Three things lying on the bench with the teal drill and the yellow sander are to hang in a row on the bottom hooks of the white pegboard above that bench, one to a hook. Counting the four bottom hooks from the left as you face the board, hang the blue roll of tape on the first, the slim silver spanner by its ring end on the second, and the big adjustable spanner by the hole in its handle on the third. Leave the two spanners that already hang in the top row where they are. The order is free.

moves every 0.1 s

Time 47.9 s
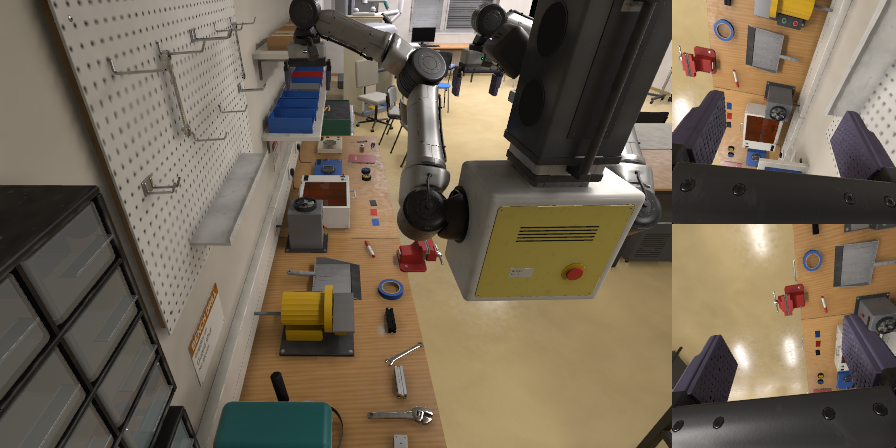C534 R588569519496600498400496499094e667550505 L479563516499600498400499496094e550551502

R500500500500500500460
R504510500500500500460
R509525501500499500460
R515539501500498500460
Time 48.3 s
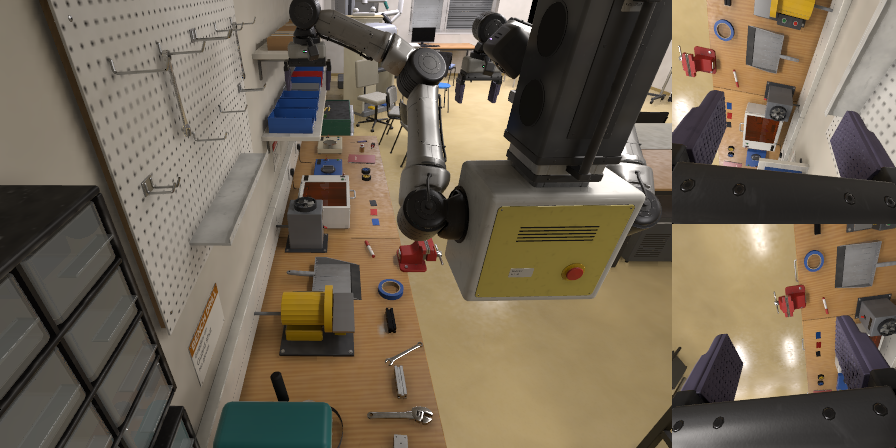C534 R591576519496600498400496498079e670552507 L479563516499600498400499496094e550551502

R520547500500497500460
R521551499500497500468e529522511
R518552498500498500500e526522510
R516550497499498500500e522522509
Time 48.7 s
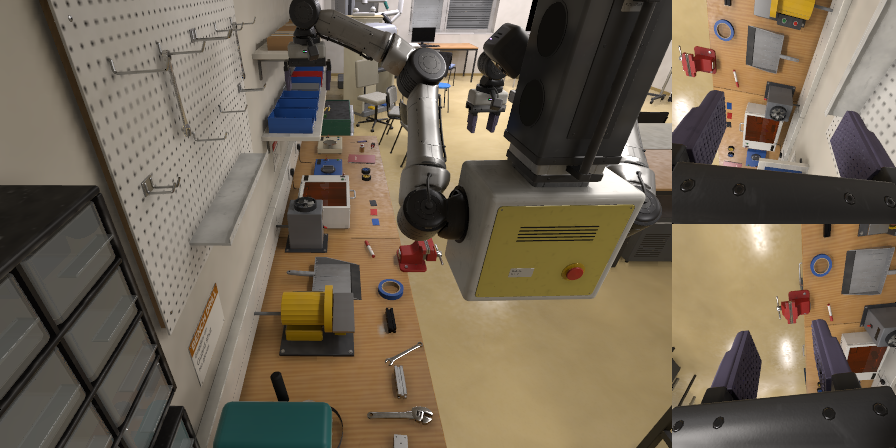C534 R599597518496600498400496495043e682561512 L479563516499600498400499496094e550551502

R516548496499497500500
R516549496500497500500 L502507495e506497497
R516550495500497500500 L504517488e515495494
R517551493 L507526480e520499496
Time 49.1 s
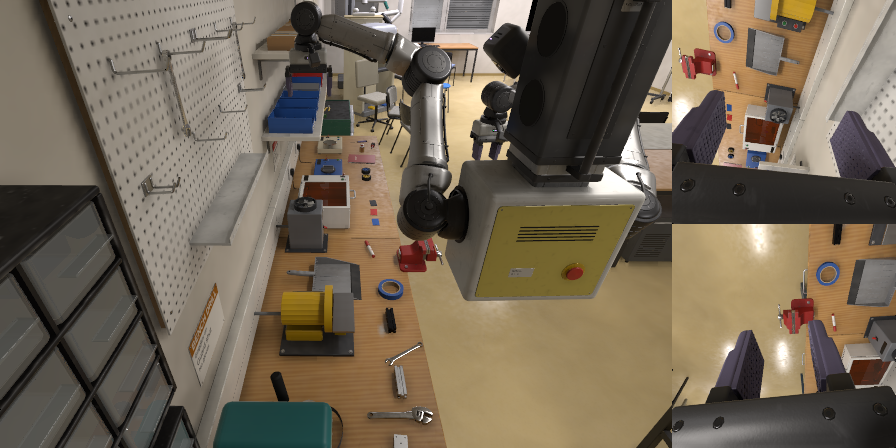C534 R606619516496600498401496490042e690572515 L480568513500600498400499496094e553550501

R518551492500498500500 L510532475e522504500
R517552491500497500500 L510535472
R517552490500497500500 L509536470
R516552489500497500500 L508537469
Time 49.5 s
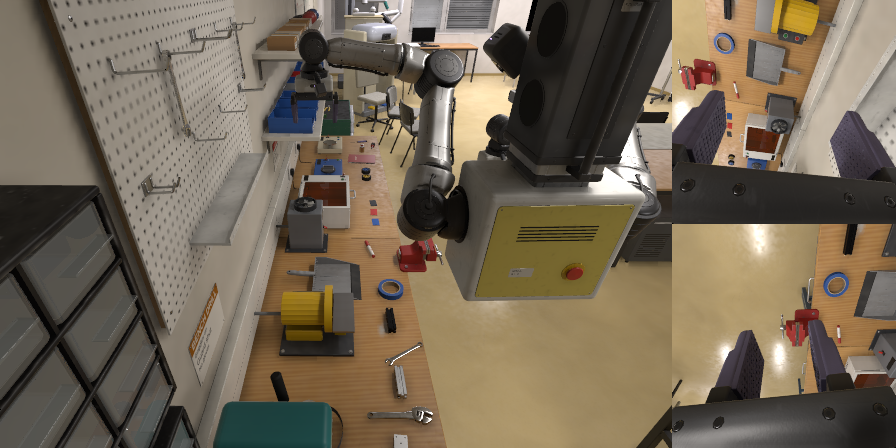C534 R613641512497600498401496487042e697583518 L484583501499600499400499496094e562552502

R515552488500497500500 L509538470
R514551489500498500500 L509538470
R515551490500498500500e509528502 L509537469
R515551490500498500500 L508531473
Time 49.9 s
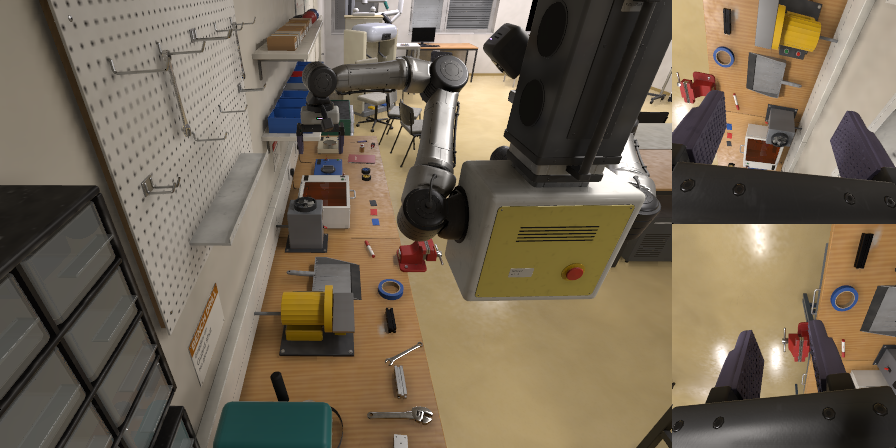C534 R619663508497600498401496483042e701596520 L488599488499600499400499496094e566556504

R515551489500497500500 L507523480
R515551487500497500500 L505514488
R516550486500497500500
R517550484500497500500e510533496 Le500501501
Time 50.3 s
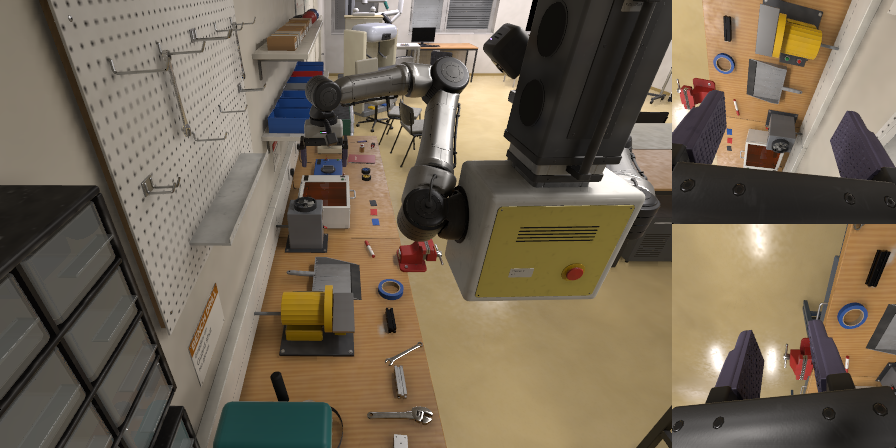C534 R626685502497600497402496479042e705611519 L490604483499600498400499496094e567557504

R519550483500498500500e511533493
R520550483500498500500e512533491 L500500500
R519549483500497500500
R518549482500497500500
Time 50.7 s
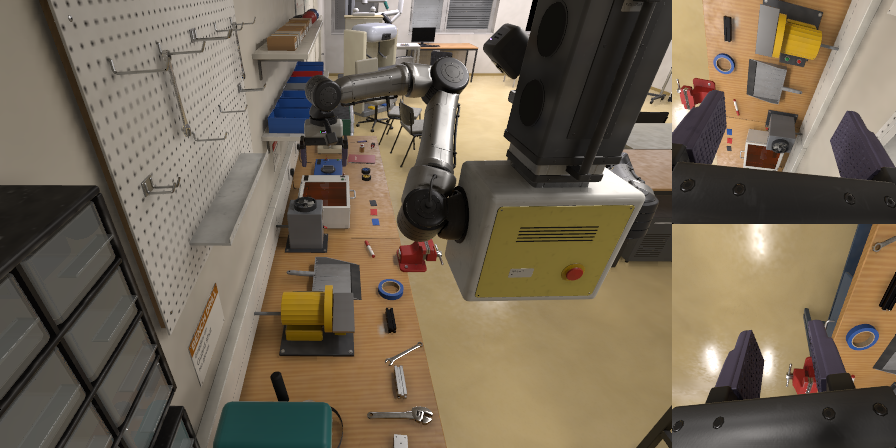C534 R634706495497600497403496475042e710625516 L490604483499600498400499496094e566557504

R518549481500498500500
R518548481500498500500e514538479
R520548482500497500500e518540473
R518542484e519537470
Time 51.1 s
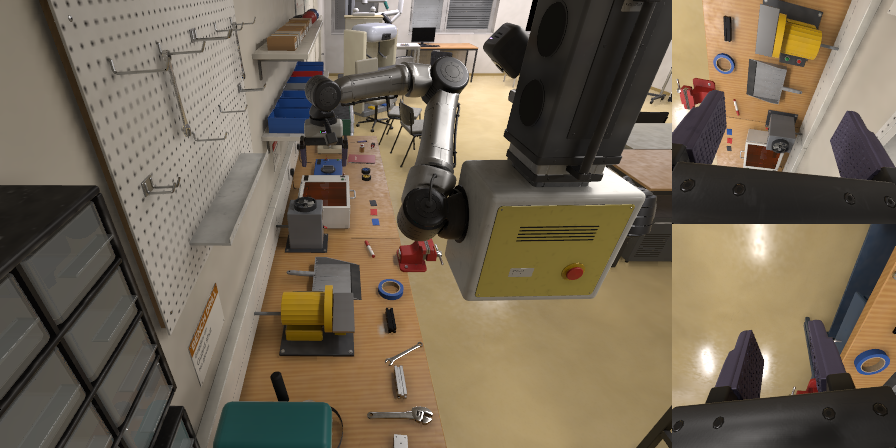C534 R642727487497600497404496471042e716642507 L490604483499600498400499496094e566557504

R515533486500498500500e514528475
R509520491
hold
R501501500
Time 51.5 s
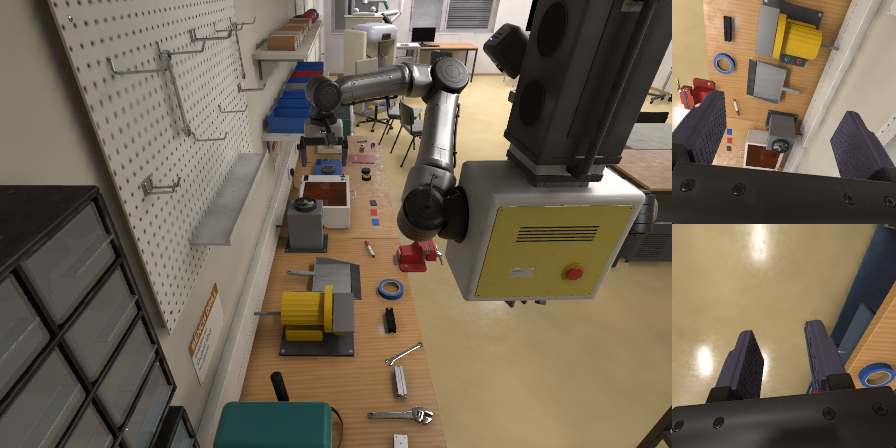C534 R645734484497600497405496470042e720649500 L490604483499600498400499496094e566557504

hold
hold
B500500502
B500500507
B500500513
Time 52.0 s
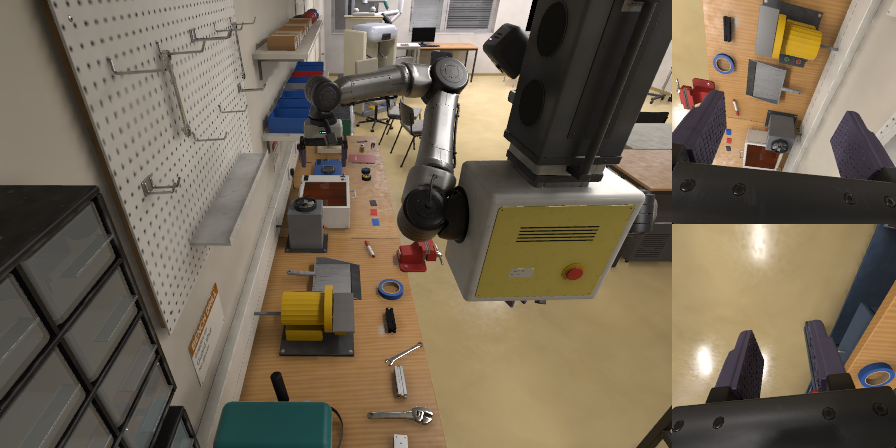C534 R645734484497600497405496470042e720649501 L490604483499600498400499495094e566557504

B500500520
B500500528
B500500534
B499500540
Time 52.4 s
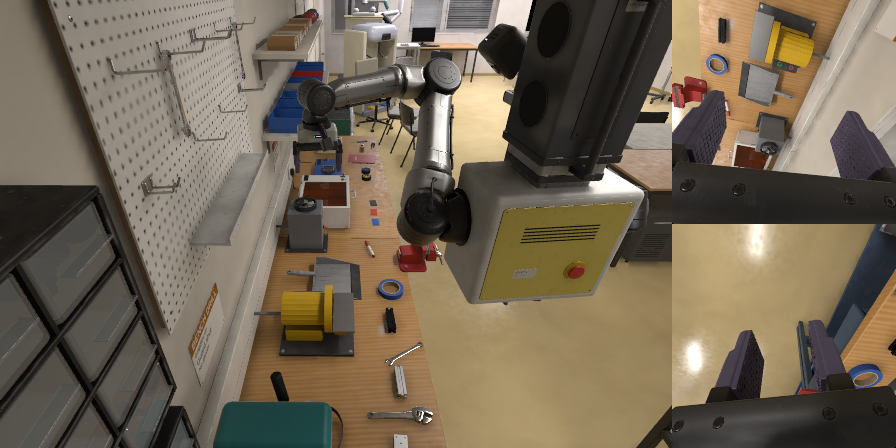C534 R640734487497600496407496462042e714649510 L486604474500600498401499487094e560557501

B499500546
B500500553
B500500558
B500500563
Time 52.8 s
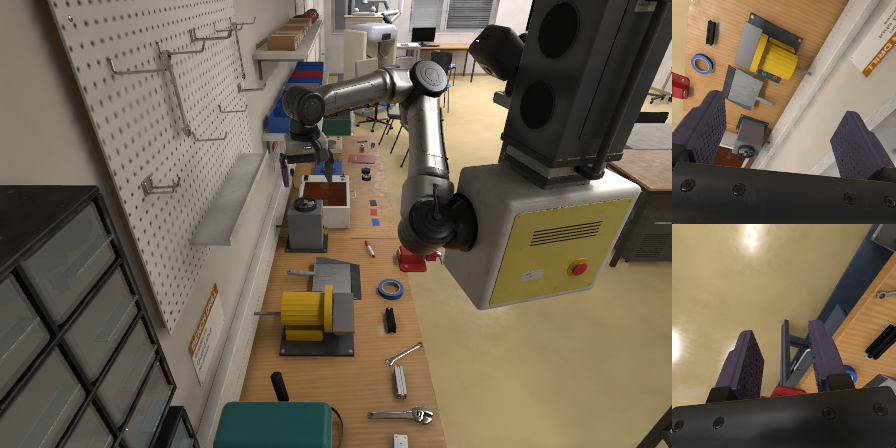C534 R630734491498600496414496449042e699649525 L479604455500600498404499472094e549557493

B499500567
B499500572
B499501576
B500501578
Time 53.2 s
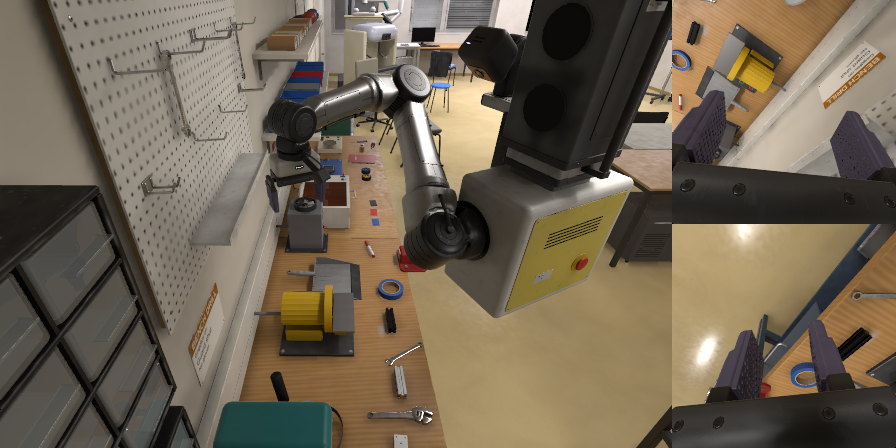C534 R616734495499600496427496432042e676649542 L476604427500600498412500453094e535557479

B499500581
B499500583
B499501585
B500500586
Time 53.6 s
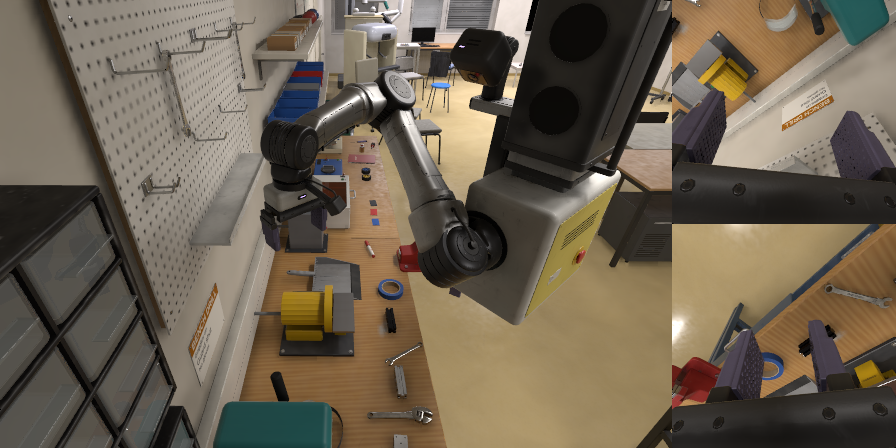C534 R598734495500600495445496416042e645649555 L478604396501600498426499433094e524557460

B500500587
R500500500 B500501587
B499501587
B499500586
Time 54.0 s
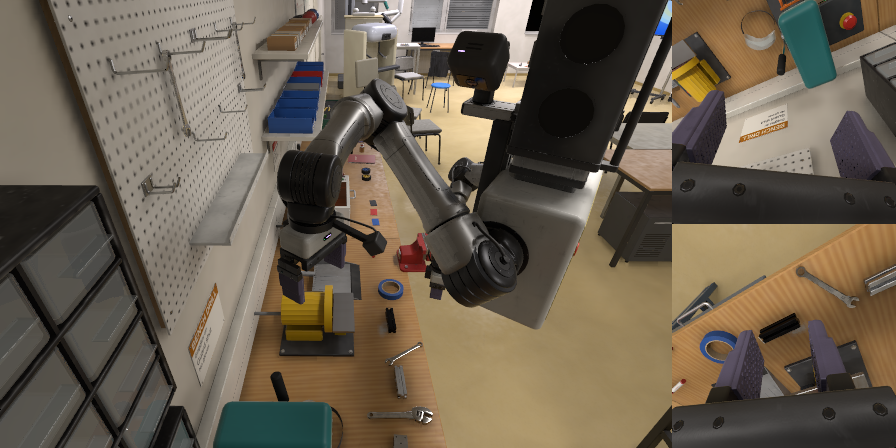C534 R579734490501600495468496405042e610649561 L489604364501600499445499416094e517557438

B499501584
B500501581
B500501579
B500500575
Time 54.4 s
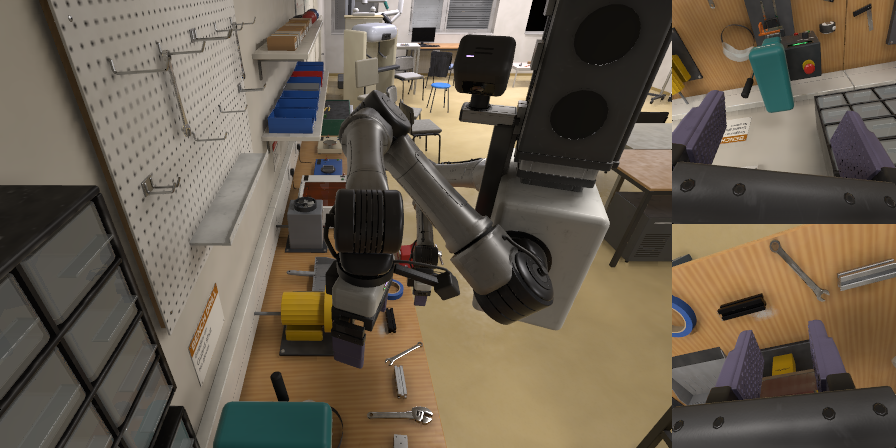C534 R564734481502600496492496400042e576649557 L507604337501600499467500406094e516557416

B500500571
B500501567
B500501563
B499500558
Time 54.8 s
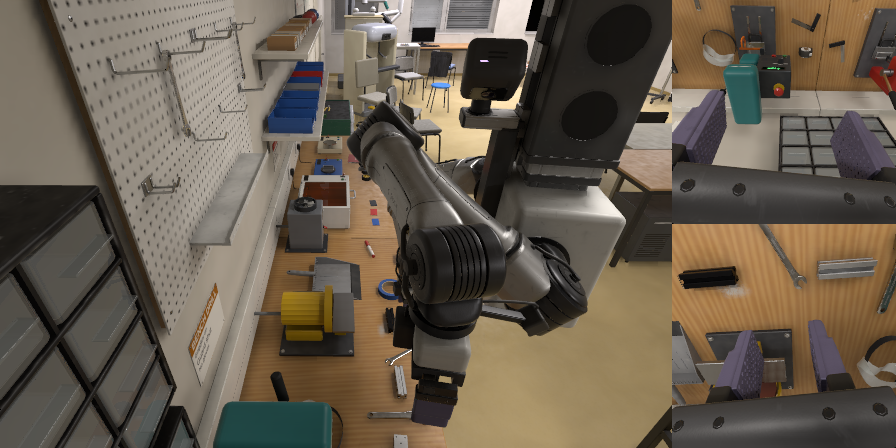C534 R553734472503600496512496401042e550649549 L525604319502600499487499401094e518557398

B499500552
B500500546
B501501540
B500500534
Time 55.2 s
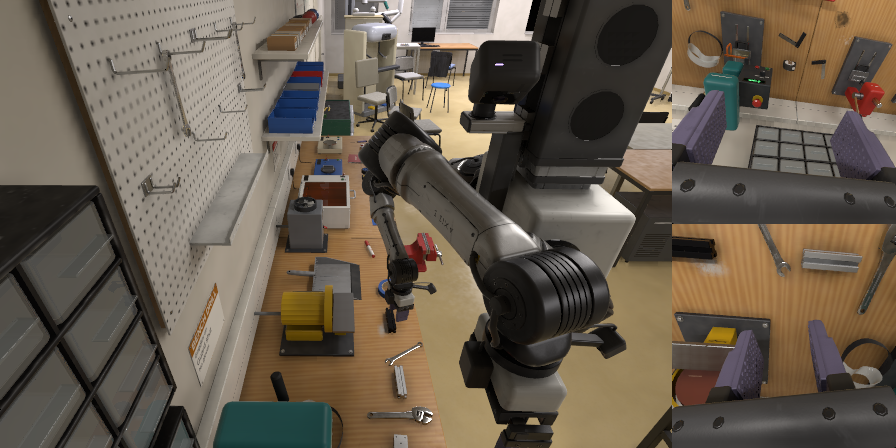C534 R546734464503600497526496404042e532649540 L541604309502600499501499400094e523557386

B500500527
B500500520
B500500513
B500500507
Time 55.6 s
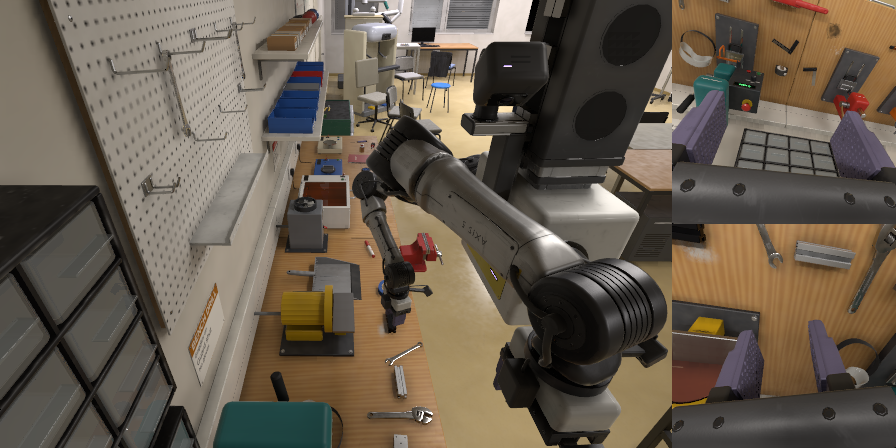C534 R544734460503600497532496405042e525649535 L548604305502600499507499400094e525557381

hold
hold
hold
hold
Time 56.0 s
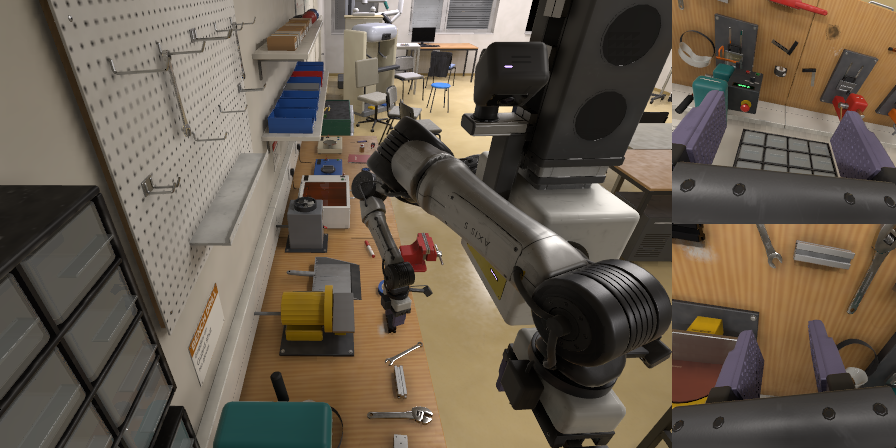C534 R544734460503600497532496406042e525649534 L549604305502600500508499400094e525557380

R507512505500499499500
R515525510501498498500e518519507
R523535515502497497500e522525507
R526538517502496497500e521523505
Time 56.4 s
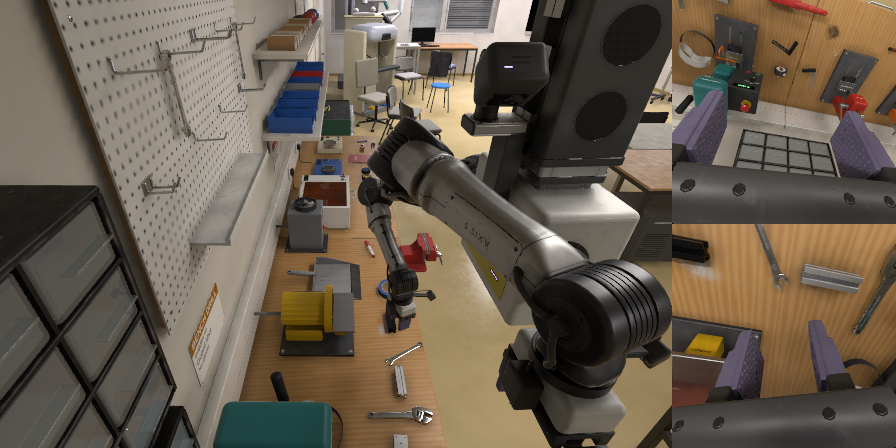C534 R551745464507600499536497407042e530656536 L549604305502600500508499400094e525557380

R526540518501495497500e525523506
R526540518501495497500e524522505
R525541518502496497500e518520499
R523543517502496497500e519521497
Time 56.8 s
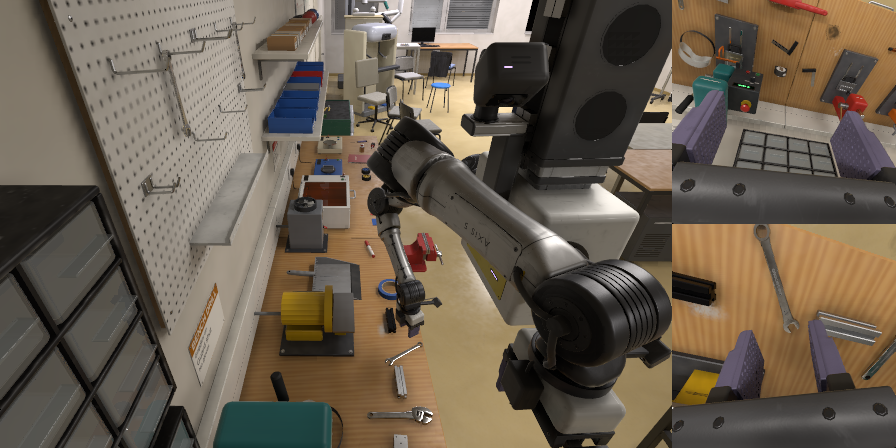C534 R562763472511599502542497409042e539665537 L549604305502600499508499400094e525557380

R522544517501496497500e522522497
R521543517501496497500
R516536512501496498500
R510527505501497498500
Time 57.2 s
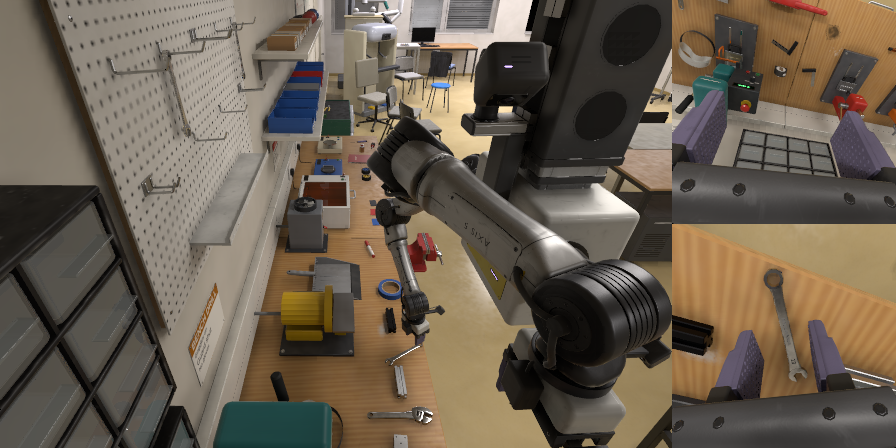C534 R570780478515599504547497412042e546674535 L549604305502600499508499400094e525557380

R505515502
R501505501
hold
hold
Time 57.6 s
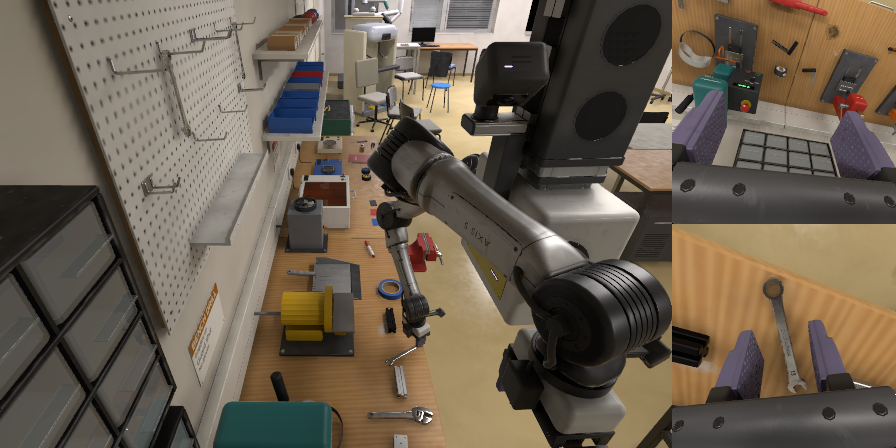C534 R570782479516599505547497412042e547676533 L549604305502600499508499400094e525557380

R498506500498500503496
R496514500496499506500
R496522500495499508500
R495526500496499508506
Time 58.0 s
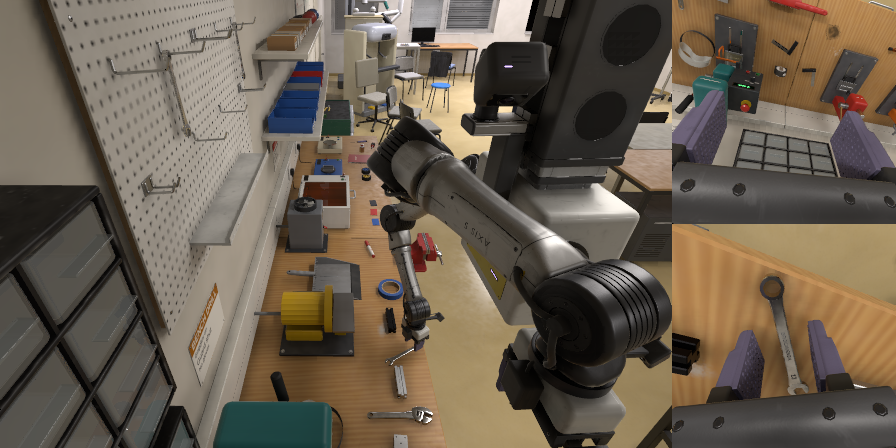C534 R569789479507600500548496413038e551678533 L549604305502600499508499400094e525557380

R497525500497500505500e508512491
R498520500
R499511500
R500503501500500501500
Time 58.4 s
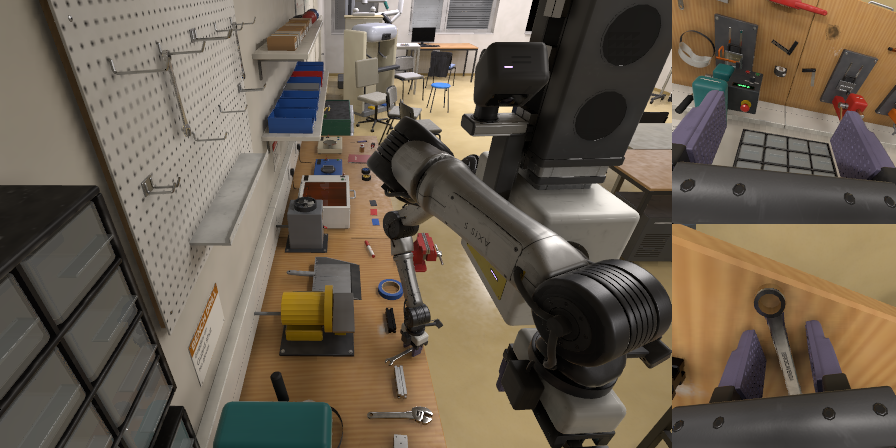C534 R568796478504600498549496413038e553682529 L549604305502600499508499400094e525557380

hold
R500500500500500500462
hold
hold
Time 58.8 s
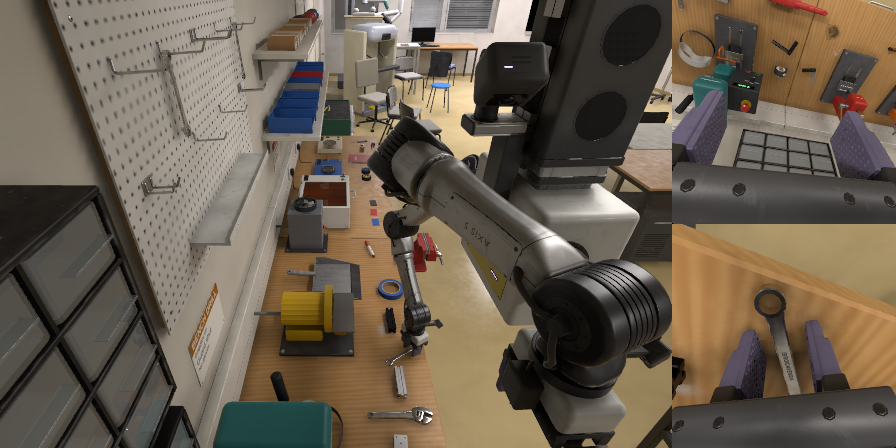C534 R568796478504600497549496413033e553683529 L549604305502600499508499400094e525557380

hold
hold
hold
hold
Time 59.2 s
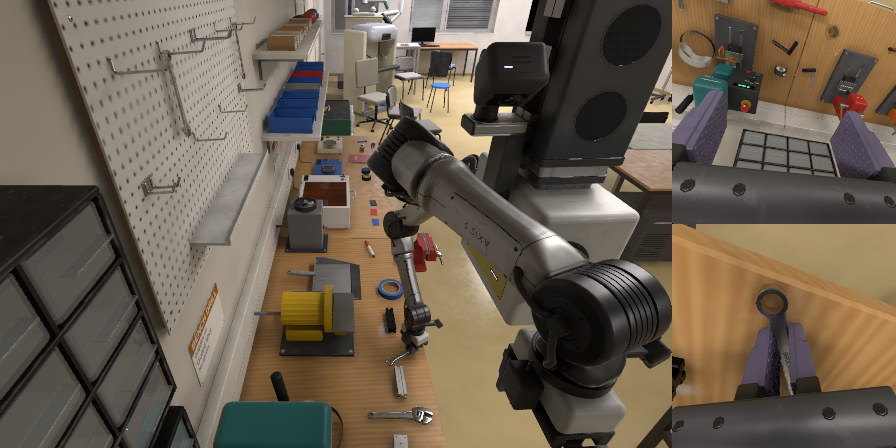C534 R568796479504600497549496413012e553683529 L549604305502600499508499400094e525557380

hold
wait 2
R499485500
R498470499
R493458499e490477520
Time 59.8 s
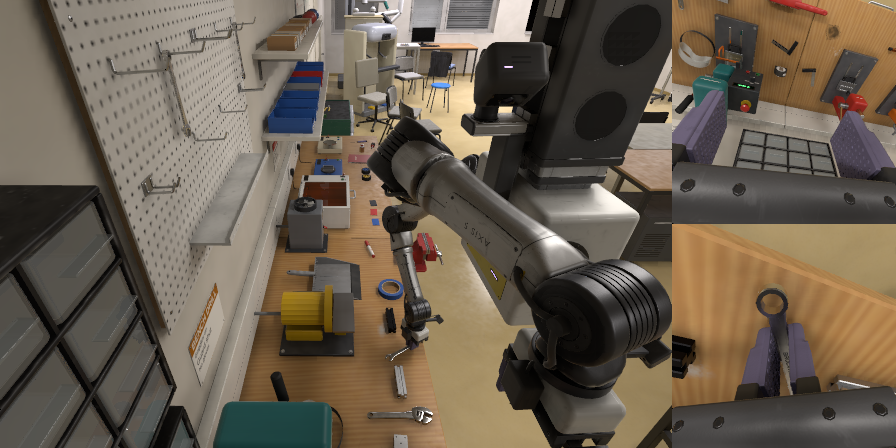C534 R567788478504600498549496413012e553679533 L549604305502600500508499400094e525557380

R490455497e488475519
R489461497e490479515
R492473498e493485510
R496486499
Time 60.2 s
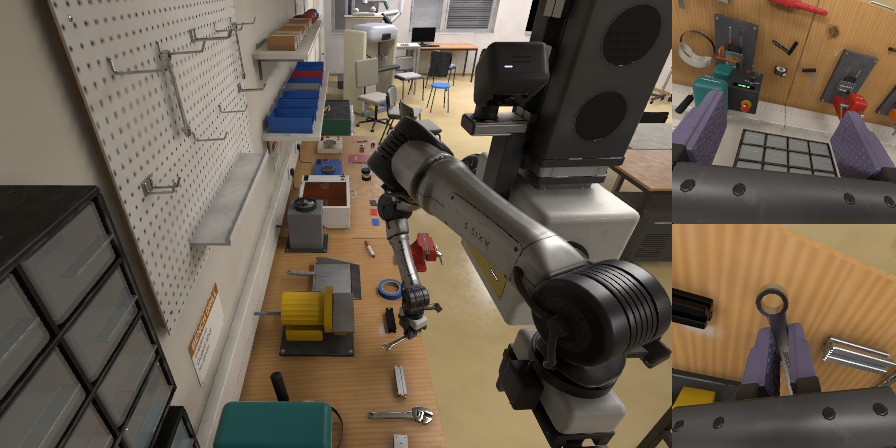C534 R564773477504600497549496413012e548671539 L549604305502600500508499400094e525557380

hold
R500500500
hold
hold
hold
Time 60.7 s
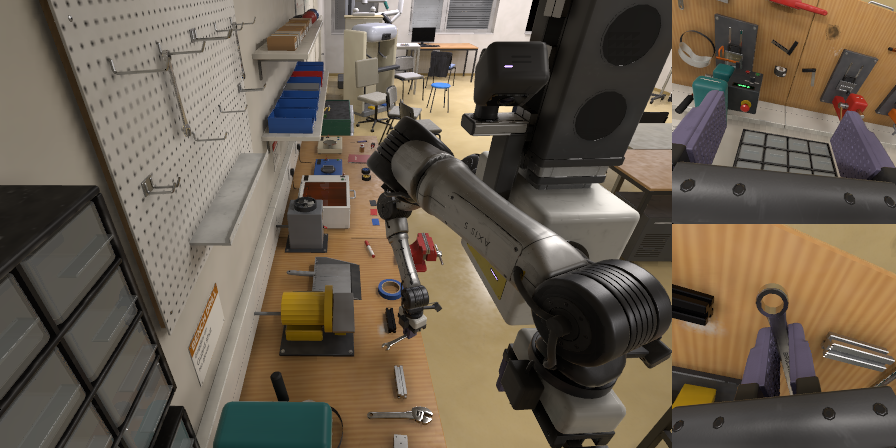C534 R563773477504600498549496413012e548670540 L549604305502600499508499400094e525557380

R490486498500494501500
R480472496500488501500
R472459497500485501500
R472454498500483500500e486470513
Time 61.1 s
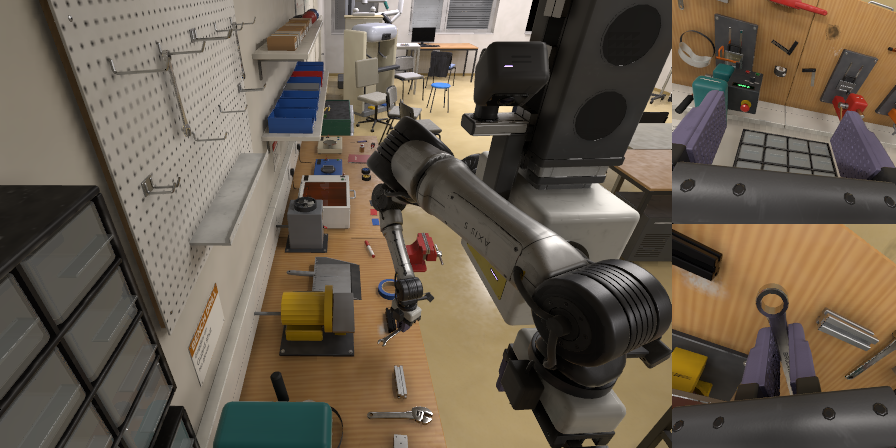C534 R556760476503600498563496422012e543663542 L549604305502600499508499400094e525557380

R471452499501482501500e488469513
R470454498501481502500e485469509
R469454496500481502500e483467507
R469453496500481502500e483465506
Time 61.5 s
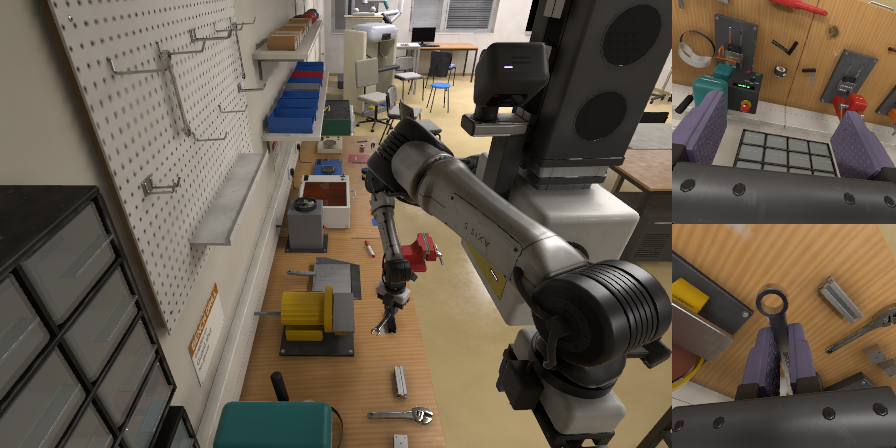C534 R544740475501600499582498443012e537649546 L549604305502600500508499400094e525557380

R470452495501482502500e484465503
R469451493501482502500e485464501
R469449493501482503500e486462501
R469449495501482503500
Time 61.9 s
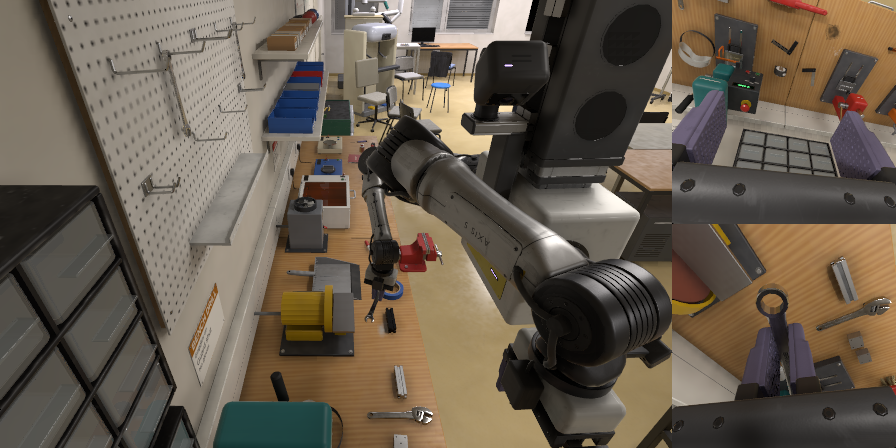C534 R532719473497600500594503466012e530634547 L549604305502600499507499400094e525557380

R471450495501481503500
R471451494502481503500
R471454494502482504500
R470455494502482504500
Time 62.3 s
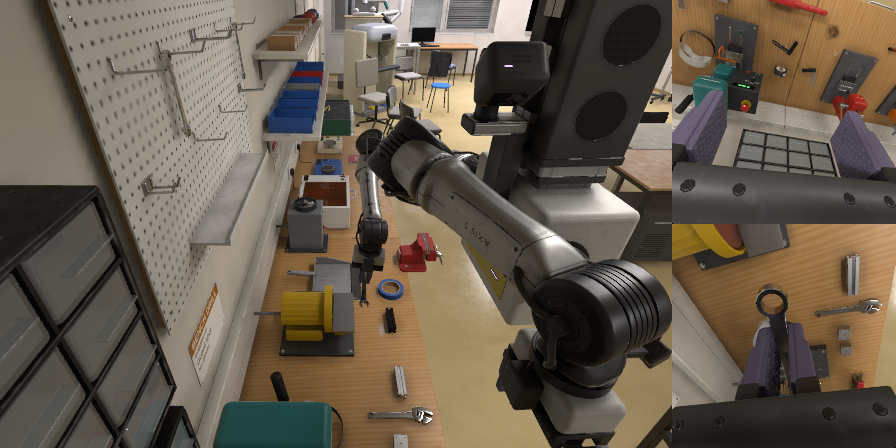C534 R520699472492600501599508494012e527619548 L549604305502600499508499400094e525557380

R469452494502482504500e496464497 Le500501500
R469450494502482504500e497462496
R469448494503482505500
R470448493503482505500
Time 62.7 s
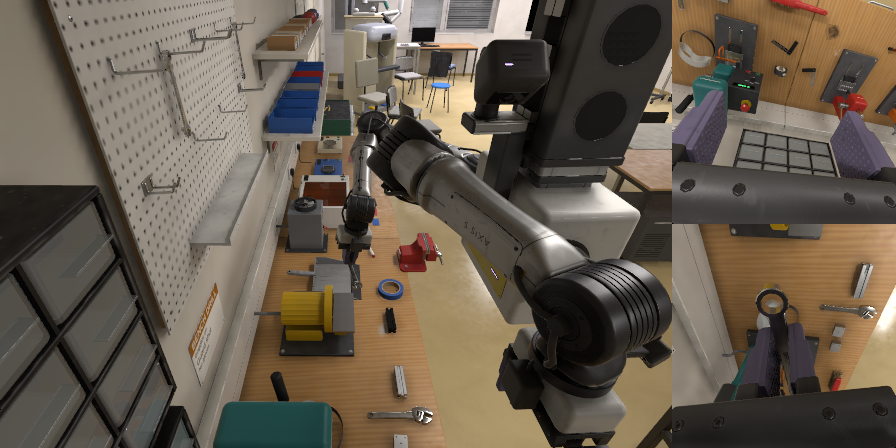C534 R507677470485599502597514521012e526603547 L549604305502600499507499400094e525556380

R470449492504482505500
R469451492504482505500
R469451491504482505500e500472491
R472451491504482506500e500472490
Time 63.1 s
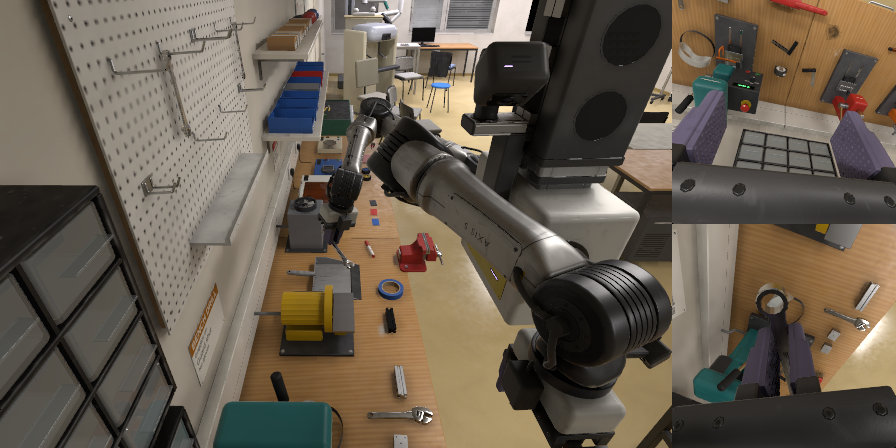C534 R494657467478597503587519546012e526591543 L549604305502600500508499400094e525557380

R473451491505482506500e500475490
R471451490505482506500e498477488
R470451490505482506500e498478487
R469449491506482507500e498478487
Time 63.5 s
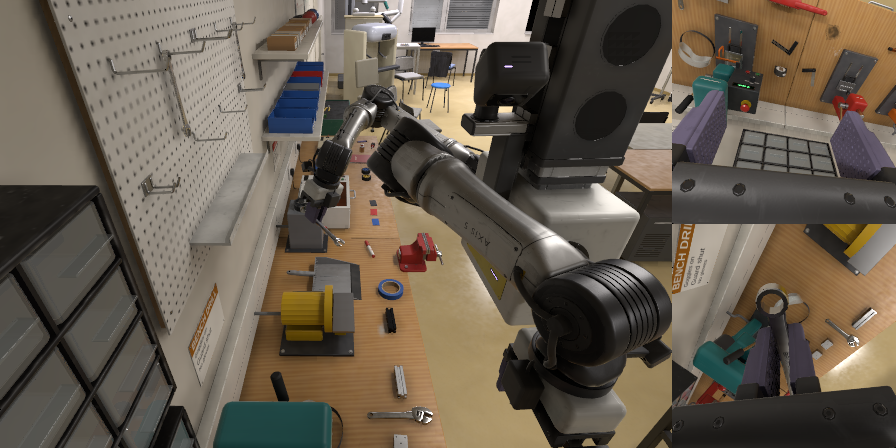C534 R482636464468595503569521569012e526581539 L549604305502600499508499400094e525557380

R470449493506483507500e499480487
R472450494507483507500e500481488
R473450494507483507500e499482486
R473451493507483507500e498483485
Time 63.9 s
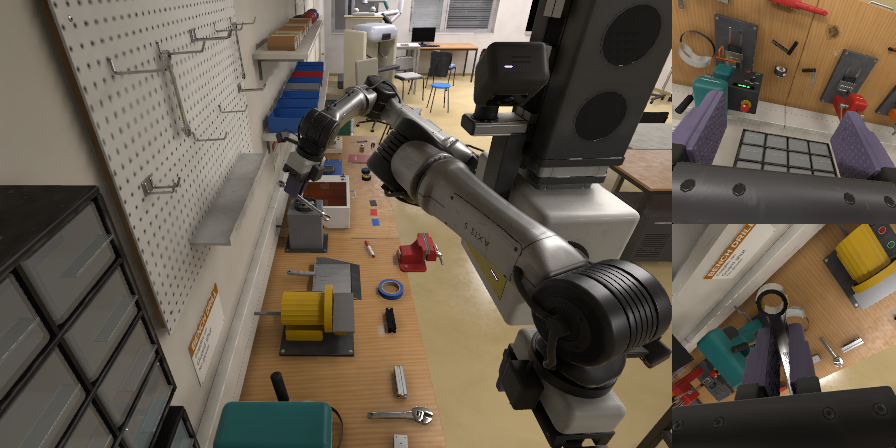C534 R469614462458591503548519586012e525573533 L549604305502600499508499400094e525557380

R471449492508484508500e497483482
R469449492509484508500e496483479
R468451493509484508500e495484479
R468453494509484508500e495486479
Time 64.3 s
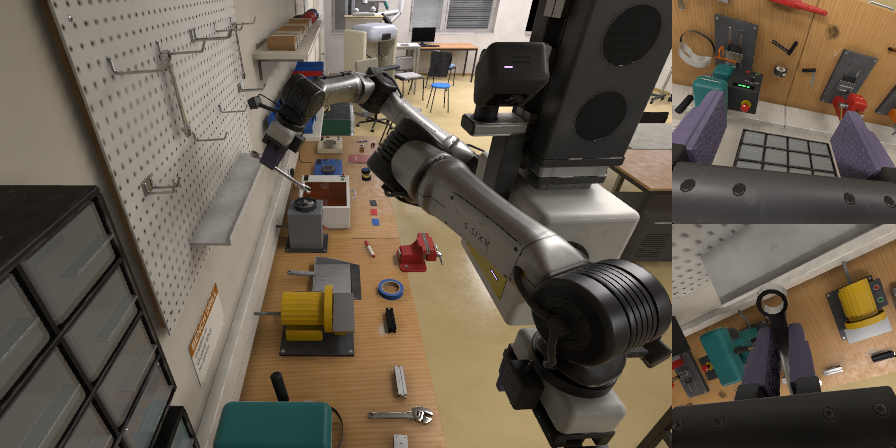C534 R455593459448585503524512596012e524566524 L549604305502600499508499400094e525557380

R469453494509485509500e495486477
R471453494510486509500e495487475
R475459495509488507500e496489477
R480469497506491505500e497492482
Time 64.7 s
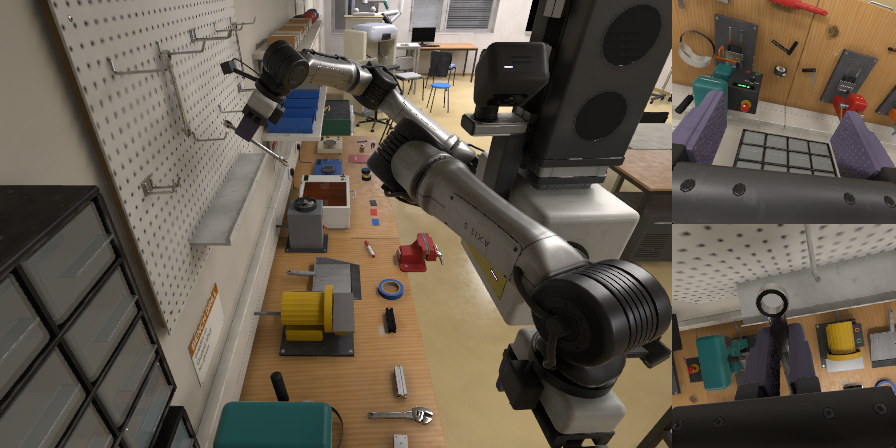C534 R443575457439579502504500600012e522560514 L549604305502600499508499400094e525557380

R488484499503495504500
R496494500
hold
hold
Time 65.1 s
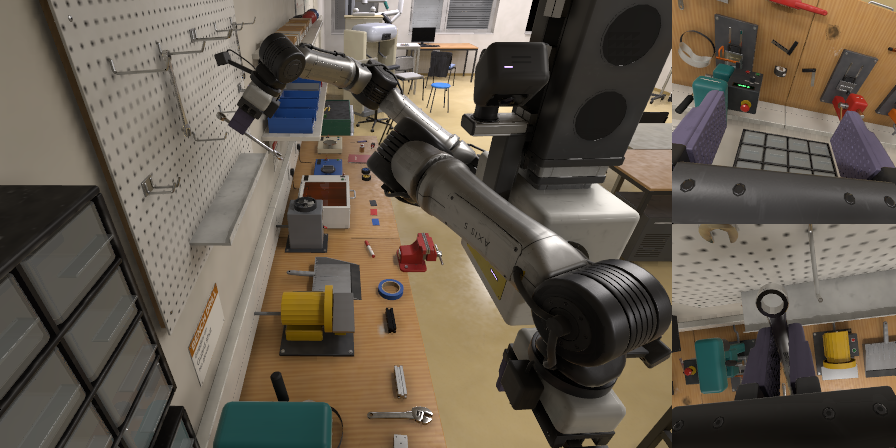C534 R441572457437577502501499600012e521559512 L549604305502600499507499400094e525557380

R500507509500500494500
R501513519500500489500
R502518523500500487500
R502520520501500488500
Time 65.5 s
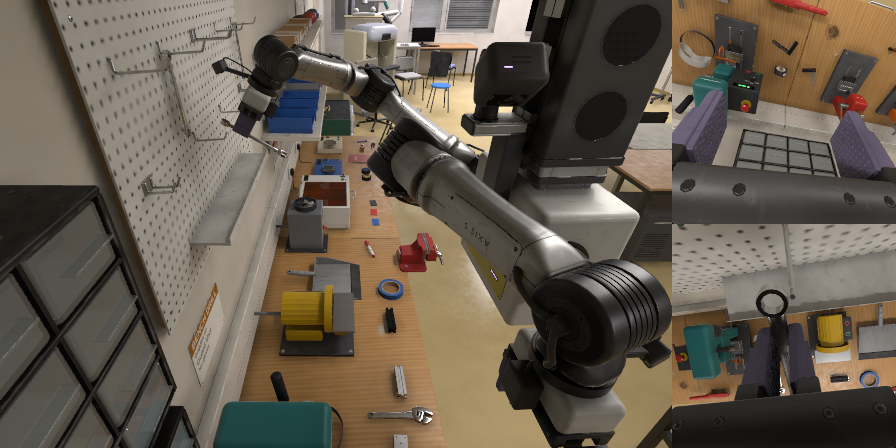C534 R441578465449586502501498600012e520562514 L549604305502600500507499400094e525557380

R499520512501500492500
R496517505
R495514501500500504500
R495510500499500510500e505503512
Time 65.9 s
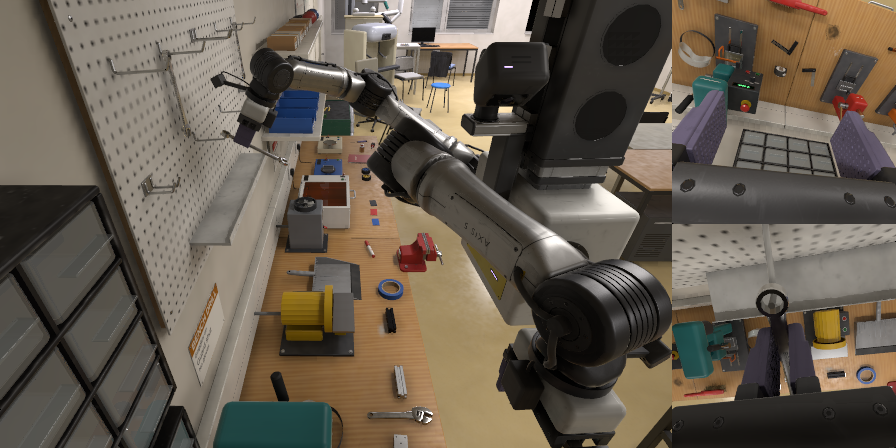C534 R440584467449586502501498600012e519566516 L549604305502600499508499400094e525557380

R495509500499500514500e507503517
R494509500500500517500e507505519
R494509500500500519500e507507518
R494509500500500519500e507508517
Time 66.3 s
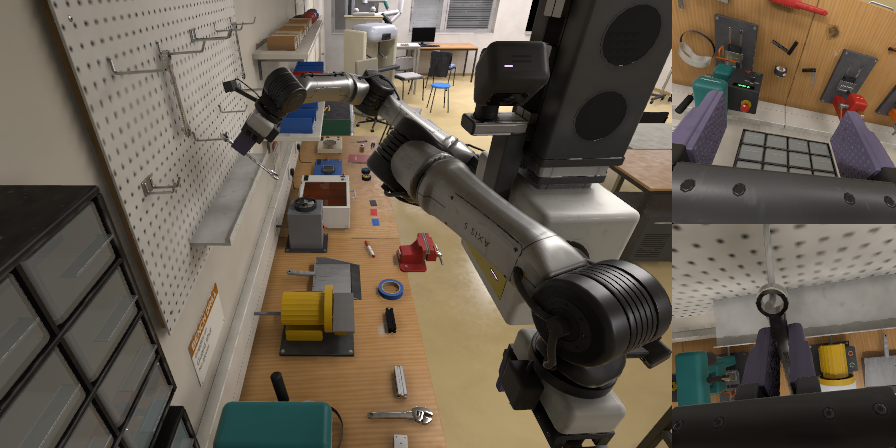C534 R437588467429570502501499600012e522568524 L549604305502600500508499400094e525557380

R494507500499500519500e505509515
R493506500499500519500e503509513
R492506500500500519500e502510510
R491504500500500519500
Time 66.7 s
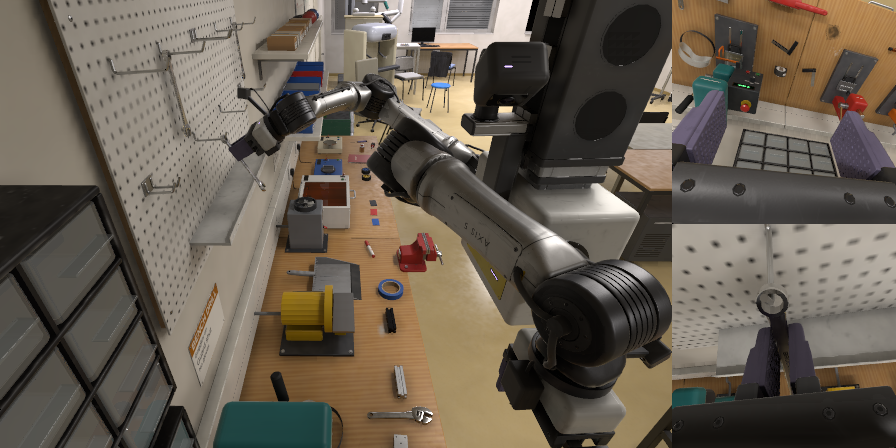C534 R433591467412548501502500600012e523571529 L549604305502600500508499400094e525557380

R491503499500499519500
R491502500500499520500
R489503500499500520500
R487502500499500519500
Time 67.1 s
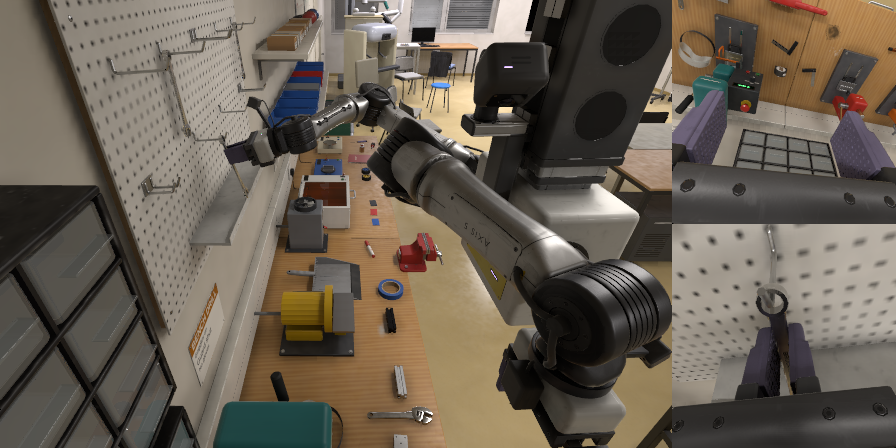C534 R428592466402521500501502600012e522578532 L549604305502600499508499400094e525557380

R486501500500500517500
R487501500500500515500
R489502500500500511500
R492503500500500507500
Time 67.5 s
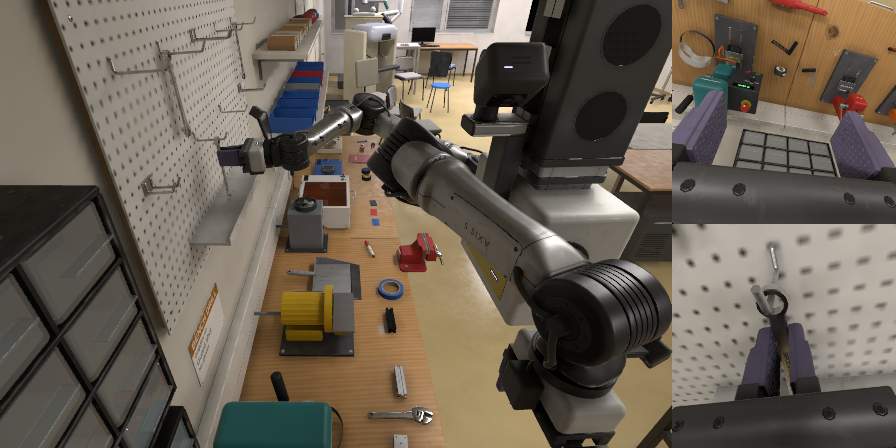C534 R422592466400502500500502600012e518585531 L549604305502600499508499400094e525557380

R495502500500500504500
hold
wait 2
R500500500500500500518
hold
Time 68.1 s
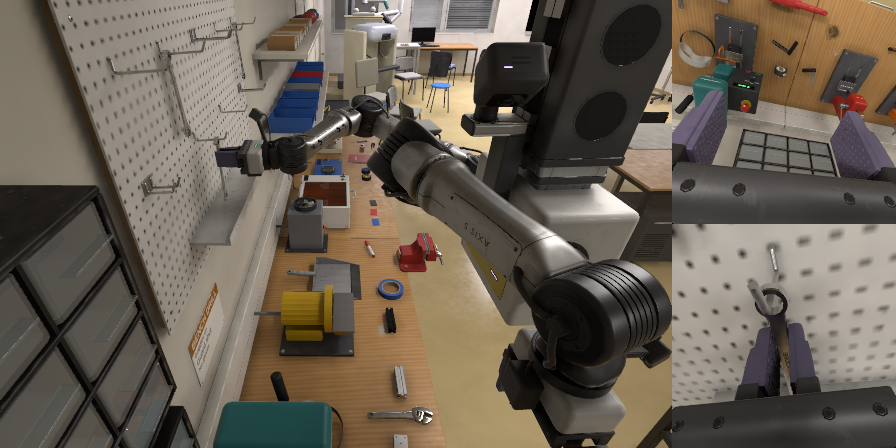C534 R422592466400500500500502600012e517586531 L549604305502600499508499400094e525557380

hold
hold
hold
hold
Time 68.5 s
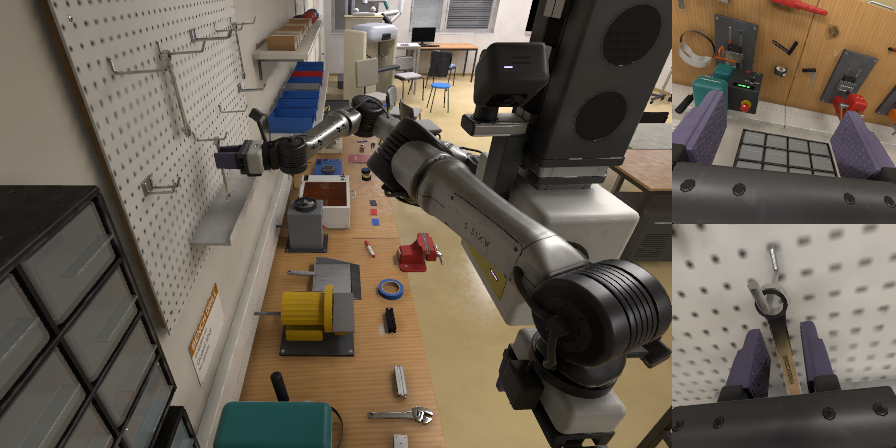C534 R422592466400500500500502600030e517586531 L549604305502600499508499400094e525557380

hold
hold
R516501501500500499516
R531506500
R535521496500500496500e508501511
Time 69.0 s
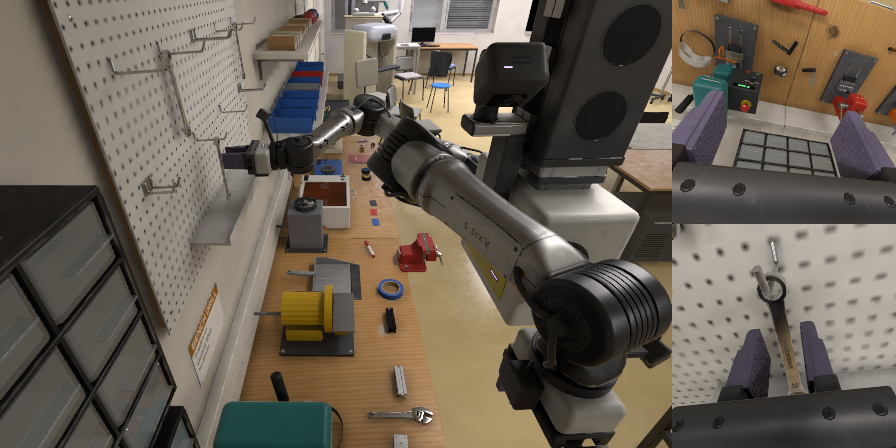C534 R428593467400501500500502600033e520586534 L549604305502600500508499400094e525557380

R531538491499501493500e501506505
R528548489499501491500e496511501
R527553488499501491500e494515498
R526555487500501491500e491517495
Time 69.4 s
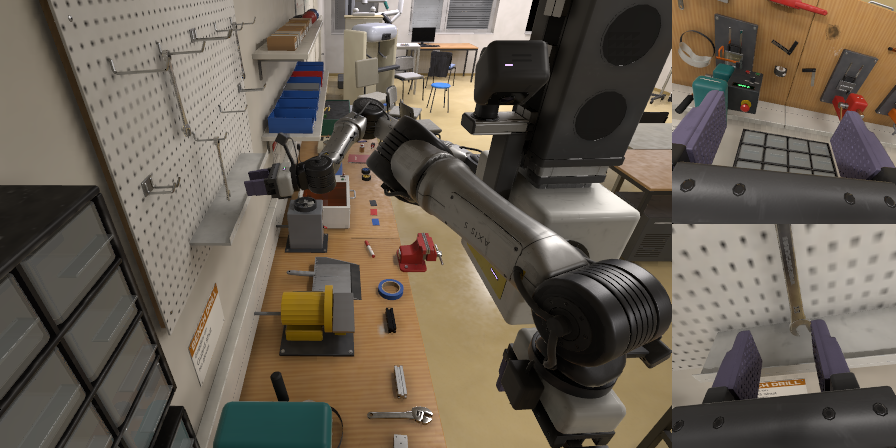C534 R441612463401512501502503600046e519590535 L548604305502600499507499400094e525557380

R525555485500500491500e489519492
R525552483499500492500e487518489
R525553482499501491500
R524551482500501491500
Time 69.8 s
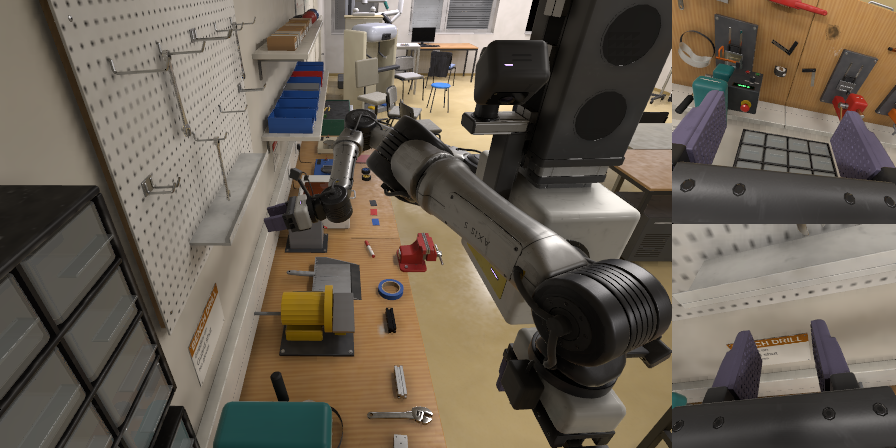C534 R452635456403524502503504600046e514598530 L549604305502600499507499400094e525557380

R524552483500501491500
R523551484499500491500
R523550483499500491500
R524550483500501491500e487525479
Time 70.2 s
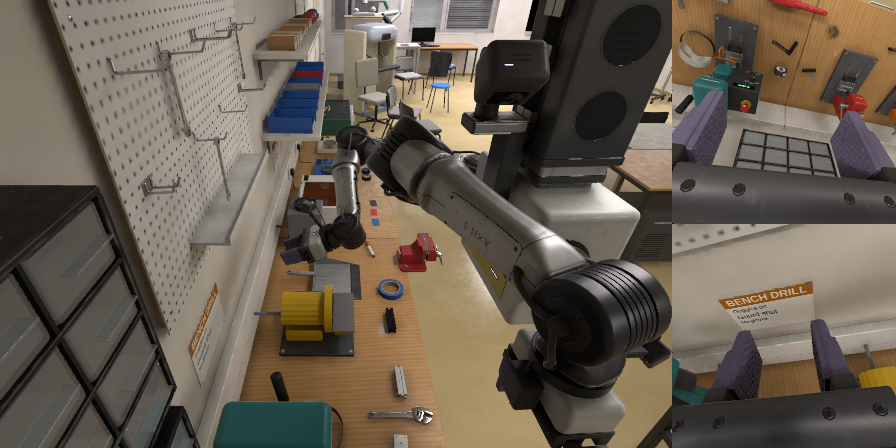C534 R462657449407537502504504600046e508610523 L549604305502600499508499400094e525557380

R525551484500501491500e489526478
R526550486500501491500
R526547488500501492500
R525549488499501492500
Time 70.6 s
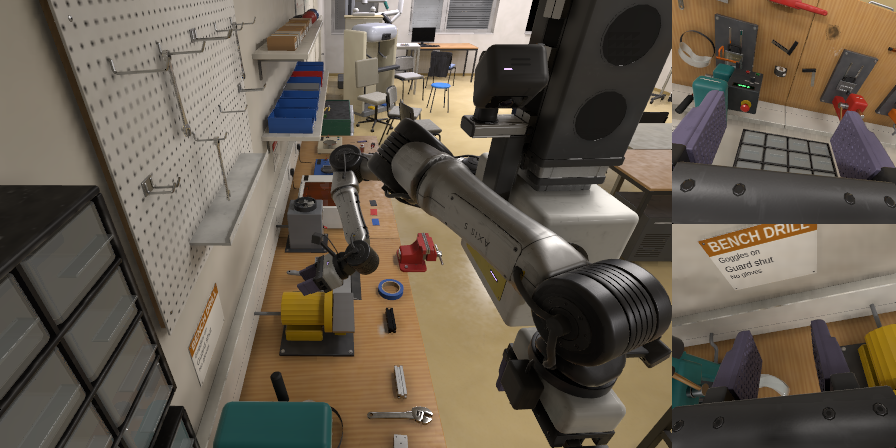C534 R474678443412548504506503600046e505622514 L549604305502600499508499400094e526558380

R523550488499500491500
R524551486500500491500
R524550485500501491500e501532478
R526552484500501491500e502533477
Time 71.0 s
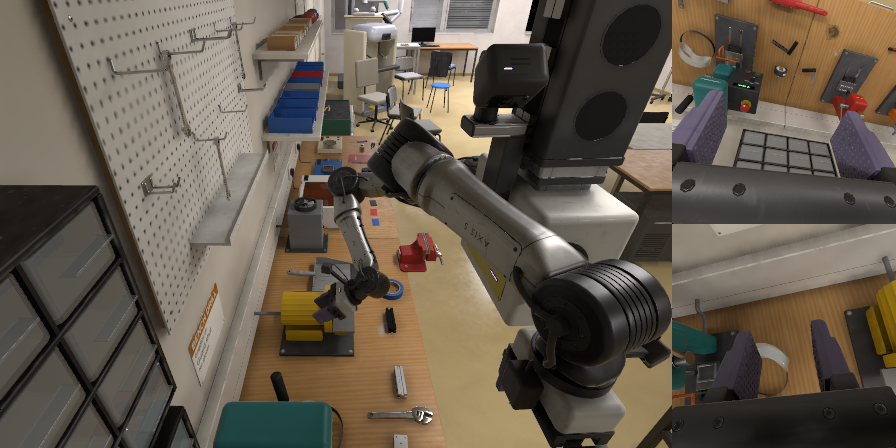C534 R484700437419559504507503600046e505636506 L549604305502600499507499400094e525557380

R526551485500501491500e505534479
R527553487500501491500e508536481
R526551489499501492500e510534483
R526550489499500492500
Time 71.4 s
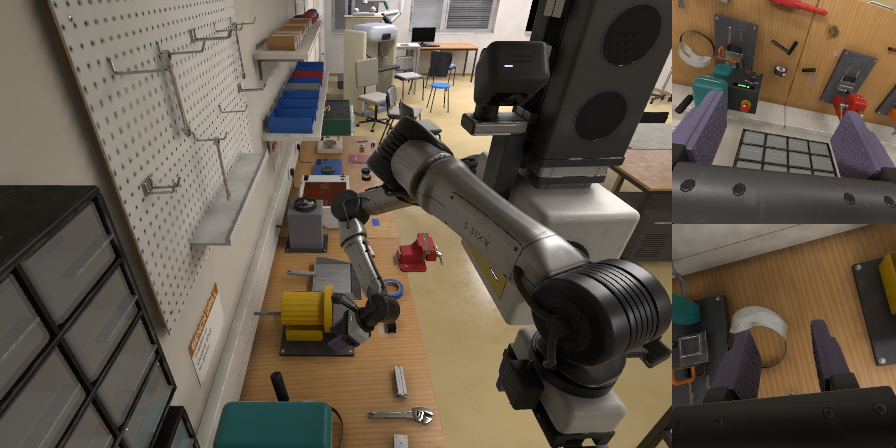C534 R495722432427568505509502600046e508651498 L548604305502600499507499400094e525557380

R528548488500500491500
R528548487500501491500
R529549487500501491500
R530548489500501491500
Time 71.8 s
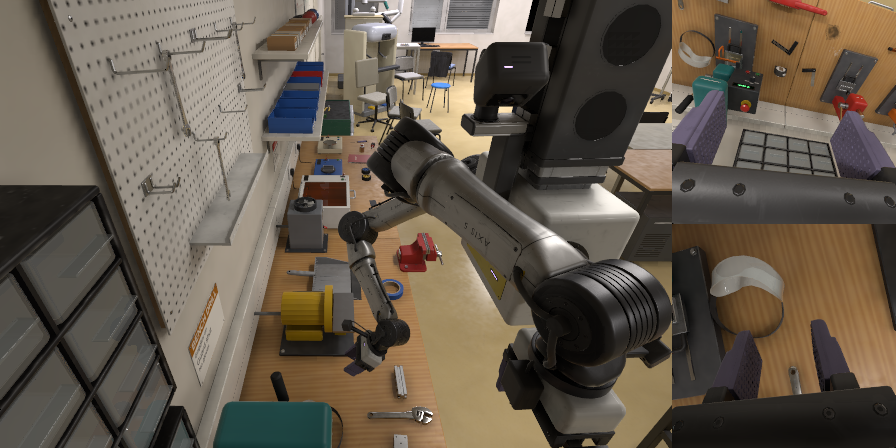C534 R508743427437577506510501599046e514665490 L549604305502600499508499400094e525557380

R530548491500501491500
R530548491500501491500e519526483
R531548490499500491500e521525481
R532547491499500492500e523525482
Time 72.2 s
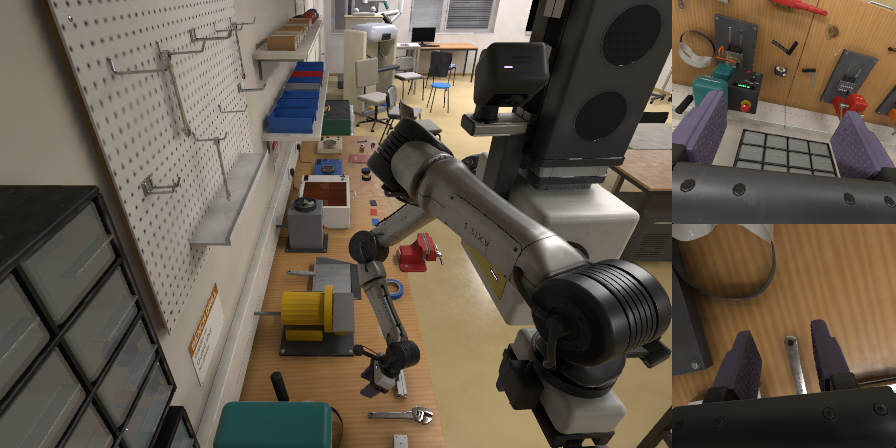C534 R521763423447585507512499599046e523677483 L549604305502600499508499400094e525557380

R533546493500501492500
R527539494500501493500
R519529496500500494500
R510516499
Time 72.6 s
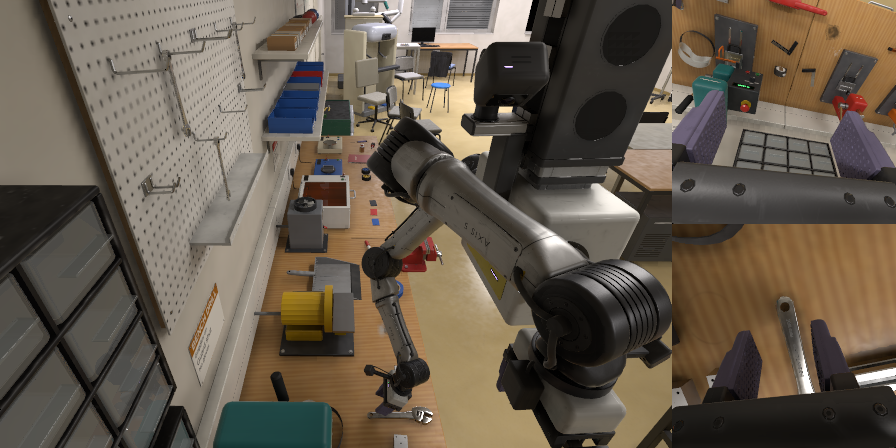C534 R533780420456589508512498599046e533686477 L549604305502600499508499400094e525557380

hold
hold
hold
hold
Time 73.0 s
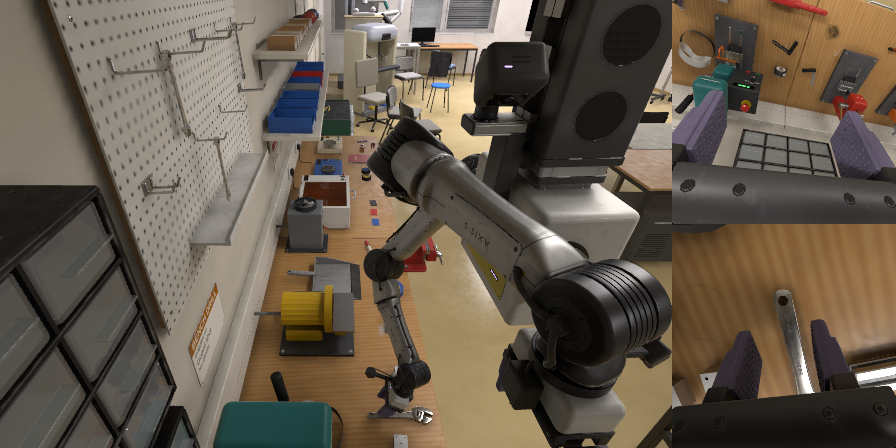C534 R534781420457590507512498599046e533687477 L549604305502600499508499400094e525557380

hold
R504503501500500496496
R510507501499499491500
R514510501499498487500
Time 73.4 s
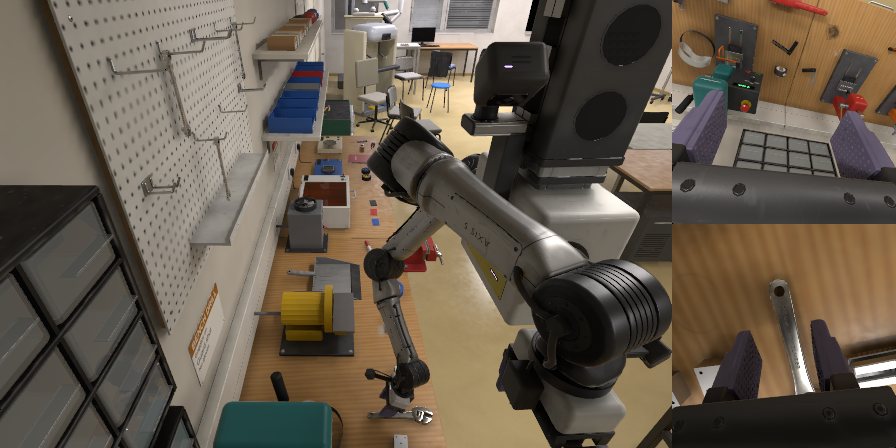C534 R536783421464593507511497599046e534687477 L549604305502600499508499400094e525557380

R516511501499498485506
R517511500499498484500
R518512500499497483500
R518514499499497484500
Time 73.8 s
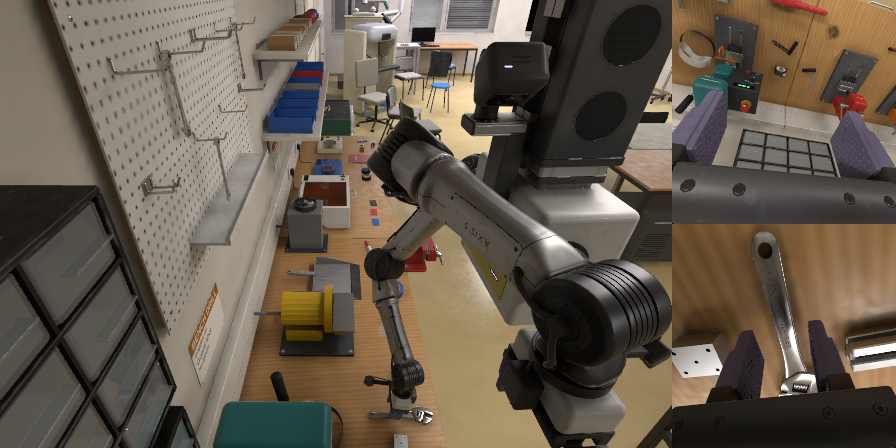C534 R544788421487599505506496600042e534687478 L549604305502600499508499400094e525557380

R516516499499498486500
R512519499499499490500
R505520501
R502514501
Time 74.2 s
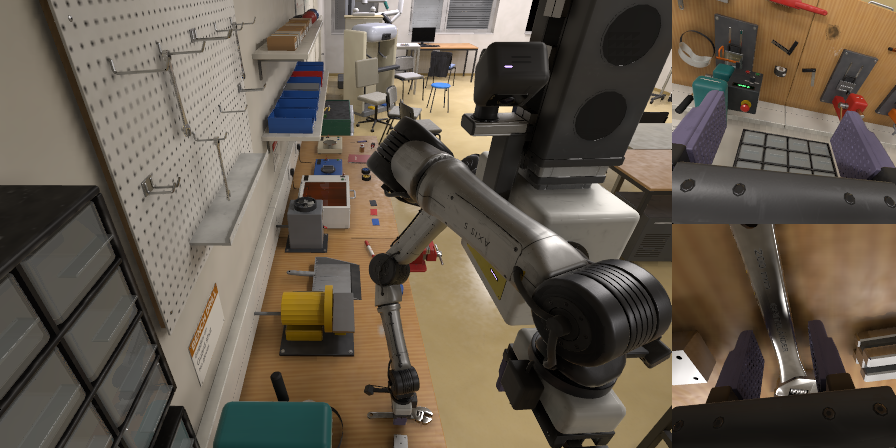C534 R548796421498600504505496600042e538690475 L549604305502600499508499400094e525557380

hold
hold
R499499500500500500460
R500500500500500500460
R499500500500500500460
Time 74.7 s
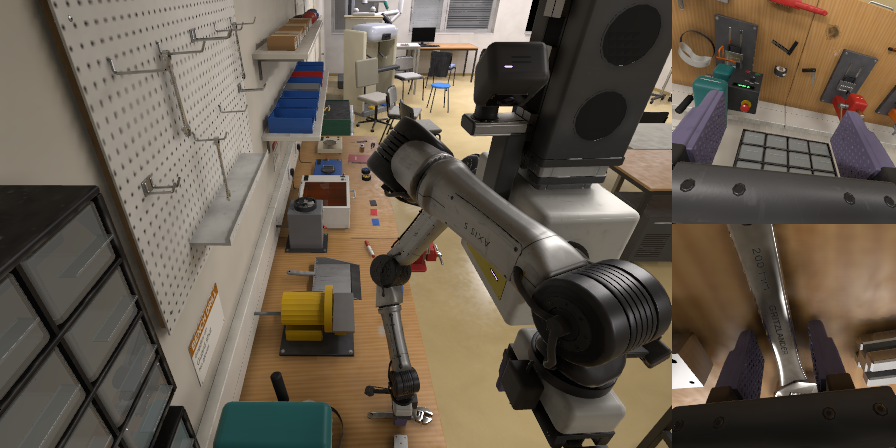C534 R548796421498600504505496600042e539690474 L549604305502600499508499400094e525557380

hold
R500500500500500500460
hold
hold
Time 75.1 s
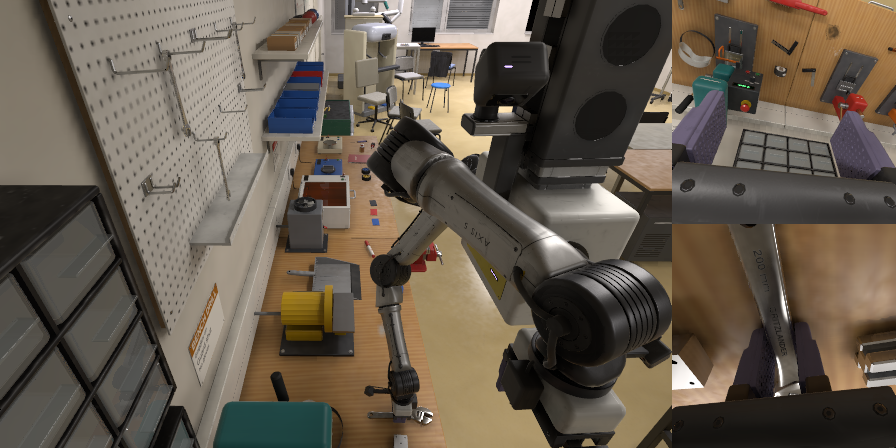C534 R548796421498600504504496600021e539690474 L549604305502600499508499400094e525557380

hold
hold
hold
R500486500
R498472501e481486513
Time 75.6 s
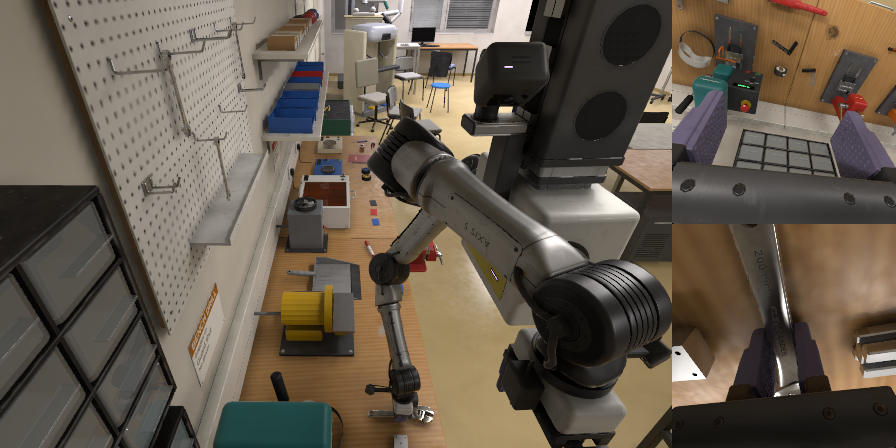C534 R548792421498600504505496600021e538690475 L549604305502600499508499400094e525557380

R492459504
R490455507
R490461508
R491472508
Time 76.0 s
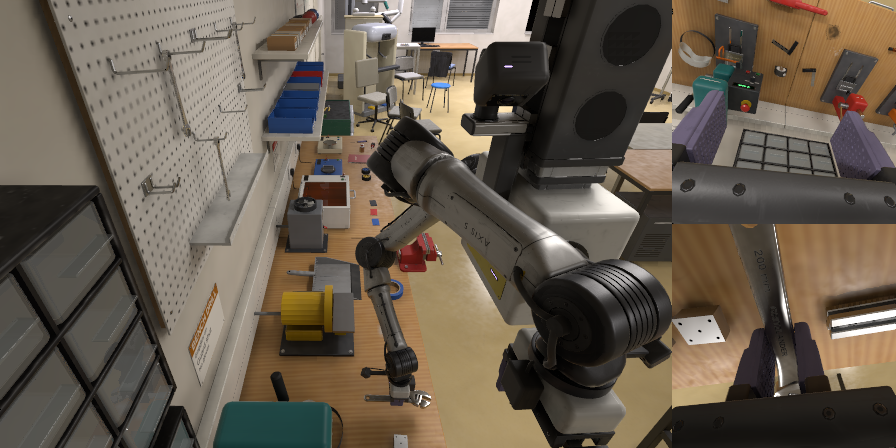C534 R544776424498600504504496600021e527681484 L549604305502600500508499400094e525557380

R495485504
hold
hold
hold
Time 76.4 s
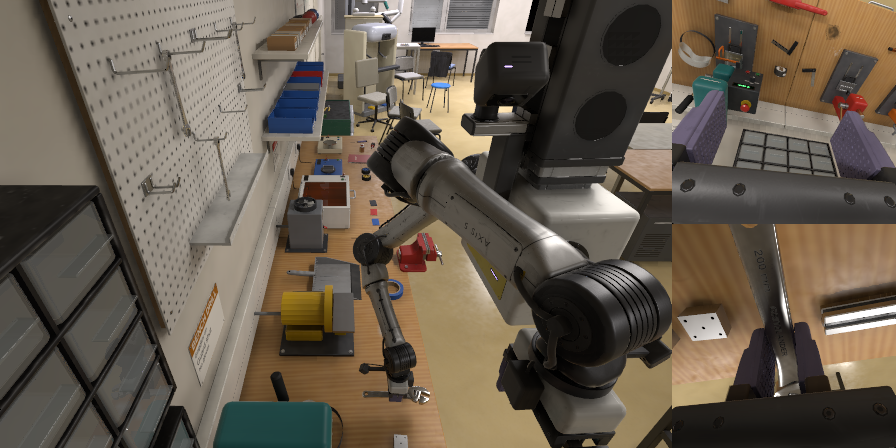C534 R543774424498600504505496600021e525679486 L549604305502600500508499400094e525557380

R494484505500499501500
R488468510500499503500
R480455514500500504500
R479451515500500504500
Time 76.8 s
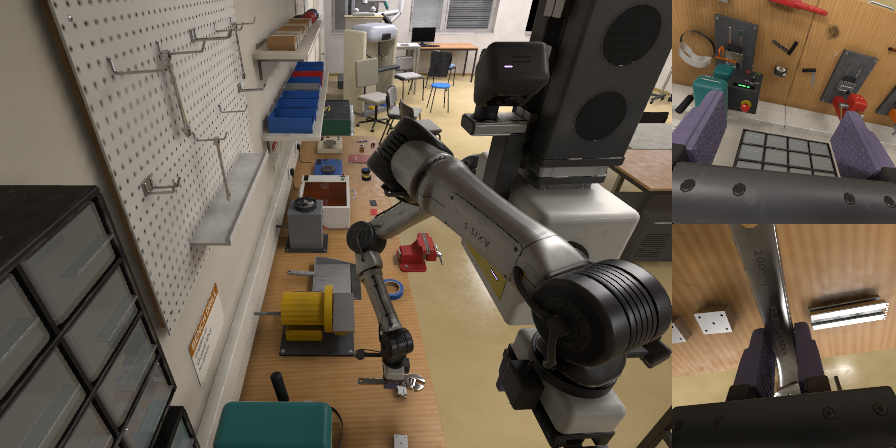C534 R538760429494600504504497600021e520673492 L549604305502600500508499400094e525557380

R478449516500500505500
R478450517500500506500
R478451518500500505500e484464523
R476451519500500505500
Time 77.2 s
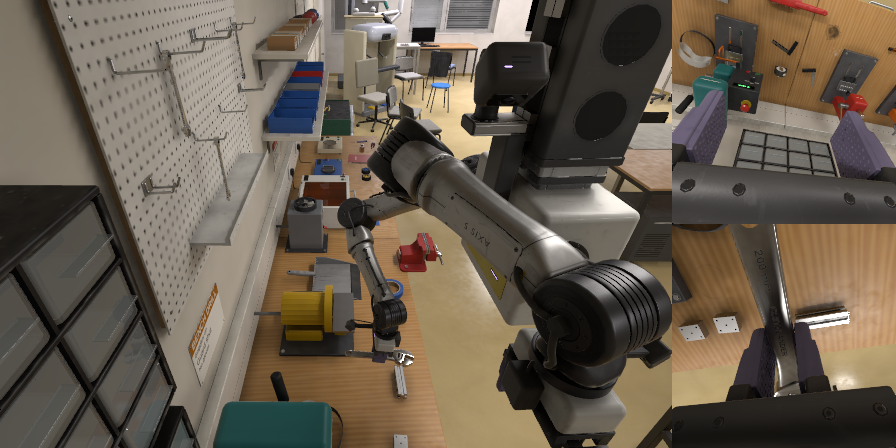C534 R528738436486599503504497600021e513658503 L549604305502600500508499400094e525557380

R476451520500499505500
R478450521501499505500
R478450522501500505500
R478451522500500505500
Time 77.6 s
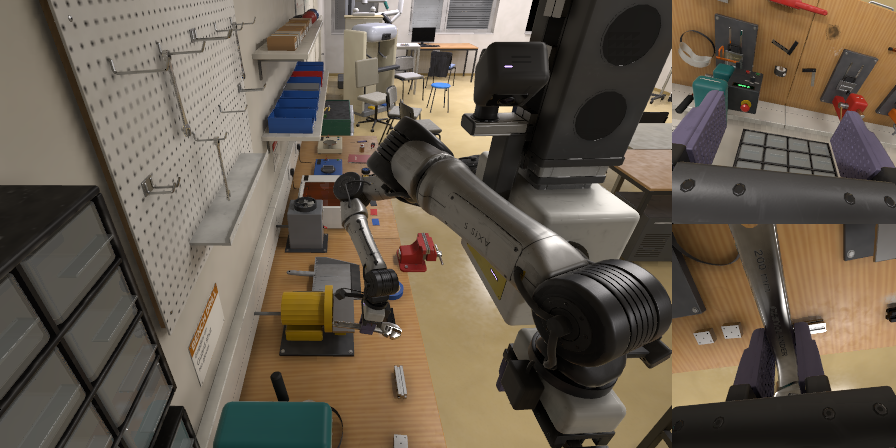C534 R518717445478597503503498600021e509642514 L549604305502600500508499400094e525557380

R478451523500500506500
R478449523500500506500
R476450523500500505500
R475451525500500505500
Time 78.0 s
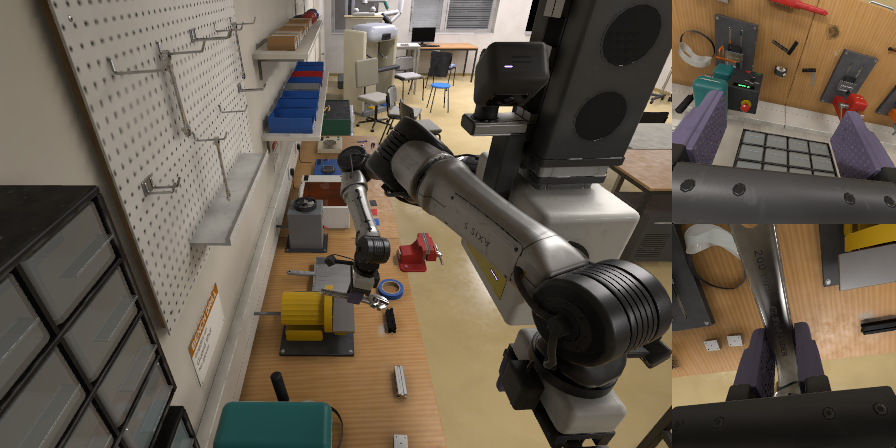C534 R508696455470595503503498600021e511626527 L549604305502600500508499400094e525557380

R475453525500500505500
R475454524500499505500
R475456524500499506500
R475457525501500506500e521471524
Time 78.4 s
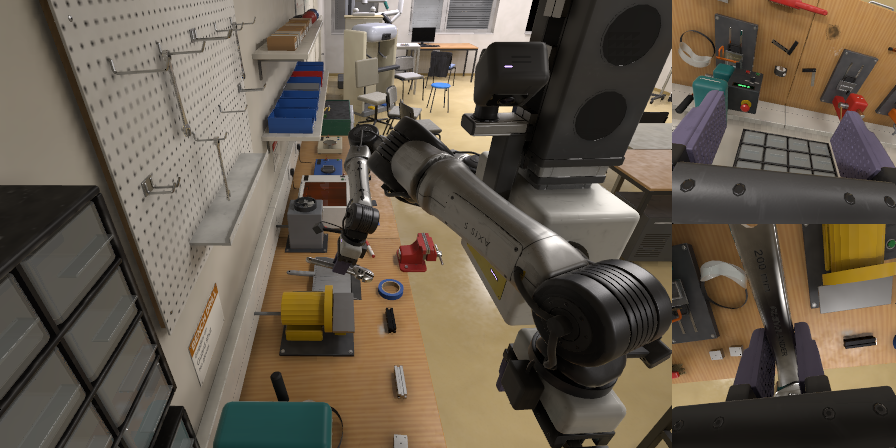C534 R497677465462593502502499600021e519612539 L549604305502600500508499400094e525557380

R476454525501500506500e522472522
R476451525500500505500e525475522
R477451525500500505500e525478520
R476451524500500505500e523482517
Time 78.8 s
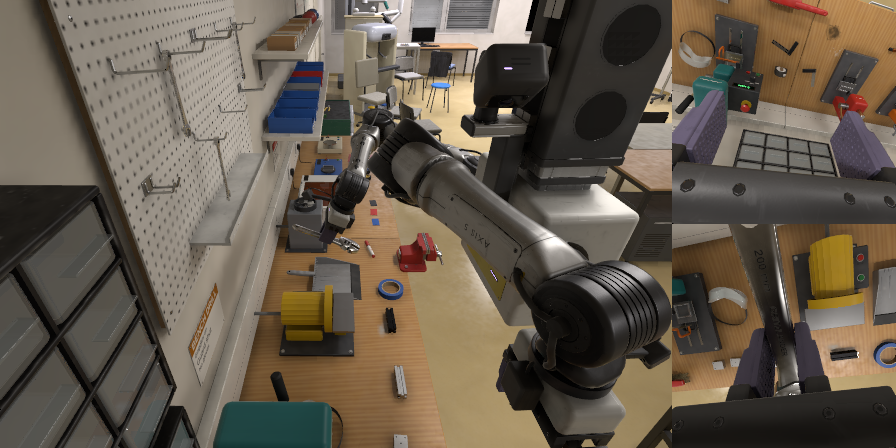C534 R487657476456590502502499600021e529601549 L549604305502600500508499400094e525557380

R474451524500500506500e521484514
R474454525500500506500e519487512
R474455525500500506500e516489510
R473454524500500506500e513489507
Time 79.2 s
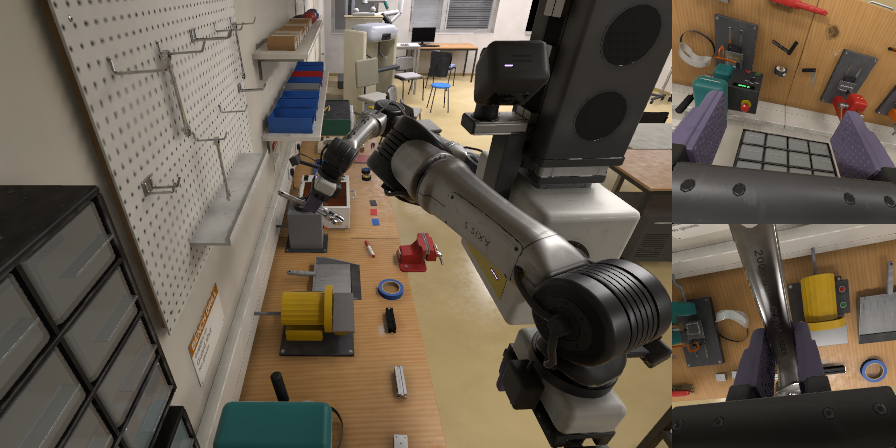C534 R476637486448586502502499600021e537595554 L549604305502600499507499400094e525557380

R474454524500500506500e512490505
R476454525500500505500e510491504
R475452525501500505500e507490502
R473451524501500506500e504488499
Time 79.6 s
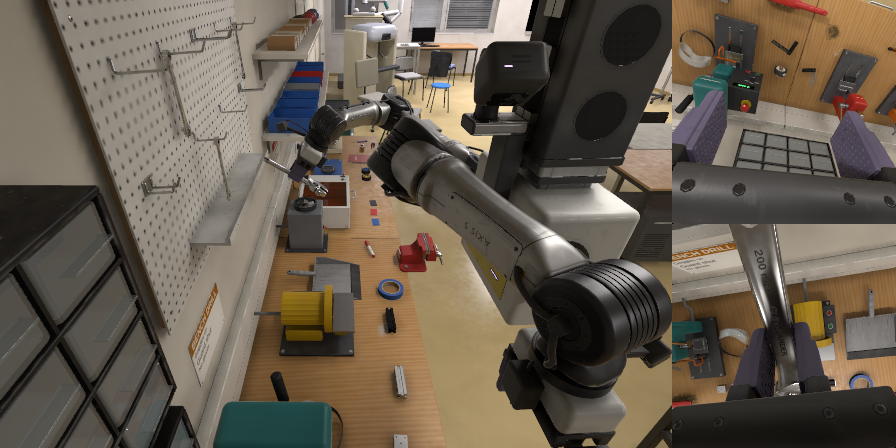C534 R464618496442581502502499600021e541591556 L549604305502600500508499400094e525557380

R473452522500500506500e501488497
R473452521500500506500e498488495
R472453524500500506500e497488494
R472455526500500506500e496489493
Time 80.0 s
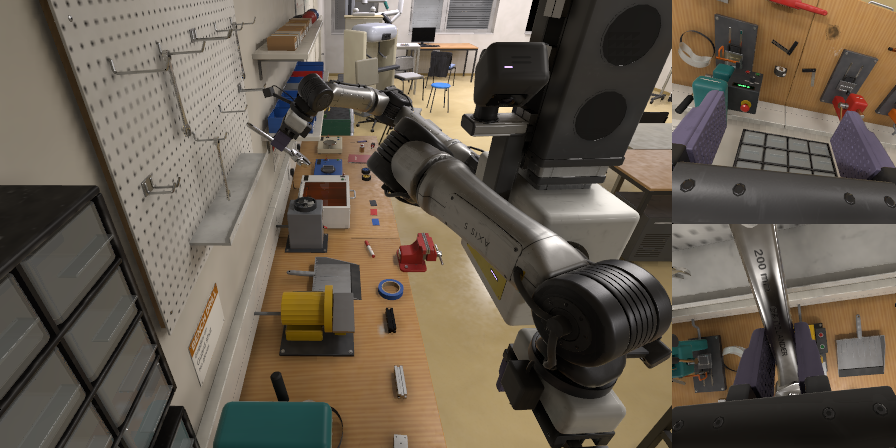C534 R452598506436577502501499600021e541586554 L549604305502600499508499400094e525557380

R471456526500500506500e494488491
R471458523501500506500e491487489
R474463519501500505500e490488488
R479472513500500504500e490490488
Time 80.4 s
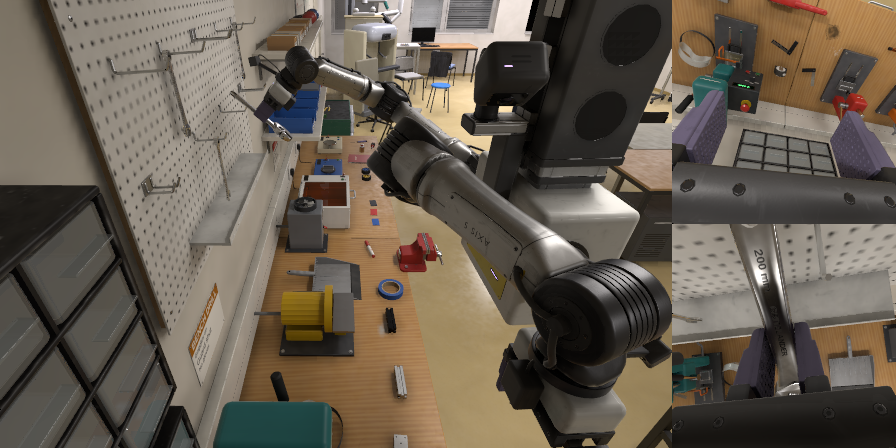C534 R441582515430572501501499600021e537581549 L549604305502600499507499400094e525557380

R488485507
hold
hold
R500500499
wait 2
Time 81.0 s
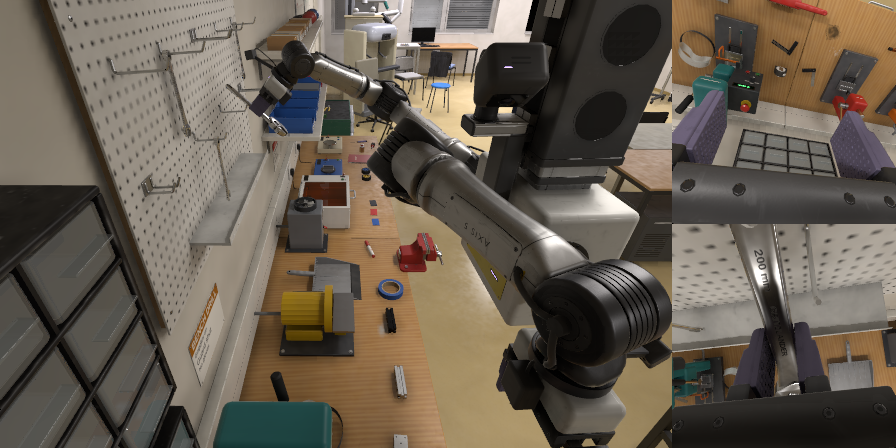C534 R439579516429571501501499600021e536580547 L549604305502600499508499400094e525557380

R509502505500500495500
R518505510500500489500
R523505513500500486500
R523506514501500485500
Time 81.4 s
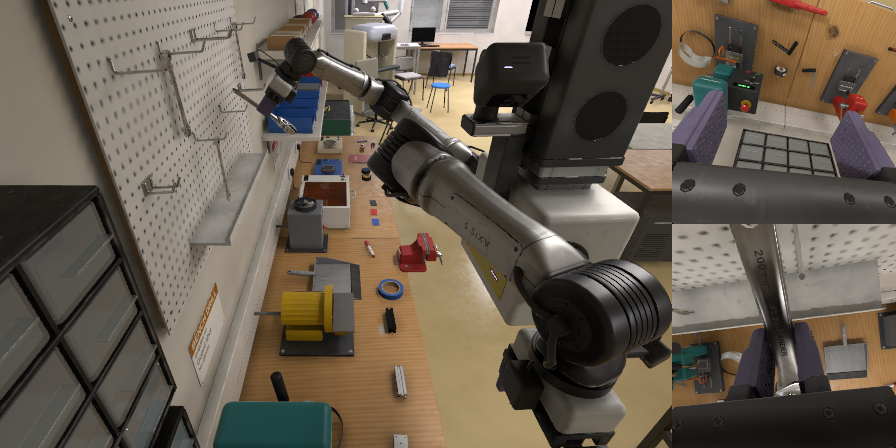C534 R445581519439579502501499600021e537579549 L549604305502600499507499400094e525557380

R522508514501500485500
R518510513500500486500
R510512508500500491500
R502514503
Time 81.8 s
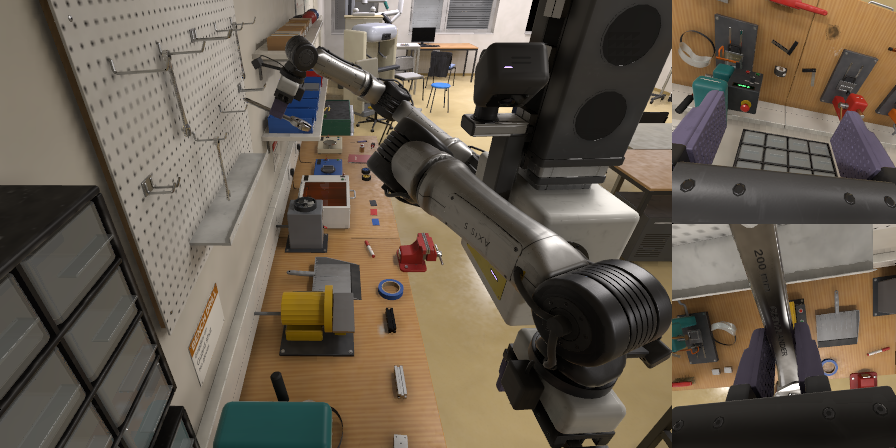C534 R452585524454589502501498600021e539580550 L549604305502600500508499400094e525557380

R497513500500500501500e503503504
R495511500500500504500
R493511500500500509500
R491514499500500513500
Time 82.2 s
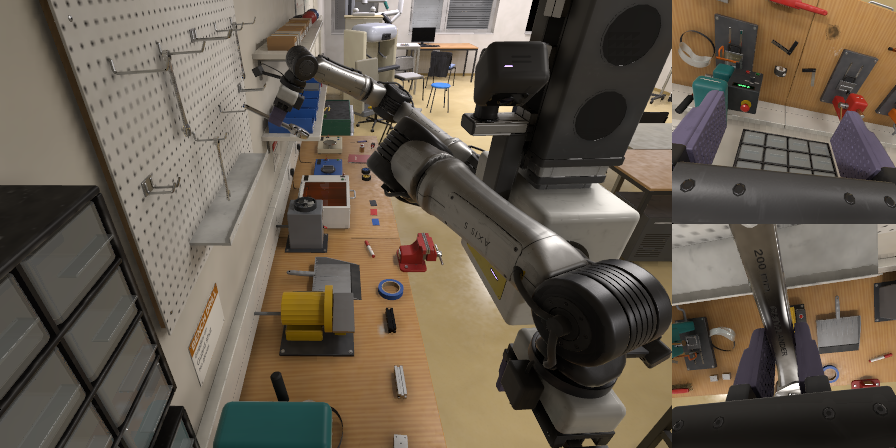C534 R450591524448586502501498600021e540583552 L549604305502600499507499400094e525557380

R490514500499500516500
R489512500499500518500
R489512500500500518500
R489511500500500518500
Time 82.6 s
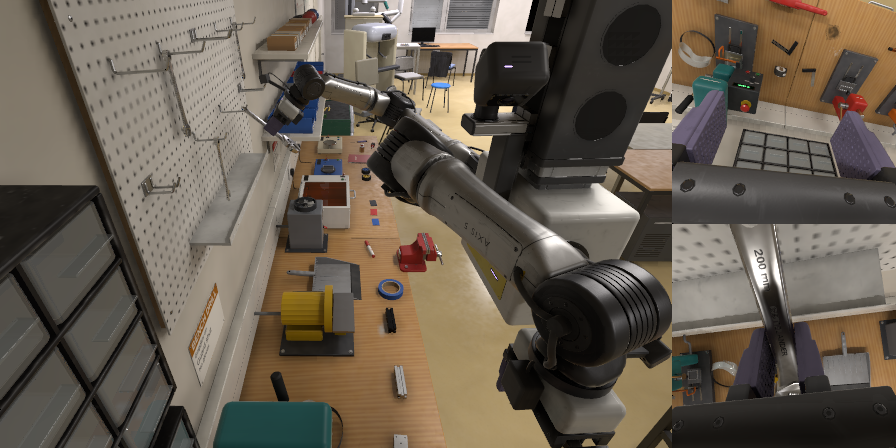C534 R445597524429571502501499600021e545590558 L549604305502600499508499400094e525557380

R488510501499500518500
R487509501499500518500
R485508500500500517500
R484507499500500517500
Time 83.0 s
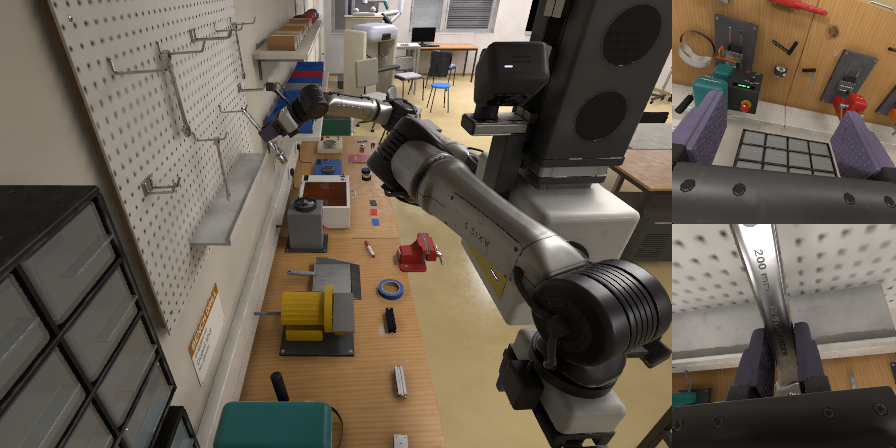C534 R439601524413549501502500600021e548596561 L549604305502600499508499400094e525557380

R484506498500500516500
R486505498500500515500
R488503498500500511500
R490502499500499507500
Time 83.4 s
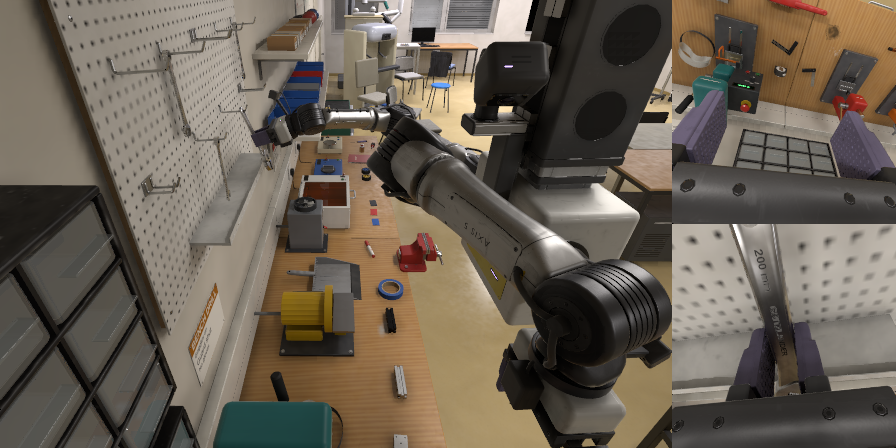C534 R432603523404529501502501600021e547601561 L549604305502600499508499400094e525557380

R491502499500499505500
R493502500500500505500e498500499
R496501500
R498500500
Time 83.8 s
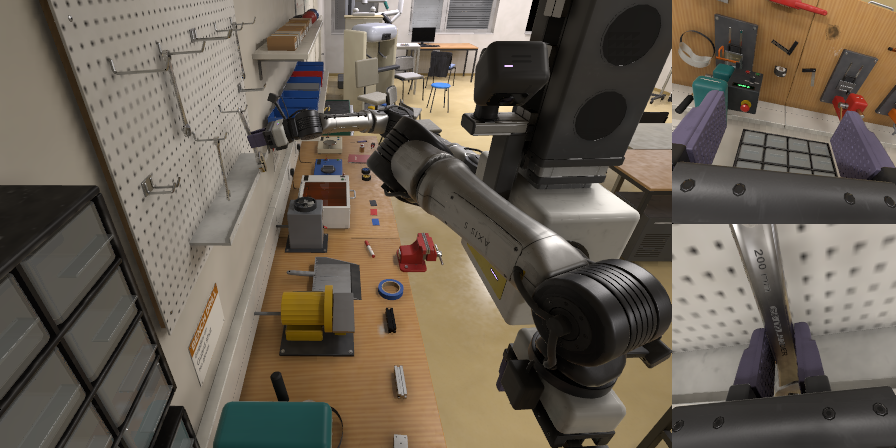C534 R429603523403523501501502600021e546601561 L549604305502600499507499400094e525557380

hold
hold
R500500499501499500517
hold
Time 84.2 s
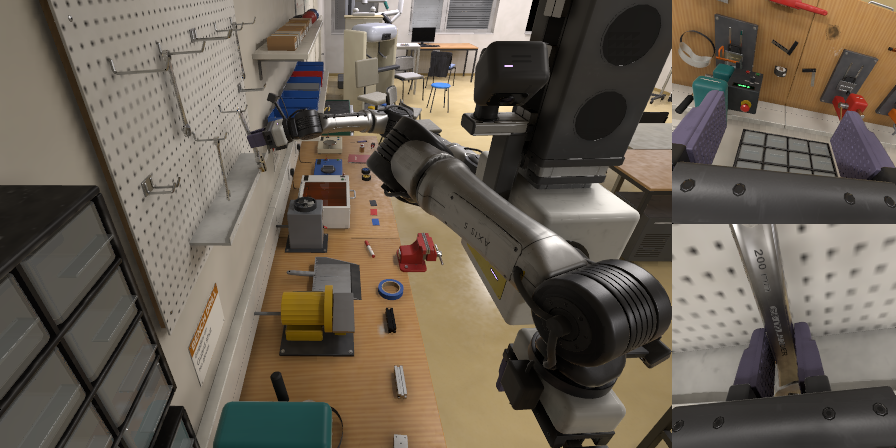C534 R429603523403523500501502600021e546601561 L549604305502600500507499400094e525557380

hold
R500501499500500500500
hold
hold
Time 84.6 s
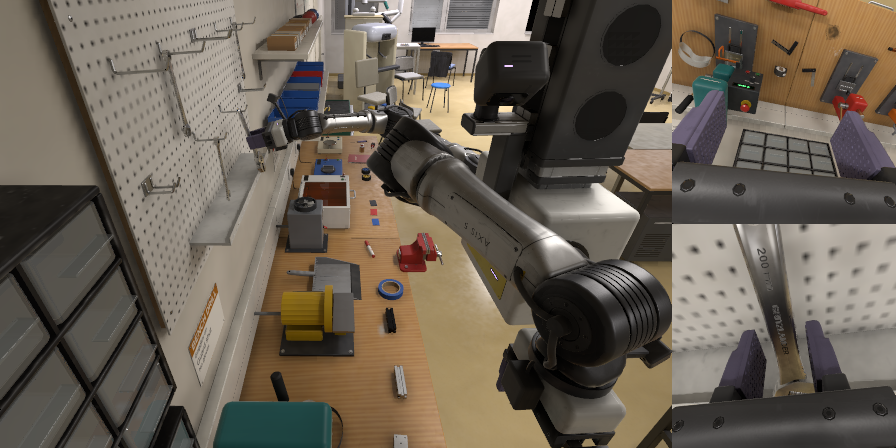C534 R429603523403522500501502600038e546601561 L549604305502600499508499400094e525557380

R500500501
hold
hold
hold
R515498502500500500510
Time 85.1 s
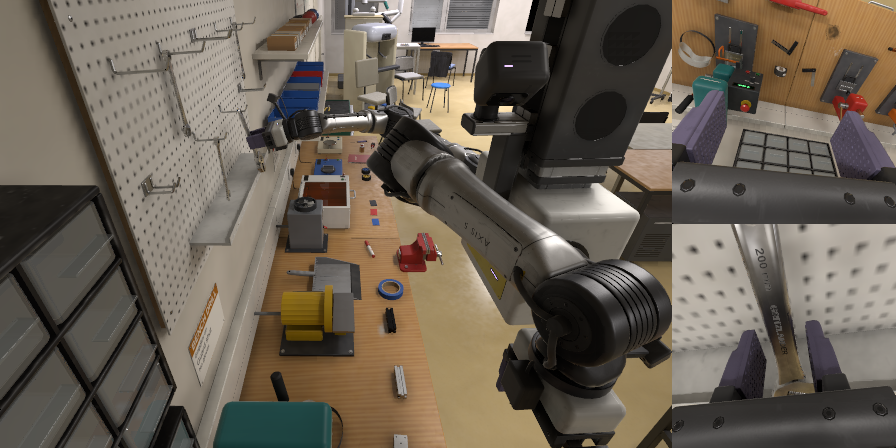C534 R429603523403523500501502600038e546601561 L549604305502600499508499400094e525557380

R530499504498501499500
R536515508493502495500
R533533510488503492500
R532545512486505490500
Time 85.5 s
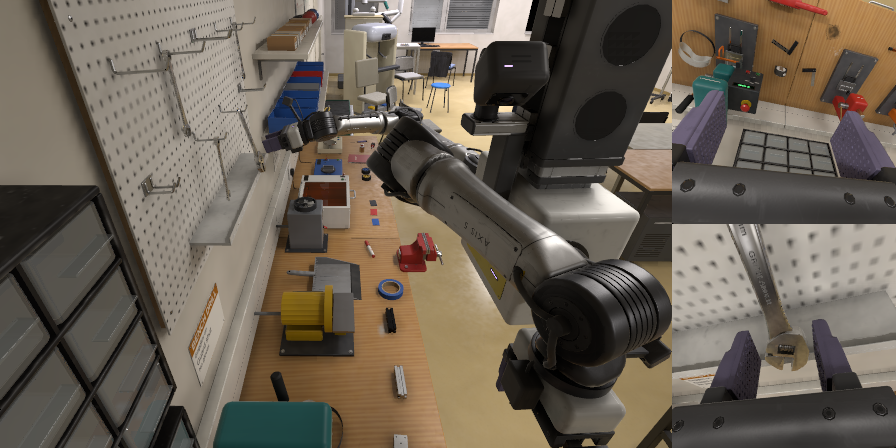C534 R442610526404529501504511599048e557605566 L549604305502600500508499400094e525557380

R531547513486505490500
R531546514486505490500
R532545515487506490500
R532546515488506490500
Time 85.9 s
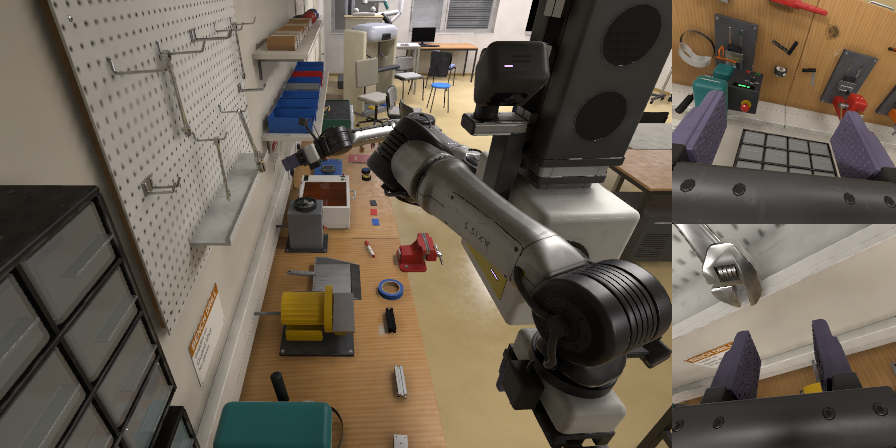C534 R456630532409542501515529595048e569611571 L549604305502600500508499400094e525557380

R533548514488506490500
R532547515489506490500
R531545516490506489500
R531544517491507489500
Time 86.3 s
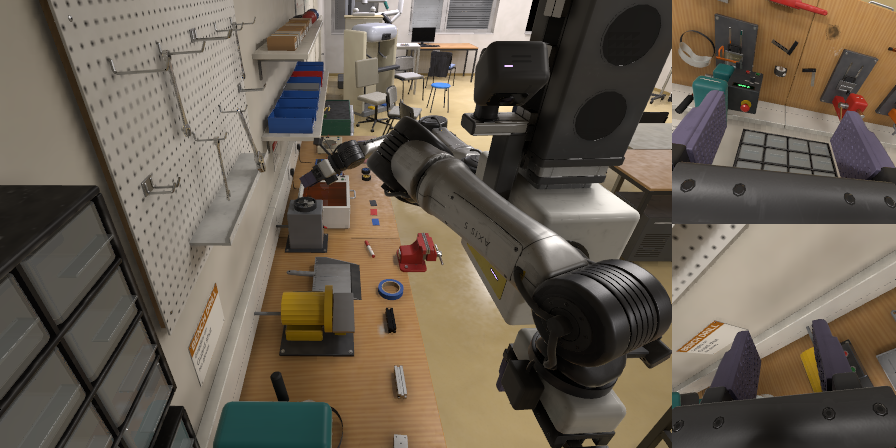C534 R471650538417556501528540587048e582614573 L549604305502600500508499400094e525557380

R532543515492507490500e525506501
R533544514492506490500e524507500
R532545514492506490500e522505499
R531545515493506490500e518502499
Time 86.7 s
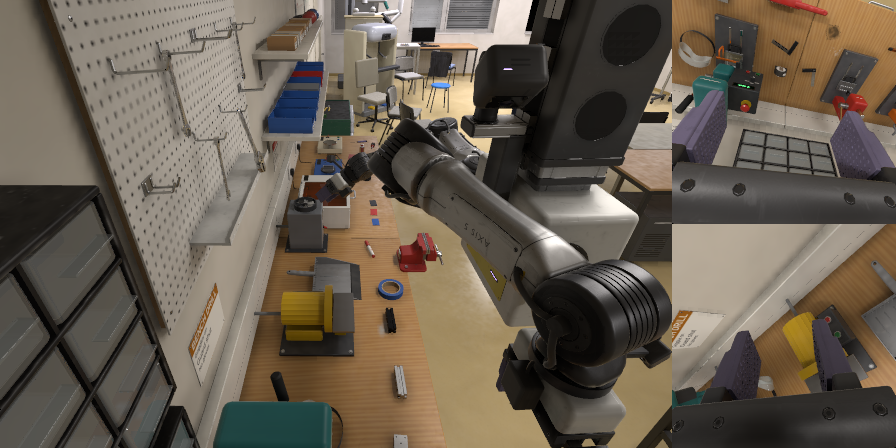C534 R485669544426568501543545578048e592616573 L549604305502600500508499400094e526557380

R529545516494506490500
R531546515494506490500
R532545514495506490500
R533544513496506490500
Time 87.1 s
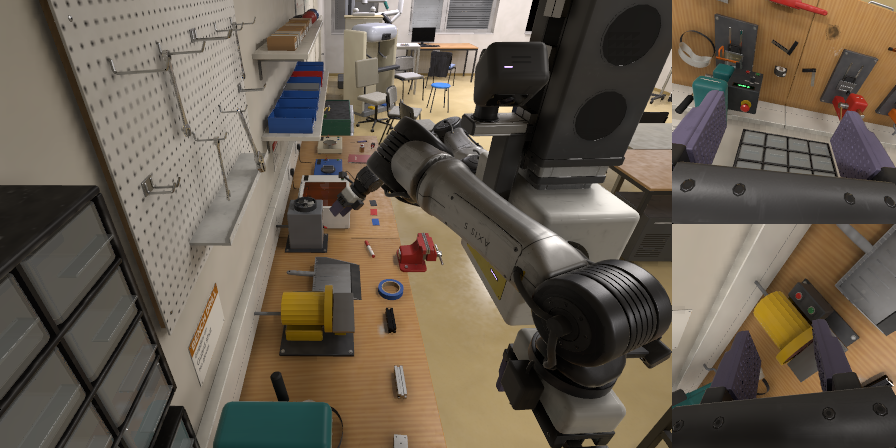C534 R499688550437578501556544570048e597616573 L549604305502600500507499400094e525557380

R534544514496506490500e507501499
R533544515496506490500e504502499
R531543516497505490500e499501500
R530543514498505490500e492498501
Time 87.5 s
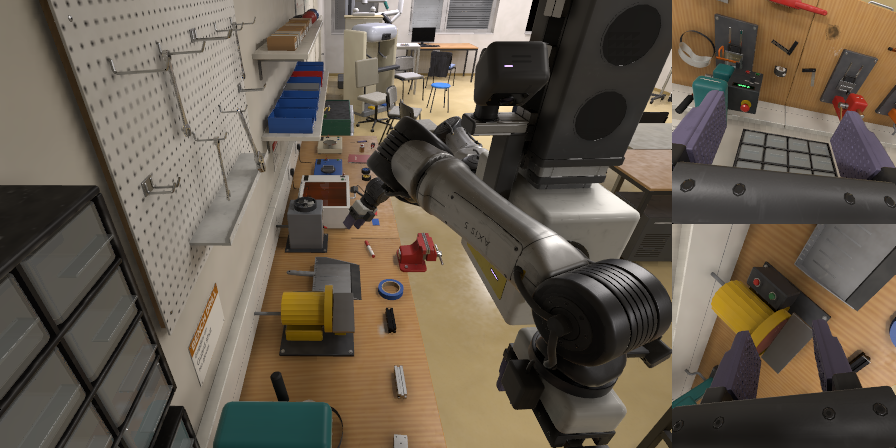C534 R513707556449586502567539563048e599616573 L549604305502600499507499400094e525557380

R533544513498505490500e488498501
R533544513498504490500e483498502
R532544513498504490500e478500501
R532545512499504490500e474505500
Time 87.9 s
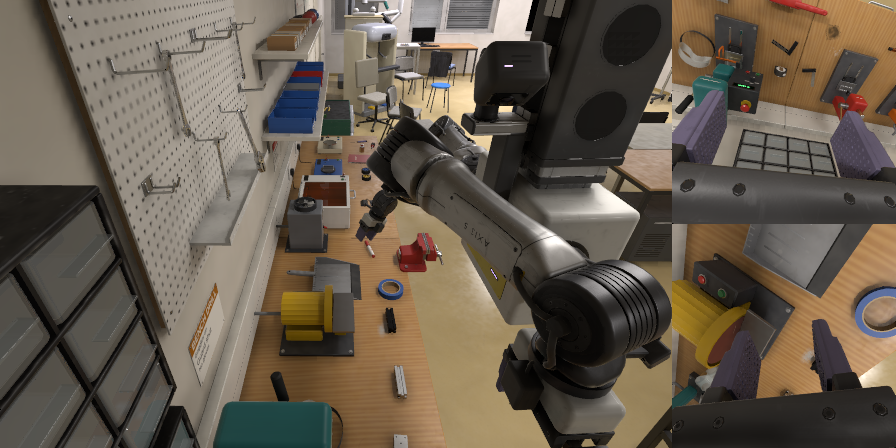C534 R527725562462592502576530557048e592615573 L549604305502600500508499400094e525557380

R532545512499503490500e473510499
R532545511499503490500e474515498
R534544509500503490500e476519497
R534545507500502490500e476523495
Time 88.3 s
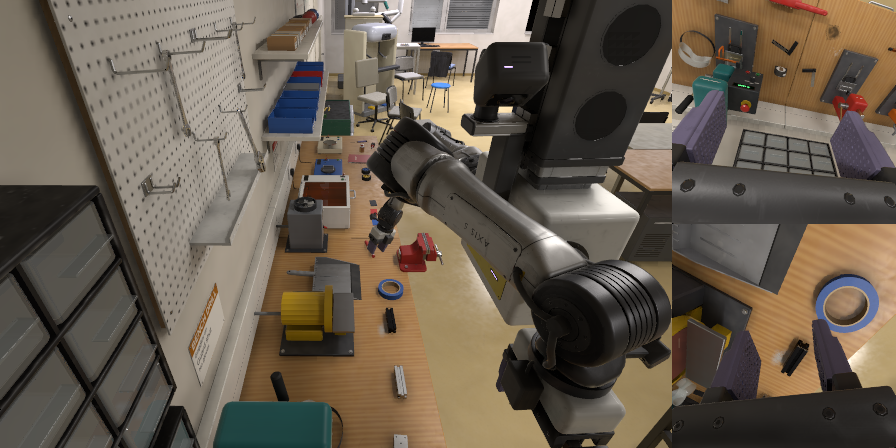C534 R541744566476597503583519553048e581621572 L549604305502600500508499400094e525557380

R533545507500502490500e477528493
R533546507500502490500e479532491
R534547508500501490500
R531547507500501491500
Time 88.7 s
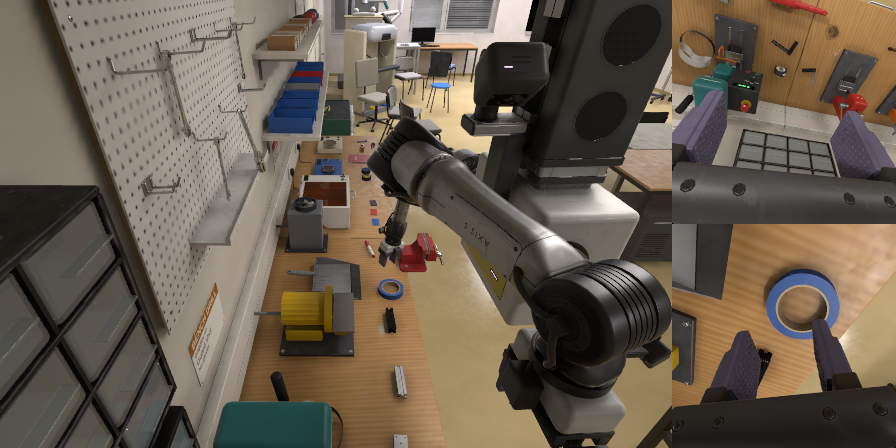C534 R556764570490599503586507551048e571635568 L549604305502600499507499400094e525557380

R529544507501501491500
R525537506501500492500
R519527506501500494500
R511514505
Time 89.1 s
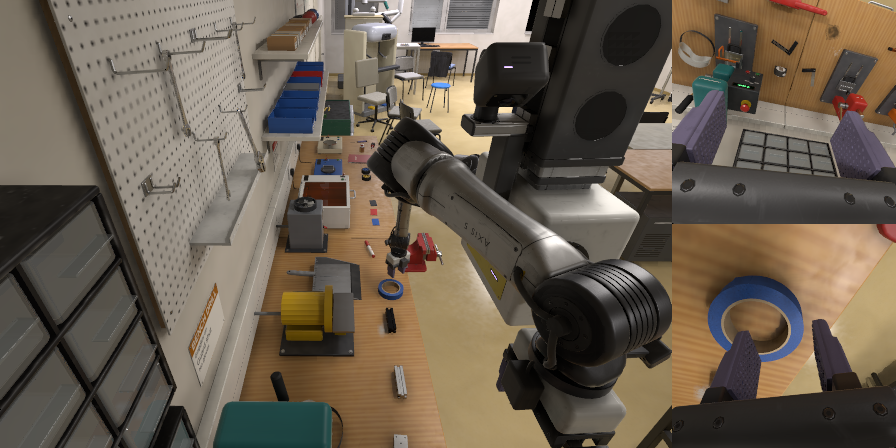C534 R566779572501600503586498551048e566650562 L549604305502600499508499400094e525557380

R505504502500500499500
hold
hold
R502510494500500499496
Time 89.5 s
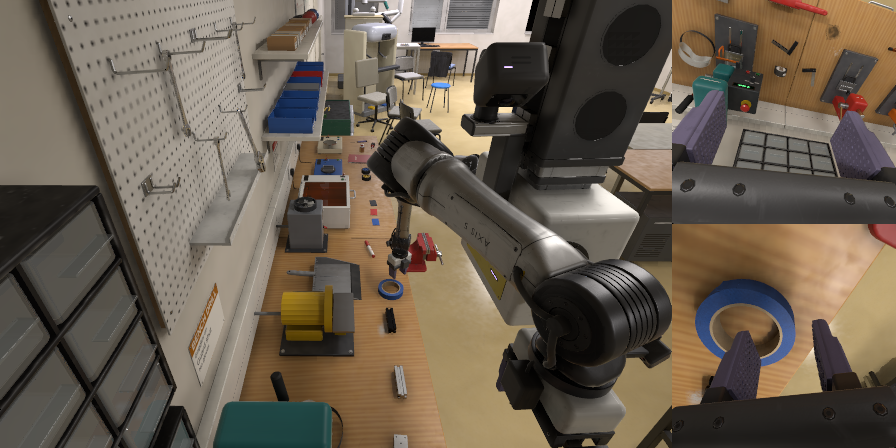C534 R568780573502600503586497551048e566651561 L549604305502600499508499400094e525557380

R504520489
R505527487500500500500
R504527492501500500506
R502524496
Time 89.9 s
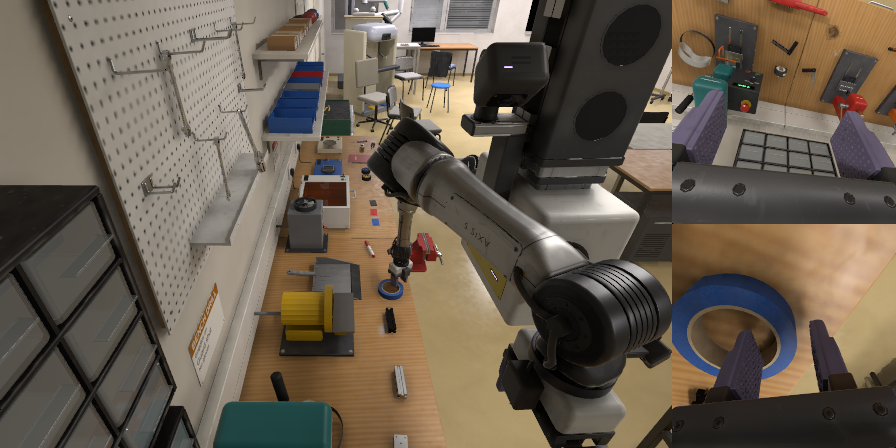C534 R570790569503600504586496551044e566661556 L549604305502600499508499400094e525557380

R499520497
R500512500
hold
hold
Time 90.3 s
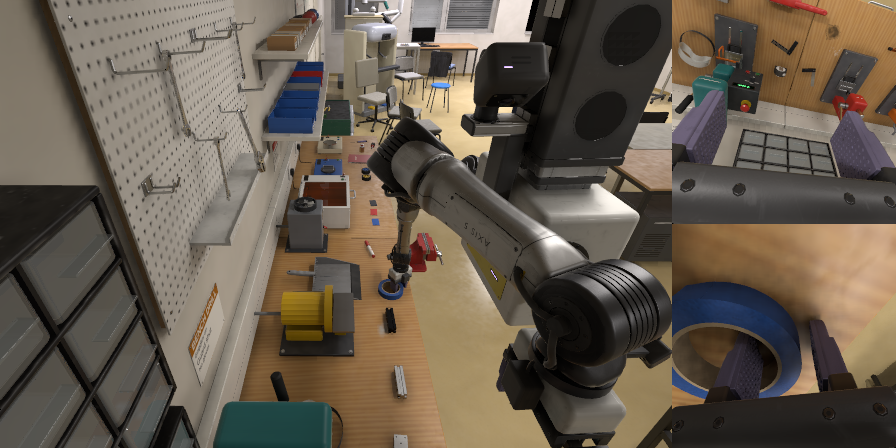C534 R569796568503600504586496551044e566667552 L549604305502600499508499400094e525557380

R500500500500500500460
R500500500500500500460
R500500500500500500460
hold
hold
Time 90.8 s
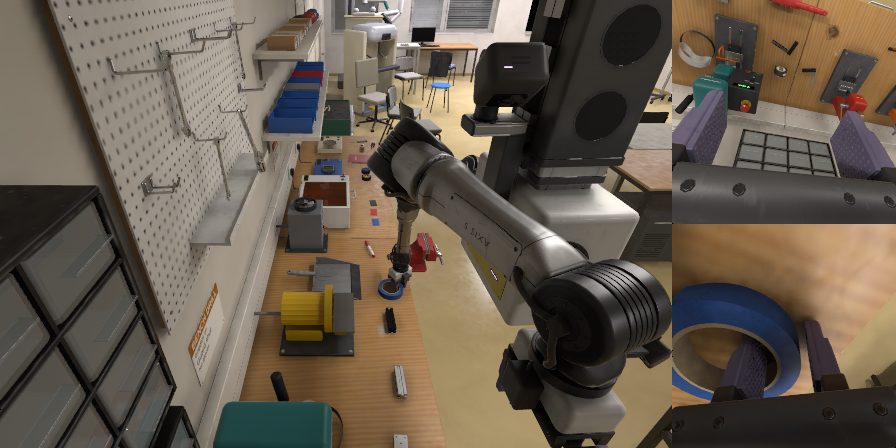C534 R569795568503600504586496551032e566667552 L549604305502600499508499400094e525557380

R500500500500500500463
hold
hold
hold
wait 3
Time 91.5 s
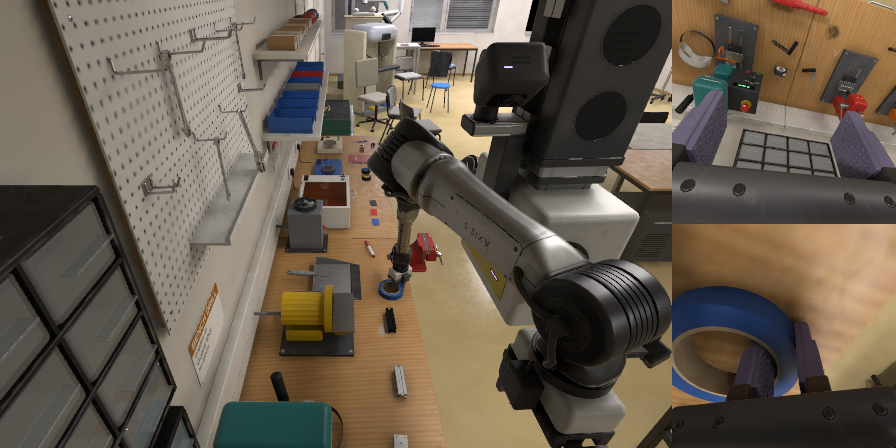C534 R569795568502600504586496551021e566667552 L549604305502600499508499400094e525557380

R500486500
R499471499
R494458497
R490455490
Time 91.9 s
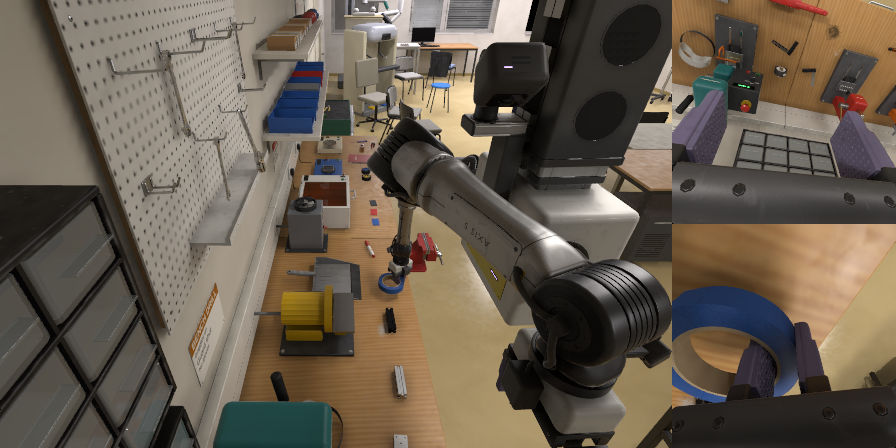C534 R568783567503600504586496551021e567656559 L549604305502600500507499400094e525557380

R488461487
R491472489
R495486493
R498495497
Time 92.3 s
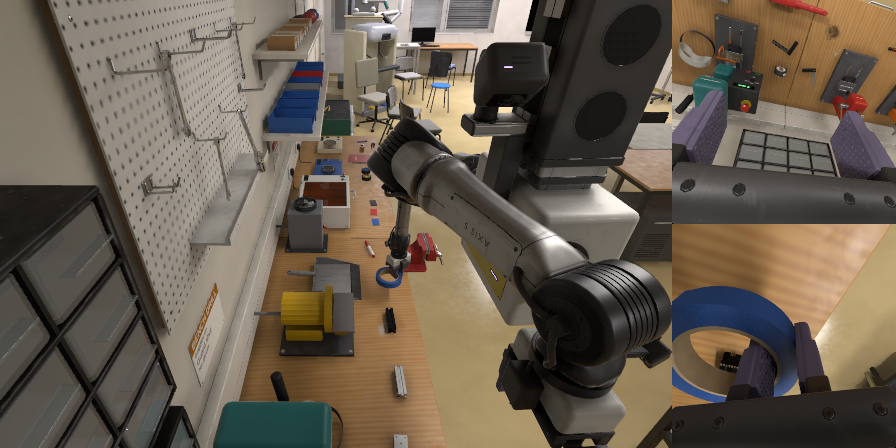C534 R565773563503600504586496551021e566643565 L549604305502600500508499400094e525557380

hold
hold
R499485494
R497469486500499501500
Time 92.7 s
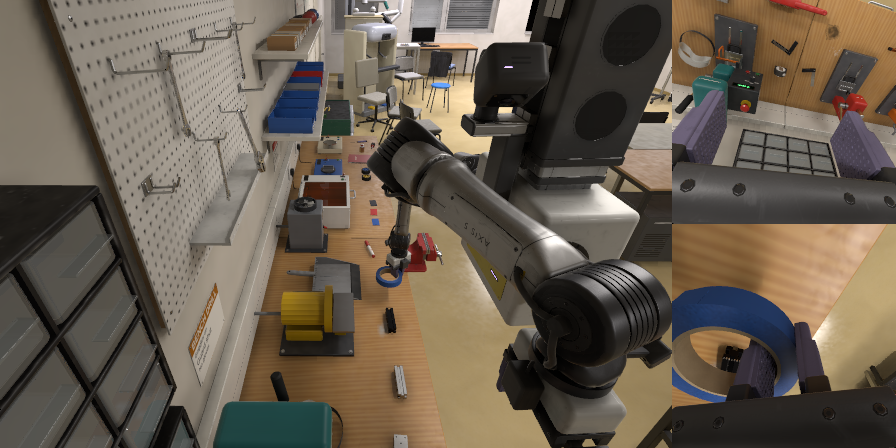C534 R564768561502600504586496551021e566641565 L549604305502600499508499400094e525557380

R493458482e522466514
R489457479499498502500e526467513
R484457476499498502500
R479459474499498503500
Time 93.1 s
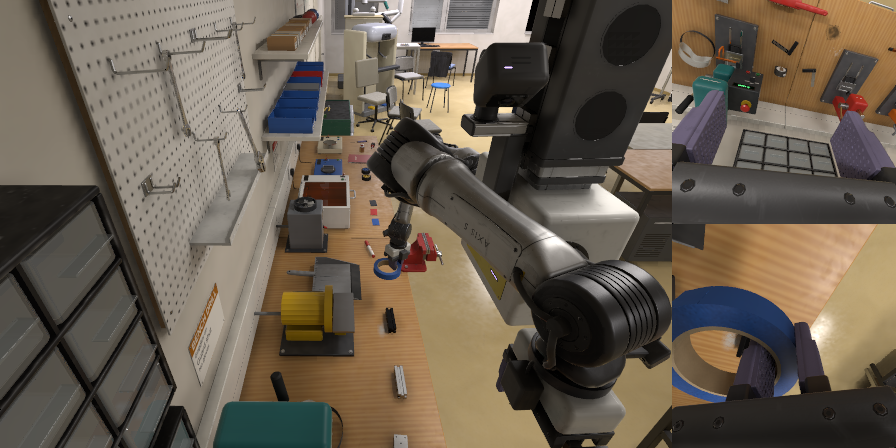C534 R559750552500600504585498553021e576627571 L549604305502600500508499400094e525557380

R475459474499499503500
R473460475500499503500
R471461474500498504500
R470461472500498505500
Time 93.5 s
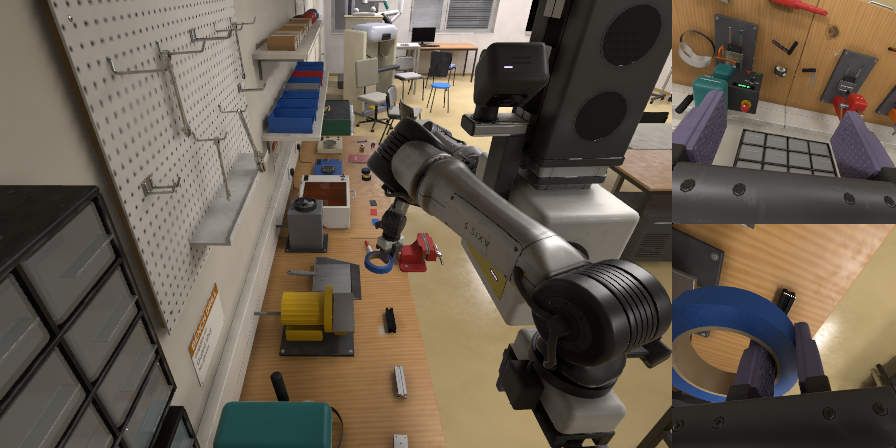C534 R548733541494600504583503555021e582620573 L549604305502600499508499400094e525557380

R468461470499498505500
R467461469499499505500
R466460469500499505500
R467460470500498506500
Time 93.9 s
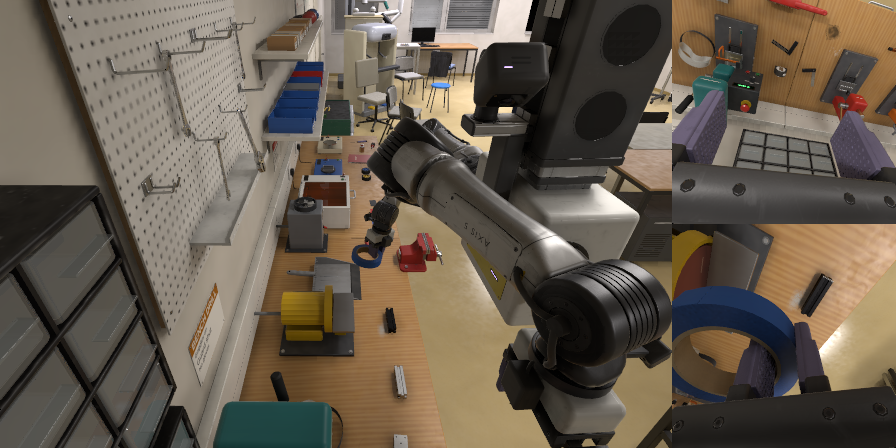C534 R534717528487599503582509557021e582618573 L549604305502600499508499400094e525557380

R468462471500498506500
R468463472500499507500
R468462470500499507500
R470463469500498507500
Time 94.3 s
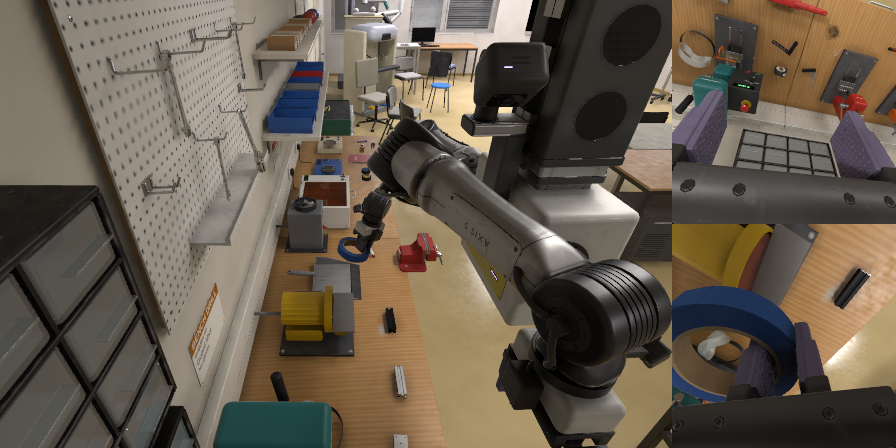C534 R521701515478597503579516559021e577619572 L549604305502600499508499400094e525557380

R469464468500498508500
R467467469500498509500
R466467469500499509500e465501491
R466467469500499509500
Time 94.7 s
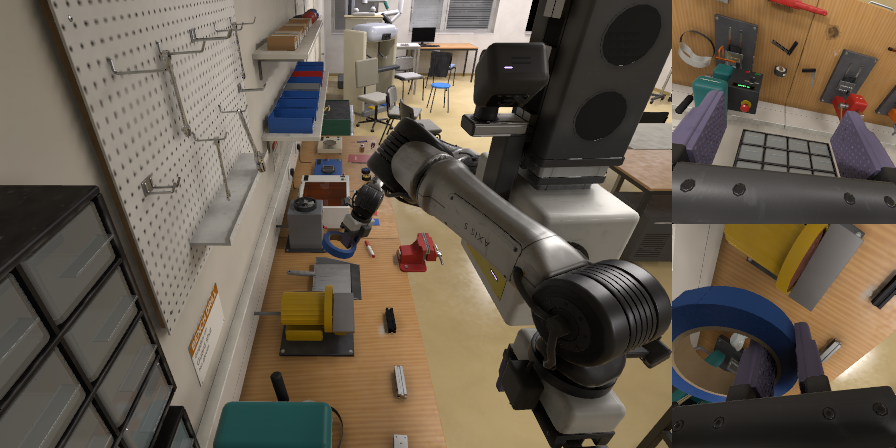C534 R507687502466594503576526560021e564620569 L549604305502600499508499400094e525557380

R467465469500498509500
R469464469500498509500
R470463468501499510500
R471464467501499510500
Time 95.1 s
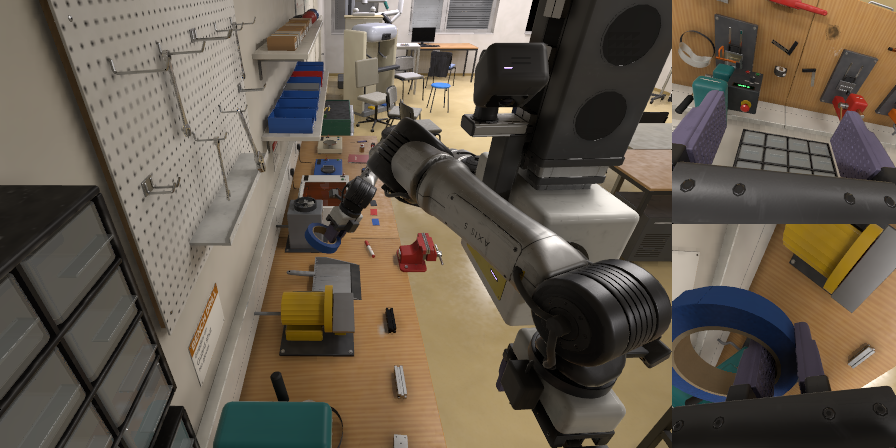C534 R493672488453588503570535562021e549619563 L549604305502600499508499400094e525557380

R471465466500498511500
R471465467500498511500
R471464467501499511500
R471463467501499512500
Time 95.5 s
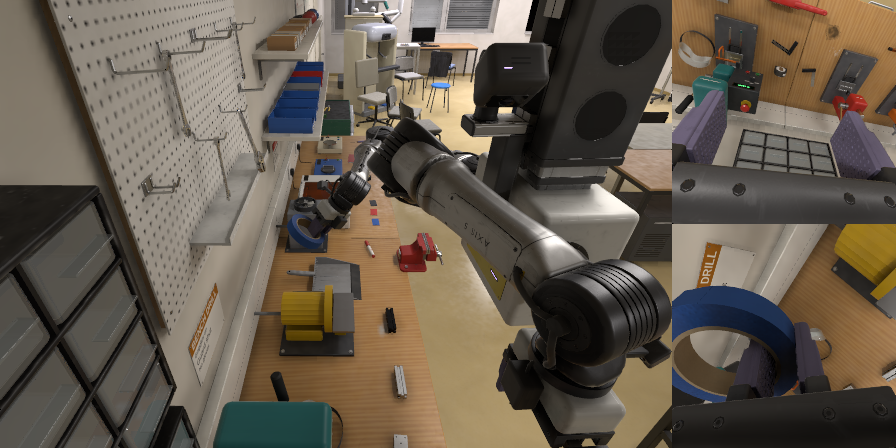C534 R481657474440580502562545564021e533616553 L549604305502600499508499400094e525557380

R472462466500499512500e467486472
R473462465500499512500
R474460464501498513500
R474460463501498513500
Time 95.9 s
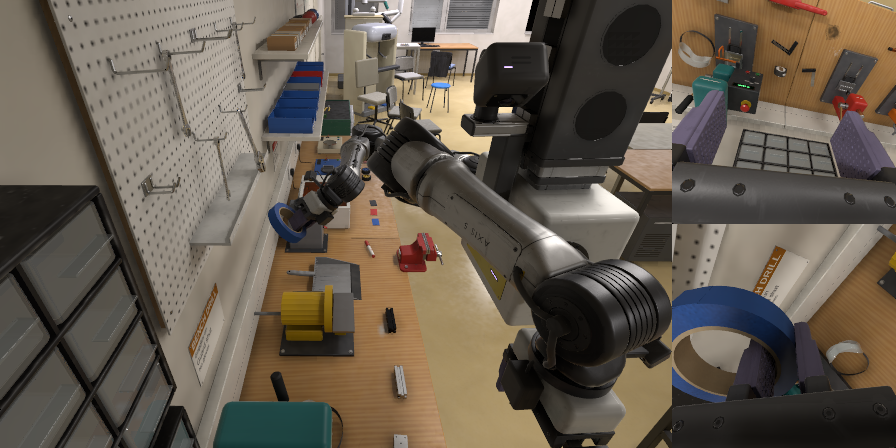C534 R469641459427568501552555566021e520611540 L549604305502600499508499400094e525557380

R474459465501499513500
R475460466501499514500
R476460467501499514500
R477461466501499514500
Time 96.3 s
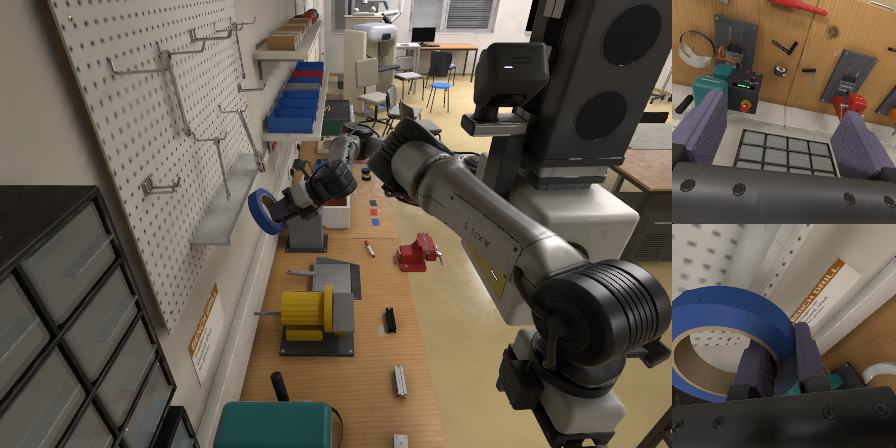C534 R457624444415552501540563567021e511604526 L549604305502600499508499400094e525557380

R476459466501499515500e485481467
R475458466501499515500e487480466
R474457466501499515500e488481466
R474458467501499516500
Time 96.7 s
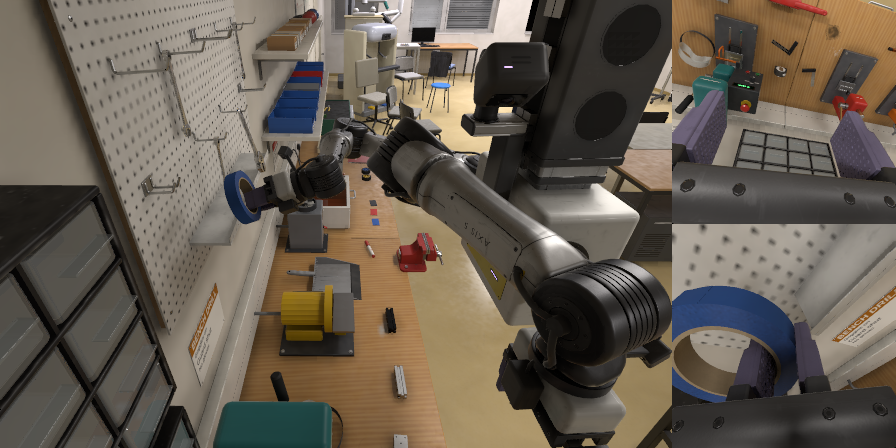C534 R446606429406533501525569568021e505596512 L549603305502600499507499400094e525557380

R474459468501500516500
R474462470501500515500
R478465475501499513500
R483473482501499511500
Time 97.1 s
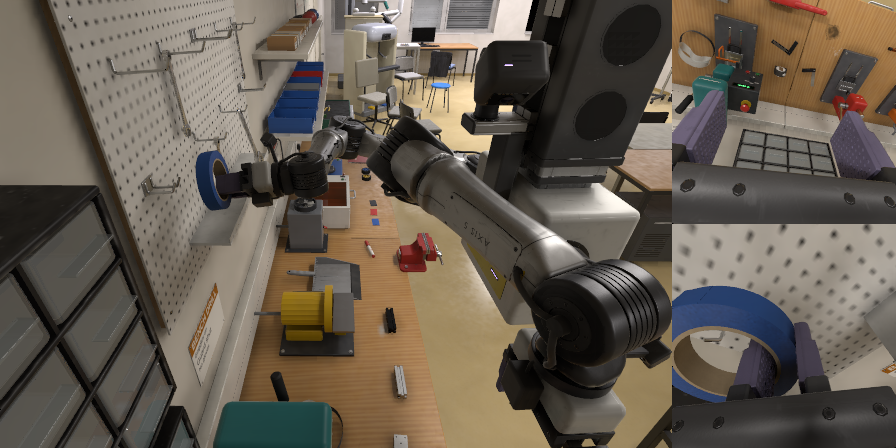C534 R435591418401514501510571569021e502591498 L549604305502600499507499400094e525557380

R491486491
R497495497
hold
hold
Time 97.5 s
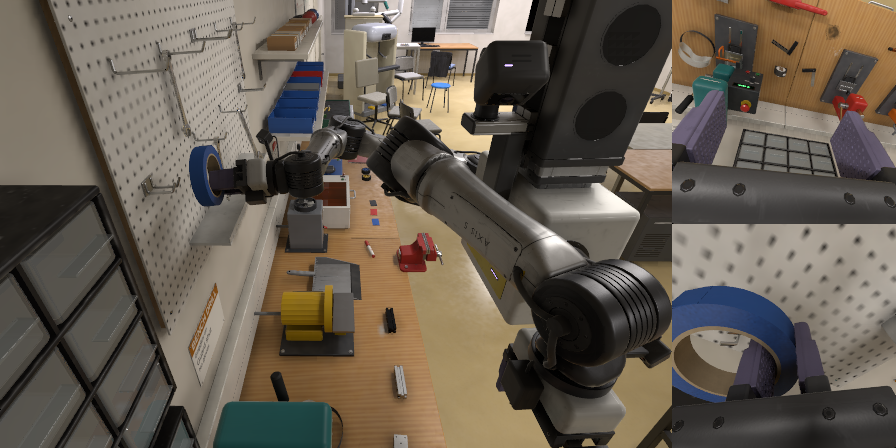C534 R434588416401510501508572569021e502590495 L549604305502600499507499400094e525557380

R493502492499500501500
R485504485
R478505483500500502500
R475505486
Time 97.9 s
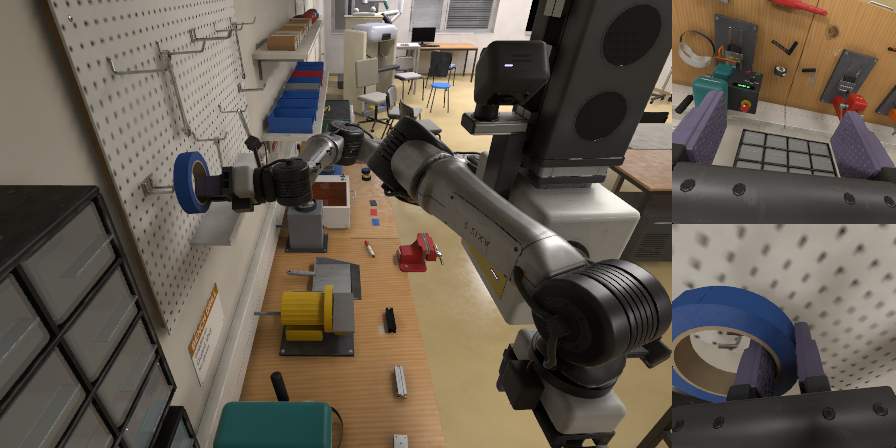C534 R427590410400508501507572569021e500591489 L549604305502600499508499400094e525557380

R474505491500500501500
R475505496500500502500e499503487
R480510499
R486516499
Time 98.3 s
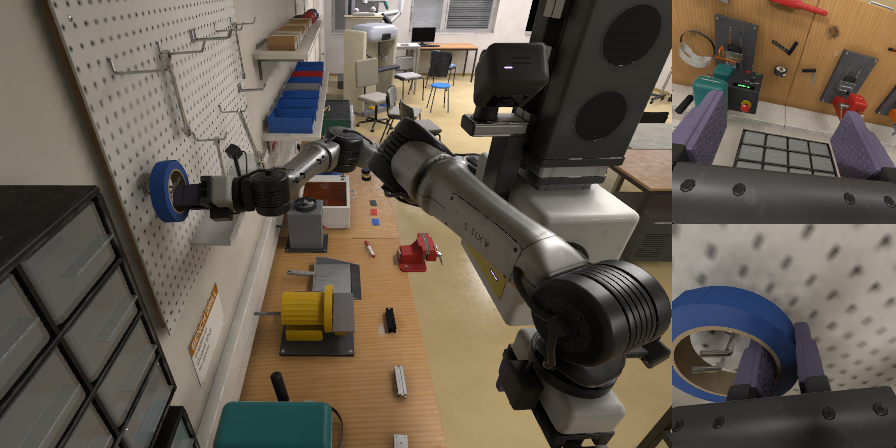C534 R418593408400507501505572569021e500594482 L549604305502600500508499400094e525557380

R493519499
R498517500
R500511500
hold
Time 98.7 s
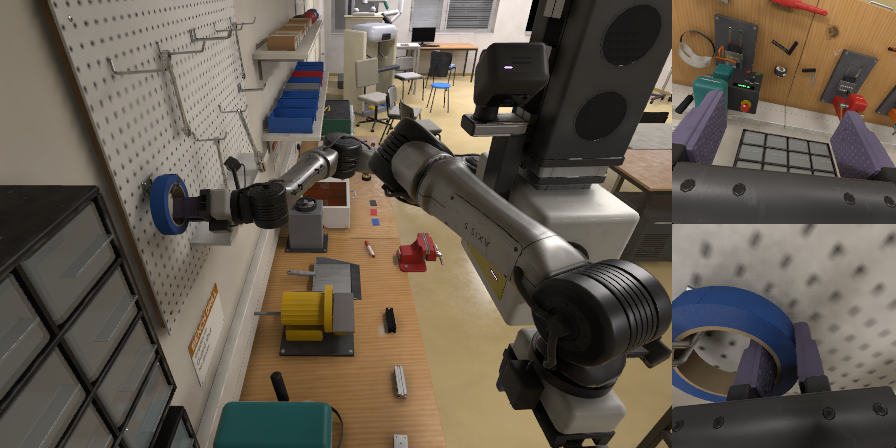C534 R416599408400506501505572569021e499598482 L549604305502600499508499400094e525557380

hold
hold
R500500500500500500515
hold
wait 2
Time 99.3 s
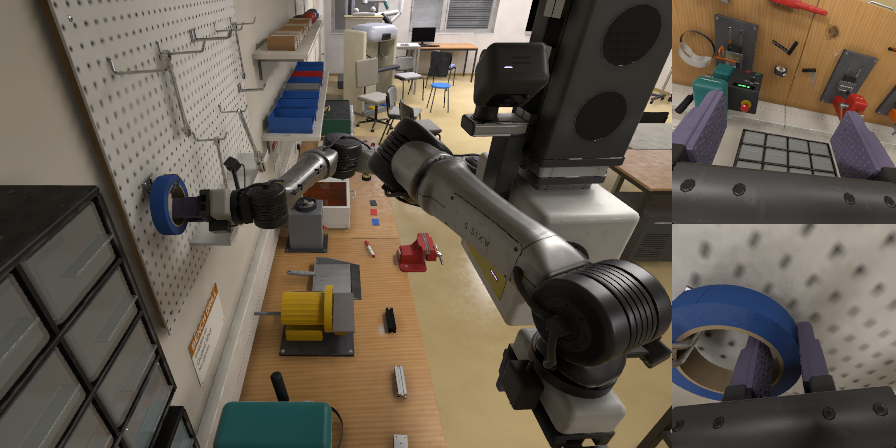C534 R416599408400506501505572569030e499598482 L549604305502600499508499400094e525557380

hold
hold
hold
hold
R518500501
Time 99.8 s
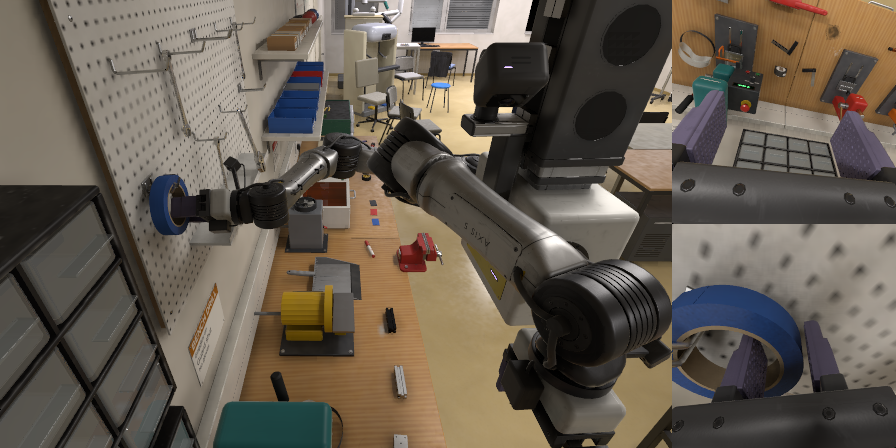C534 R417599408400506501505572569036e499598482 L549604305502600499508499400094e525557380

R536500501500500500524
R548502501
R551505501e502496515
R546507501e502496511
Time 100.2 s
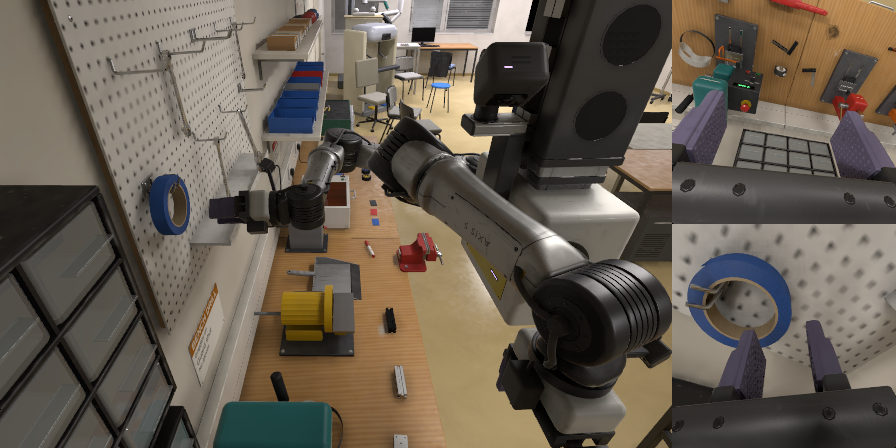C534 R437600409400506500505572569043e499597489 L549604305502600500508499400094e525557380

R536507500
R520505500
hold
hold
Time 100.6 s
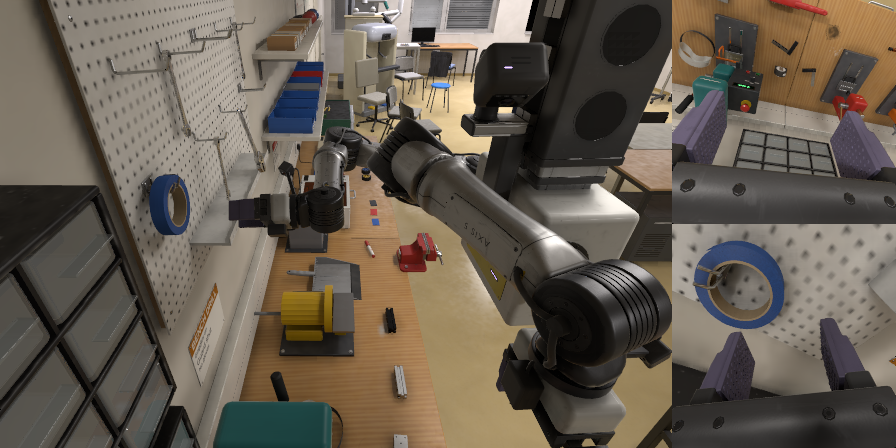C534 R444602409400506501505572569060e500596491 L549604305502600500508499400094e525557380

hold
hold
hold
hold
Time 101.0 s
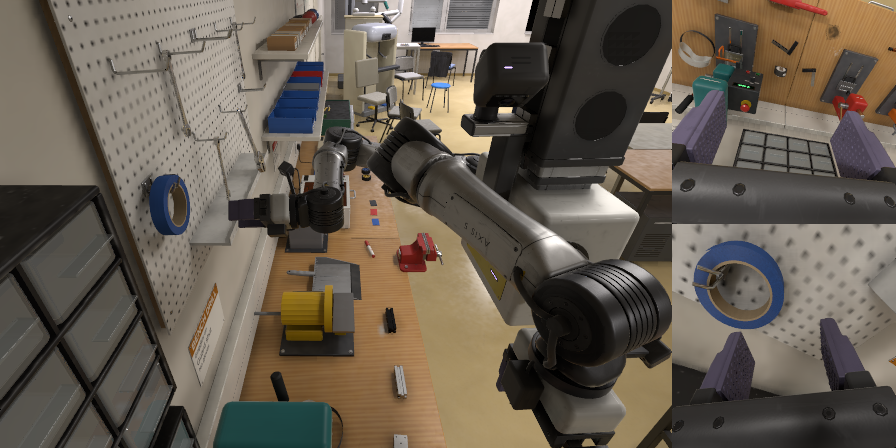C534 R444602409400506501505572569060e500596490 L549604305502600499508499400094e525557380

hold
hold
hold
hold
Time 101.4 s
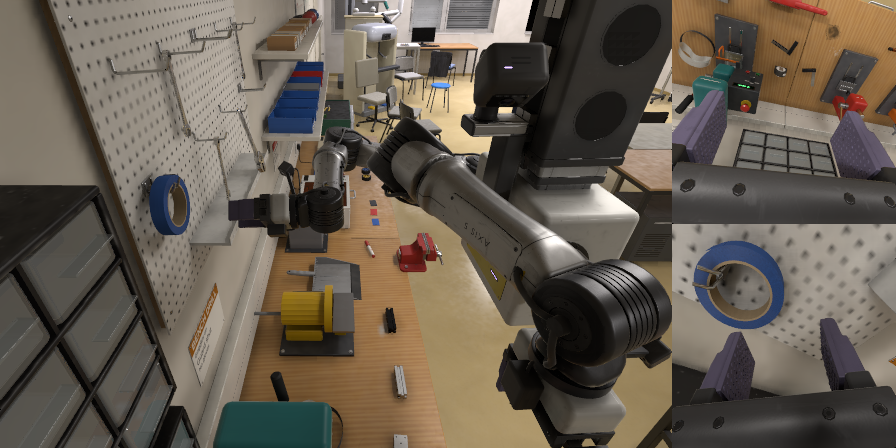C534 R444602409400506501505572569060e500596490 L549604305502600499508499400094e525557380

done
